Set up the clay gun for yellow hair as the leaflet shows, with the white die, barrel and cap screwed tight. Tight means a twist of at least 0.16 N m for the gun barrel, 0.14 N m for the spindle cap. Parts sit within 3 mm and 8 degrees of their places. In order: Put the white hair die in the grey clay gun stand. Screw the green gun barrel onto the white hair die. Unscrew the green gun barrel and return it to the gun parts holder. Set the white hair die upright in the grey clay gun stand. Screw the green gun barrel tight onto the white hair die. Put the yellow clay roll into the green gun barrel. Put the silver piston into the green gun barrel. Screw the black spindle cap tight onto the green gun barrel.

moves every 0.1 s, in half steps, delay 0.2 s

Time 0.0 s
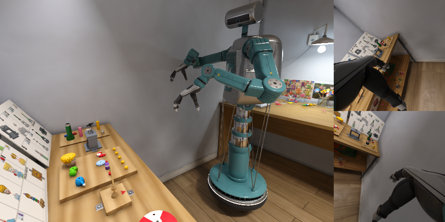C516 R525530565500600500401500512096t515488623i521606624m504606625e572497630 L527557457500600500599500488096t515512623i521394624m504394625e614529424

hold
R500494500e499484503 L500494500
R500480500e500456504 L500480500e500478496
R500464500e503430505 L500464500e501458493
R503450501e505418504 L500450500e501446493
R503442501e505414504 L500442500e499442494
R500448500e505422502 L500448500e500446496
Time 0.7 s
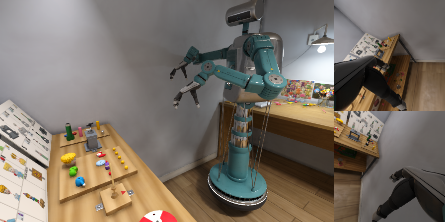C516 R526522565500600500401500512096t515488623i521606624m504606625e573484631 L527548457500600500599500488096t515512623i521394624m504394625e613521423

R498452501e505432502 L500454500e502448495
R500458500e506440499 L500460500e503452496
R500458500e504440500 L500458500e501452497
R499466498e504442500 L500464500e504454498
R498478501e504454500 L500476500e504462498
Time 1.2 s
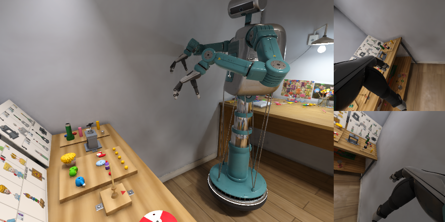C516 R526511565500600500401500512096t515488623i521606624m504606625e574466631 L527537457500600500599500488096t515512623i521394624m504394625e613508422

Re503474501 Le504480498
hold
hold
hold
hold
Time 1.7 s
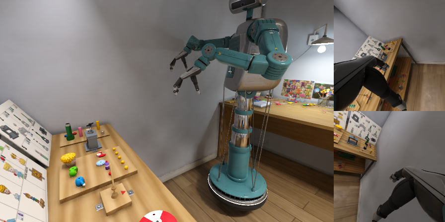C516 R525508565500600500401500512096t515488623i521606624m504606625e575460631 L527535457500600500599500488096t515512623i521394624m504394625e614503421

L500500500
B500500503
B500501508
B500502515
R501500497 B500502521
B501503527
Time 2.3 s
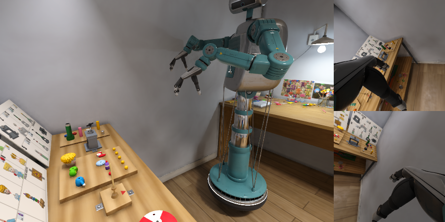C516 R524508561500600500400500509096t515488623i521606624m504606625e573460629 L529534453500600500600500491096t515512623i521394624m504394625e616503420

B501504533
B501504539
B500504545
B500505550
B501506555
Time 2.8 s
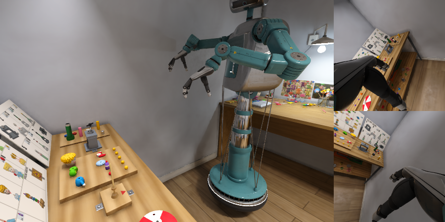C516 R522508543500600500400500496096t515488623i521606624m504606625e561460617 L540535437500600500600500504096t515512623i521394624m504394625e632503416

B501507560
B501507564
B501507568
B501507572
B500508575
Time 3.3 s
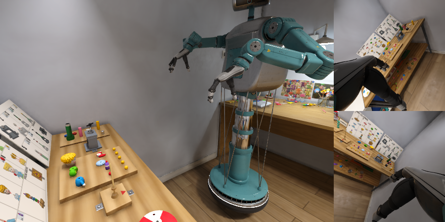C516 R524508511500600500404500473096t515488623i521606624m504606625e544460592 L566535412500600500596500527096t515512623i521394624m504394625e660503413

B500509578
B501509580
B501509582
B501509583
B501509584
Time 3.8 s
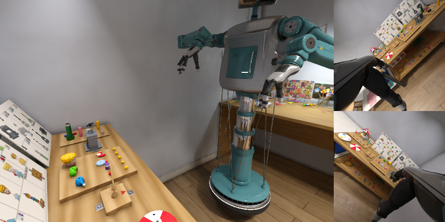C516 R539508468500600500418500443096t515488623i521606624m504606625e532460555 L611535389500600500582500557096t515512623i521394624m504394625e697503419

B501508584
B501509584
B501509584
B500509583
B500509581
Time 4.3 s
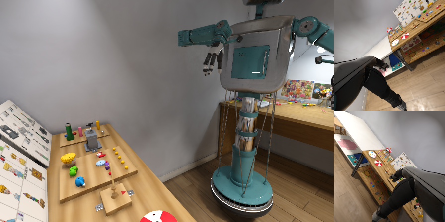C516 R563508437500600500437500422096t515488623i521606624m504606625e532460514 L655534381500600500563500578096t515512623i521394624m504394625e731503437

B501508579
B501508576
B501508573
B501508570
B501507567
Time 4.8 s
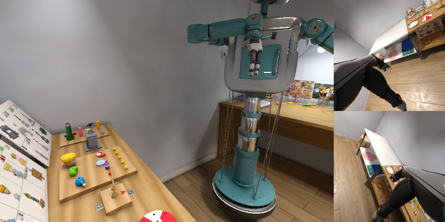C516 R596508413500600500463500407096t515488623i521606624m504606625e544460478 L700534387500600500537500593096t515512623i521394624m504394625e757503462

B500506563
B500506558
B501506553
B501505548
B501504542
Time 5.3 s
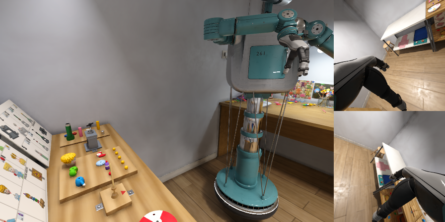C516 R628508401500600500487500401096t515488623i521606624m504606625e560460453 L736534402500600500513500599096t515512623i521394624m504394625e771503487

B500504536
B500503531
B500503525
B501502518
B501501512
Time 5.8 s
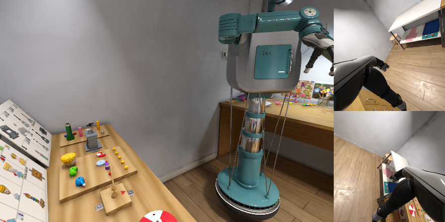C516 R644508399500600500499500400096t515488623i521606624m504606625e572460440 L751534412500600500501500600096t515512623i521394624m504394625e776503502

B500500506
B500498502
B501491500
B502483500
B503474500
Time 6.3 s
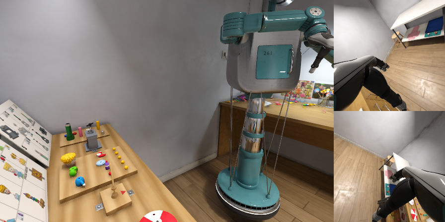C516 R646508398500600500501500400096t515488623i521606624m504606625e573460438 L752535414500600500499500600096t515512623i521394624m504394625e775503505

B504466500
B505459500
B506453500
B507448500
B507442501
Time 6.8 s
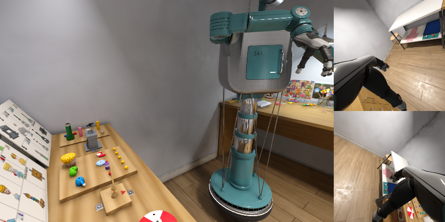C516 R626508396500600500501500400096t515488623i521606624m504606625e553460436 L733535411500600500499500600096t515512623i521394624m504394625e756503502

B507438501
B508435500
B508432500
B508431501
B508430501
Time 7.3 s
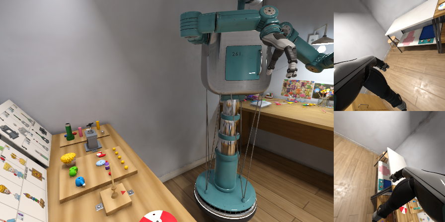C516 R592508391500600500501500400096t515488623i521606624m504606625e519460431 L698535407500600500499500600096t515512623i521394624m504394625e722503498

B509431500
B509433500
B508435500
B507438501
B507443501
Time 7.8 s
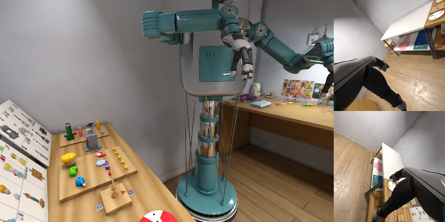C516 R554508386500600500501500400096t515488623i521606624m504606625e482460426 L661535402500600500499500600096t515512623i521394624m504394625e684503493

B506449500
B505454500
B505461500
B504468500
B503476500
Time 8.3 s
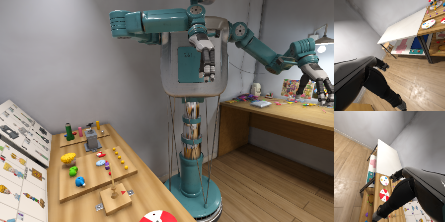C516 R527508382500600500502500400096t515488623i521606624m504606625e455460422 L634534398500600500498500600096t515512623i521394624m504394625e657503489

B502483500
B501492500
hold
hold
hold
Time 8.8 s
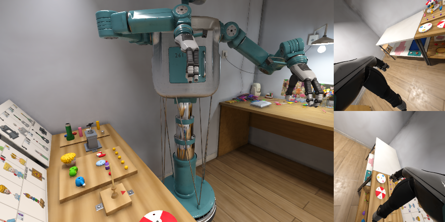C516 R519508381500600500501500400096t515488623i521606624m504606625e447460421 L626534397500600500498500600096t515512623i521394624m504394625e649503488

R500502500501500497500
R503506501503504494500
R510512506508506489500
R518518508514510483500
R523524508518514479500
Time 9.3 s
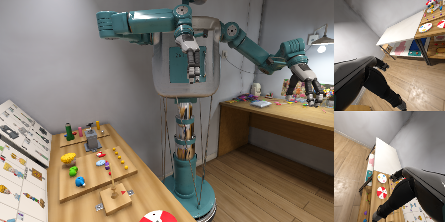C516 R521509382504600502499502400096t515488623i521606624m504606625e447461421 L626534397500600500498500600096t515512623i521394624m504394625e650503488

R526528511521516472500
R530532513526520468500
R534534513531526461500e500556509
R539536513536532458500e502564512
R539538513542538455500e501566515
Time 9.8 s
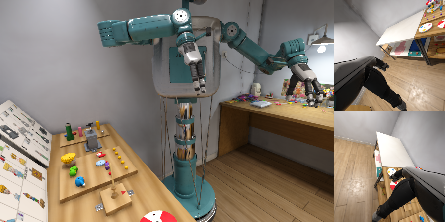C516 R529516386532593520487526404096t515488623i521606624m504606625e447471422 L626534397500600500498500600096t515512623i521394624m504394625e650503488

R539538513547544452500e502566520
R537540510552548449500e501572527
R532538505558554448500e501576531
R528540501564560445500e500580538
R525536500568564445500e501582547
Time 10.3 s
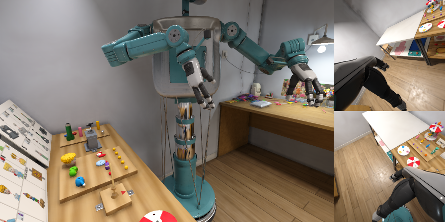C516 R541525389577556531474572435096t515488623i521606624m504606625e448489428 L626534397500600500498500600096t515512623i521394624m504394625e650503488

R523528497573566442500e503580555
R521514498580566434500e504580562
R517492493583566426500e504580571
R507464487585566418500e508578578
R489436479588566407500e511574587
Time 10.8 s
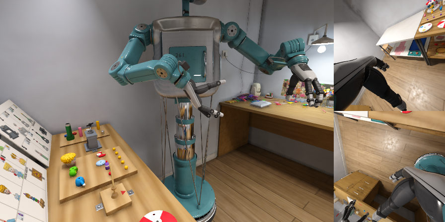C516 R548526386598485485517598514096t515488623i521606624m504606625e449510442 L626535397500600500498500600096t515512623i521394624m504394625e650503488

R459418470591564399500e515568594
R419414460591562391500
R375428454590562385500
R334458458589560383500
R303496472585558384500
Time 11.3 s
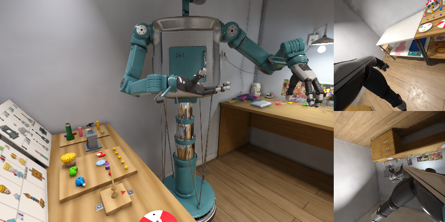C516 R530507375543459420590524536096t515488623i521606624m504606625e452527467 L626534397500600500498500600096t515512623i521394624m504394625e650503488

R285532493581558386500
R277564521575558387500
R278588552568558390500
R283606583562560396500
R297618612555562404500
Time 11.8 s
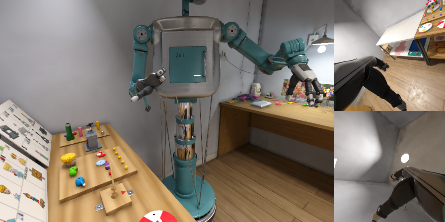C516 R473521375479522405563429470096t515488623i521606624m504606625e455532499 L626535397500600500499500600096t515512623i521394624m504394625e650503488

R313626638551564413500
R331624659548564424500
R348616678545564432500
R366602693541566441500
R381584701537566450500
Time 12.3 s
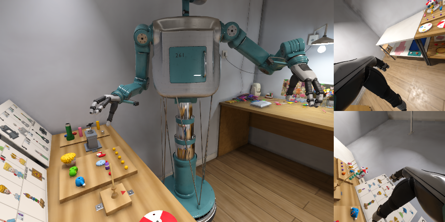C516 R425555414476579444475439425096t515488623i521606624m504606625e458524529 L626535397500600500498500600096t515512623i521394624m504394625e650503488

R398562703534564459500
R411540698531560465500
R426520688527556470500
R439504674523554476500
R450490656520550482500e510446544
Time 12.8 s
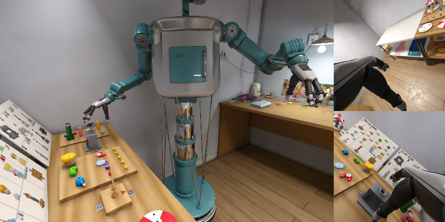C516 R400571467489597480420480443096t515488623i521606624m504606625e462508549 L626534397500600500498500600096t515512623i521394624m504394625e650503488

R461482637516544487500
R468476617513538491500
R475474600511532492500
R480474581510526493500
R487478564507522496500e501470515
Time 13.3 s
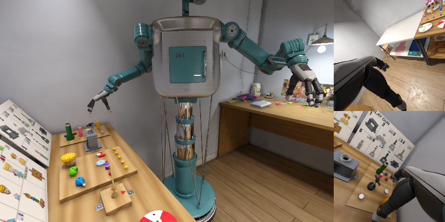C516 R390566503498600496403497476096t515488623i521606624m504606625e465496559 L626534397500600500498500600096t515512623i521394624m504394625e650503488

R492484545505516497500
R495490528504510498500
hold
hold
hold
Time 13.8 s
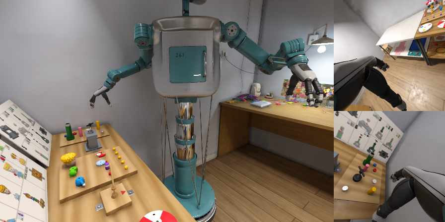C516 R388562513500600499401500489096t515488623i521606624m504606625e465490562 L626535397500600500498500600096t515512623i521394624m504394625e649503488

hold
hold
hold
R499500498
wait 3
R489510497t500503501i500497501m500496500
R476524490t500509501i500491501m500490500
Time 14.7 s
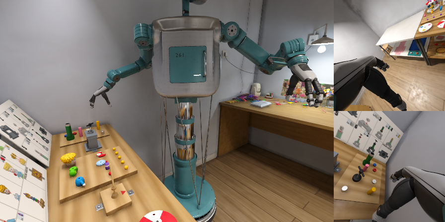C516 R388562513500600500401500489096t515488623i521606624m504606625e465491561 L626534397500600500498500600096t515512623i521394624m504394625e649503488

R463540482t500512501i500489501m500488500
R452554474t500512500i500488500m500488500
R439568467t500511500i500489500m500488500
R432574462501498502500t500512500i500489500m500488500
R435566467t500514500i500489500m500488500
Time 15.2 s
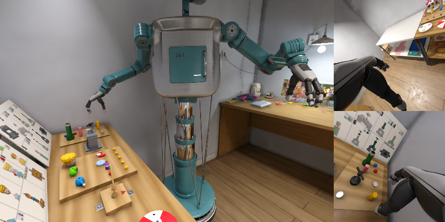C516 R378574508501600499401501489072t515503624i521590625m504590625e455500554 L626534397500600500498500600096t515512623i521394624m504394625e650503488

R445554473t500512500i500489500m500488500
R461536482t499500500i500499500m500499500
R475524488t500509499i500493499m500497499
R488512495t500500499i500497500m500498500
Rt500504500i500495500m500495500
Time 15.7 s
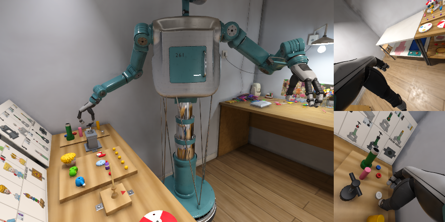C516 R365587502500600500401500488045t515518624i521577625m504578625e443508544 L626534397500600500498500600096t515512623i521394624m504394625e650503488

Rt500503500i500498500m500499500
Rt501519497i500488498m500495499
Rt500501500i500499500m500498500
Rt500504500i500497500m500497500
Rt500491502i500506501m500501501
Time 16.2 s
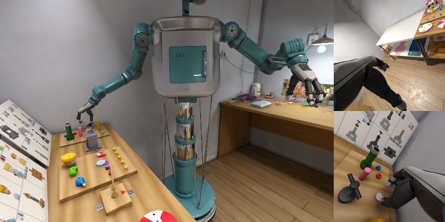C516 R365587502500600500401500488026t515529623i521568624m504573625e443509543 L626534397500600500498500600096t515512623i521394624m504394625e649503488

Rt500495501
Ri500503500
hold
hold
R499512503
R497526504
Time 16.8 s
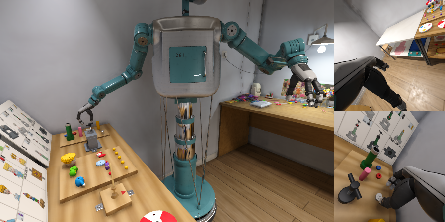C516 R365587502500600500401500488037t515521625i521573625m504573626e443509543 L626534397500600500498500600096t515512623i521394624m504394625e649503488

R497542504
R499550503
R501544502
R502532499
R499518498
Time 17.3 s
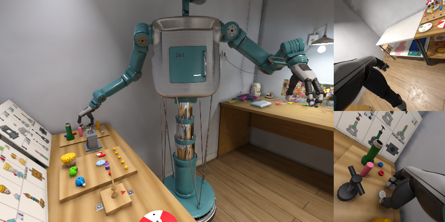C516 R364596502500600500401500488038t515521625i521573625m504573626e442512538 L626534397500600500498500600096t515512623i521394624m504394625e649503488

R500510500
hold
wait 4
Rt500507500i500495500m500494500
Rt500512500i500490500m500488500
Rt500513500i500489500m500487500
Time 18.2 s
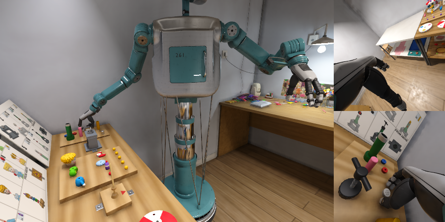C516 R364599502500600500401500488037t515521625i521572625m504572626e442514537 L626535397500600500498500600096t515512623i521394624m504394625e649503488

Rt501504499i500499500m500499499
R498504501t501509498i500496499m500498499
Rt501514496i500493498m500497498
Rt501515496m500495499
hold
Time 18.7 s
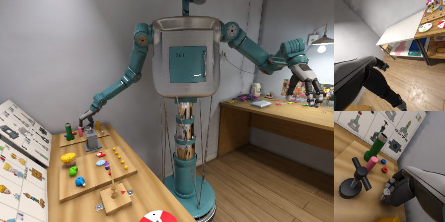C516 R364599502500600500401500488019t515530624i521564625m504563625e442513537 L626535397500600500498500600096t515512623i521394624m504394625e649503488

R500498500i499493498m500496499
R500490500
R500472500t501509497i499494498
R502450499t501507499i500495499m500497499
R506428490e501470536
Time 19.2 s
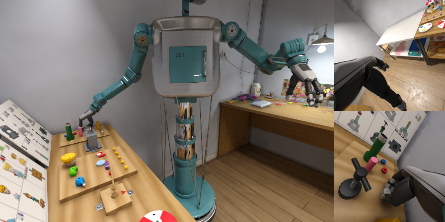C516 R364598502500600500401500488016t515532624i521563625m504563625e443513538 L626534397500600500498500600096t515512623i521394624m504394625e649503488

R512414475t501508498
R523416454
R534434429t501510497i499494498m501496499
R543456411t501511497i499493498
R550474403m500495498
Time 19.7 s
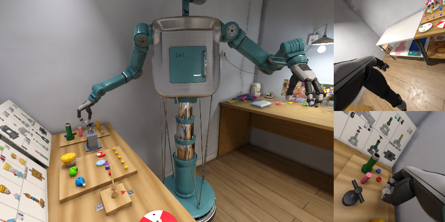C516 R368579495499600500401499488016t515532624i521563625m504563625e445508544 L626534397500600500498500600096t515512623i521394624m504394625e650503488

R553486405e502536462
R553492408e502534458
R553492410e501536452
R554490407t500510497i500494498m501497499
R550490412t501511497i500493498
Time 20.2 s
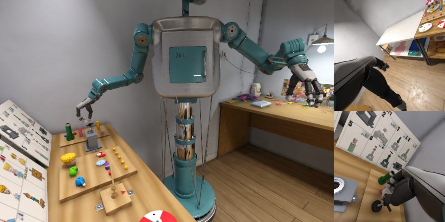C516 R382573469499600500401499488016t515532624i521563625m504562625e446517534 L626534397500600500498500600096t515512623i521394624m504394625e650503488

R546490421m501496498
R536498440t500509497i500494498
R525514462t500507498i500496499m500497499
R515524481
R508526493499500498500
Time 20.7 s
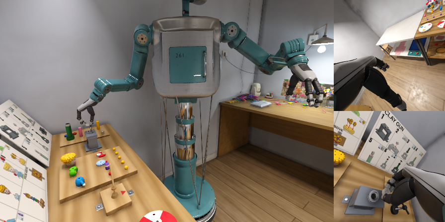C516 R392572452499600500401499488016t515531624i521562625m504562625e447525521 L626534397500600500498500600096t515512623i521394624m504394625e650503488

R504520498
hold
hold
hold
hold
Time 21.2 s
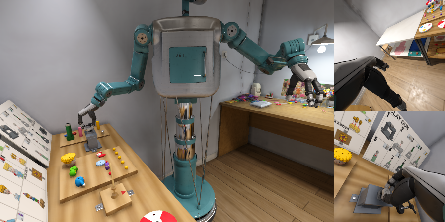C516 R394576450500600500401500488017t515531624i522563625m504563625e449526520 L626534397500600500498500600096t515512623i521394624m504394625e650503488

hold
hold
hold
R503502501
R504504503
R503506501
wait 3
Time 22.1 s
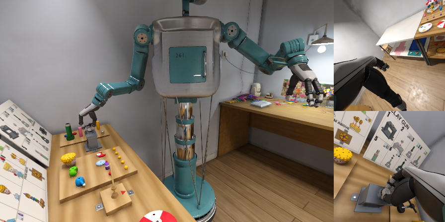C516 R394577450500600500401500488017t515531624i522563625m504563625e449526520 L626534397500600500498500600096t515512623i521394624m504394625e650503488

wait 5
R502504499
R502506499t502508498i499495498
R502508499
R500508500
hold
hold
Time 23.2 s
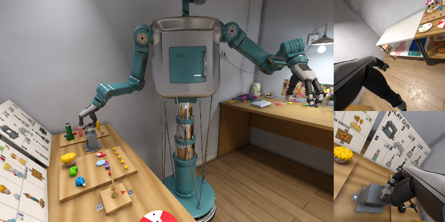C516 R395578450500600500401500488016t516531624i521563625m504562625e450526520 L626534397500600500498500600096t515512623i521394624m504394625e650503488

Rt500510498i500495499m500497499
Rt500511497i500494499m500496499
Rt500512496i500493498
hold
Rt501513496i499492497m500495498
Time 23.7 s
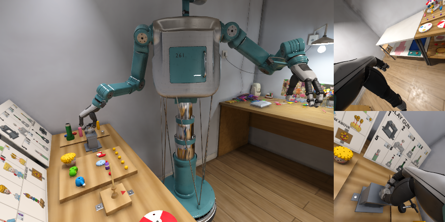C516 R394578450500600500401500488016t516531624i521562625m504562625e450526520 L626535397500600500498500600096t515512623i521394624m504394625e650503488

hold
hold
R500502500t500507498i500496499m500498499
Rt500501500i501500500m501500500
R500502500500498500500t500499500i500501500m500501500
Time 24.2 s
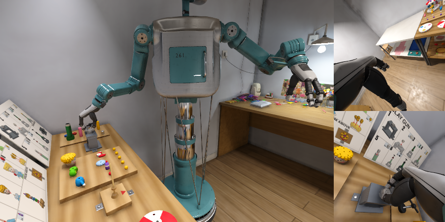C516 R394578450500600500401500488016t516531624i521562625m504562624e450526520 L626535397500600500498500600096t515512623i521394624m504394625e650503488

R500500500t500499500i500502500m500502501
R498486501500496500500t500498500i500502500m500503501e489492508
R493472504500494500500t500498500i500503500m500504501e481486515
R475468513500482500500t500492500i500509500m500510500
R458472523500468500500t500490500i500510500m500510500
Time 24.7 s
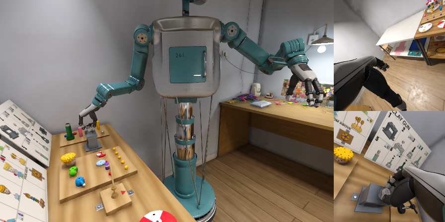C516 R394576450500600500401500485022t515528624i521565625m504565625e448525522 L626534397500600500498500600096t515512623i521394624m504394625e650503488

R437480534500452500500m500508500
R420486541500440500500
R409490547499432498500
R407492546499430498500
R422492537498444501500
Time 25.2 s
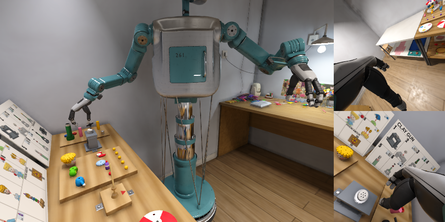C516 R375571460501600500421501439041t515518624i521575625m504575625e430506536 L626534397500600500499500600096t515512623i521394624m504394625e650503488

R444494526498460501500
R461496521500470500500
R463498520500472500500e447432474
R460498522500474500500e470468478
R452498521500472500500e499522485
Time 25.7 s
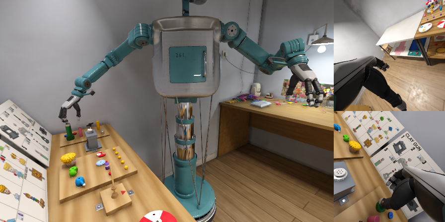C516 R363570466500600500445500417042t515518624i521575625m504575625e410481535 L626535397500600500498500600096t515512623i521394624m504394625e650503488

R451498519500468500500e516562484
R462500518498468501500e515562478
R475500516500476500500e506536478
R485500510500486500500e498516483
hold
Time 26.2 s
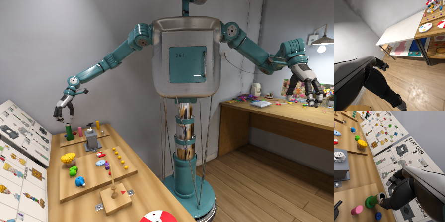C516 R352569471500600500467500406042t515518624i521575625m504575625e411491530 L626534397500600500498500600096t515512623i521394624m504394625e650503488

R498500501
hold
hold
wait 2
R502516499
R504534500
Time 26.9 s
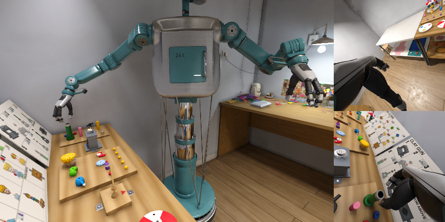C516 R351569472500600500469500405042t515518624i521575625m504575625e411491529 L626534397500600500498500600096t515512623i521394624m504394625e650503488

R504556503
R504568503
R502562499
R499546498
R500528500
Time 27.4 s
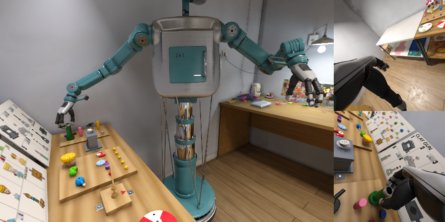C516 R352583472500600500469500405042t515518624i521575625m504575625e413500522 L626534397500600500498500600096t515512623i521394624m504394625e650503488

R500514500
R500506500
hold
hold
hold
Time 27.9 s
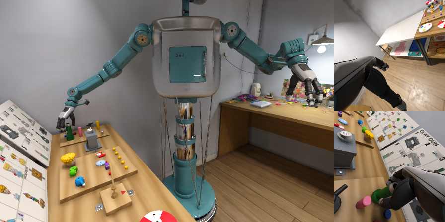C516 R352587472500600500469500405042t515518624i521575625m504575625e414503518 L626534397500600500498500600096t515512623i521394624m504394625e650503488

hold
Rt500506500i500496500m500495500
hold
Rt500506500m500495500
Rt500504500i500497501m500495500
Rt500504500i500497501m500495500
Rt500504500i500496500m500495500
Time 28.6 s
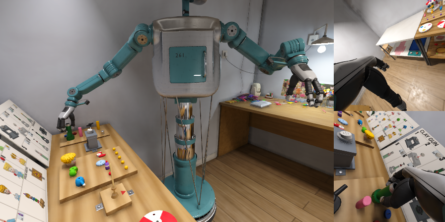C516 R352587472500600500469500405030t516525624i521571625m504569625e413503518 L626534397500600500498500600096t515512623i521394624m504394625e650503488

Rt500504500i500494500m500495500
Rt500504500i500494500m500495500
Rt499499500i500494500m500499500
Rt500505499i499497499m500498499
Rt501516496i499491497m500495498
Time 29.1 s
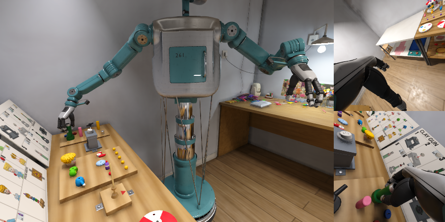C516 R352587472500600500469500405022t516527625i522565626m504563626e413503518 L626534397500600500498500600096t515512623i521394624m504394625e650503488

Rt502525492i499487495m501493497
Rt502519494i500489496m501494497
Rt501519494i499488496m501493497
hold
hold
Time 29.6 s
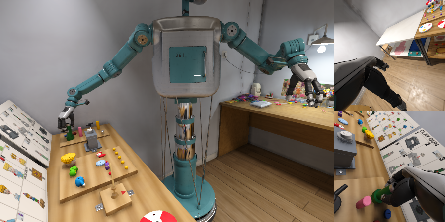C516 R352587472500600500469500405019t515529624i521564625m504563625e413503518 L626534397500600500498500600096t515512623i521394624m504394625e650503488

hold
hold
R500494500
R500486500
R504474500500492500500
R511460494500480500500
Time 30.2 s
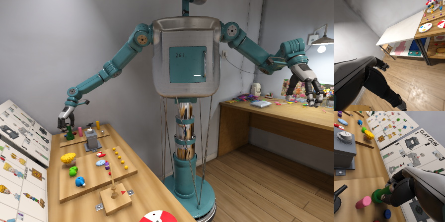C516 R352585472500600500469500405019t515529624i521564625m504563625e413502519 L626534397500600500498500600096t515512623i521394624m504394625e650503488

R523454488500458500500t502520494i500487496
R535458481500432500500t502523492i499485495m500491497
R543464474500412500500t503525491i499484495e470478466
R548468472499404498500t503526490i499483494m500490496e464478451
R549468473499400498500e467478443
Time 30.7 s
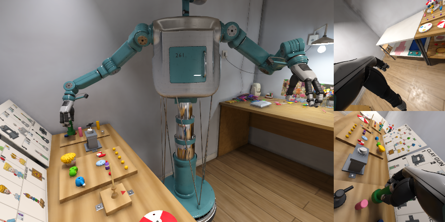C516 R359576468499600500514500401019t515530624i521564625m504563625e410497519 L626534397500600500498500600096t515512623i521394624m504394625e650503488

R550470475499400498500e470480441
R550470475502400499500
R550472475502400499500
R550472475502400499500
R552472474499400498500
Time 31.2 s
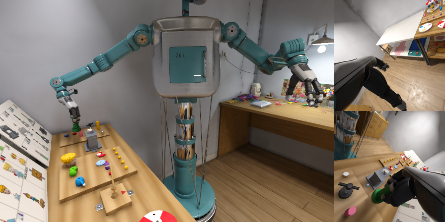C516 R373568461500600500590500457018t516530624i522564626m503563625e403492506 L626534397500600500498500600096t515512623i521394624m504394625e650503488

R554472473499400498500
R553472476502400499500
R553472476502400499500e486474466
R552472474500402500500
R546476475500410500500
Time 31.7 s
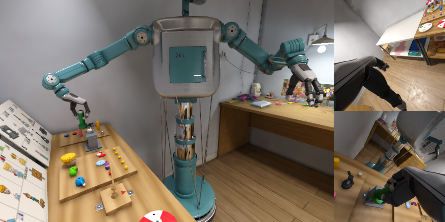C516 R385562455500600500593500536018t516530624i522564626m503563625e399487496 L626535397500600500498500600096t515512623i521394624m504394625e650503488

R539482479500424500500e493478470
R526492486501444497500e496484475
R517508493501466497500
R509520495499484498500
R504522498
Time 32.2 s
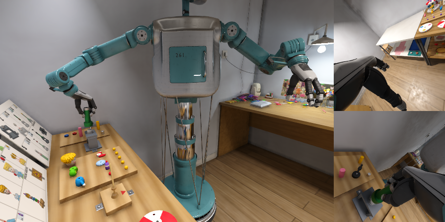C516 R394559451500600500556500583018t516530624i522564626m503563625e398484490 L626535397500600500498500600096t515512623i521394624m504394625e650503488

R500516500
hold
R500502500
hold
hold
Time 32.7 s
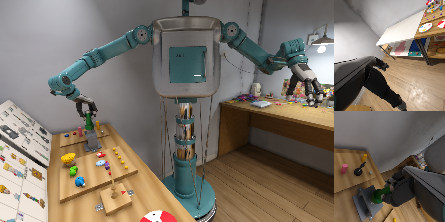C516 R395562450500600500554500584018t516530624i522564626m503563625e399486489 L626534397500600500498500600096t515512623i521394624m504394625e650503488

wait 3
R497504499
R497508499t503525491i498482493
R497512499
R498512501
R500512500
R499510498
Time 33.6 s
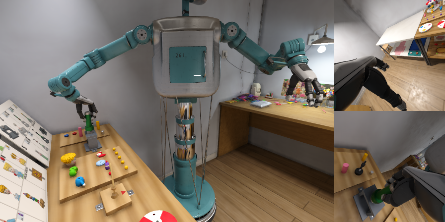C516 R394564450500600500554500584018t516530624i522564625m503563625e400488489 L626534397500600500498500600096t515512623i521394624m504394625e650503488

R497510499501500502500
R498510501
hold
hold
hold
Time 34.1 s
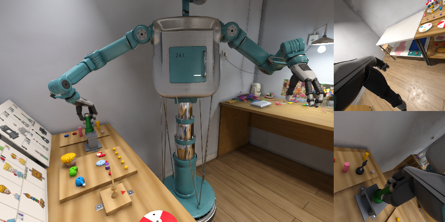C516 R394566450499600500554500584018t516530624i522563625m503562625e400489488 L626535397500600500498500600096t515512623i521394624m504394625e650503488

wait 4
R503498501
R503488501
R503480501
R503478501
R501490502
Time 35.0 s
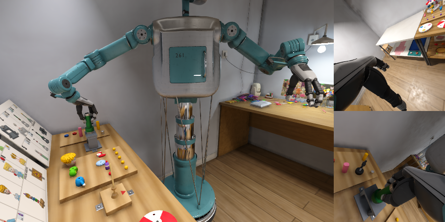C516 R394564450500600500554500584018t516530624i522563625m503562625e400488489 L626534397500600500498500600096t515512623i521394624m504394625e650503488

R500502500
R500508500
R500506500
hold
hold
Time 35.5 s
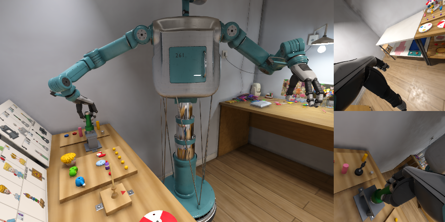C516 R394564450500600500554500584018t516530624i522563625m503562625e400488489 L626534397500600500498500600096t515512623i521394624m504394625e650503488

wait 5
R499502498
R501506497
R504508498
R502508499
R499508498
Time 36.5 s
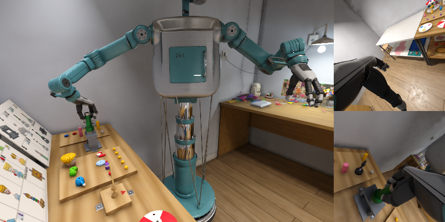C516 R395565450500600500554500584018t516530624i522563625m503562625e400489488 L626534397500600500498500600096t515512623i521394624m504394625e650503488

R499510498
hold
hold
hold
hold
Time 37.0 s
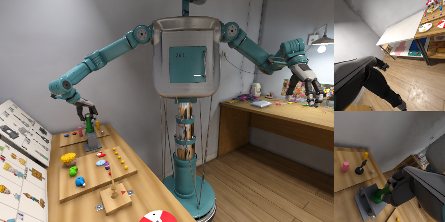C516 R394567450499600500554500584018t516530624i522564625m503562625e401490488 L626534397500600500498500600096t515512623i521394624m504394625e650503488

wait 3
R501502497499518498500
R502502499499540498500
R502502499500566500500
R502502499500588500500
R502502499500604500500t501526490m502491497
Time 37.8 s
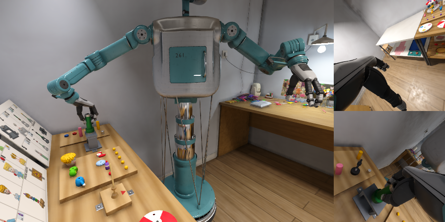C516 R394567450500600500574500567018t516530624i522563625m503562625e401490490 L626534397500600500498500600096t515512623i521394624m504394625e650503488

R500504500500610500500
R500504500500610500500
R500504500498612501500
R500504500498612501500
R500504500499612498500e535512599
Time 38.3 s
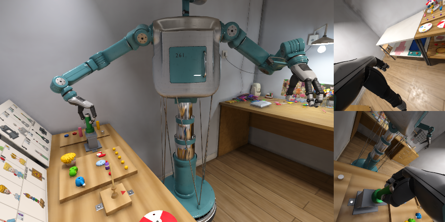C516 R394567450500600500598500479018t515530624i523563625m505562625e402490507 L626534397500600500498500600096t515512623i521394624m504394625e650503488

R500504500499612498500
R500502500500612500500
R500502500500612500500t504526490i497483494m500491497e563522582
R499502498500610500500e591560567
R499502498498610501500e609584546
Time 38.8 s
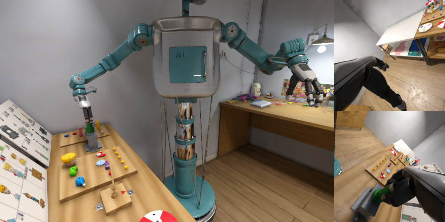C516 R395567450500600501535501406018t514530624i522563625m505563625e413493531 L627534397500600500498500600096t515512623i521394624m504394625e650503488

R499502498498608501500e614590522
R499502498498608501500
R497502499500610500500
R497502499500614500500e599580447
R498502501502614499500e555552445
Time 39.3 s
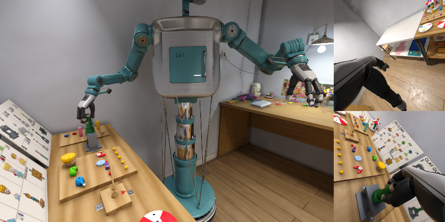C516 R395567450501600500435500424018t515530624i521564625m504562626e442516534 L626535397500600500498500600096t515512623i521394624m504394625e650503488

R498502501501612502500e511532444
R497504499501612502500e492530431
R497502499501612502500e495534412
R497502499500612500500
R498502501500608500500e522532381
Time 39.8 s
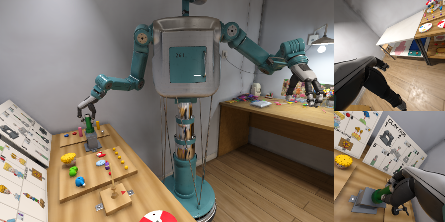C516 R394567450500600499400500503019t515529624i521563625m504562626e448527517 L627535397500600500498500600096t515512623i521394624m504394625e650503488

R498502501502598499500
R500502500502576499500
R502502499502550499500
R503502501502526499500t507527490i499484494m501490496
hold
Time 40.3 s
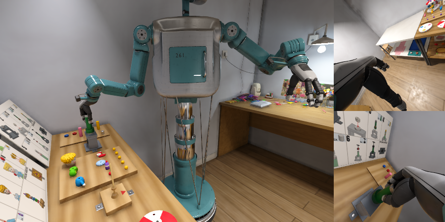C516 R394567450500600499429500571019t511530624i521563625m504563626e452532492 L626534397500600500498500600096t515512623i521394624m504394625e650503488

Rt510527490
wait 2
Rt506515496i499491497m500494498
R505502502500500500500t500501500i500499500m500499500
Rt500499500i500501500m500501500
R503504501500496500500t500499500i500501500m500501500
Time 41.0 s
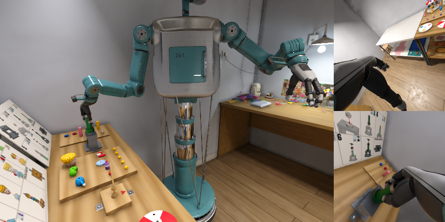C516 R394567450499600500432500573020t511529624i522563625m505564626e452532491 L626534397500600500498500600096t515512623i521394624m504394625e650503488

R503502501500482500500t500498500i499501500m500502500
R500500500500462500500t500498500i499501500m500503500
R500500500499436498500t502492500i499507500m500508500e488492575
R498500501500414500500t503493500i500509499m500507499
R498500501500398500500t503495500i500507499
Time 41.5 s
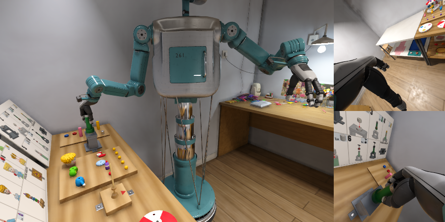C516 R394567450500600500415500553028t511525624i521568626m505569626e452531500 L626534397500600500498500600096t515512623i521394624m504394625e650503488

R498500501500392500500i500502500e459454622
R499498498499390498500t501500500
R500500500499390498500
R500498500497390499500t501500500e419400594
R500498500497390499500
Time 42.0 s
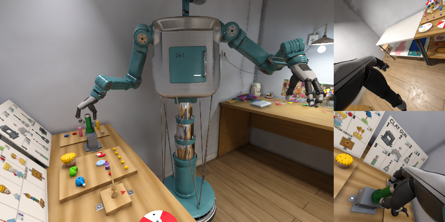C516 R394567450500600501411500453038t514520624i521574625m505574625e441518529 L626534397500600500498500600096t515512623i521394624m504394625e650503488

R500498500499390498500
R500498500499394498500e380358506
R499496498497414499500
R496498497497436499500e424406464
R497500499499446498500e458452468
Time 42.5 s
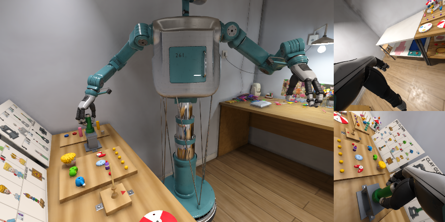C516 R395567450500600501479501402038t515520624i521574625m505574625e413486536 L626535397500600500498500600096t515512623i521394624m504394625e650503488

R497498499500448500500e484492479
R497498499500440500500e505530488
R500500500499432498500e517562486
R504500498499424498500e513562473
R504500498500412500500
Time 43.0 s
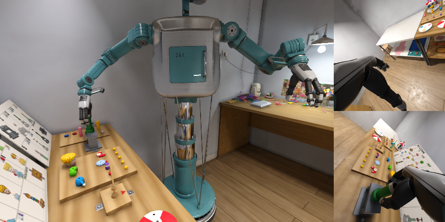C516 R394567450500600501526501403038t515520624i521574625m505574625e409486531 L626535397500600500498500600096t515512623i521394624m504394625e650503488

R502500499500398500500
R500500500500392500500
R500500500500390500500
R500500500501390502500
R498500501501390502500
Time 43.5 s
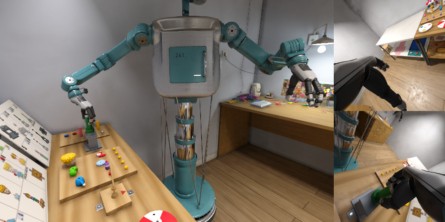C516 R395567450500600499591499459038t515520624i521574625m505574625e403490512 L626534397500600500498500600096t515512623i521394624m504394625e650503488

R496500502503390501500e483484409
R497498504503392501500
R497498504501396502500
R499500503500404500500
R497500499500428500500
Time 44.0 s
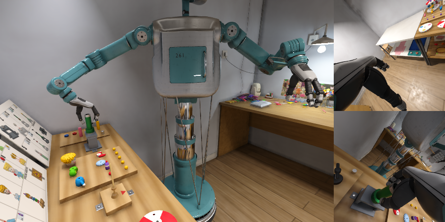C516 R395567451500600500585500553038t515520624i521574625m505574625e400488492 L626535397500600500498500600096t515512623i521394624m504394625e650503488

R499500498500454500500
R500500500501476502500
hold
hold
hold
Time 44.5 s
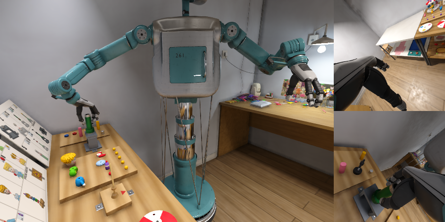C516 R394567451500600500558500581038t515520624i521574625m505574625e400489488 L626534397500600500498500600096t515512623i521394624m504394625e650503488

Rt500504500i500495500m499495500
hold
Rt500504500i500495500m500495500
Rt500504500i500495500m500495500
Ri500495500m500495500
Rt500503500i500495500m500495500
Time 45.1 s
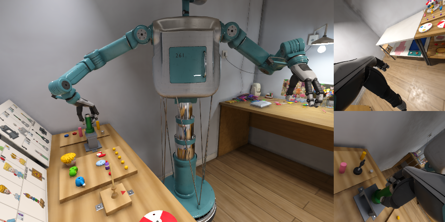C516 R394567451500600500559500581028t515525624i521568625m504568625e400489488 L626534397500600500498500600096t515512623i521394624m504394625e650503488

Rt500499500i500495500m500495500
Ri500499500m500495500
Rt500505499i500496499m500499499
Rt501516496i499491497m500497498
Rt502520495i499488496m500495497
hold
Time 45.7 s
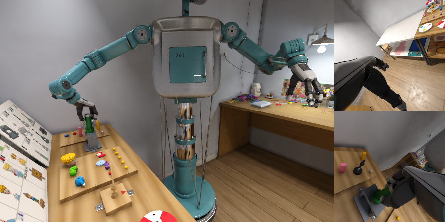C516 R394567451500600500559500581022t515527624i521563626m504563625e400489488 L626534397500600500498500600096t515512623i521394624m504394625e650503488

R500500500499508498500t501518495i500487496m501493498
R502500499499524498500t501517495
R502500499500548500500
R502500499500574500500
R502500499500594500500
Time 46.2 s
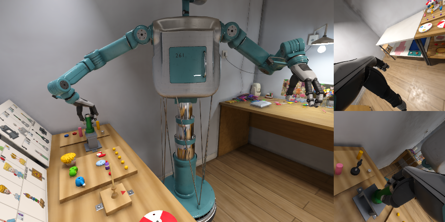C516 R394567451500600500572500570020t514528624i522562625m504563626e400489489 L626534397500600500498500600096t515512623i521394624m504394625e650503488

R504500498500604500500t506520494i498488495m500492496
R504500495498608501500t509522493i498487495m500491496e498486567
R503500494498610501500t512525492i498486495m500490495
R502500495500610500500t514525492
R500500500499612498500t515525492i497484494m500495498
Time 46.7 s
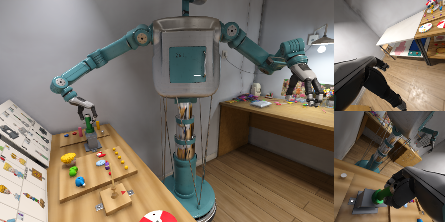C516 R395567450500600500599500487017t507529623i523561625m504560624e400486504 L626534397500600500498500600096t515512623i521394624m504394625e650503488

R500500504499612498500i497483493
R502500508500610500500t517523492i497482493m500501501e551520602
R507500510502610499500t510522493i499481494m500496500e573542597
R511500512502610499500e592562587
R513500511500608500500e613582566
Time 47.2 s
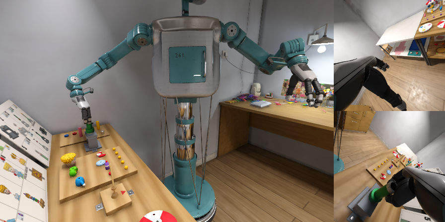C516 R393567448500600500543500410006t506537621i520560625m504555623e410492527 L626535397500600500498500600096t515512623i521394624m504394625e650503488

R512500509500606500500t513518494i499480493m500496499e618588541
R511500508500606500500e622592511
R512502505501608502500i497480492m501494498e621594484
R514502504503612501500e612588460
R517502502503612501500t515513496i496480492m501492497e580566450
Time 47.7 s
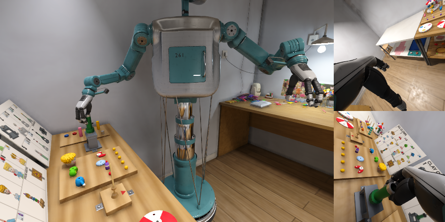C516 R392567450501600499443500418000t502546619i523558626m504555624e438513534 L626534397500600500499500600096t515512623i521394624m504394625e649503488

R521502498503612501500e539544447
R519500494504610503500e518540433
R519498490503610501500e506540415
R519498485503610501500e513542393
R516498480503608501500e521540375
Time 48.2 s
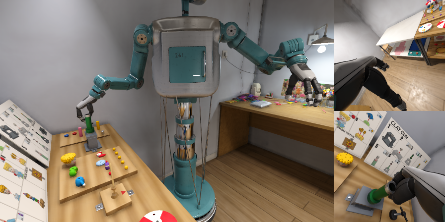C516 R392567453501600499400501493000t503547619i518554625m505555625e448525521 L626534398500600500499500600096t515512623i521394624m504394625e650503488

R513496477503602501500e523532370
R509496475503586501500t513512496i502485494m500490496
R507498471503562501500
R504498466503538501500t514511496m500489495
R502498465502518499500t514511497i493487494m500488495
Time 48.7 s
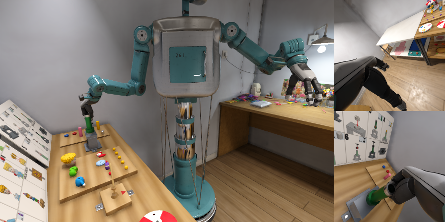C516 R394567455499600499429500571000t503550618i527550625m505556626e453532497 L627534398500600500499500600096t515512623i521394624m504394625e650503488

Rt514510497
Rt514511497i494485493
Ri500483492m500487494
hold
hold
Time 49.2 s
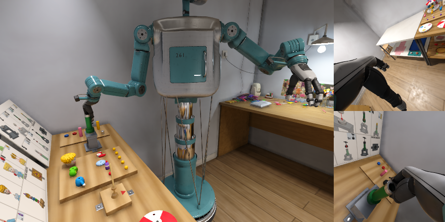C516 R395567454499600500433500575000t503550618i522553626m504556627e454532494 L627534398500600500498500600096t515512623i521394624m504394625e650503488

hold
R493498474t512510496i497484493m502489494
R494498481t512496501i498496497m501500497
R496498484t509478505i500514500m500509498
Rt507470505i501523500m500515499
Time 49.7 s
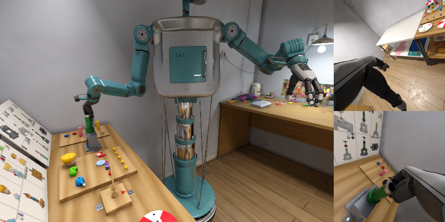C516 R395567454499600500433499574000t503549618i519553625m504556626e454532494 L627534398500600500498500600096t515512623i521394624m504394625e650503488

R494498485t507469505i502523500m500518500
R494498489t511477502i501514500
R498498492t509489501i501504500m500507500
R501496493t504500500
R501496493t500504500
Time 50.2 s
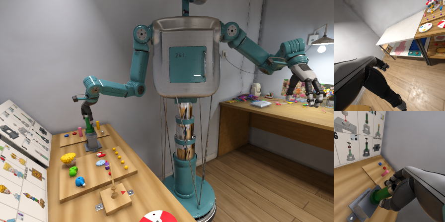C516 R394567452500600500433500574049t516512624i521578625m504576625e453532492 L626534397500600500498500600096t515512623i521394624m504394625e649503488

R500496491t498505500
hold
hold
hold
hold
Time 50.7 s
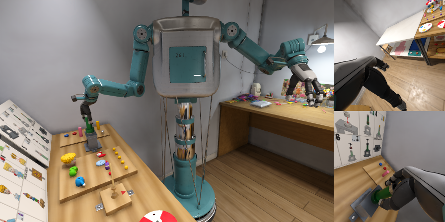C516 R394566450500600500432500574044t515517624i521577625m504576625e453531491 L626534397500600500498500600096t515512623i521394624m504394625e650503488

hold
R500500500500514500500
R500500500500530500500
R500502500500534500500e515498451
R500502500500530500500e521498450
R502502499500518500500
hold
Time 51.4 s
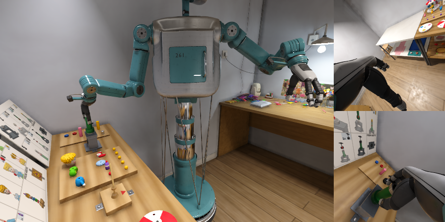C516 R394567450500600500450500586044t515517624i521577625m504576625e455531482 L626534397500600500498500600096t515512623i521394624m504394625e650503488

hold
hold
Rt500505500i500495500m500495500
hold
Ri500495500m500495500
Rt500504500i500495500m500495500
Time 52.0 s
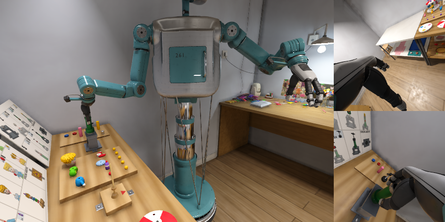C516 R394567450500600500452500588040t515520624i521574625m504574625e455531481 L626535397500600500498500600096t515512623i521394624m504394625e650503488

Rt500504500i500495500m500495500
Rt500504500i500495500m500495500
Rt500504500i500495500m500495500
Rt500505500i500495500m500495500
Rt499500500i500495500m500495500
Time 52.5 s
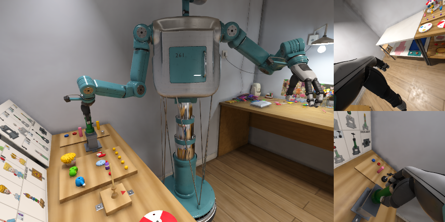C516 R394567450500600500452500588026t515525625i521567625m504566625e455531481 L626534397500600500498500600096t515512623i521394624m504394625e650503488

Rt500501500i500499500m500499500
Rt501511497i499494498m500498499
Rt502522494i499489496m500495498
Rt503528490i499484494m500492496
Rt502526491
Rt502526491i499483494m501491496
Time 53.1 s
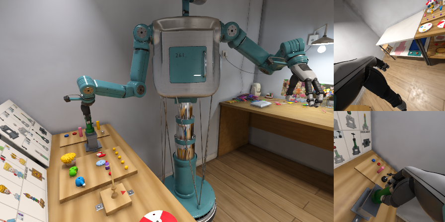C516 R394567450500600500452500588020t516529624i521563625m504563625e455531481 L626535397500600500498500600096t515512623i521394624m504394625e650503488

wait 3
R501500502500494500500
R500500500500480500500
R500500500500466500500
R500500500500458500500
R499500498500454500500
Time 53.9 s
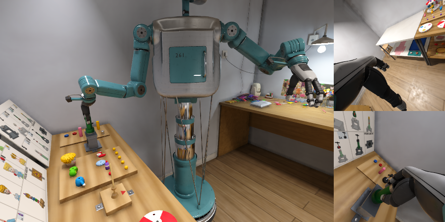C516 R394567450500600500438500579019t518529624i520563625m504562625e456532485 L626535397500600500498500600096t515512623i521394624m504394625e650503488

R499500498500454500500t497526491
R497500499500458500500
R497502499500464500500
R500502500500476500500
R500502500500488500500
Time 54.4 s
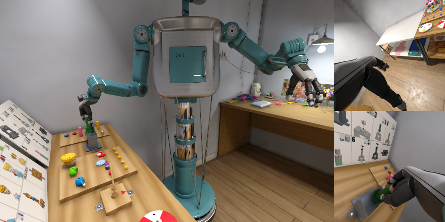C516 R394567450500600500416500554019t517529625i520563625m504562625e456532496 L626535397500600500498500600096t515512623i521394624m504394625e650503488

hold
hold
R498502501500484500500t499526490m500492497
R496500502500462500500e485492551
R498500501500434500500e469480590
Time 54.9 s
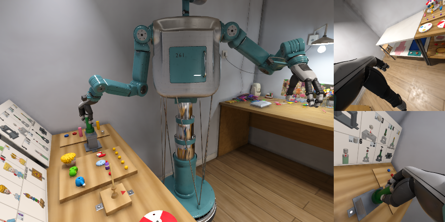C516 R394567450500600500409500542019t515529624i520563625m504563625e456532499 L626535397500600500498500600096t515512623i521394624m504394625e650503488

R498500501500410500500
R498500501500396500500e451450620
R498500501500390500500
R498500501500388500500
R498498501499388498500e403392589
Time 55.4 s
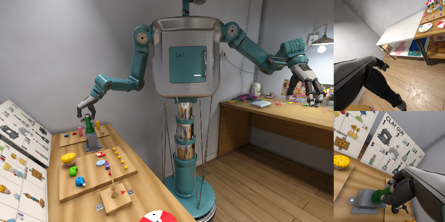C516 R394567450500600501405500469019t515528624i520562625m504562625e445522525 L627535397500600500498500600096t515512623i521394624m504394625e650503488

R496500502497388499500
R496500500497392499500
R496498500499412498500
R496500500500434500500
R496500500500444500500e432418462
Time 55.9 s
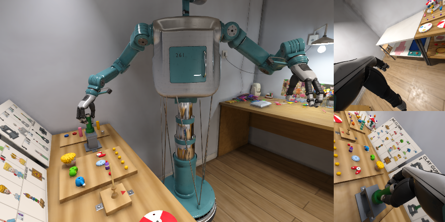C516 R395567450500600500469500405019t515528624i520562625m504562625e417490537 L627535397500600500498500600096t515512623i521394624m504394625e650503488

R495500498500446500500e460458467
R493500499500444500500e489506479
R494500497500440500500e509540486
R494500497498438501500e516558484
R495498496498430501500e511560469
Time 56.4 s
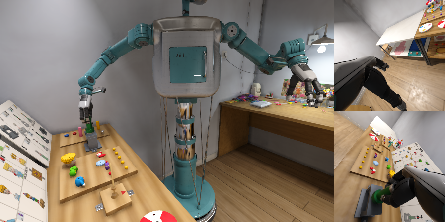C516 R395567450500600501519501402019t516528624i520562625m504562625e409483531 L627534397500600500498500600096t515512623i521394624m504394625e650503488

R495500496500412500500
R495500496500396500500
R495500496499388498500
R497500495499388498500t498526490
R498498496500388500500
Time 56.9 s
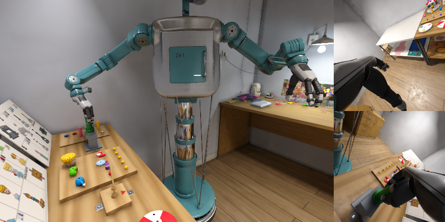C516 R395567451501600500589500454019t516528624i520562625m504562625e405491516 L626534397500600500499500600096t515512623i521394624m504394625e650503488

R498498496500388500500
R498498496500388500500e485486413
R498498496500388500500
R498498496500388500500
R500498496500390500500
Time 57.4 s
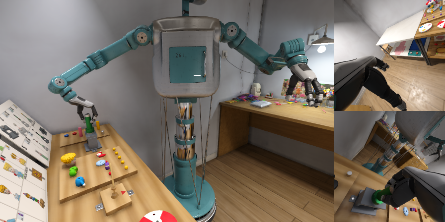C516 R394566451500600500591500541019t515528624i520562625m504563625e399488494 L626534397500600500498500600096t515512623i521394624m504394625e650503488

R499498498500396500500
R499498498500410500500t503525491m501489496
R499498498500434500500
R499498498500460500500
R501496497500482500500
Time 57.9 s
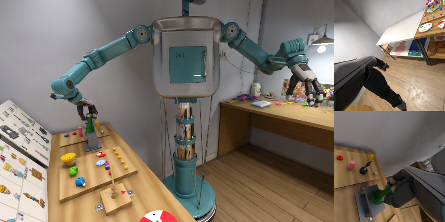C516 R394566451500600500531500595019t511529624i521562625m504565626e400488487 L626534397500600500498500600096t515512623i521394624m504394625e650503488

Re495486496
R501496497t505525492i500485495
R500496500
hold
hold
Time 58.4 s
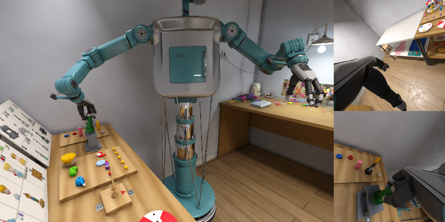C516 R395565450500600500523500597019t512529624i522561625m504564626e399486486 L626534397500600500498500600096t515512623i521394624m504394625e650503488

Rt505525491
hold
hold
R500492500t506525491
R500482500
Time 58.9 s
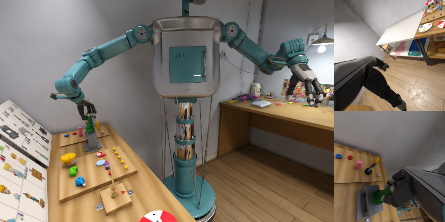C516 R395565450500600500524500597019t513529624i522561625m504564626e399486486 L626534397500600500498500600096t515512623i521394624m504394625e650503488

R500476500500510500500
R498472501500524500500
R500466500500538500500
R500462500500548500500e487458505
R502470499500542500500
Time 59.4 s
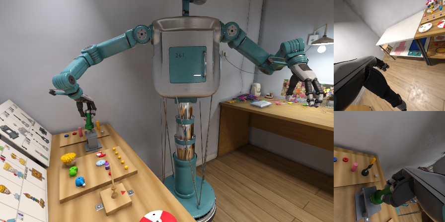C516 R394559450500600500538500592019t516529624i522562625m504563625e397481488 L626534397500600500498500600096t515512623i521394624m504394625e650503488

R500480500500528500500
R501490502500514500500
R500496500
hold
hold
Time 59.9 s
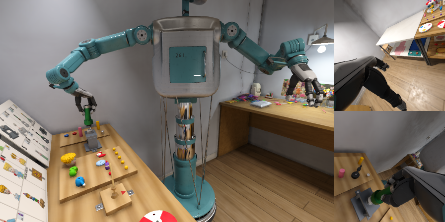C516 R395554450500600500558500582019t516529624i522562625m504563625e395474488 L626535397500600500498500600096t515512623i521394624m504394625e650503488

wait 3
R496492502500510500500
R488488504500522500500
R477498508500542500500
R467514511500562500500
R459528513498582501500
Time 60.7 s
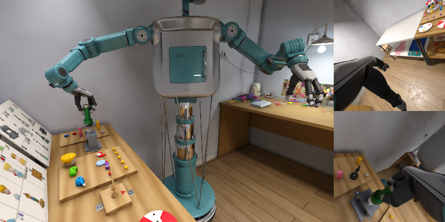C516 R393553451500600500566500575019t516529624i522562625m504563625e395471489 L626534397500600500498500600096t515512623i521394624m504394625e650503488

R453534514498596501500
R451534515498602501500
R454534516498602501500
R454534520496602502500e506522553
R452534521496602502500e513540570
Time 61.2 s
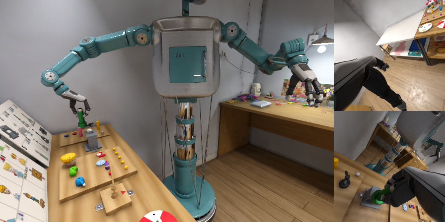C516 R382561455499600500600501504019t516529624i522562625m504563625e395473494 L626534397500600500498500600096t515512623i521394624m504394625e650503488

R452534524497602499500e525548580
R452536521496602500500e528548578
R453534519496602500500e531542574
R453534519496602500500
R454534516496600500500
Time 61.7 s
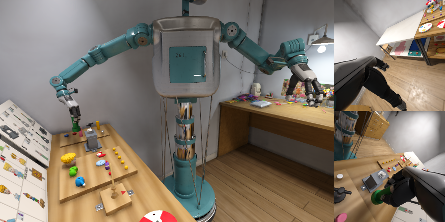C516 R370570460498600498563500423019t516529624i522562625m504563625e401484513 L626534397500600500498500600096t515512623i521394624m504394625e650503488

R456534515496594500500e530526547
R465534510496578500500e526526531
R478536505498558501500
R491534500498532501500
R499530498498512501500
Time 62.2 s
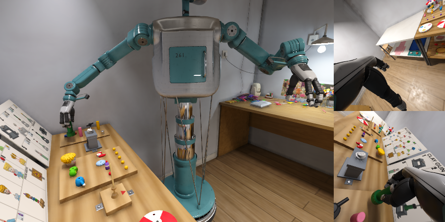C516 R358580465497600497483497401018t516529624i522562625m504563625e407490523 L626534397500600500498500600096t515512623i521394624m504394625e650503488

R502524499
R502516499
R501512502
R500510500
R500508500
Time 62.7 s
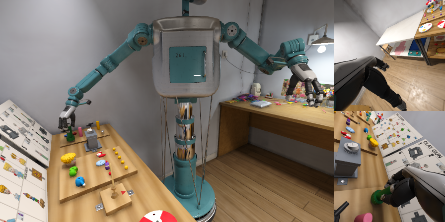C516 R357585465497600497478496403018t516529624i522562625m504563625e409495521 L626534397500600500498500600096t515512623i521394624m504394625e650503488

hold
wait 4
Rt502519494i499488496m500492497
Rt501507499i499496499m500497499
R500500500500498500500t500499500i500501500m500501500
Rt500499500i500501500
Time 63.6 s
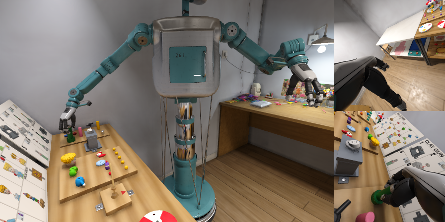C516 R357586465497600497478496402020t516528625i522562626m504563626e409496520 L626534397500600500498500600096t515512623i521394624m504394625e650503488

Rt500499500i500502500m500502500
R500498500t500498500i500502500m500502500
R505486497501498502500t500495500i500507500m500506500
R513474495500494504500t500490500i500512500m500510500
R534472491499488512500t500492500i499510500m500509500
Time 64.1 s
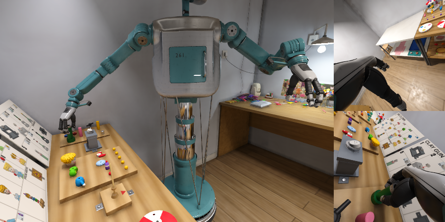C516 R358585464496600497479496402027t516525625i522566626m504567626e409495521 L626535397500600500498500600096t515512623i521394624m504394625e650503488

R557474487498482517500
R579470482497476524500e502450549
R585468477497472529500
R569476481498478522500e493454520
R544484485498486513500e499480512
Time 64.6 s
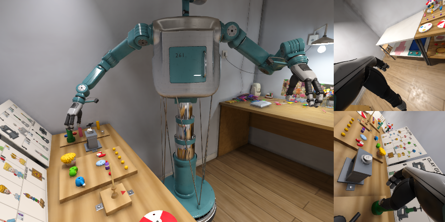C516 R374577460477597493500493400044t515517625i521576626m504576626e408483531 L626535397500600500498500600096t515512623i521394624m504394625e650503488

R531490490499490507500e510502515
R527490490499492507500e521516523
R527488490500492509500e534532529
R527488490500492509500e541538530
R525490491500492509500e538536525
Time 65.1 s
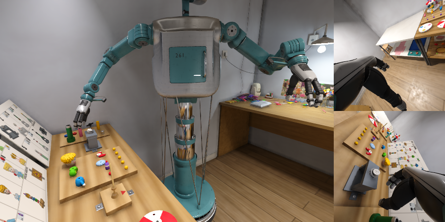C516 R381574457471595491508493401044t515517625i521576626m504576626e412483536 L626535397500600500498500600096t515512623i521394624m504394625e650503488

R525490491500492509500e534530520
R544488485503488514500e549542523
R564482479503482523500e563552525
R564484479503480523500e562550519
R550492484503484519500e548538508
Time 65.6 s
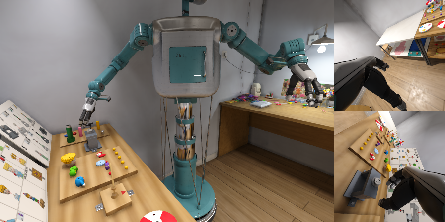C516 R391570454460591489519496402044t515517625i521576626m504576626e425494543 L626534397500600500498500600096t515512623i521394624m504394625e650503488

R531508490502490512500e530526500
R515518494
R506516499
hold
R500502500
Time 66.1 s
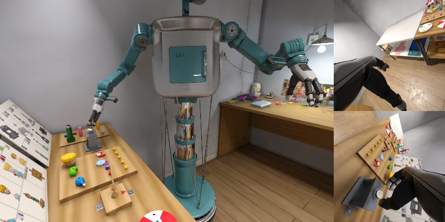C516 R398572451453587487527500404044t515517625i521576626m504576626e432501543 L626534397500600500498500600096t515512623i521394624m504394625e649503488

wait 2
Ri500501500
Rt500495501i499507501m500492496
Rt499485501i497517501m501477482
Rt499477499i495522499m502469463
Rt500477498i495522497m501479461
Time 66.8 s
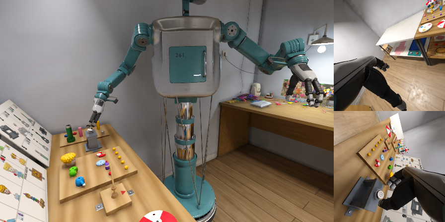C516 R398572451453587487527500404051t515508626i519588627m505559614e432501543 L626534397500600500498500600096t515512623i521394624m504394625e649503488

Rt501484497m501490471
Rm501499486
Rt500497499m501499492
hold
hold
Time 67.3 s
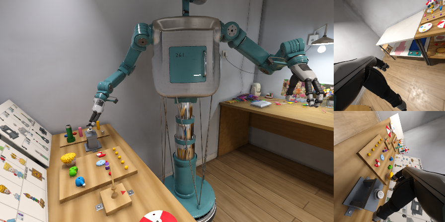C516 R398572451453587487527500404072t515488623i515606624m506544577e432501543 L626534397500600500498500600096t515512623i521394624m504394625e649503488

hold
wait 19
R497506499500502500500t500508502i500493502
R492510498501504497500t500513502i500487502
R489514497502506495500t500516501i500484501
R489514497502506495500t500512500i500488500
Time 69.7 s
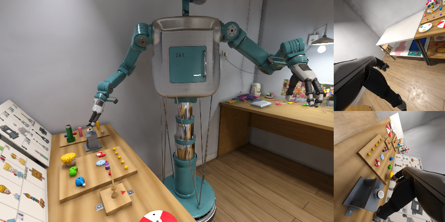C516 R398573451453587487526500403062t515494624i515599625m507543575e432502543 L626534397500600500498500600096t515512623i521394624m504394625e649503488

R491516496501506497500t500510500i500490500
R491516496501504497500t500512500i500488500
R494514497t500513500i500488500
R495512498500502500500t500511500i500489500
R496508500t500507500i500495500
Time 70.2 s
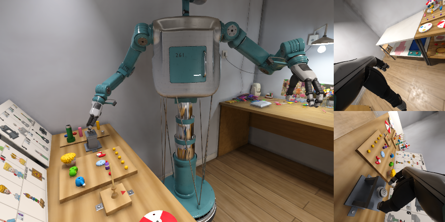C516 R395577450456589490522500402032t515514625i515578626m507543575e431504540 L626534397500600500498500600096t515512623i521394624m504394625e649503488

R496506500t500502500i500497500
Rt500498500
R500502500t500503499i500494499m500500499
Rt500502500i500499500m499500500
Ri500501500
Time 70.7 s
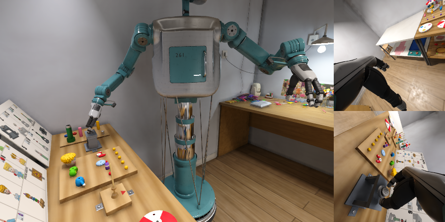C516 R394578450455589490521500402023t515519624i515572625m507543574e431504539 L626534397500600500498500600096t515512623i521394624m504394625e649503488

hold
hold
R502502499
R504502498
hold
hold
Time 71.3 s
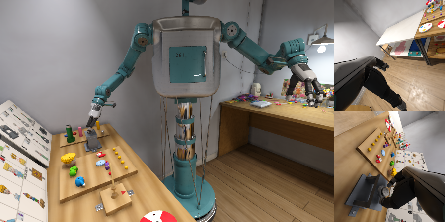C516 R395579450455589490521500402022t515521625i515572625m506543574e431505539 L626534397500600500498500600096t515512623i521394624m504394625e649503488

hold
Rt500505500i500495500
hold
Rt500505500i500495500
Rt500505500i500495500
Rt500505500i500495500
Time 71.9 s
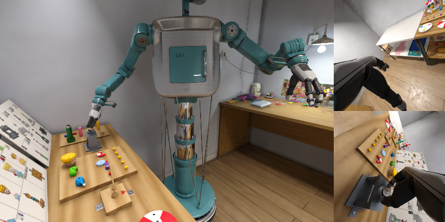C516 R395579450455589490521500402015t515526625i516568626m506543574e431505539 L626534397500600500498500600096t515512623i521394624m504394625e649503488

Rt500505500i500495500
Rt500499500i500494500
Rt500502499i500497499
R500502500t500507498i500494498m501500498
Rt501513497i501491497m501500497
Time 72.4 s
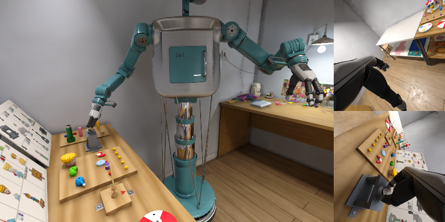C516 R395579450455589490521500402011t515527625i516563626m506543574e431505539 L626534397500600500498500600096t515512623i521394624m504394625e649503488

Rt501514496i501489496
Rm500500497
Rm500500497
Rt501512497m500500497
Rm500500497
hold
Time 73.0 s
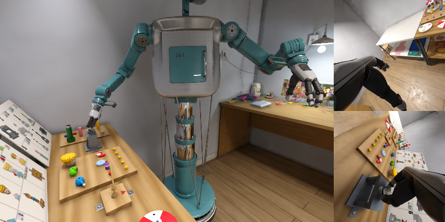C516 R395579450455589490521500402008t515530624i515563625m507544568e431505539 L626534397500600500498500600096t515512623i521394624m504394625e649503488

R500496500m500500497
R500492500501500497500
R500490500501500490500m500500497
R497492499503500480500
R493494499507500471500
R493496499509500466500m500501498e422440469
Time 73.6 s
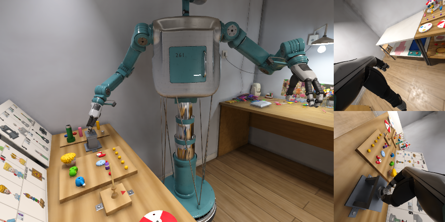C516 R395577450459591491521500402008t515530624i515563625m507544565e426501539 L626535397500600500498500600096t515512623i521394624m504394625e649503488

R493498499508500464500e435448467
R491498500508500464500e458474468
R493496499507500467500e482500476
R496496497505500472500
R499498498503500480500
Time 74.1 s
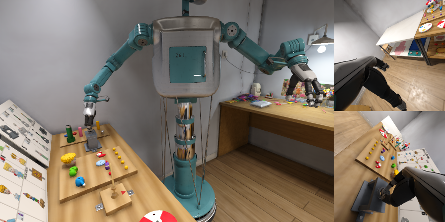C516 R394577450488599498521500402009t515530624i515563625m507545563e413492531 L626535397500600500498500600096t515512623i521394624m504394625e650503488

R499498498
hold
hold
hold
hold
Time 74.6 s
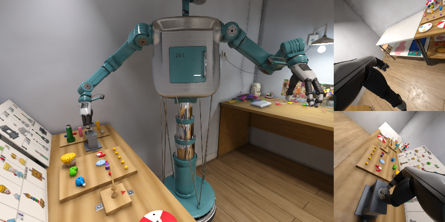C516 R394576450500600500521500402009t515530624i515563625m507545563e412493529 L626534397500600500498500600096t515512623i521394624m504394625e650503488

R502504499
R503506501
R501508502
R498508501
R499508498
R500506500
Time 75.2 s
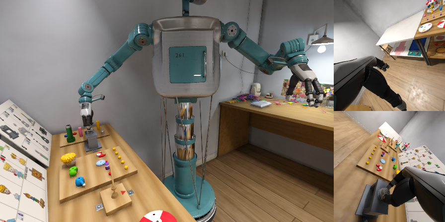C516 R395578450500600500521500402009t515530624i515563625m507545563e413494529 L626534397500600500498500600096t515512623i521394624m504394625e650503488

R500504500
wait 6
Rt500506499i501494499
Rt500499500i500499500
Ri500501500
Rt500499500i500502500
Rt500499500i500503500
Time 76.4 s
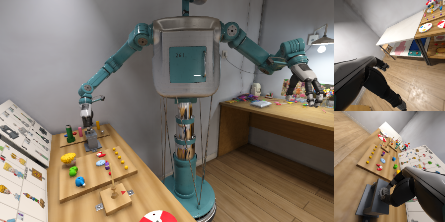C516 R395579450500600500521500402011t515528625i515563625m507545563e413495529 L626534397500600500498500600096t515512623i521394624m504394625e650503488

Rt500498500i500503500
Rt500491500i500508500m500499504
Rt501493500m500498507
Rm500498508
Rt500499500m499500506
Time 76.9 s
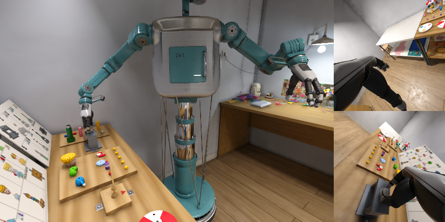C516 R395579450500600500521500402022t515521625i515572625m507543568e413495529 L626534397500600500498500600096t515512623i521394624m504394625e650503488

Rm499501505
hold
hold
hold
R500496500
R501490502
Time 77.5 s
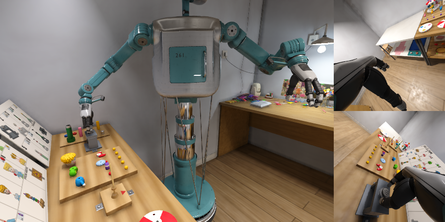C516 R395579450500600500521500402023t515520625i515573625m506543574e413495529 L626534397500600500498500600096t515512623i521394624m504394625e650503488

R499480503
R499472503
R500470500
R500476500e503496510
R499484498e508506507
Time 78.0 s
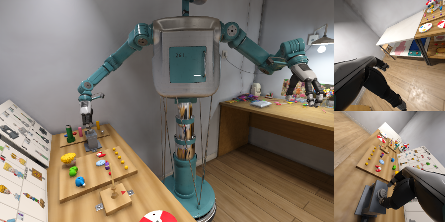C516 R395573450500600500521500402023t515520625i515573625m506543574e412491531 L626534397500600500498500600096t515512623i521394624m504394625e650503488

Re506506503
hold
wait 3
Rt500499500i500502500m500500501
Rt500492501i501510502m500501512
Rt500481501i502519501m499510532
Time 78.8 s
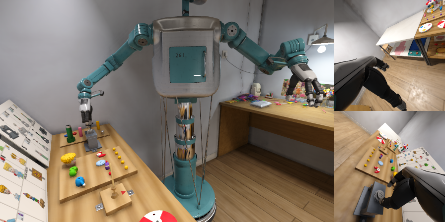C516 R394571450500600500521500402024t515520625i515575625m506543575e413492532 L626534397500600500498500600096t515512623i521394624m504394625e650503488

Rt500473499i503523500m498538547
Rt500475497i505519498m498559537
Ri504514497m499545519
Rm500526502
Rm500512500
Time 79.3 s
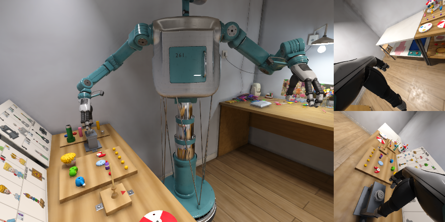C516 R394571450500600500521500402095t515489623i521602626m504597626e413492531 L626534397500600500498500600096t515512623i521394624m504394625e650503488

hold
R498500501t500504501i501500500m500498500
R488500504500502500500t500512502i500494501m500490500
R473500510500506500500t500517501i500489500m500489499
R448498517500510500500t500514501m500488500
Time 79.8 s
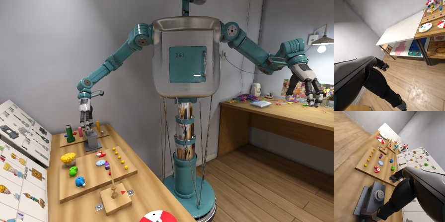C516 R393571451500600500520500402088t515495624i521598627m504598625e413492532 L626535397500600500498500600096t515512623i521394624m504394625e650503488

R424496527500516500500t500511500i500495498m500488500
R403496534500520500500t500512500i500494499m500488500
R390498541500522500500t500512500i500489500m500488500
R395496541500520500500t500504500i500488500m500493500
R412494539500518500500t500502500i500489500m500495500
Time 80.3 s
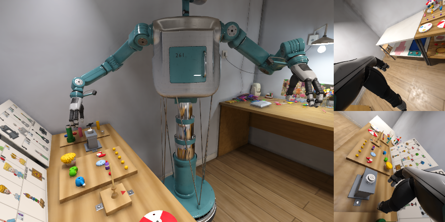C516 R373571458500600499506499400055t515513625i521586625m504582625e413494529 L626534397500600500498500600096t515512623i521394624m504394625e650503488

R433492527503514501500t500502500i500495500m500496500e484492479
R453494519503510501500i500497500m500497500e484490484
R473496508t500499500m500499500
Rt501504500i500496500m500498500
Rt501500500i500499500m501500500
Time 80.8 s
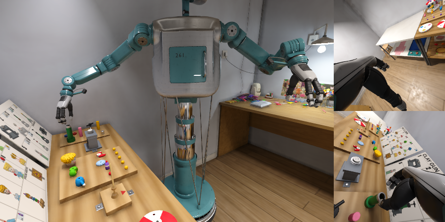C516 R357569464501600500495500400045t515516625i521576625m504576625e410493524 L626535397500600500498500600096t515512623i521394624m504394625e650503488

Rt500502500i500501500m500501500
Ri500501500m500501500
Ri500501500
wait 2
R500516500
R500534500
R500556500
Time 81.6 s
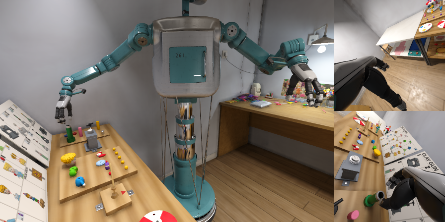C516 R357569464500600500496500400043t515518625i521575625m504576625e410494523 L626534397500600500498500600096t515512623i521394624m504394625e650503488

R498568501
R499564503
R499548503
R498528501
R500514500
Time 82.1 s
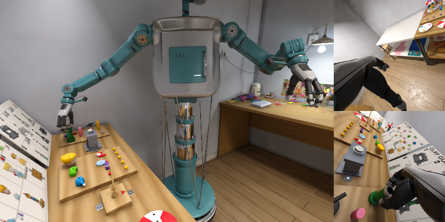C516 R357584465501600500496500400043t515518625i521575625m504576625e411503513 L626534397500600500498500600096t515512623i521394624m504394625e650503488

hold
R500502500
hold
hold
hold
Rt500506500i500495500m500495500
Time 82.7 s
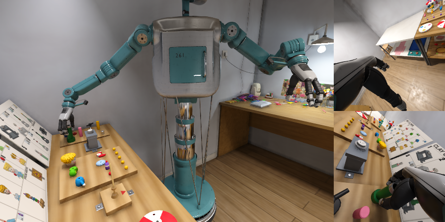C516 R357587465500600500496500400043t515518625i521575625m504576625e411503511 L626534397500600500498500600096t515512623i521394624m504394625e650503488

hold
Ri500495500m500495500
Rt500505500i500495500m500495500
Rt500505500i500495500m500495500
Rt500505500i500495500m500495500
Rt500505500i500495500m500495500
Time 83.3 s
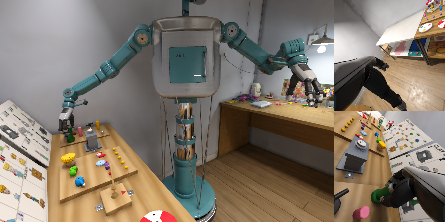C516 R357587465500600500496500400027t515526625i521568625m504568625e411503511 L626534397500600500498500600096t515512623i521394624m504394625e650503488

Rt500500499i500497500m500495500
Ri500500499m500495500
Rm500495500
Rt501508499i500495499m500499499
Rt501518496i500489498m500497498
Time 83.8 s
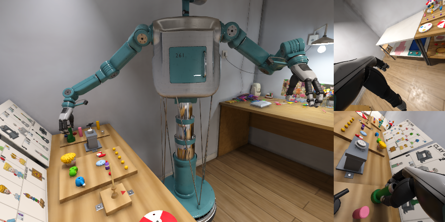C516 R357587465500600500496500400023t515525624i521565625m504562626e411503511 L626534397500600500498500600096t515512623i521394624m504394625e650503488

Rt501518496
Rt501518495i499488497m500495498
R500496500t502519495i499487496
R500486500t502519494i499486495
R504468498500496500500t502520494
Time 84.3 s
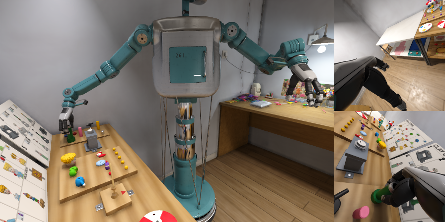C516 R357586465500600500495500400020t515529624i521564626m504562625e411503512 L626535397500600500498500600096t515512623i521394624m504394625e650503488

R510450497500484500500m500494497
R521440493500462500500t503521493i499486495
R535440488498434501500t503523492i499484494m501493497
R545450482500412500500t503526491i499482494e469468471
R549462478499402498500e465470448
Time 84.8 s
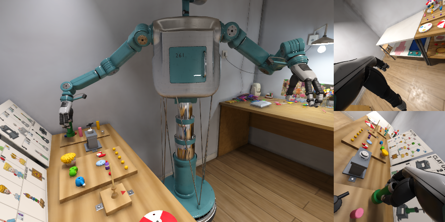C516 R362573463499600500529500404019t515529624i521564625m504561625e409497517 L626534397500600500498500600096t515512623i521394624m504394625e650503488

R550468475499398498500
R549470478499396498500
R550470480502396499500
R550472480502396499500
R550474480502396499500
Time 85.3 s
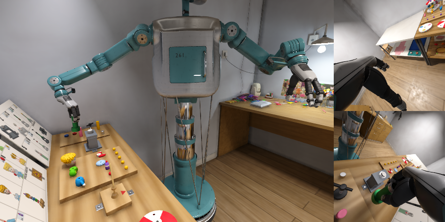C516 R374566458500600500590500457019t515529624i521564626m504562625e402491504 L626535397500600500498500600096t515512623i521394624m504394625e650503488

R550476480499396498500
R550476480499396498500e489478463
R551476481502396499500
R548476483502404499500
R543480483500416500500e489474476
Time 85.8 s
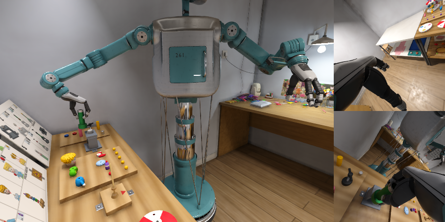C516 R387560453500600500588500547019t515529624i521564626m504562625e399486494 L626534397500600500498500600096t515512623i521394624m504394625e649503488

R533492489499438498500e492480481
R519508494499462498500
R510518497499480498500
R504524498
R502520499
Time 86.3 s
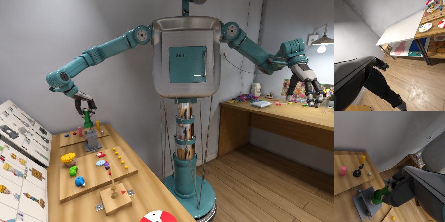C516 R394559450500600500554500584019t515529624i521564626m504562625e398484489 L626534397500600500498500600096t515512623i521394624m504394625e650503488

hold
hold
hold
Rt504525491i499481493
hold
hold
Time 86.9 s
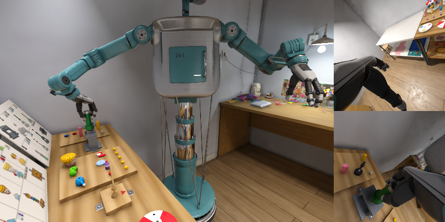C516 R395562450500600500554500584019t515529624i521564626m504562625e399486489 L626534397500600500498500600096t515512623i521394624m504394625e650503488

hold
hold
hold
R498500501
hold
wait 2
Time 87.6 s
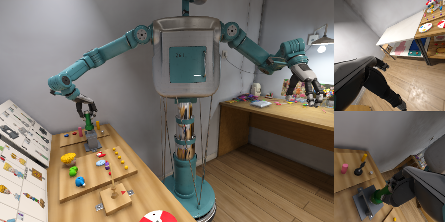C516 R394562450500600500554500584019t516529624i520564626m504561625e399486489 L626534397500600500498500600096t515512623i521394624m504394625e650503488

R500504500507500505500
R502508499512500509500
R504510498
R503510501e501502493
R501506502e498496496
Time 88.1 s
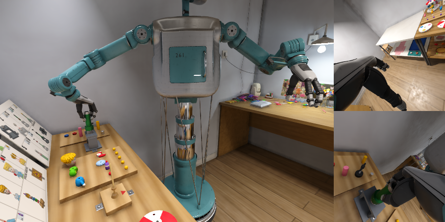C516 R394564450496600505554498584019t516529624i520564626m504561625e400489487 L626535397500600500498500600096t515512623i521394624m504394625e650503488

Re498496496
Rt502525491i500480492m500494498
hold
hold
hold
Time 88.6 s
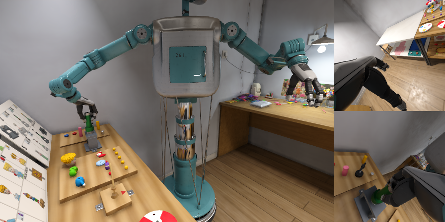C516 R395564450496600505554498584019t515529624i522563625m504562625e400488486 L626534397500600500498500600096t515512623i521394624m504394625e650503488

hold
R502504499
R501508497
R501512497
R500510500
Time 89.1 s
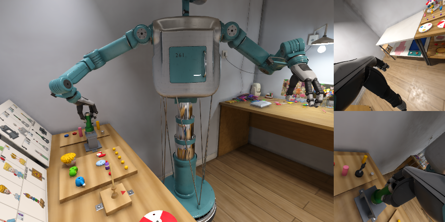C516 R395565450496600505554498584019t514529624i522563625m504562625e400489486 L626534397500600500498500600096t515512623i521394624m504394625e650503488

R503508501
hold
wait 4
Rt504525491
hold
hold
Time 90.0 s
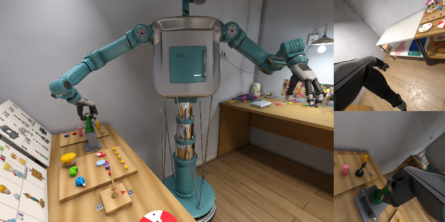C516 R395566450496600505554498584018t515529624i522563625m504561625e401489486 L626535397500600500498500600096t515512623i521394624m504394625e650503488

R502496499
R504488498e493486499
R504480498e490478499
R502478499e489476497
R502490499e495488498
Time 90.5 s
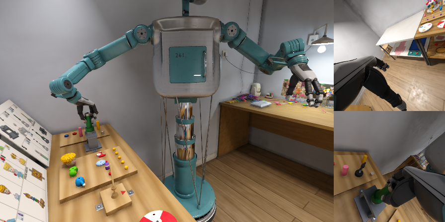C516 R395564450496600505554498584019t515529624i522563625m504561625e400487486 L626534397500600500498500600096t515512623i521394624m504394625e650503488

R499502498
R502506499
R503504501
hold
hold
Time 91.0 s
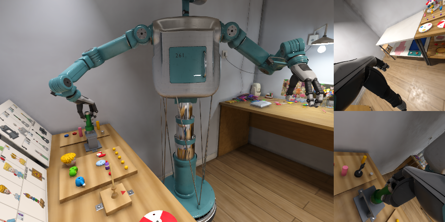C516 R395563450496600505554498584019t515529624i522563625m504561625e399486486 L626534397500600500498500600096t515512623i521394624m504394625e650503488

hold
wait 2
Rt505525492i498480492m500495498
hold
hold
R497504499
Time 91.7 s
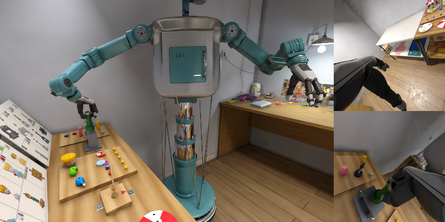C516 R395563450496600505554498584019t516529625i522563625m504561625e399486486 L626534397500600500498500600096t515512623i521394624m504394625e650503488

R495508498
R496510500
R498510501
R500510500
R502508499
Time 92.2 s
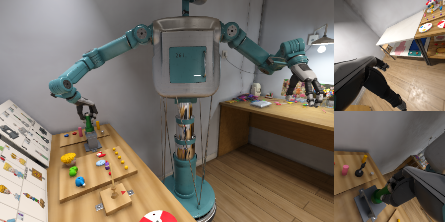C516 R395565450496600505554498584019t516528625i521563625m504561625e400488485 L626534397500600500498500600096t515512623i521394624m504394625e650503488

R502508499
Rt503525491
hold
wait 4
R497502499500518500500
R496502497500538500500t502524491i499479491
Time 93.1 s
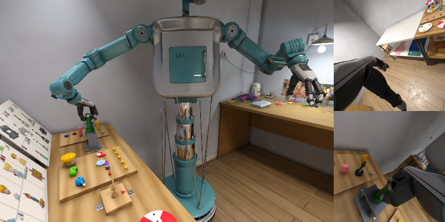C516 R395566450496600505555498583018t516529625i521564625m504561625e400488485 L626535397500600500498500600096t515512623i521394624m504394625e650503488

R495504498500566500500
R496504500500588500500
R494504501500604500500
R494504501500610500500
R494504501500612500500t507523492i497479491
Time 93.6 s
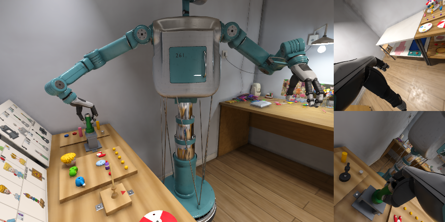C516 R394567450500600506593498537018t513530624i523564625m504562625e399488490 L626535397500600500498500600096t515512623i521394624m504394625e650503488

R495504503500612500500
R496504502500612500500
R496504502500612500500e516490601
R497504504500612500500e537512610
R498504505500612500500e562542614
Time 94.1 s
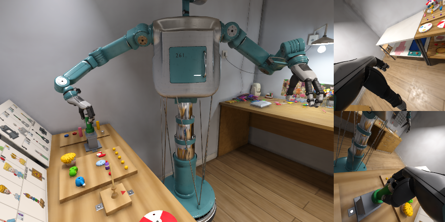C516 R394567450505600504582498443018t514530624i522564625m504561625e400484511 L626535397500600500498500600096t515512623i521394624m504394625e650503488

R498504505499612498500e584562609
R499504507499612498500e600572592
R501504506500608500500e615586570
R503502505500604500500e620588544
R503502505498604501500
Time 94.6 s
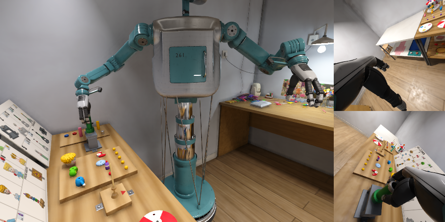C516 R394567450506600498498499400018t514530624i522564625m504561625e421498535 L626534397500600500498500600096t515512623i521394624m504394625e649503488

R502502504498606501500t507523492
R505504504500610500500e620592460
R504504503502612499500e584570450
R505504502500612500500e542546448
R504504500500612500500e507532442
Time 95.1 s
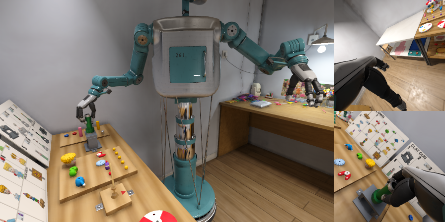C516 R394567451502600494418499443018t515530624i522564625m504561625e449520531 L626535397500600500498500600096t515512623i521394624m504394625e650503488

R504502500500612500500e490532426
R504502498501612502500e493536406
R504502498501608502500e494532396
R503502496501602502500
R501502497500582500500e508518405
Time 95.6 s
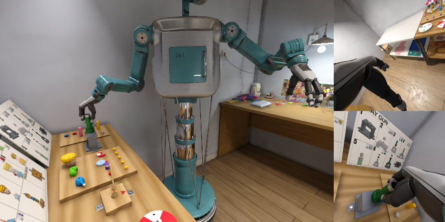C516 R395567451496600494407498537018t516529624i522564625m504560625e449529512 L626535397500600500498500600096t515512623i521394624m504394625e650503488

R501502497500556500500m501497499
R501502497502530499500
hold
R499502498500504500500
hold
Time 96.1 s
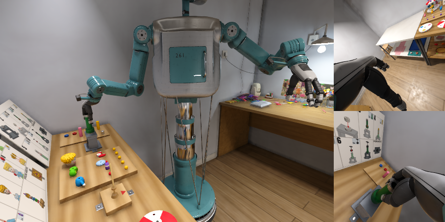C516 R395567451494600497432498573018t516529624i522564625m504560625e450531497 L626534397500600500498500600096t515512623i521394624m504394625e650503488

hold
Rt503516495i498485495m500498499
R499504498500498500500t501504499i499496499m500499500
Rt500499500i500501500m500501500
R499502498500496500500t500499500i501501500m500502500
R499502498500482500500t500498500i500501500m500503500
R497500499500462500500t500498500i500502500m500503500
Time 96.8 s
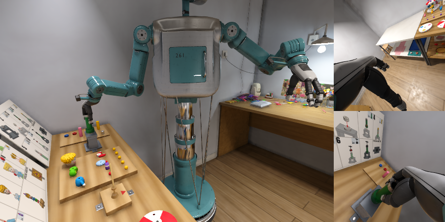C516 R395567451494600497432498573021t515528624i522566625m504561625e450531497 L626534397500600500498500600096t515512623i521394624m504394625e650503488

R496500502500434500500t500493500i500507500m500510500
R496498502500412500500i500509500m500511500e472470608
R499498503500398500500i499506500m500508500
R498500501502392499500i499501500
R496500502502390499500e436416612
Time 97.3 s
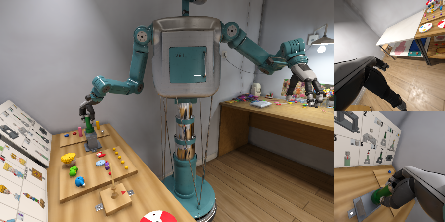C516 R395567451496600496404498529037t515522624i522574625m504572625e445525517 L626534397500600500498500600096t515512623i521394624m504394625e650503488

R496498500499388498500
R497500499499388498500i500499500
R496500497499390498500
R498498496500396500500e399374511
R498498496500404500500e406384482
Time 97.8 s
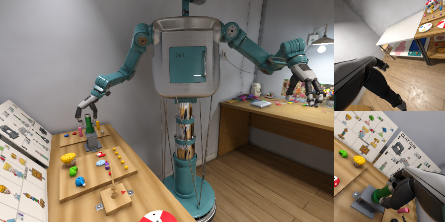C516 R394567451502600497430499428038t515520624i521573625m504573625e424499539 L626534397500600500499500600096t515512623i521394624m504394625e650503488

R499498498500418500500e423406467
R497498499500434500500e451444468
R497498499500446500500e473474476
R497498499500450500500e491506484
R497500499500442500500e510542490
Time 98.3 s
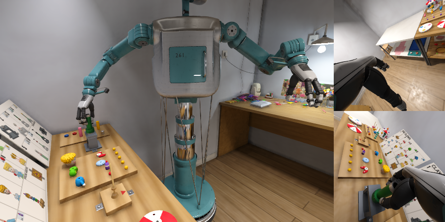C516 R394567451503600499488500401038t515520624i521573625m504573625e408480533 L626534397500600500498500600096t515512623i521394624m504394625e650503488

R501500497500422500500e521574480
R503498496498404501500
R504498498498394501500
R502500499500390500500
R502500499500390500500
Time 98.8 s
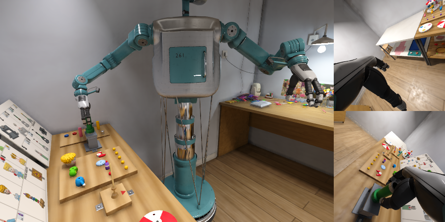C516 R394567450502600500552499414038t515520624i521573625m504573625e408491524 L626534397500600500498500600096t515512623i521394624m504394625e650503488

R500500500501390502500
R500498500501388502500
R498498501499388503500
R499498503499390503500e488486423
R497500504501392502500
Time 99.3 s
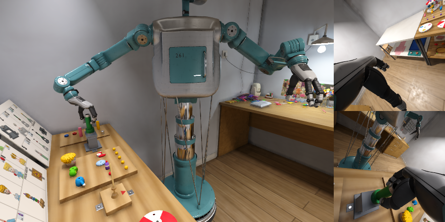C516 R395567450501600501600499496038t515520624i521573625m504573625e400489500 L626534397500600500498500600096t515512623i521394624m504394625e650503488

R496500505501396502500
R499500503500406500500
R499500503500432500500
R500500500500458500500
R500500500500480500500
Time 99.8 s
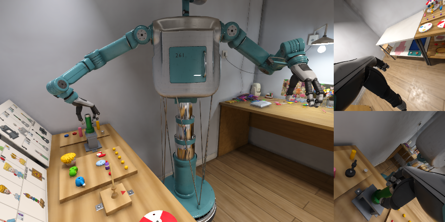C516 R394567451500600501564500576038t515520624i521573625m504573625e400488488 L626535397500600500498500600096t515512623i521394624m504394625e650503488

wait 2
R500500500500500500500
hold
Rt500504500i500496500m500496500
hold
Rt500504500i500496500m500496500
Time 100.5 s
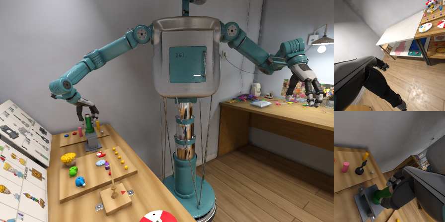C516 R394567451500600501553500584037t515521624i521572625m504573625e400488488 L626534397500600500498500600096t515512623i521394624m504394625e650503488

Rt500504500i500496500m500496500
Ri500496500m500496500
Rt500504500i500496500m500496500
Rt500498500i500496500m500496500
Ri500496500m500496500
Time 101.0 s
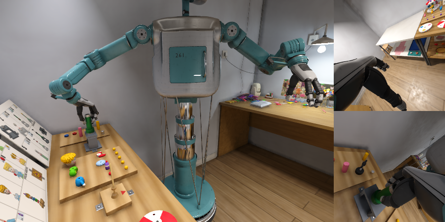C516 R394567451500600500554500584025t516526624i521566625m504566625e400488488 L626534397500600500498500600096t515512623i521394624m504394625e650503488

Ri500495500m500496500
Ri500501500m500496500
Rt500501500i500499500m500501500
Rt500512498i500493498m500498499
Rt501520495i499487496m500495498
Rt501514497i499490497m500495499
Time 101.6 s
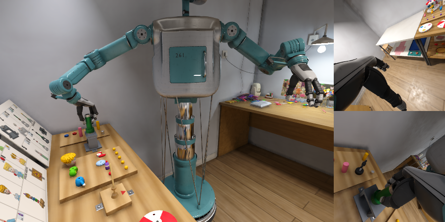C516 R394567451500600501554499584023t515525624i521563626m504563625e400488488 L626534397500600500498500600096t515512623i521394624m504394625e650503488

R500500500500510500500t501515496i499489496m501495498
R502500499500528500500t501516496i500488496m501495498
R502500499498554501500
R502500499498580501500
R502500499500598500500
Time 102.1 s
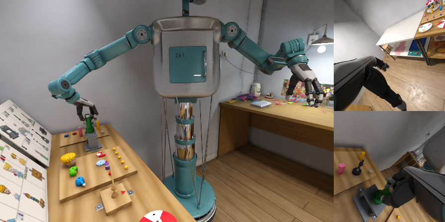C516 R395567451500600500574500567020t515527624i522561625m504562625e400488489 L626534397500600500499500600096t515512623i521394624m504394625e650503488

R502502499500608500500t502517495m500494497
R501502497500610500500t503520494i498487495m500493497
R501500497500610500500t503523493i498485495m500492497
R501500497499610498500t503523492i499484494e517502591
R498500496498610501500
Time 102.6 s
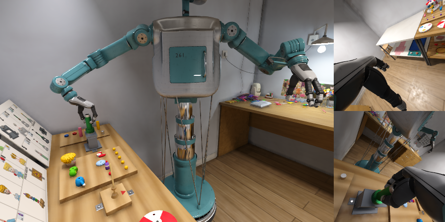C516 R395567451500600501599500486019t515527624i521561625m504562625e400487505 L626534397500600500498500600096t515512623i521394624m504394625e650503488

R496500497498610501500
R497500499500610500500e549520594
R497500499500610500500e573546588
R496502500500610500500e589564577
R496502500498608501500e609586555
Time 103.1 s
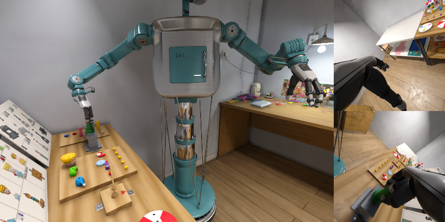C516 R395567450500600501534501406019t515528624i523561625m504562625e411492529 L626534397500600500498500600096t515512623i521394624m504394625e650503488

R497502499499606503500e616594530
R497502499501608502500e621598501
R496500500500610500500
R496502500500612500500e597578457
R496502502503612501500e557552453
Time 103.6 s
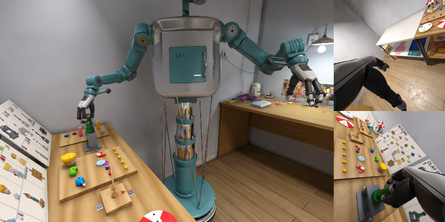C516 R394567450501600499441500419018t515528624i523562625m504562625e441515534 L626535397500600500498500600096t515512623i521394624m504394625e650503488

R496500502503610501500e521534450
R496500502501610502500e508534434
R495500503501612502500t504522492i497483493m501492496e500534420
R497500504501612502500e502534403
R497500504501608502500e498526399
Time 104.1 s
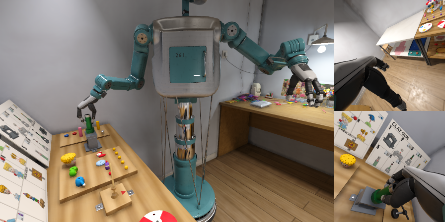C516 R394567450501600500400500495018t515528624i523561625m504561625e449526519 L626535397500600500498500600096t515512623i521394624m504394625e649503488

R497500504500602500500
R499500503502584499500
R501500502502560499500t504524492i498485494m500494498e502506433
R501500502502534499500
R501500502500514500500
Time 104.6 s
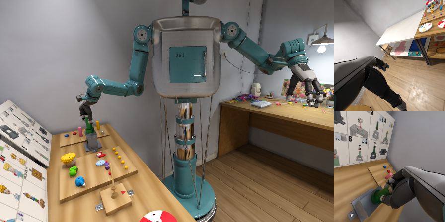C516 R394567451500600500428500569019t516527624i522561625m504561624e450531495 L626535397500600500498500600096t515512623i521394624m504394625e650503488

Rt503521494i498487495m501495498
Rt503523493i498486495
Rt503524492i498485494m501494497
hold
Ri499484494
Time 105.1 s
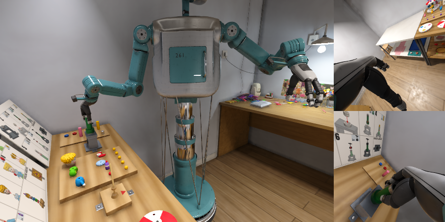C516 R394567451500600500433500574019t517527624i521561625m504561624e450531493 L626534397500600500498500600096t515512623i521394624m504394625e650503488

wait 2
R500500500t501512497i499492498m500497499
R500500500500498500500t499500500i499500500m500500501
Rt500499500i500501500m500501500
R500502500500494500500t500499500i500501500m500502500
R500502500500480500500t500499499i500502499m500502499
R500500500500462500500t500498500i500503500m500503500
R500500500500434500500t499493500i500510500m500509500
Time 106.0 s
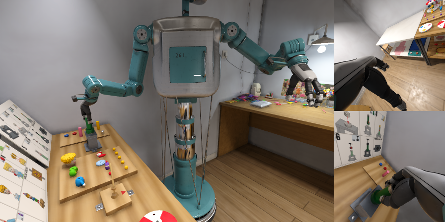C516 R394567451500600500430500572024t517525624i521563625m504563625e450531495 L626534397500600500498500600096t515512623i521394624m504394625e650503488

R499500498500412500500t498494500m500509500e480480602
R499500498500398500500t498497500i500506500m500507500
R501500497500392500500t499501500
R502500499499390498500m500501501e447430617
R502498499499388498500
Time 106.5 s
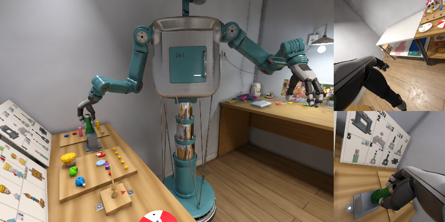C516 R394567450499600501400499500039t515519624i521573625m504573625e444524519 L626534397500600500498500600096t515512623i521394624m504394625e650503488

R502498499497388499500
R501498497497390499500e402376562
R502500499498394496500e392368531
R502500499498398496500e400376500
R499498498497416499500e412390475
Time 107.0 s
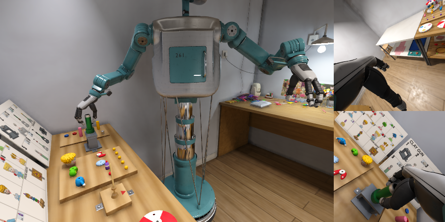C516 R395567450500600501445501416038t516520624i521573625m504573626e422497538 L626535397500600500498500600096t515512623i521394624m504394625e650503488

R497498499497436499500e431414465
R497500499499446498500e458452468
R496498500500450500500e481488478
R497500499500444500500e502526487
R500500500500432500500e518560488
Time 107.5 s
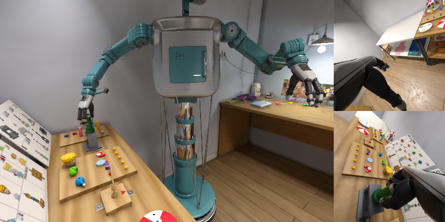C516 R394567450500600500498500400038t516520624i521573625m504573626e407480532 L626534397500600500498500600096t515512623i521394624m504394625e650503488

R504498498499422498500e516566475
R502498499499412498500
R502500499500400500500
R500500500500392500500
R498500501500388500500
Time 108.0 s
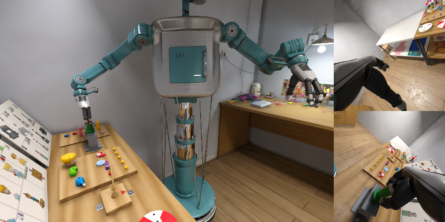C516 R394567450500600500561500420038t516520624i521573625m504573626e407491522 L626535397500600500498500600096t515512623i521394624m504394625e650503488

R496500502501388502500
R497500504501390502500
R499500503501390502500e482484412
R498498501501390502500
R496498502501394502500
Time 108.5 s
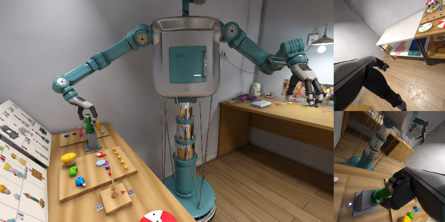C516 R395567450501600499599499517038t516520624i521573625m504573626e400489498 L626534397500600500498500600096t515512623i521394624m504394625e650503488

R498500501501400502500
R498500501501422502500
R500500500500446500500
R501500502500472500500
hold
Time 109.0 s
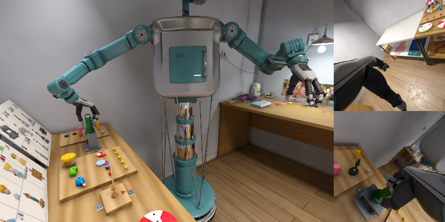C516 R394567451500600500558500581038t516520624i521573625m504573626e400489488 L626534397500600500498500600096t515512623i521394624m504394625e650503488

hold
R502500499500500500500
hold
Rt500503500i500496500m500496500
Rt500504500i500495500m500495500
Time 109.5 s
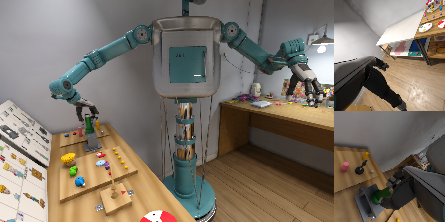C516 R394567451500600500554500584038t516520624i521573625m504573626e400488488 L626534397500600500498500600096t515512623i521394624m504394625e650503488

Rm500494500
Rt499503501i500495500m500494500
Rt499503501i500495500m500494500
Rt500504500i500495500m500494500
Rt500506500i500495500m500494500
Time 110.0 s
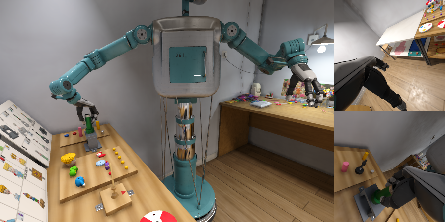C516 R394567451500600500554500584027t515524624i521567625m504565626e400488488 L626534397500600500498500600096t515512623i521394624m504394625e650503488

Rt500501499i500495500m500499499
Rt501509498i500496499m500497498
Rt501519495i499491497m500494497
Rt502526491i499486494m500491496
Rt501519494i499489496m501493497
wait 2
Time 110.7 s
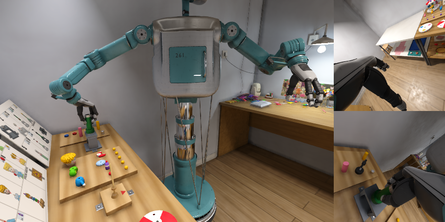C516 R394567451500600500555500584020t515528624i521562625m504562625e400488488 L626534397500600500498500600096t515512623i521394624m504394625e650503488

Rt501518495
hold
R500500500500506500500
R500500500500520500500
R502500499500542500500
R502500499500570500500
R504500498500592500500
R504500498500604500500t502519494
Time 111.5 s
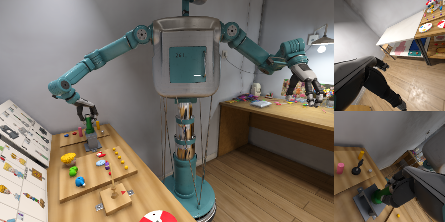C516 R395567451500600500571500570020t515528624i521562625m504562625e400489490 L626534397500600500498500600096t515512623i521394624m504394625e650503488

R501500497500608500500t502522493i500488495m500492497
R501500497500610500500t503524492i500486495e502490576
R501500497500610500500t503526491i499485494m500491496
R501500497499610498500m500492497
R499500498497610499500e533506598
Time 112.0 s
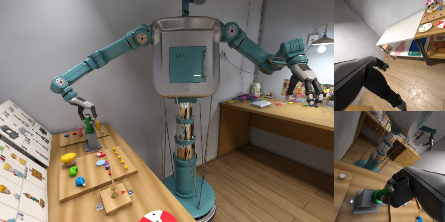C516 R395567450500600501599500483019t515528624i522562625m504562625e400487507 L626535397500600500499500600096t515512623i521394624m504394625e650503488

R499500498498610501500e543514597
R499500498500610500500e561534592
R496500497500610500500e585562581
R496500497500608500500e607584563
R496500497498608501500e612590539
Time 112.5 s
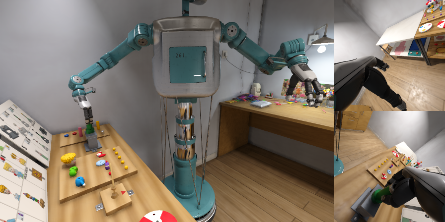C516 R395567450500600501540501408019t515528624i521562625m503562625e414494531 L626535397500600500498500600096t515512623i521394624m504394625e650503488

R496500497498608501500e612588514
R497500499500608500500
R496500500500610500500e614590459
R496500500500612500500e587572446
R496502500503612501500e541548446
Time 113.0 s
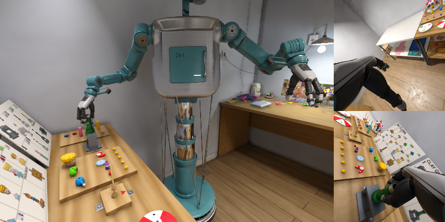C516 R394567450501600500447500415019t515528624i521562625m503561625e444517533 L626534397500600500498500600096t515512623i521394624m504394625e650503488

R496502500503610501500e504530444
R496502502503610501500e488526431
R496500502503610501500e497532411
R496500502503610501500
R497500504503604501500e519530383
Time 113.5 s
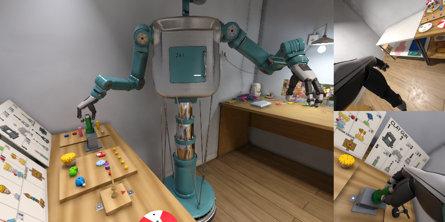C516 R394567450500600499400501508019t515528624i521562625m503561625e449527515 L626534397500600500498500600096t515512623i521394624m504394625e650503488

R499500503503594501500
R499500503504570500500
R499500503504544498500
R499500503502520499500
hold
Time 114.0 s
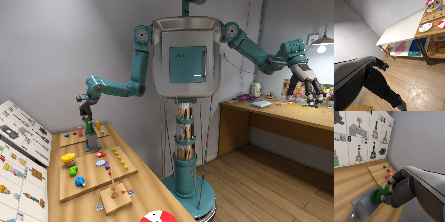C516 R394567450500600500428500570018t514528624i521562625m503561625e453532492 L626535397500600500498500600096t515512623i521394624m504394625e650503488

hold
R501500502500500500500
hold
hold
R499498503t503518495i499489497m501494498
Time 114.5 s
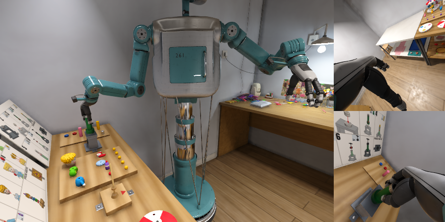C516 R394567450500600500433500574019t515528624i521562625m504561625e453532491 L626535397500600500498500600096t515512623i521394624m504394625e650503488

Rt501505499i500497499m500498499
R499500503502498499500t500499500i500501500m500501500
R498500501502494499500t500499500i500501500m500502500
R500502500500480500500t500499500i500502500m500502500
R500502500500462500500t500499500i500503500m500503500
R500502500500436500500t500495499i500507500m500508500e487492577
R498500501500412500500t500493499i500508500m500510500
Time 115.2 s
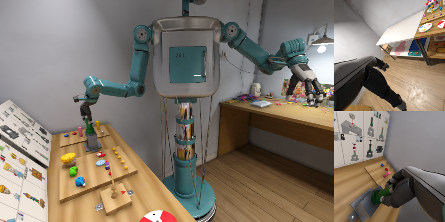C516 R394567451500600500423500564025t515525625i522565625m503564625e453532495 L626535397500600500498500600096t515512623i521394624m504394625e650503488

R500500500499398498500
R501500497499392498500t500499500e462454623
R501498497497390499500m501501500
R503498496497388499500
R504498498499390498500e416402593
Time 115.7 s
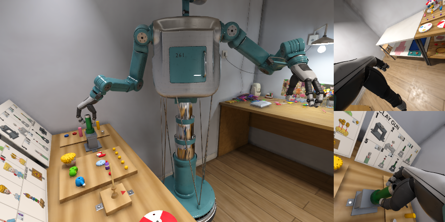C516 R394567450500600501404500472039t515520624i522573625m504573625e444522524 L626535397500600500498500600096t515512623i521394624m504394625e650503488

R502500499499390498500
R502502499499390498500
R502500499497394499500e382358505
R500498500497414499500
R498498501499436498500e423406462
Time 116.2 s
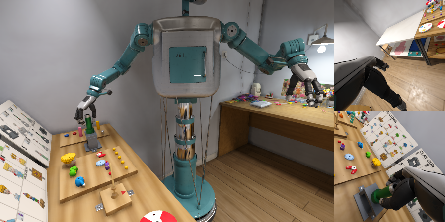C516 R395568450500600501461501408038t515520624i522573625m504573625e418492538 L626534397500600500498500600096t515512623i521394624m504394625e650503488

R500500500499446498500e458454468
R499498498499450498500e482488480
R497498499500442500500e502526487
R500498500500432500500e518560488
R504498498499424498500e516566475
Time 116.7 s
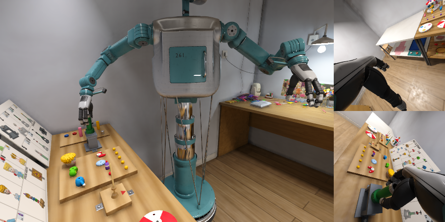C516 R394567450500600501513501401038t515520624i522573625m504573625e408482531 L626534397500600500498500600096t515512623i521394624m504394625e650503488

R504500498499412498500
R500500500500400500500
R498500501500392500500
R500500500500390500500
R500500500501390502500
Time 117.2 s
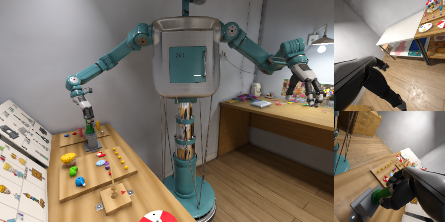C516 R395567450501600499586499450038t515520624i522573625m504573625e405491517 L626534397500600500498500600096t515512623i521394624m504394625e650503488

R498500501501390502500
R497500504501390502500e482484412
R497500504501392502500
R497498504501396502500
R498498501501404502500
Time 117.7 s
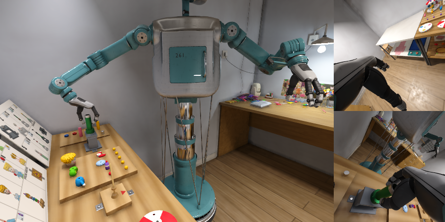C516 R395567450500600499594500535038t515520624i522573625m504573625e400488494 L626534397500600500498500600096t515512623i521394624m504394625e650503488

R498500501501424502500
R498500501500450500500
R498500501500474500500
hold
hold
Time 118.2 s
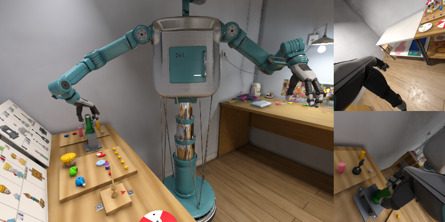C516 R394567451500600500558500581038t515520624i522573625m504573625e400489488 L626534397500600500498500600096t515512623i521394624m504394625e650503488

Rt500501500m500498500
Rt500504500i499497500m500495500
hold
Rt500504500i500497500m500495500
Rt500503500i500497500m500495500
Rt500503500i500497500m500495500
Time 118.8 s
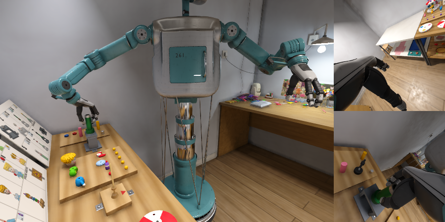C516 R394567451500600500558500582031t515523624i521570625m504569625e400489488 L626534397500600500498500600096t515512623i521394624m504394625e650503488

Rt500503500i500497500m500495500
Rt500503500i500497500m500495500
Rt500499501i500497501m499500500
Rt500498500i500497500
Ri500496500m500501499
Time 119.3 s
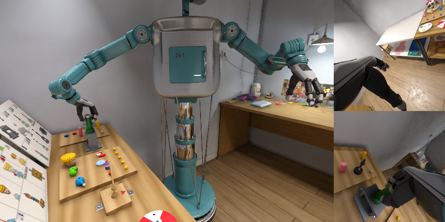C516 R394567451500600500558500582024t515526624i521565625m504563626e400489488 L626534397500600500498500600096t515512623i521394624m504394625e650503488

Rt500502500i500498500m500499500
Rt501510498i500494498m501496499
R500502500500514500500t501520495i499489496m500493498
R500502500500534500500i499488496
R502500499500562500500t502518495m500493497
R504500498500588500500
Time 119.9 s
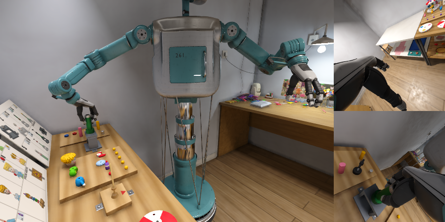C516 R394567451500600500570500571020t514528624i521563625m504563625e400489489 L626534397500600500498500600096t515512623i521394624m504394625e650503488

R502500499500604500500e494488544
R501500497500610500500t502520494i500487496
R501500497500612500500t502522493i499486495m501493497
R502500495499612498500t502524492i499484495m501492497
R500500496499612498500t502525491i499484494
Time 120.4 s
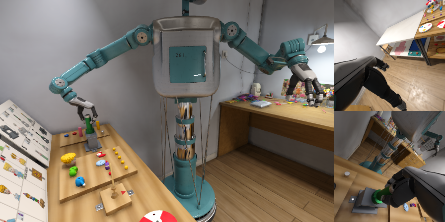C516 R395567451500600501600500494019t515528624i522562625m504562625e400487502 L626534397500600500498500600096t515512623i521394624m504394625e649503488

R500500496498612501500e529502600
R498500496498612501500m500492497e543512600
R498500496500612500500e567542595
R498500496500612500500e592572582
R496500497498610501500e608586562
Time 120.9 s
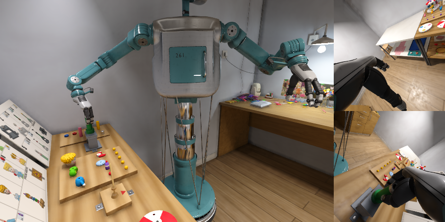C516 R395567450500600501548501412018t515529624i523562625m504562625e410491527 L626535397500600500498500600096t515512623i521394624m504394625e650503488

R496500497498608501500e610584539
R497502499500608500500
R496502500500610500500
R496502500501612502500e617594455
R497502499501614502500e588574444
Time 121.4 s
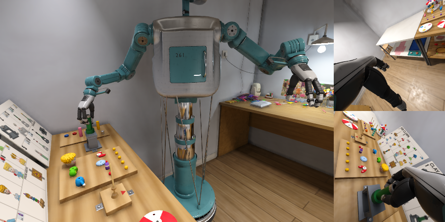C516 R395567450501600500446500416018t515529624i523562625m504562625e438513535 L626534397500600500498500600096t515512623i521394624m504394625e649503488

R497502499503614501500e540548444
R496502502502612499500e503530442
R496502502501612502500e489528429
R496500502503600501500t504525491e495528419
R497500504503582501500e503524421
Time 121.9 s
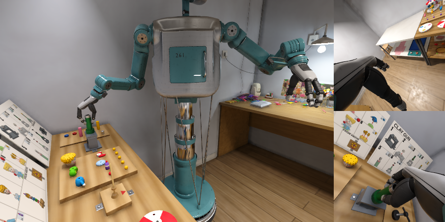C516 R394567450501600499400500491018t513529624i523561625m503562625e449526520 L626534397500600500498500600096t515512623i521394624m504394625e649503488

R497500504503566501500e501516434
R498500505503558501500t510525492i497486495m501490496e492510443
R498500505502554499500
R501502506502554499500t513525491
R501502506502548499500
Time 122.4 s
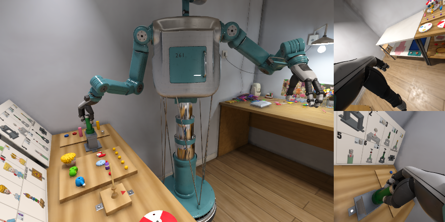C516 R394567450499600499413500550019t509528624i522561625m504563625e449530503 L626535397500600500498500600096t515512623i521394624m504394625e650503488

R501502502502540499500
R498502501502528499500t514526491
hold
R501502502
hold
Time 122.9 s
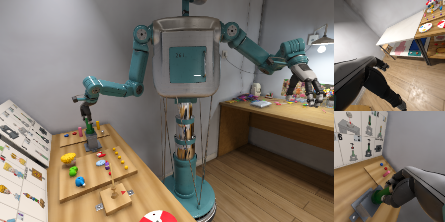C516 R394567450499600500432500573018t514528624i522561625m504562625e450531493 L626535397500600500498500600096t515512623i521394624m504394625e650503488

hold
Rt507519494i499490496m500494497
R501502502500502500500t502506499i499497499m500498499
Rt500499500i500501500m500501500
R501500502501504497500t500499500i500501500m500501500e494498501
R501486502501502497500t500499500i500502500m500502500e493498499
R498466501500500500500t500498500i500502500m500503500e510502485
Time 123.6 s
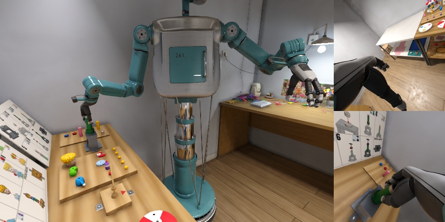C516 R394567451500600500433500574023t514526624i522564625m504563625e450531493 L626534397500600500498500600096t515512623i521394624m504394625e650503488

R498440496t500495500i500507500m500507500e540506451
R499422498t501494499i499508500m500507500e555504425
R498420505t501496500i499506500e549498426
R495432521t501500500e533494443
R490460540e529498469
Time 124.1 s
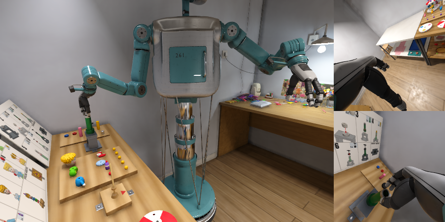C516 R394552451500600499433501574036t515520624i521571625m504571625e458531480 L626535397500600500498500600096t515512623i521394624m504394625e650503488

R484492559e523504501
R481524578t500501500
R481544595
R482554601e512510589
R479556600e499504612
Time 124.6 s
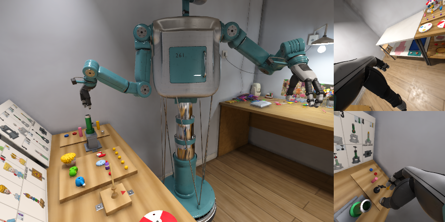C516 R390552467500600500433500574035t515521624i521572625m504571625e464533483 L626535397500600500498500600096t515512623i521394624m504394625e650503488

R477556601e493496617
R474556603e493488613
R474554603e499484591
R474550598e500480580
R478542582e497478570
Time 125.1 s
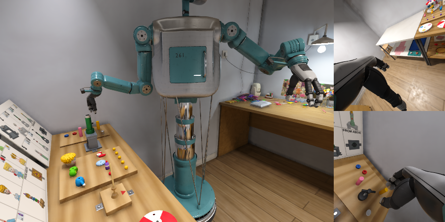C516 R384567494500600500433500574035t515521624i521572625m504571625e464531511 L626534397500600500498500600096t515512623i521394624m504394625e650503488

R482534564e496482552
R489526538
R495522516
R500514504
hold
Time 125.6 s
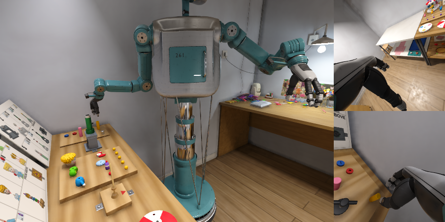C516 R380575508500600500433500574035t515521624i521572625m504571625e463528521 L626534397500600500498500600096t515512623i521394624m504394625e650503488

R500500500
hold
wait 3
R499512498
R497526499
R497540499
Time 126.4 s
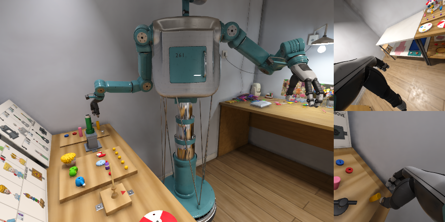C516 R380576508500600500433500574035t515521624i521572625m504571625e463528521 L626534397500600500498500600096t515512623i521394624m504394625e650503488

R498548501
R498544501
R499532498
R499518498
R499510498
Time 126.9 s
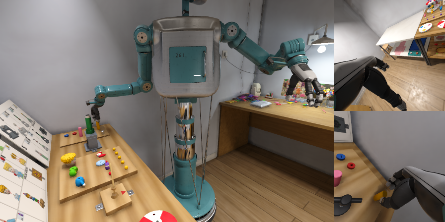C516 R379586508500600500433500574035t515521624i521572625m504571625e463529519 L626534397500600500498500600096t515512623i521394624m504394625e650503488

hold
hold
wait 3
Rt500505500i500495500m500495500
Rt500511500i500489500m500489500
Rt500511500i500489500m500489500
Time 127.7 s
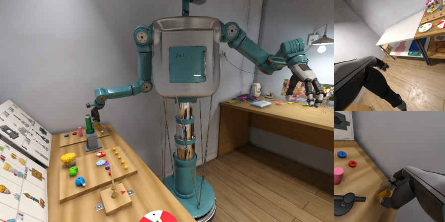C516 R379588508500600500433500574034t515522624i521571625m504571625e463529518 L626534397500600500498500600096t515512623i521394624m504394625e650503488

Rt500504499i500498499m500499499
Rt500499500i500498500m500499500
Rt500499500
Rt500505499i500495499m500497500
Rt500501500i500498500m500498500
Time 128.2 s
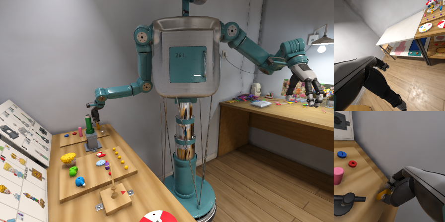C516 R379588508500600500433500574018t515530624i521562625m504562625e463529518 L626534397500600500498500600096t515512623i521394624m504394625e650503488

Rt500501500i500499500m500499500
Rt501504499i500497499m500498499
Rt501509498i499494498m500497499
Rt501508498
Rt500508498
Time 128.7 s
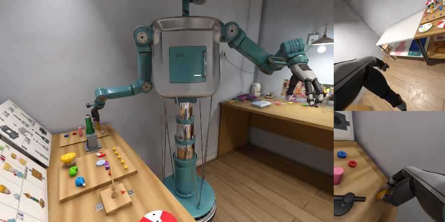C516 R379588508500600500433500574012t515532624i521559625m504561625e463529518 L626534397500600500498500600096t515512623i521394624m504394625e650503488

Ri500495499m501497499
Rt500508498i500494499
Rt501509498m501496499
Ri500494498
hold
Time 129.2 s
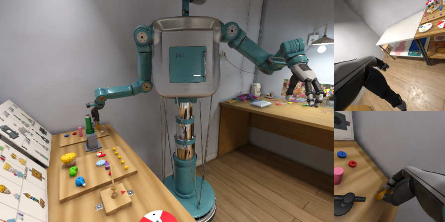C516 R379588508500600500433500574012t515533624i521558625m504560625e463529518 L626534397500600500498500600096t515512623i521394624m504394625e650503488

R498496501t501508498i500495499
R498486501t501506498i499497499m500497499
R499466498500498500500t500505498m500498499
R502446492500494500500t500504499i499498499
R508430473500486500500t500504499i500498499
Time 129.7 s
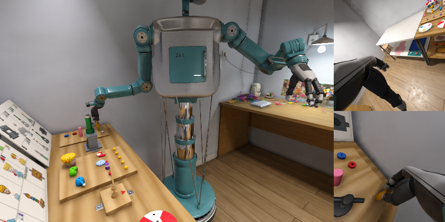C516 R379585508500600500432500574012t515532624i521558625m504560625e463529519 L626534397500600500498500600096t515512623i521394624m504394625e650503488

R514422447500472500500t501507499i500496499m500497499e503494519
R519424426500462500500t501509498e499492519
R522430415499454498500i500495499m500496499
R523432408499452498500t500508498
R521430404500450500500t500505499i500496499m500497499
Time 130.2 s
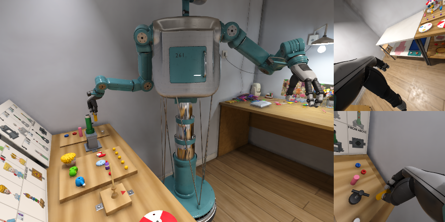C516 R383564491500600500413500550011t515533624i521558626m504560626e464527523 L626534397500600500498500600096t515512623i521394624m504394625e650503488

R522430402500450500500t500504499i499498499
R524434398499450498500t500503499m500498499e449496494
R524436398499450498500t500503499i500499499e422482503
R524438401500450500500t500502499e405472506
R521444413500454500500i500499500e411472496
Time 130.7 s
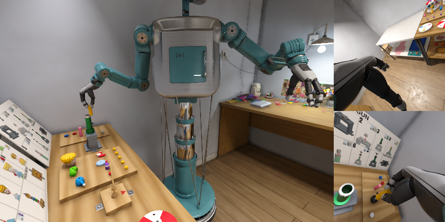C516 R389548468499600500401499512012t515532624i521559625m504560626e452526522 L626535397500600500498500600096t515512623i521394624m504394625e649503488

R519454426499460498500t500505499i500498500e433482482
R515470444499470498500t500508498i499496499m500497499
R511492465499482498500
R507512483499490498500t500505499i500498499m500498499
R502522495t500504499
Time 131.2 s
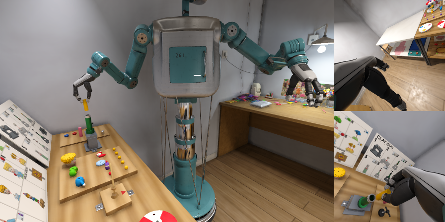C516 R394539451500600500402500480012t515532624i521558625m504560626e437522519 L626535397500600500498500600096t515512623i521394624m504394625e650503488

R500520500
hold
hold
R500500500
hold
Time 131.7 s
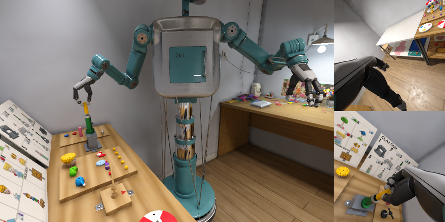C516 R394542450500600500402500478012t515532624i522559625m504560625e439522520 L626534397500600500498500600096t515512623i521394624m504394625e650503488

hold
hold
hold
R502502499
R504506498
R503506496
R501504497
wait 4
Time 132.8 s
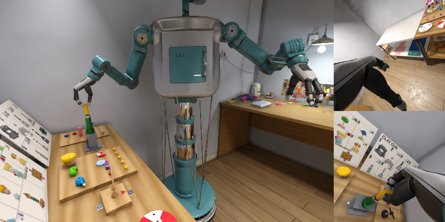C516 R394543450500600500402500478012t515532624i522559625m504560625e440522520 L626534397500600500498500600096t515512623i521394624m504394625e650503488

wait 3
R500504500
R499506498
R499508498
R499508498
R500508500
R500508500
hold
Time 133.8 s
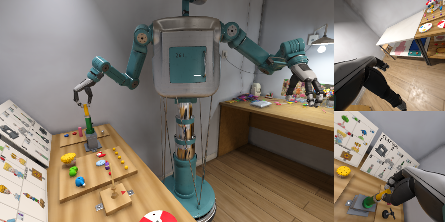C516 R394545449500600500402500478012t515532624i522559625m504560625e440523520 L626534397500600500498500600096t515512623i521394624m504394625e650503488

hold
hold
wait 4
R503514501
R504528503
R503538501
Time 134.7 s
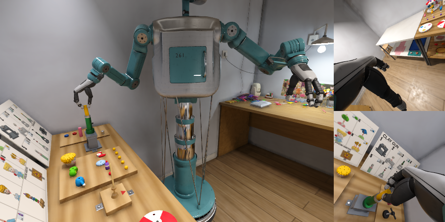C516 R394546449500600500402500478012t515532624i522559625m504560625e441523520 L626534397500600500498500600096t515512623i521394624m504394625e650503488

R502536499
R502530499
R500520500e503498505
R500510500
hold
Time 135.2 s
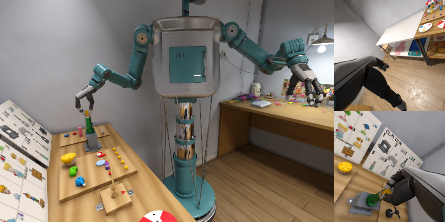C516 R395555449500600500402500478012t515532624i522559625m504560625e444523522 L626534397500600500498500600096t515512623i521394624m504394625e650503488

hold
Rt501505499
Rm500497499
hold
hold
R500500500t500502500i500499500m500499500
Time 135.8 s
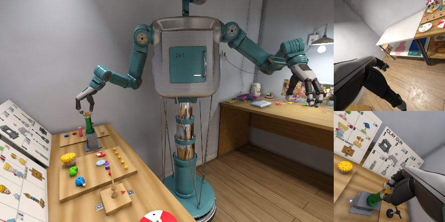C516 R395555449500600500402500478012t516532624i522559625m504560625e444523522 L626534397500600500498500600096t515512623i521394624m504394625e650503488

R498500501t499500500i500499500m501500500
Rt500499500i500501500m500501500
R499498503500498500500t500498500i500502500m500502500
R498484505500496500500t500498500i500503500m500503500
R499474510500494500500t500497500i500503500m500503500
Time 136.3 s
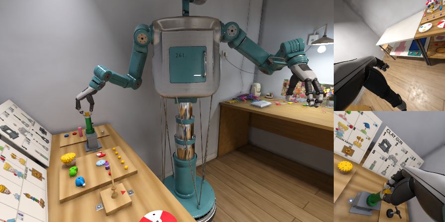C516 R395555449500600500402500478014t515531625i522559625m504561625e444523522 L626535397500600500498500600096t515512623i521394624m504394625e650503488

R499482528500486500500t500492500i500509500m500509500
R501498545500476500500i500510500m500509500
R503520569500464500500
R504540587500454500500
R503554598500446500500
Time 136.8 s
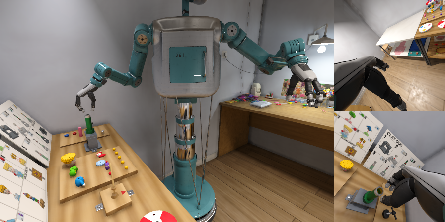C516 R395552456500600500406500465032t515523625i522569625m504570625e446517535 L626535397500600500498500600096t515512623i521394624m504394625e650503488

R502560601500444500500e507390601
R502576592497450499500
R502592576497460499500e484440534
R499594553500474500500e484484504
R497584529500486500500e484506491
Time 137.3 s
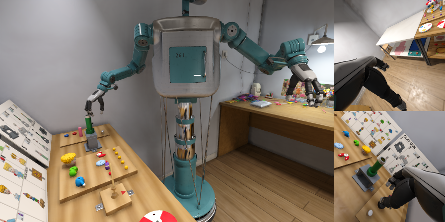C516 R395569480500600500431500427035t515522625i522572625m504572625e447494556 L626534397500600500498500600096t515512623i521394624m504394625e650503488

R499562512500494500500
R500538504
R500518500
hold
hold
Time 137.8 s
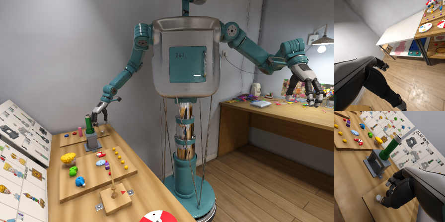C516 R395585486500600500439500421035t515522625i522572625m504572625e444497554 L626534397500600500498500600096t515512623i521394624m504394625e650503488

hold
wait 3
R499512503
R498524505
R500538504
R502546504
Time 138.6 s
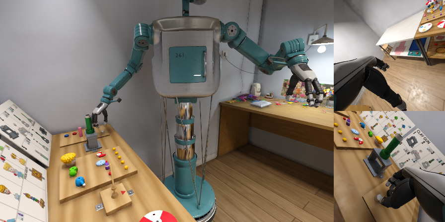C516 R395587486500600500439500421035t515522625i522572625m504572625e444498553 L626534397500600500498500600096t515512623i521394624m504394625e650503488

R502542504
R501530502
R500518500
R498510501
hold
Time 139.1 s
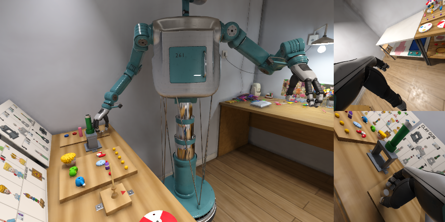C516 R395597487500600500439500421035t515522625i522572625m504572625e443502549 L626534397500600500498500600096t515512623i521394624m504394625e650503488

R500502500
hold
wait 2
Rt500507500i499494500m500494500
Ri499489500m500489500
Ri500492500m500489500
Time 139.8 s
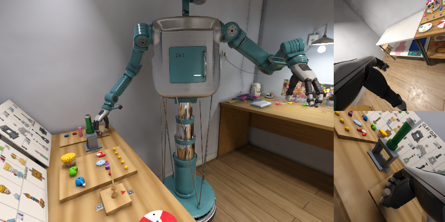C516 R395598487500600500439500421032t515523625i521570625m504571625e443502549 L626534397500600500498500600096t515512623i521394624m504394625e650503488

Rt500505500i500494500m500494500
Rt500505500
Rt500502499i500497499m500499499
Rt500506498i500494498m500497499
Rt501507498
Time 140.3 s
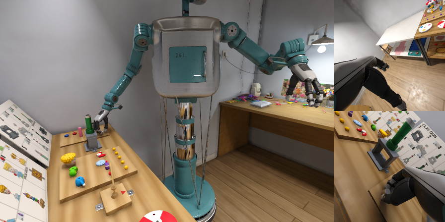C516 R395598487500600500439500421015t515531625i521561626m504561625e443502549 L626534397500600500498500600096t515512623i521394624m504394625e650503488

Rt501508498
Ri499494498m500498499
Rt501509498m500497499
Rt501508498
hold
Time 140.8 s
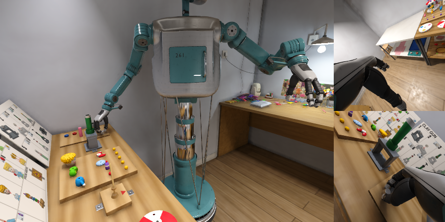C516 R395598487500600500439500421013t515532624i521560625m504559625e443502549 L626534397500600500498500600096t515512623i521394624m504394625e650503488

hold
R500494500t501507498
R500484500t501506498i500495499
R500466500
R500444500m501498500
R500422496t501506499
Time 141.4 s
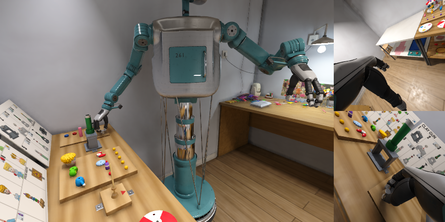C516 R395594487500600500439500421013t515532624i521560625m504559625e443500550 L626534397500600500498500600096t515512623i521394624m504394625e650503488

R499406485500498500500e513466527
R499400469m500498499e516482516
R498402451500496500500i500496499e515504503
R496412434500496500500t501504499i500497499m500499499e506528485
R497422422500494500500t500503499i500498499e492544468
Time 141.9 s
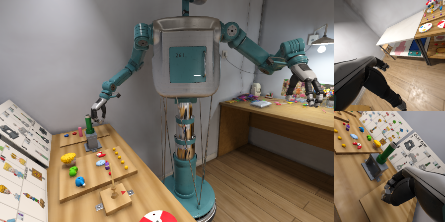C516 R395573483500600500439500420013t515531624i521560625m504558625e447495555 L626534397500600500498500600096t515512623i521394624m504394625e650503488

R496430413500494500500t500502499e481554453
R496434409500492500500e461548444
R494440413t501504499
R496446425500496500500t501507498i499496499
R496464443500496500500t501509498i499495499m500498499
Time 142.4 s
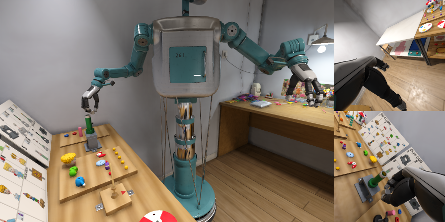C516 R394554461500600500444500417014t515530624i522560625m504559625e440506544 L626535397500600500498500600096t515512623i521394624m504394625e650503488

R501490463
R501514481m500497499
R502524492t501507498
R501520497t501505499m500498499
Ri500496499
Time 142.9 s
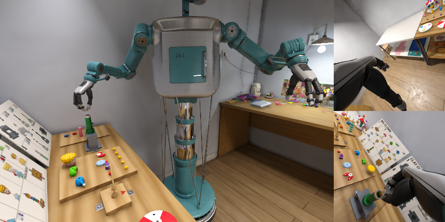C516 R394550450500600500446500416013t516532624i521560626m504559625e434508537 L626534397500600500498500600096t515512623i521394624m504394625e650503488

R500502500t500504499
Rt500504499i500497499
Rt500503499m500499500
hold
hold
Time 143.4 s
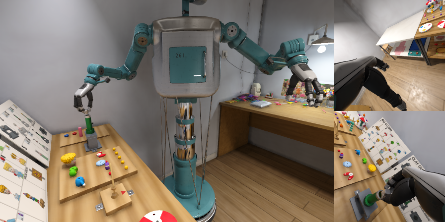C516 R394552450500600500446500416013t515531624i521560626m504558625e434509537 L626534397500600500498500600096t515512623i521394624m504394625e650503488

Rt500504499
Rt500505499
hold
Rt501505499
hold
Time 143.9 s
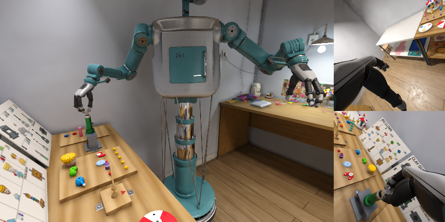C516 R394552450500600500446500416013t515531624i521560625m504558625e434509537 L626534397500600500498500600096t515512623i521394624m504394625e650503488

R502502499
R505504497
R505504497t500504499
R502504499
hold
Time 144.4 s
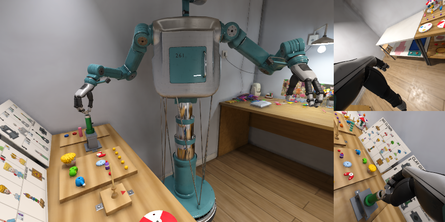C516 R394552450500600500446500416013t515531624i521560625m504558625e434509537 L626534397500600500498500600096t515512623i521394624m504394625e650503488

hold
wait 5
R501504502
R503508501
R503510501
R500510500
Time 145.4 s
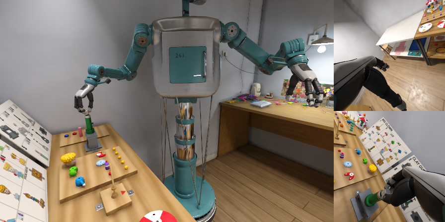C516 R395553450500600500446500416013t515531624i521560625m504558625e435509537 L626534397500600500498500600096t515512623i521394624m504394625e650503488

R500510500
R500510500
hold
hold
hold
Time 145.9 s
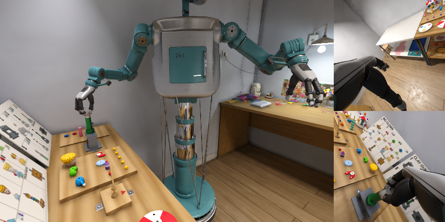C516 R395555450500600500446500416013t515531624i521560625m504558625e436510537 L626534397500600500498500600096t515512623i521394624m504394625e650503488

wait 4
R502500499500498500500t501502500i500499500
Rt500499500i500499500m500499500
Ri500501500m500501500
R501498502499498498500t500498500i500502500m500502500
R498486505500496500500t500498500i500503500m500503500
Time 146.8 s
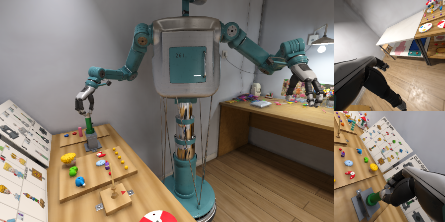C516 R395555450500600500446500416015t515530624i521560626m504558625e435510537 L626534397500600500498500600096t515512623i521394624m504394625e650503488

R494472510500492500500t500497500i500503500m500504500
R486472525500482500500t500492500i500509500m500511500
R478484544500468500500t500487500i500514500m500515500e488456532
R468500563500450500500t500484500i500517500m500518500e500466530
R462512577500436500500i500513500m500514500e506486515
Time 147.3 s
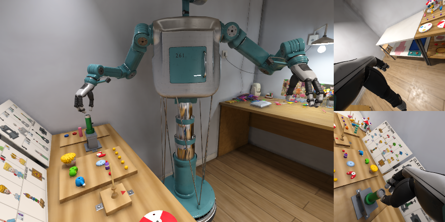C516 R393551454500600500455500411028t515524624i521567626m504567625e433503542 L626534397500600500498500600096t515512623i521394624m504394625e650503488

R455522586500428500500e492492502
R453528585500426500500t500498500e472488490
R456544578500432500500
R462566568500440500500
R477576549500458500500
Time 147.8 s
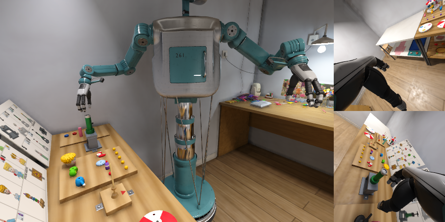C516 R381557476500600500517500402058t515510624i522583626m504584625e429499542 L626534397500600500498500600096t515512623i521394624m504394625e650503488

R489574531500476500500
R497560515501488502500
R499542503
R499522498503500501500
R500508500
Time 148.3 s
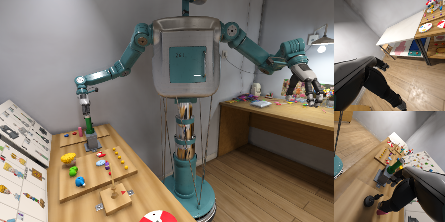C516 R378573484500600499539499408058t515510624i522583626m504584625e425503535 L626534397500600500498500600096t515512623i521394624m504394625e650503488

hold
hold
hold
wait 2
R501514502
R499530503
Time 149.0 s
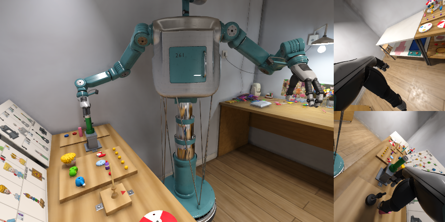C516 R378575483500600500538500408058t515510624i522583626m504584625e425504534 L626534397500600500498500600096t515512623i521394624m504394625e650503488

R499550503
R500564504
R502574504
R501572502
R500558500
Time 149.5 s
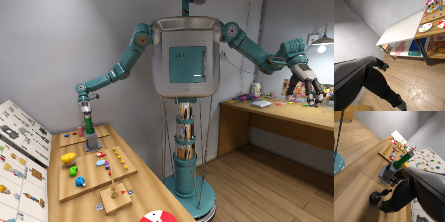C516 R378586484501600500538500408058t515510624i522583626m504584625e424509527 L626534397500600500498500600096t515512623i521394624m504394625e650503488

R502542499
R502524499
R500512500
hold
hold
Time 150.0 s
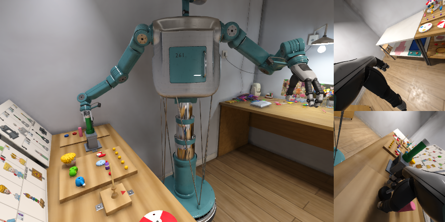C516 R379598484500600500538500408058t515510624i522583626m504584625e423512519 L626534397500600500498500600096t515512623i521394624m504394625e650503488

hold
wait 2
Rt500506500i500496500m500495500
hold
Ri500496500m500495500
Rt500504500i500494500m500495500
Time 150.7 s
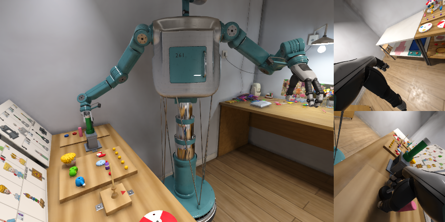C516 R379598484500600500538500408051t515514625i521580626m504580625e423512519 L626534397500600500498500600096t515512623i521394624m504394625e650503488

Rt500504500m500495500
Rt500504500i500494500m500495500
Rt500504500i500493500m500495500
Rt500504500i500493500m500495500
Rt500504500i500493500m500495500
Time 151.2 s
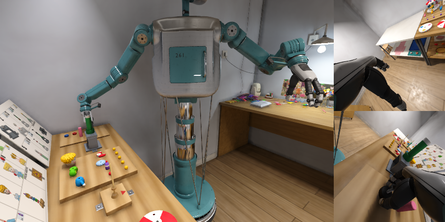C516 R379598484500600500538500408038t515520625i521572626m504573625e423512519 L626534397500600500498500600096t515512623i521394624m504394625e650503488

Rt500499500i500498499m500495500
Rm500495500
Rt500502499i499497499m501500500
Rt501513497i499491498m500499499
Rt502522495i499487497m500497498
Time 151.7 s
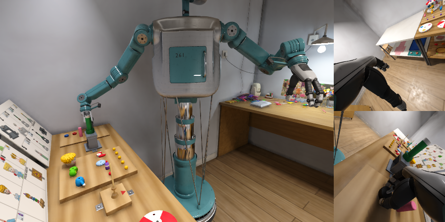C516 R379598484500600500538500408034t515519625i521568625m504567625e423512519 L626534397500600500498500600096t515512623i521394624m504394625e650503488

Rt502521495i499486496m500495498
hold
R500494500i499485496m501494498
R500486500t501520495
R500470500
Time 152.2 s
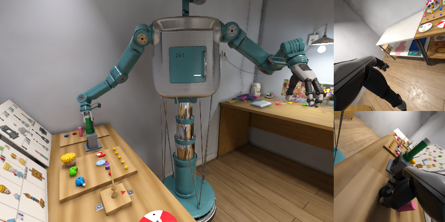C516 R378598484500600500538500408031t515522624i521568625m504568625e423512520 L626534397500600500498500600096t515512623i521394624m504394625e650503488

R499448498t502521495i500484496
R501424497500492500500t502522495
R504404491498478501500
R511396478499454498500t502524494i499483495m500493498
R521400464499428498500t503526493i498481494
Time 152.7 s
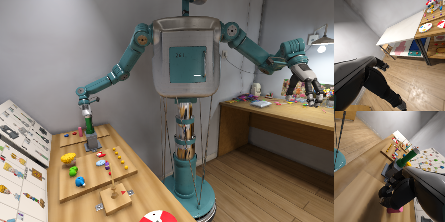C516 R379582483500600500544500410031t515522624i522567626m504568625e424506530 L626534397500600500498500600096t515512623i521394624m504394625e650503488

R526414452500410500500t503527492m500492497e437450472
R528432446500400500500
R527444445501396497500
R525450441501396497500
R524450439500396500500e443450419
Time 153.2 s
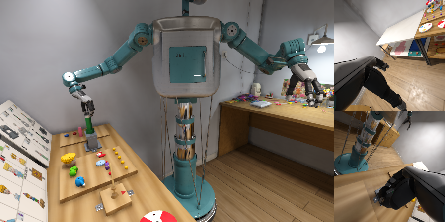C516 R386560470500600500597500477030t514522624i521567626m504567625e410495522 L626534397500600500498500600096t515512623i521394624m504394625e650503488

R525448441500396500500e443430419
R525450446500398500500e448418417
R524454448502402499500e460418413
R523464451501412497500e473428417
R521476459499428498500e482436425
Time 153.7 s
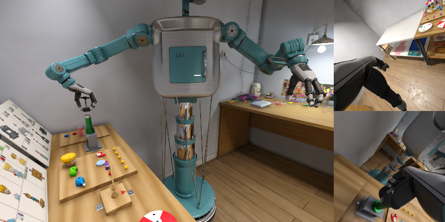C516 R392549457499600500582501557030t514522624i521567626m504567625e396477501 L626534397500600500498500600096t515512623i521394624m504394625e650503488

R513496473499450498500e493458449
R504520486500474500500e502504474
R498532492500490500500e507532492
R499532498
R499522498
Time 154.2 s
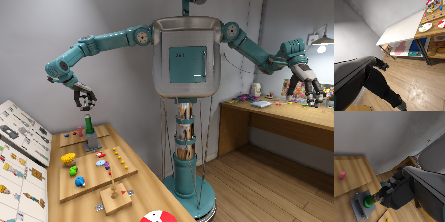C516 R394550450500600500554500584030t514522624i521567626m504567625e395472489 L626534397500600500498500600096t515512623i521394624m504394625e650503488

hold
hold
hold
hold
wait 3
R501504502504500503500
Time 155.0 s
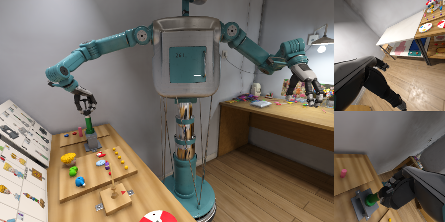C516 R394552450500600500554500584030t514522624i521567626m504567625e395475489 L626534397500600500498500600096t515512623i521394624m504394625e650503488

R502508504507500505500
R504510503507500505500
R503508501
R500508500
R500508500
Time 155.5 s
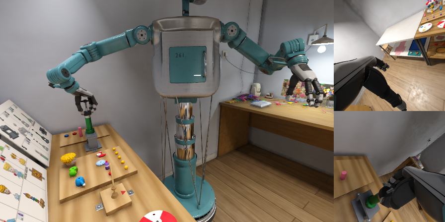C516 R395554451497600505554498584030t514522624i521567626m504567625e396479488 L626535397500600500498500600096t515512623i521394624m504394625e650503488

R499510503
R499512503
hold
hold
hold
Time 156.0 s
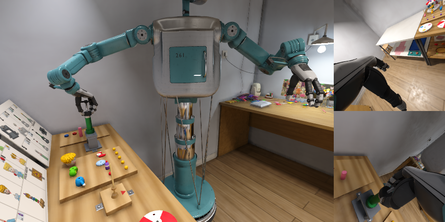C516 R395555451497600504554498584030t515523624i521568626m504568625e397479488 L627535397500600500498500600096t515512623i521394624m504394625e650503488

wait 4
R498502501
R500494500
R500488500
R500484500
hold
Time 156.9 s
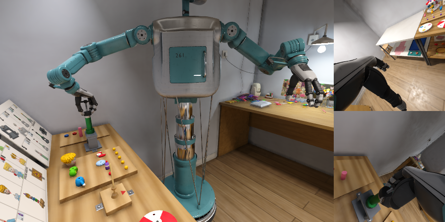C516 R395553451497600504554498584030t515523624i521568626m504568625e396478488 L626535397500600500498500600096t515512623i521394624m504394625e650503488

R500500500
R500506500
R500506500
hold
hold
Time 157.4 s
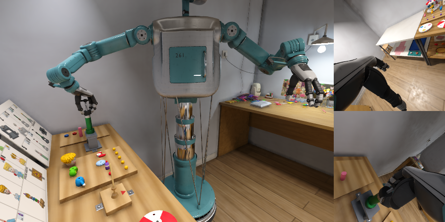C516 R395553451497600504554498584030t515523624i521568626m504568625e396478488 L626534397500600500498500600096t515512623i521394624m504394625e650503488

hold
hold
Rt504526492
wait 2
R499504498
R498506496
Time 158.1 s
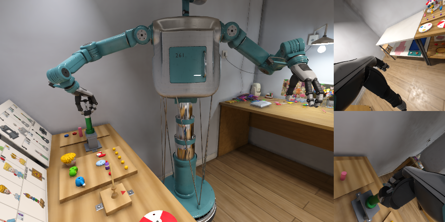C516 R395553451497600504554498584030t516522624i521568626m504567625e396478488 L626534397500600500498500600096t515512623i521394624m504394625e650503488

R501508497
R500508500
R501510502
R501508502
R500504500
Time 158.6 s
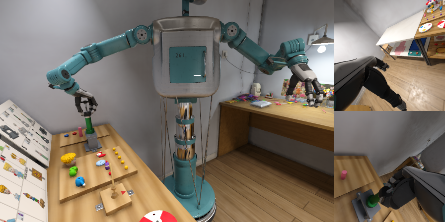C516 R395555451497600504554498584030t516522624i521568626m504567625e397480488 L626534397500600500498500600096t515512623i521394624m504394625e650503488

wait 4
Rt502526493
hold
hold
R500504500500518500500
R502504499500542500500
R503506501499572498500
R502506499499596498500
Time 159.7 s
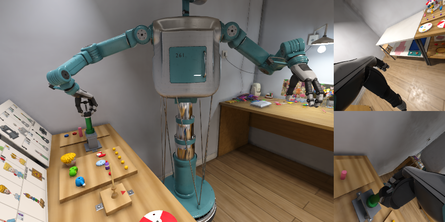C516 R395555451497600505565498576030t515522624i521567626m504567625e397480489 L626535397500600500498500600096t515512623i521394624m504394625e650503488

R502506499500606500500
R504506498500608500500
R504508498499610498500
R502508499499614498500t501527492m500494498
R500506500499618498500e541548614
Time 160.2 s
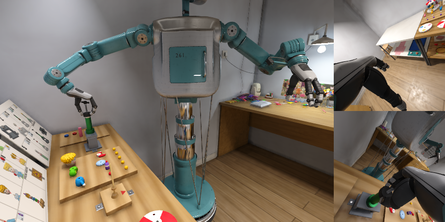C516 R395555450501600505600498506030t516522624i521567626m504566624e396478502 L626534397500600500499500600096t515512623i521394624m504394625e650503488

R500506500500618500500e560562615
R499506498500618500500e578570610
R499506498499618498500e588570596
R497506499497618499500e594564581
R497504499498618501500e602570563
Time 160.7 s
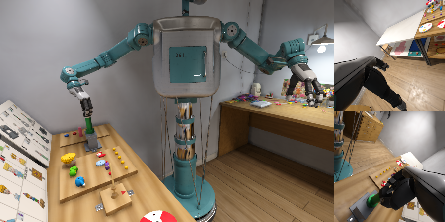C516 R395555450505600502556499417030t514522624i521567626m503567624e412492529 L626535397500600500498500600096t515512623i521394624m504394625e650503488

R497506499500618500500e605576539
R497506499497618499500
R497506499498618501500
R498506501500618500500
R498506501500620500500e576576439
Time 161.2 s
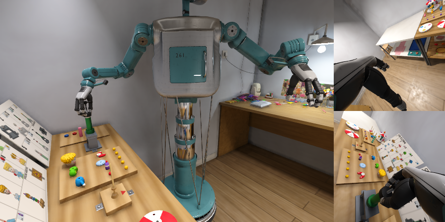C516 R395556450503600496457498410030t514522624i521567626m503567624e438512537 L627534397500600500498500600096t515512623i521394624m504394625e650503488

R498506501500620500500e535550434
R496506502501618502500e514542420
R498506501501618502500e501540404
R499506503501614502500e505538391
R499504503500608500500
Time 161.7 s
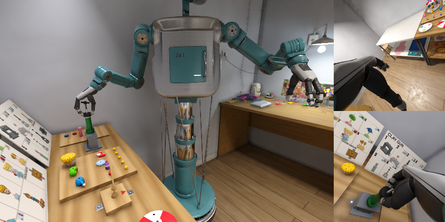C516 R394556450498600495400498492030t513522624i521567626m503567624e448526517 L627534397500600500498500600096t515512623i521394624m504394625e649503488

R501504502502586499500
R501504502502558499500t505527492
R501504502502532499500
hold
hold
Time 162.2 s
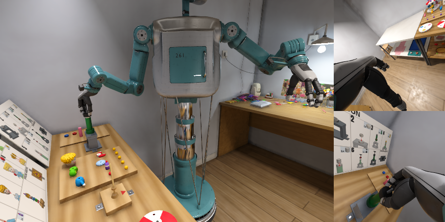C516 R394556450496600497422498563030t514522624i521567626m503567624e450531496 L626534397500600500498500600096t515512623i521394624m504394625e650503488

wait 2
Rt503516497i499488497m501496499
R500504500500500500500t500503500i500498500m500499500
Rt500499500i500501500m500501500
R500504500500496500500t500499500i500501500m500502500
R502496499503484496500t500499500i500502500m500502500
R504486498503468494500t500498500i500502500m500503500
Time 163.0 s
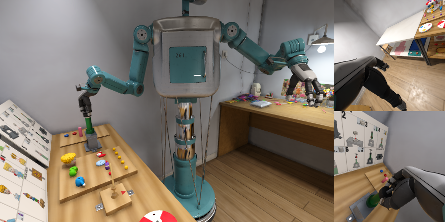C516 R394556450496600498421498562034t514520625i522569626m503569625e450531496 L626535397500600500498500600096t515512623i521394624m504394625e650503488

R504482498503440494500t500494500i500509499m500508500
R504486498503416496500t501493500i499512499m501511500
R503494501502400499500t501495500m501508500
R501498502500394500500t501498500i500503500
R499500503500390500500i500499500e462436623
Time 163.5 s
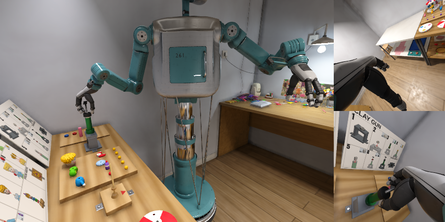C516 R395553450500600500400500500053t515513625i521582625m504580625e447528512 L626534397500600500498500600096t515512623i521394624m504394625e650503488

R499500503499390498500
R499498503499390498500
R499498503497392499500i500499500
R499498503497392499500
R497498504499396498500
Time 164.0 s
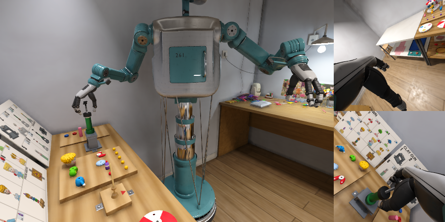C516 R395553451500600501437501422052t515513625i521580625m504580625e433507538 L626534397500600500498500600096t515512623i521394624m504394625e650503488

R496500502499402498500e410390497
R493500499499410498500e441448475
R493500499497410499500e475514461
R497498499497400499500e477534444
R502500499499392498500
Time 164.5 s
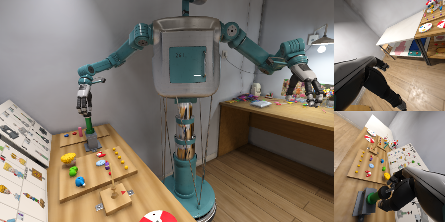C516 R394553451500600500527501404052t515513625i521580626m504580625e416489537 L626535397500600500498500600096t515512623i521394624m504394625e650503488

R499500498500390500500
R496500497500390500500
R498500496502390499500
R499500498503390501500
R499500498501390502500e458458402
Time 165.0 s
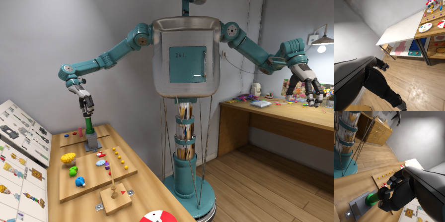C516 R395553451501600500592499460052t515513625i521580626m504580625e403488516 L626534397500600500498500600096t515512623i521394624m504394625e650503488

R498498496500390500500
R496498497500392500500
R497500499501396502500
R501506502501400502500
R504512503500416500500
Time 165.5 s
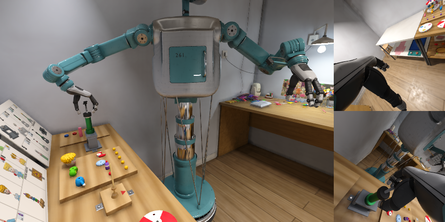C516 R394553450500600500584500554052t515513625i521580626m504580625e396479494 L626535397500600500498500600096t515512623i521394624m504394625e649503488

R503516505500442500500
R504514507500468500500
hold
hold
R500502500
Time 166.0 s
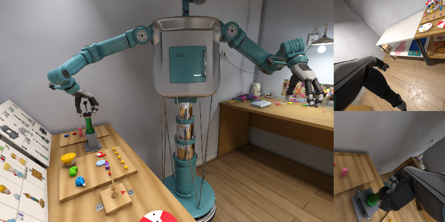C516 R395556451500600500551500586052t515513625i521580626m504580625e397480490 L626534397500600500498500600096t515512623i521394624m504394625e649503488

R500502500500500500500
hold
Rt500502500i500498500m500498501
Rt500505500i500495500m500496501
Rt500505500i500495500m500495500
Rt500505500i500495500m500494500
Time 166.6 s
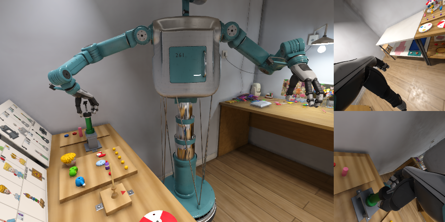C516 R395556451500600500551500586048t515515625i521578626m504579626e397480490 L626534397500600500498500600096t515512623i521394624m504394625e649503488

Rt500504500i500494500m500494500
Rt500504500i500494500m500495500
Rt500499500i500494500m500494500
Ri500494500m500494500
Ri500494500m500495500
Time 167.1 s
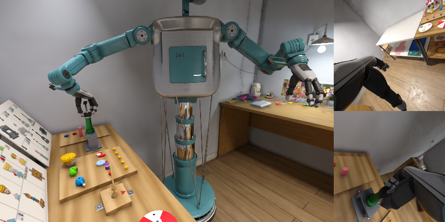C516 R395556451500600500551500586036t515519625i521569626m504570625e397480490 L626534397500600500498500600096t515512623i521394624m504394625e649503488

Ri500499500m500494500
Rm500494500
Rt501510499i500492498m500497499
R499500498t501520496i499485496m500495497
Rt502529492i499480493m500492495
R499500498500502500500
R501500497500516500500i499480493m501490496
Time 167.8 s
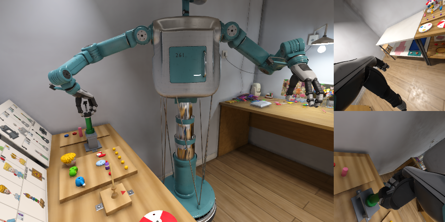C516 R395556451500600500551500586030t515520624i521566626m504565625e397480490 L626534397500600500498500600096t515512623i521394624m504394625e649503488

R501500497500534500500
R501500497500560500500
R503500496500584500500
R503500496500600500500
R503500496498606501500
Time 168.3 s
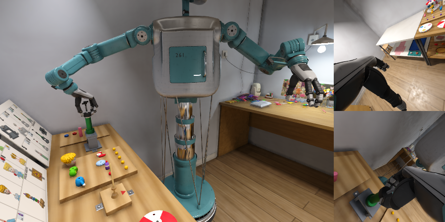C516 R395556451500600501581500559030t515520624i521566626m504565625e397480493 L626534397500600500498500600096t515512623i521394624m504394625e649503488

R501500497498608501500
R499500498499608498500
R498500496499608498500e533532591
R499500498500608500500
R499500498500608500500e556540595
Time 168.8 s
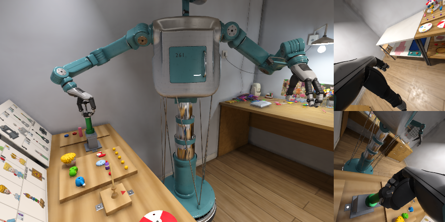C516 R395556450500600500594500467030t515520624i521565626m504565625e401485513 L626535397500600500498500600096t515512623i521394624m504394625e649503488

R497502499500608500500e570552587
R498502501500608500500e576550577
R500502500500608500500e580550564
R500502500500608500500e587558546
R498502501500608500500e590566528
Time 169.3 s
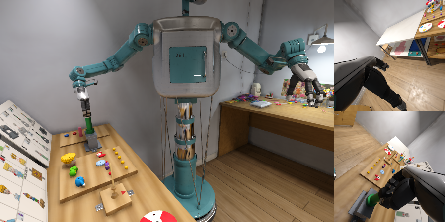C516 R395556450500600500526500403030t515520624i521565626m504565625e418497534 L626534397500600500498500600096t515512623i521394624m504394625e650503488

R499500503500608500500
R500500504503608501500
R502500504503610501500
R502500504503610501500e583584430
R502500504502608499500e549562426
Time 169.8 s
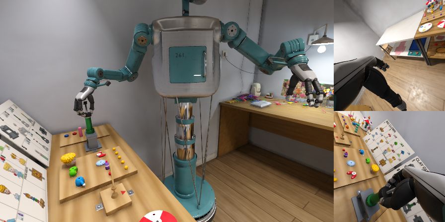C516 R394556450500600500435500424030t515521624i521566626m504565625e441516533 L626535397500600500498500600096t515512623i521394624m504394625e649503488

R502500504502608499500e515542423
R502500504503610501500e508538409
R503502501503610501500e508536393
R503502501502604499500
R502500499502594499500
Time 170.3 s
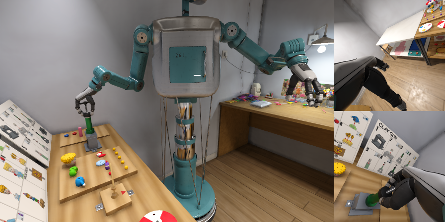C516 R394556450499600499401500512030t516520624i521566626m504565625e449528512 L626534397500600500498500600096t515512623i521394624m504394625e650503488

R504500498504572498500
R504500498502546499500
R504500500502524499500
hold
hold
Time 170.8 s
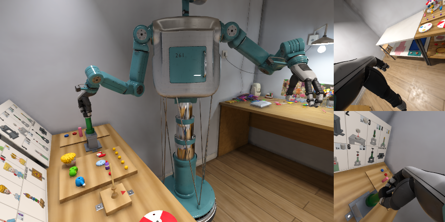C516 R394556451499600500423500564030t515520624i521566626m504565625e452531493 L626534397500600500498500600096t515512623i521394624m504394625e650503488

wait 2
Rt501515497i500488497m500494498
Rt500501500i500499500m500499500
R503500496499496498500t500499500i500501500m500501500
R503498496499494498500t500499500i499501500m500502500
R506492494500482500500t500498500i499501500m500502500
R508484493500464500500t500497500i500502500m500502500
R506484494500438500500t500493500i500509499m500510499
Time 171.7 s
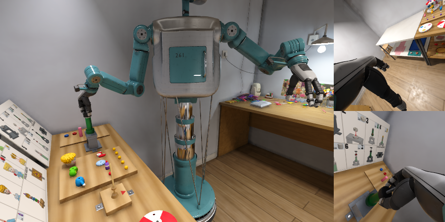C516 R394556451500600500422500562035t516519624i521569626m504568626e452531494 L626534397500600500498500600096t515512623i521394624m504394625e650503488

R504488495500414500500t500493500i500511498m500513499
R502494499500400500500t499497500i500511498
R499498503500394500500t499500500i500505499m500504500e471460623
R497498504500392500500i500499500m500499500
R500500504499390498500t500501500
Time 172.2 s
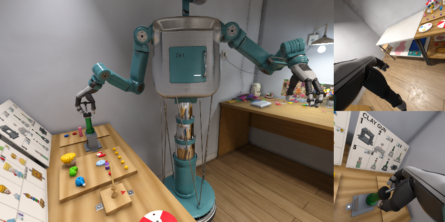C516 R395553450500600500400500500055t515512624i521582625m504582625e448527517 L626535397500600500498500600096t515512623i521394624m504394625e650503488

R499500503499390498500t500501500
R497500504497392499500
R497498504497392499500
R497498504497392499500
R494500501499398498500e404392499
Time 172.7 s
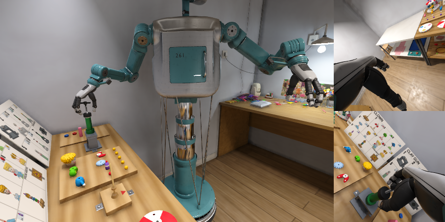C516 R395553451500600501445501417052t515513624i521580625m504580625e431504540 L626534397500600500498500600096t515512623i521394624m504394625e650503488

R493500499499404498500e434444474
R493500499499402498500e459498454
R495500498497396499500
R497500499497392499500
R497500499500390500500
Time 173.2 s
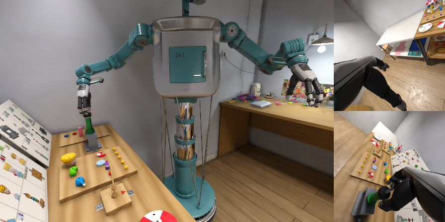C516 R394553451500600500541500409051t515514624i521580625m504580625e414491533 L626535397500600500498500600096t515512623i521394624m504394625e650503488

R499500498501390502500
R498498496501390502500
R498498496502390499500
R496500497502392499500e461456403
R497500499501392502500
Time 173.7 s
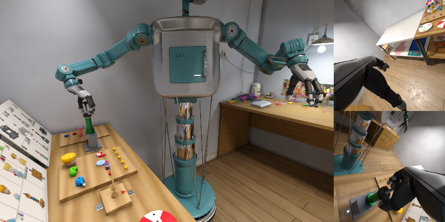C516 R394553450500600500599500484051t515514624i521580625m504580625e401486510 L626534397500600500498500600096t515512623i521394624m504394625e650503488

R497500499501392502500
R500502500500396500500
R503508501500404500500
R504514503500426500500
R505514504500452500500
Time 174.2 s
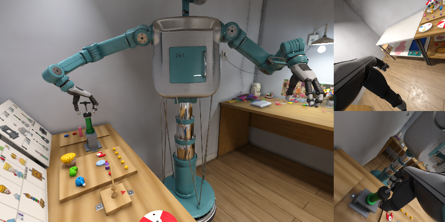C516 R394554450500600500577500564051t515514624i521580625m504580625e396479491 L626535397500600500498500600096t515512623i521394624m504394625e650503488

R503510505500476500500
R501506502500490500500
R500502500
hold
hold
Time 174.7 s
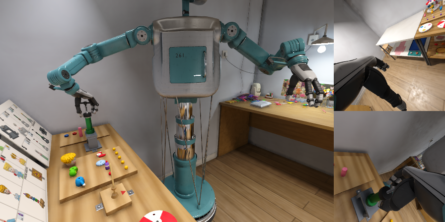C516 R395556451500600500552500585051t515514624i521580625m504580625e397480490 L626534397500600500498500600096t515512623i521394624m504394625e650503488

Rt500504500i500496500m500496500
Rt500505500i500495500m500495500
Rm500495500
Rt500504500i500496500m500495500
Rt500504500i500496500m500495500
Rt500504500m500495500
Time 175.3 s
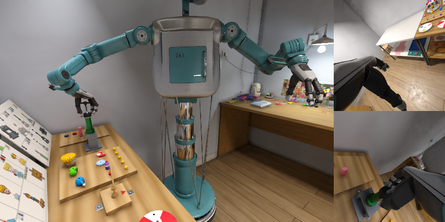C516 R395556451500600500553500585041t515518624i521575625m504574625e397480490 L626534397500600500498500600096t515512623i521394624m504394625e650503488

Rt500499500i500496500m500495500
Rm500495500
Ri500496501m500495500
Rm501500500
Ri501496500m500501500
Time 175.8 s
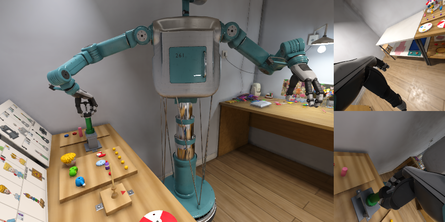C516 R395556451500600500553500585035t515518624i521569626m504567626e397480490 L626534397500600500498500600096t515512623i521394624m504394625e650503488

Rt500503499i500498499m500498499
Rt501514498i500492498m500494499
Rt502523495i499486496m500491497
R500500500500506500500i499485496
R500500500500524500500t501518496i499488496
R502498499500548500500
R502498499500576500500m501493498
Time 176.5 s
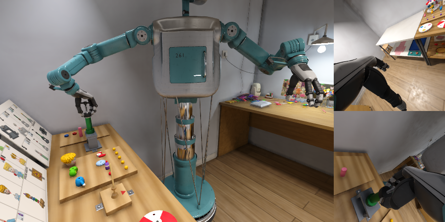C516 R395556451500600500558500581031t515521624i521567625m504566625e397480490 L626534397500600500498500600096t515512623i521394624m504394625e650503488

R502500499500598500500i500488497
R503500496500610500500
R503500496500614500500t502521495i500486496m500492497
R503500496500616500500t502524494i499484496
R501500497500616500500t502526493i499484495m500491497
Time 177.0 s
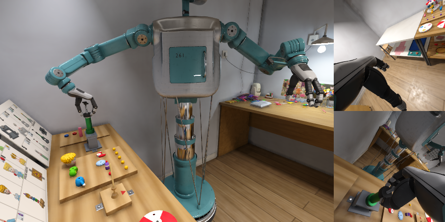C516 R395556450500600500600500509031t515521624i522567625m504566625e397481503 L626534397500600500499500600096t515512623i521394624m504394625e650503488

R501500497500616500500
R501500497500616500500e561542601
R499500498500616500500e577556592
R499502498500616500500e582554581
R499502498498616501500e584550566
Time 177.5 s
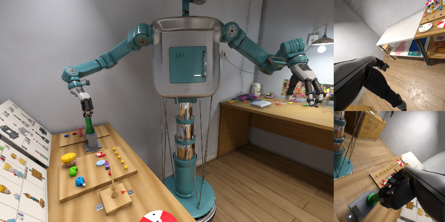C516 R395556450500600501558501418030t514521624i522566625m503566625e411492528 L626534397500600500498500600096t515512623i521394624m504394625e650503488

R499502498498616501500e592562544
R497502499499616498500e601580518
R497502499499616498500
R500502500500616500500
R500502500500618500500e588588436
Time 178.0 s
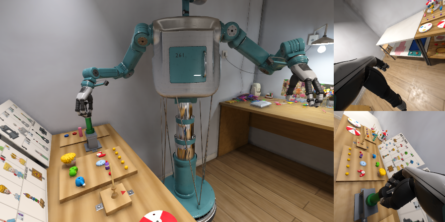C516 R394556450500600500459500409030t514521624i522566625m503566625e435510536 L626534397500600500498500600096t515512623i521394624m504394625e650503488

R500502500502618499500e557568424
R498502501502616499500t504525493m501491496e522548418
R498502501503616501500e513542402
R498502501503616501500e512538387
R500502500502612499500
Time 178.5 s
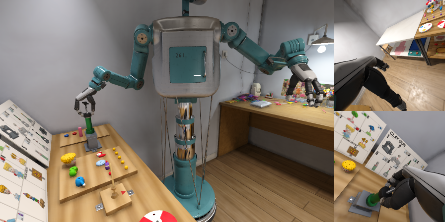C516 R394556450500600499400500490030t515521624i522566625m504566625e448527517 L626534397500600500498500600096t515512623i521394624m504394625e650503488

R500502500502598499500
R502502499502572499500
R502502499504546498500
R502502499504522498500
R502500499502506499500
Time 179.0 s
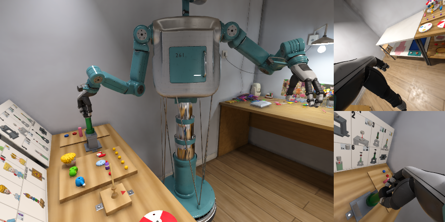C516 R394556450500600499421500562030t515521624i522566625m504566625e452531493 L626534397500600500498500600096t515512623i521394624m504394625e649503488

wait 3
Rt502517496i498489497m501494498
R502502499t501504499i500497499m500498499
R502502499500498500500t500499500i500501500m500501500
R502500499500496500500t500498500i500501500m500501500
R505492497500482500500t500498500i500501500m500502500
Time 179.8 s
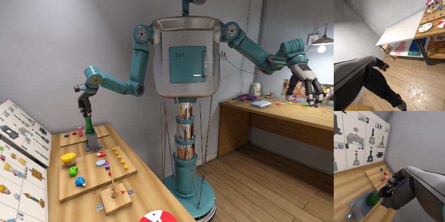C516 R394556450500600500422500563033t515520624i523569625m504568625e452531492 L626534397500600500498500600096t515512623i521394624m504394625e649503488

R507484496500464500500t500498500i500502500m500502500
R505484497500436500500t500494500i500507500m500508500e485494569
R502488499500412500500t500493500i499510499m500512499e479484600
R501494502500396500500t500496500m501510499e476470620
R500498504500390500500i499504500m501504500
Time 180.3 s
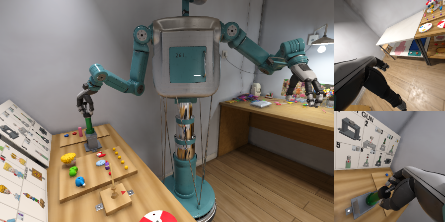C516 R395554450500600500403500525046t515515624i522576626m504576625e450530506 L626535397500600500498500600096t515512623i521394624m504394625e650503488

R500500504499388498500i499500500
R499500503499388498500e445418616
R499500503497388499500
R497500504497388499500
R495498503497392499500
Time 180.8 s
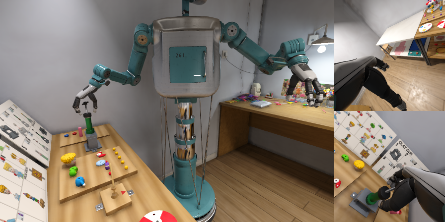C516 R396554451500600501427501432052t515513624i521580625m505580625e438512535 L626534397500600500498500600096t515512623i521394624m504394625e650503488

R494498501499396498500e400380518
R494500501499402498500e415406489
R492498498497408499500e449468469
R492498498497408499500e479530452
R495498496499398498500e476540434
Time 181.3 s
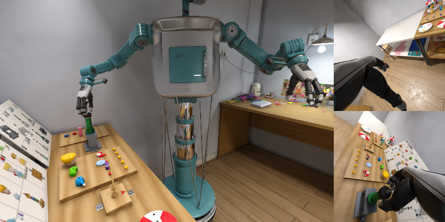C516 R394554451500600501517501401052t515513624i521580625m505580625e417489538 L626534397500600500498500600096t515512623i521394624m504394625e650503488

R498498496500390500500
R497498499500386500500
R496500500500386500500
R497500499500388500500
R496498497501388502500e448450401
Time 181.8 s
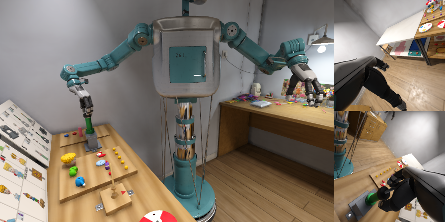C516 R394554451500600499587499451052t515513624i521580625m505580625e406491519 L626534397500600500498500600096t515512623i521394624m504394625e649503488

R496500497503388501500
R497502499503390501500
R498504501500396500500
R501508502500410500500
R504514503500438500500
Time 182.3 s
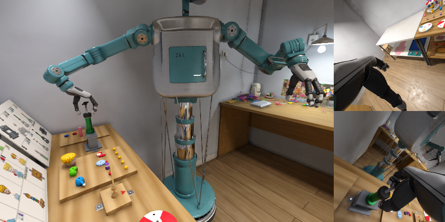C516 R394554450500600500589500546052t515513624i521580625m505580625e397481496 L626535397500600500498500600096t515512623i521394624m504394625e649503488

R504514503500464500500
R502508504500484500500
hold
hold
hold
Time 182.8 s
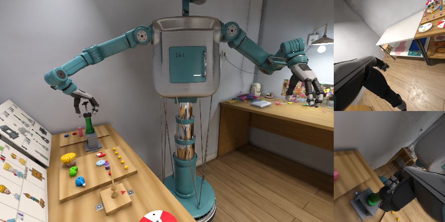C516 R394556451500600500570500572052t515513624i521580625m505580625e397482492 L626534397500600500498500600096t515512623i521394624m504394625e649503488

Rt500505500i500496500m500495500
Ri500495500
Rt500505500m500495500
Rt500504500i500496500m500495500
Rt500504500i500496500m500495500
Ri500496500m500495500
Rt500504500i500496500m499495500
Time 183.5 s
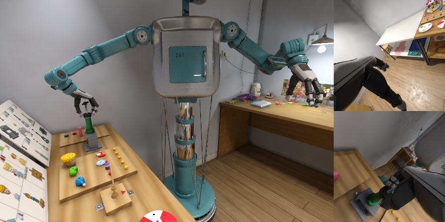C516 R394556451500600500570500571039t515519624i521574625m505573625e397482492 L626534397500600500498500600096t515512623i521394624m504394625e649503488

Rt500504500i500496500m499495500
Rt500499500i500496500m499500500
Rt500503500i500499500m500498499
Rt501513497i500494498m501495498
Rt502523494i500488497m501492497
R500500500500506500500t502527492i499485496m501491497
R500500500500524500500t502525493i499485496
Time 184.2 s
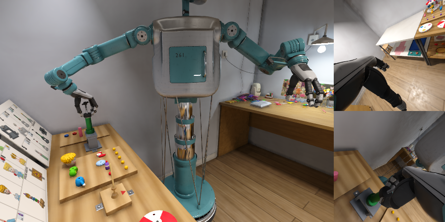C516 R394556451500600500570500571031t515523624i521569625m504569625e397482492 L626534397500600500498500600096t515512623i521394624m504394625e649503488

R503500501500548500500t502525493i499484496m500489497
R504502498500578500500
R504502498500600500500m500490497
R504502498500610500500
R504502498500614500500e523526590
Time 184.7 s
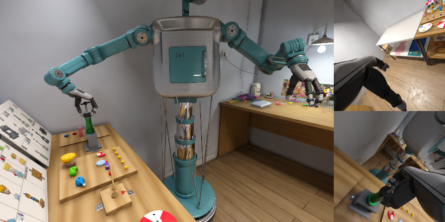C516 R395556451500600500596500527030t516523624i521568625m504568625e398482499 L626534397500600500499500600096t515512623i521394624m504394625e649503488

R503502496500616500500
R503502496498616501500
R501502497498614501500
R500502496498614501500e569544590
R500502496500616500500t502527492e583556578
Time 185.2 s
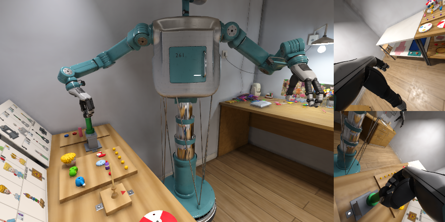C516 R395556450500600501573501432030t515523624i521568625m504568625e407490524 L626534397500600500498500600096t515512623i521394624m504394625e649503488

R498502496498616501500e584552564
R496504497498616501500e588558545
R497502499498614501500e596574521
R497502499498614501500
R496502497500616500500
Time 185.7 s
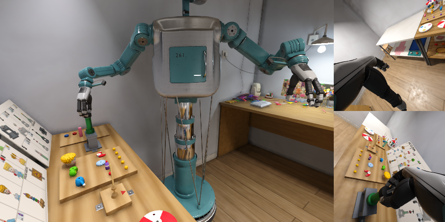C516 R395556450500600500479500402030t516523624i521568625m504568625e429505538 L627535397500600500498500600096t515512623i521394624m504394625e650503488

R496504500500616500500
R497504499500616500500e560570426
R496502500503616501500e526548422
R496502500503608501500e512540414
R496502502501592502500e507530417
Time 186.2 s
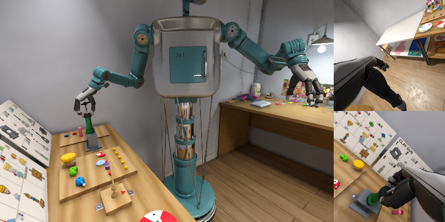C516 R394556450501600499405500468030t516523624i521568625m504567625e448524523 L627535397500600500498500600096t515512623i521394624m504394625e650503488

R498502501501574502500e492518434
R498502501502562499500
R498502501502556499500
R498502501502554499500
R499502503502550499500e502506444
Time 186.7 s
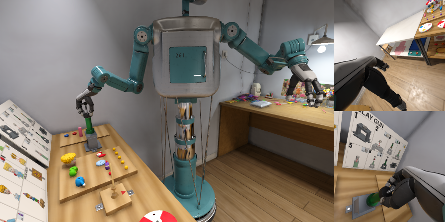C516 R394556450500600499406500534030t513523624i522567625m504568625e449530505 L626535397500600500498500600096t515512623i521394624m504394625e650503488

R499502503502544499500
R500502504502532499500t508527492e509504459
R500502504502518499500
hold
hold
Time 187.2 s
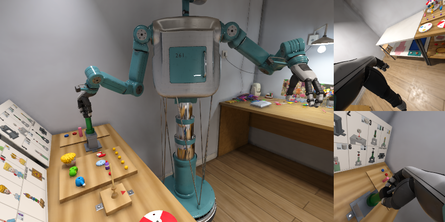C516 R394556450499600499422500562030t510523624i522567625m504568626e451531494 L626535397500600500498500600096t515512623i521394624m504394625e650503488

Rt510527492
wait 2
Rt507517496i498492497m500494498
R501502502t501503500i500499500m500499500
Rt500499500i500501500m500501500
R501500502500498500500t500499500i500502500m500502500
R501486502t500499500i500502500m500503500e516502487
R501466502t500499500i500502500m500503500e530504463
R500442500t501495500i500507500m500507500e540502435
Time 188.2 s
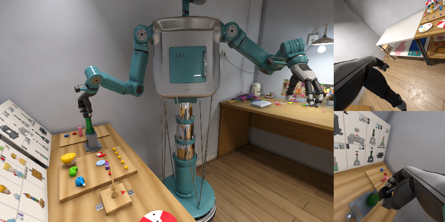C516 R394556451499600500422500562035t511519624i522569625m504570626e452531493 L626534397500600500499500600096t515512623i521394624m504394625e650503488

R498426501502498499500t503490500i499512500m500511500e539498420
R499422507502490499500t503492500i499511500e527494436
R501430518502474499500t503496500e513496470
R500448534500450500500e504506525
R498468547500428500500e501512572
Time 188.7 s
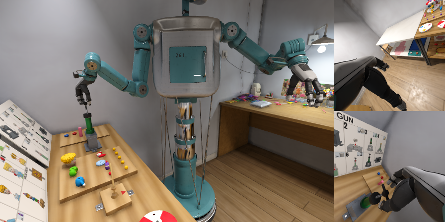C516 R394538452500600500417500555055t514511624i522582625m504582626e459531478 L626535397500600500498500600096t515512623i521394624m504394625e649503488

R497486554500412500500t501500500e502510606
R496498556500406500500e508502621
R499502557500404500500
R500504559500404500500
R500504559500404500500
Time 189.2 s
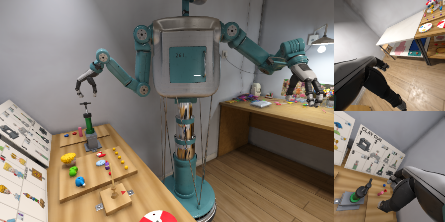C516 R393534466500600500402500483056t515511624i521582625m504582626e461532504 L626534397500600500498500600096t515512623i521394624m504394625e650503488

R499506557500406500500
R498506551497418499500
R498506542497432499500
R497504529499452498500
R498502517499470498500
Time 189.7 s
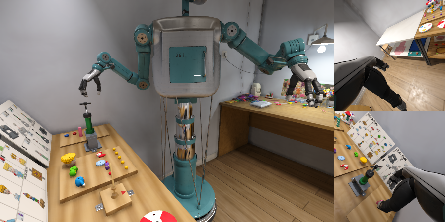C516 R393535479499600500442500419056t515511624i521582625m504582626e459523530 L626534397500600500498500600096t515512623i521394624m504394625e650503488

R499502510499486498500
hold
hold
hold
hold
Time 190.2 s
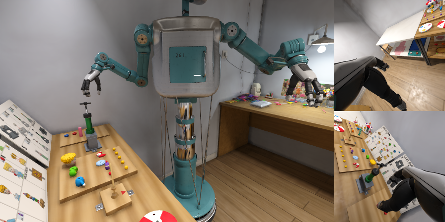C516 R393536482500600500454500411056t515511624i521582625m504582626e457521533 L626535397500600500498500600096t515512623i521394624m504394625e650503488

hold
hold
hold
hold
hold
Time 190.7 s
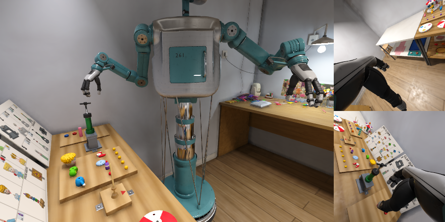C516 R393536482500600500453500411056t515511624i521582625m504582626e457521533 L626534397500600500498500600096t515512623i521394624m504394625e649503488

hold
hold
hold
hold
hold
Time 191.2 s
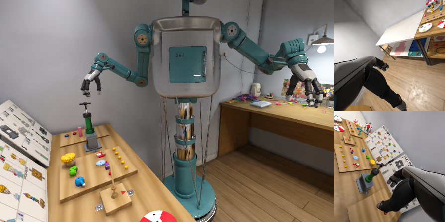C516 R393536482500600500453500411056t515511624i521582625m504582626e457521533 L626534397500600500498500600096t515512623i521394624m504394625e650503488

done
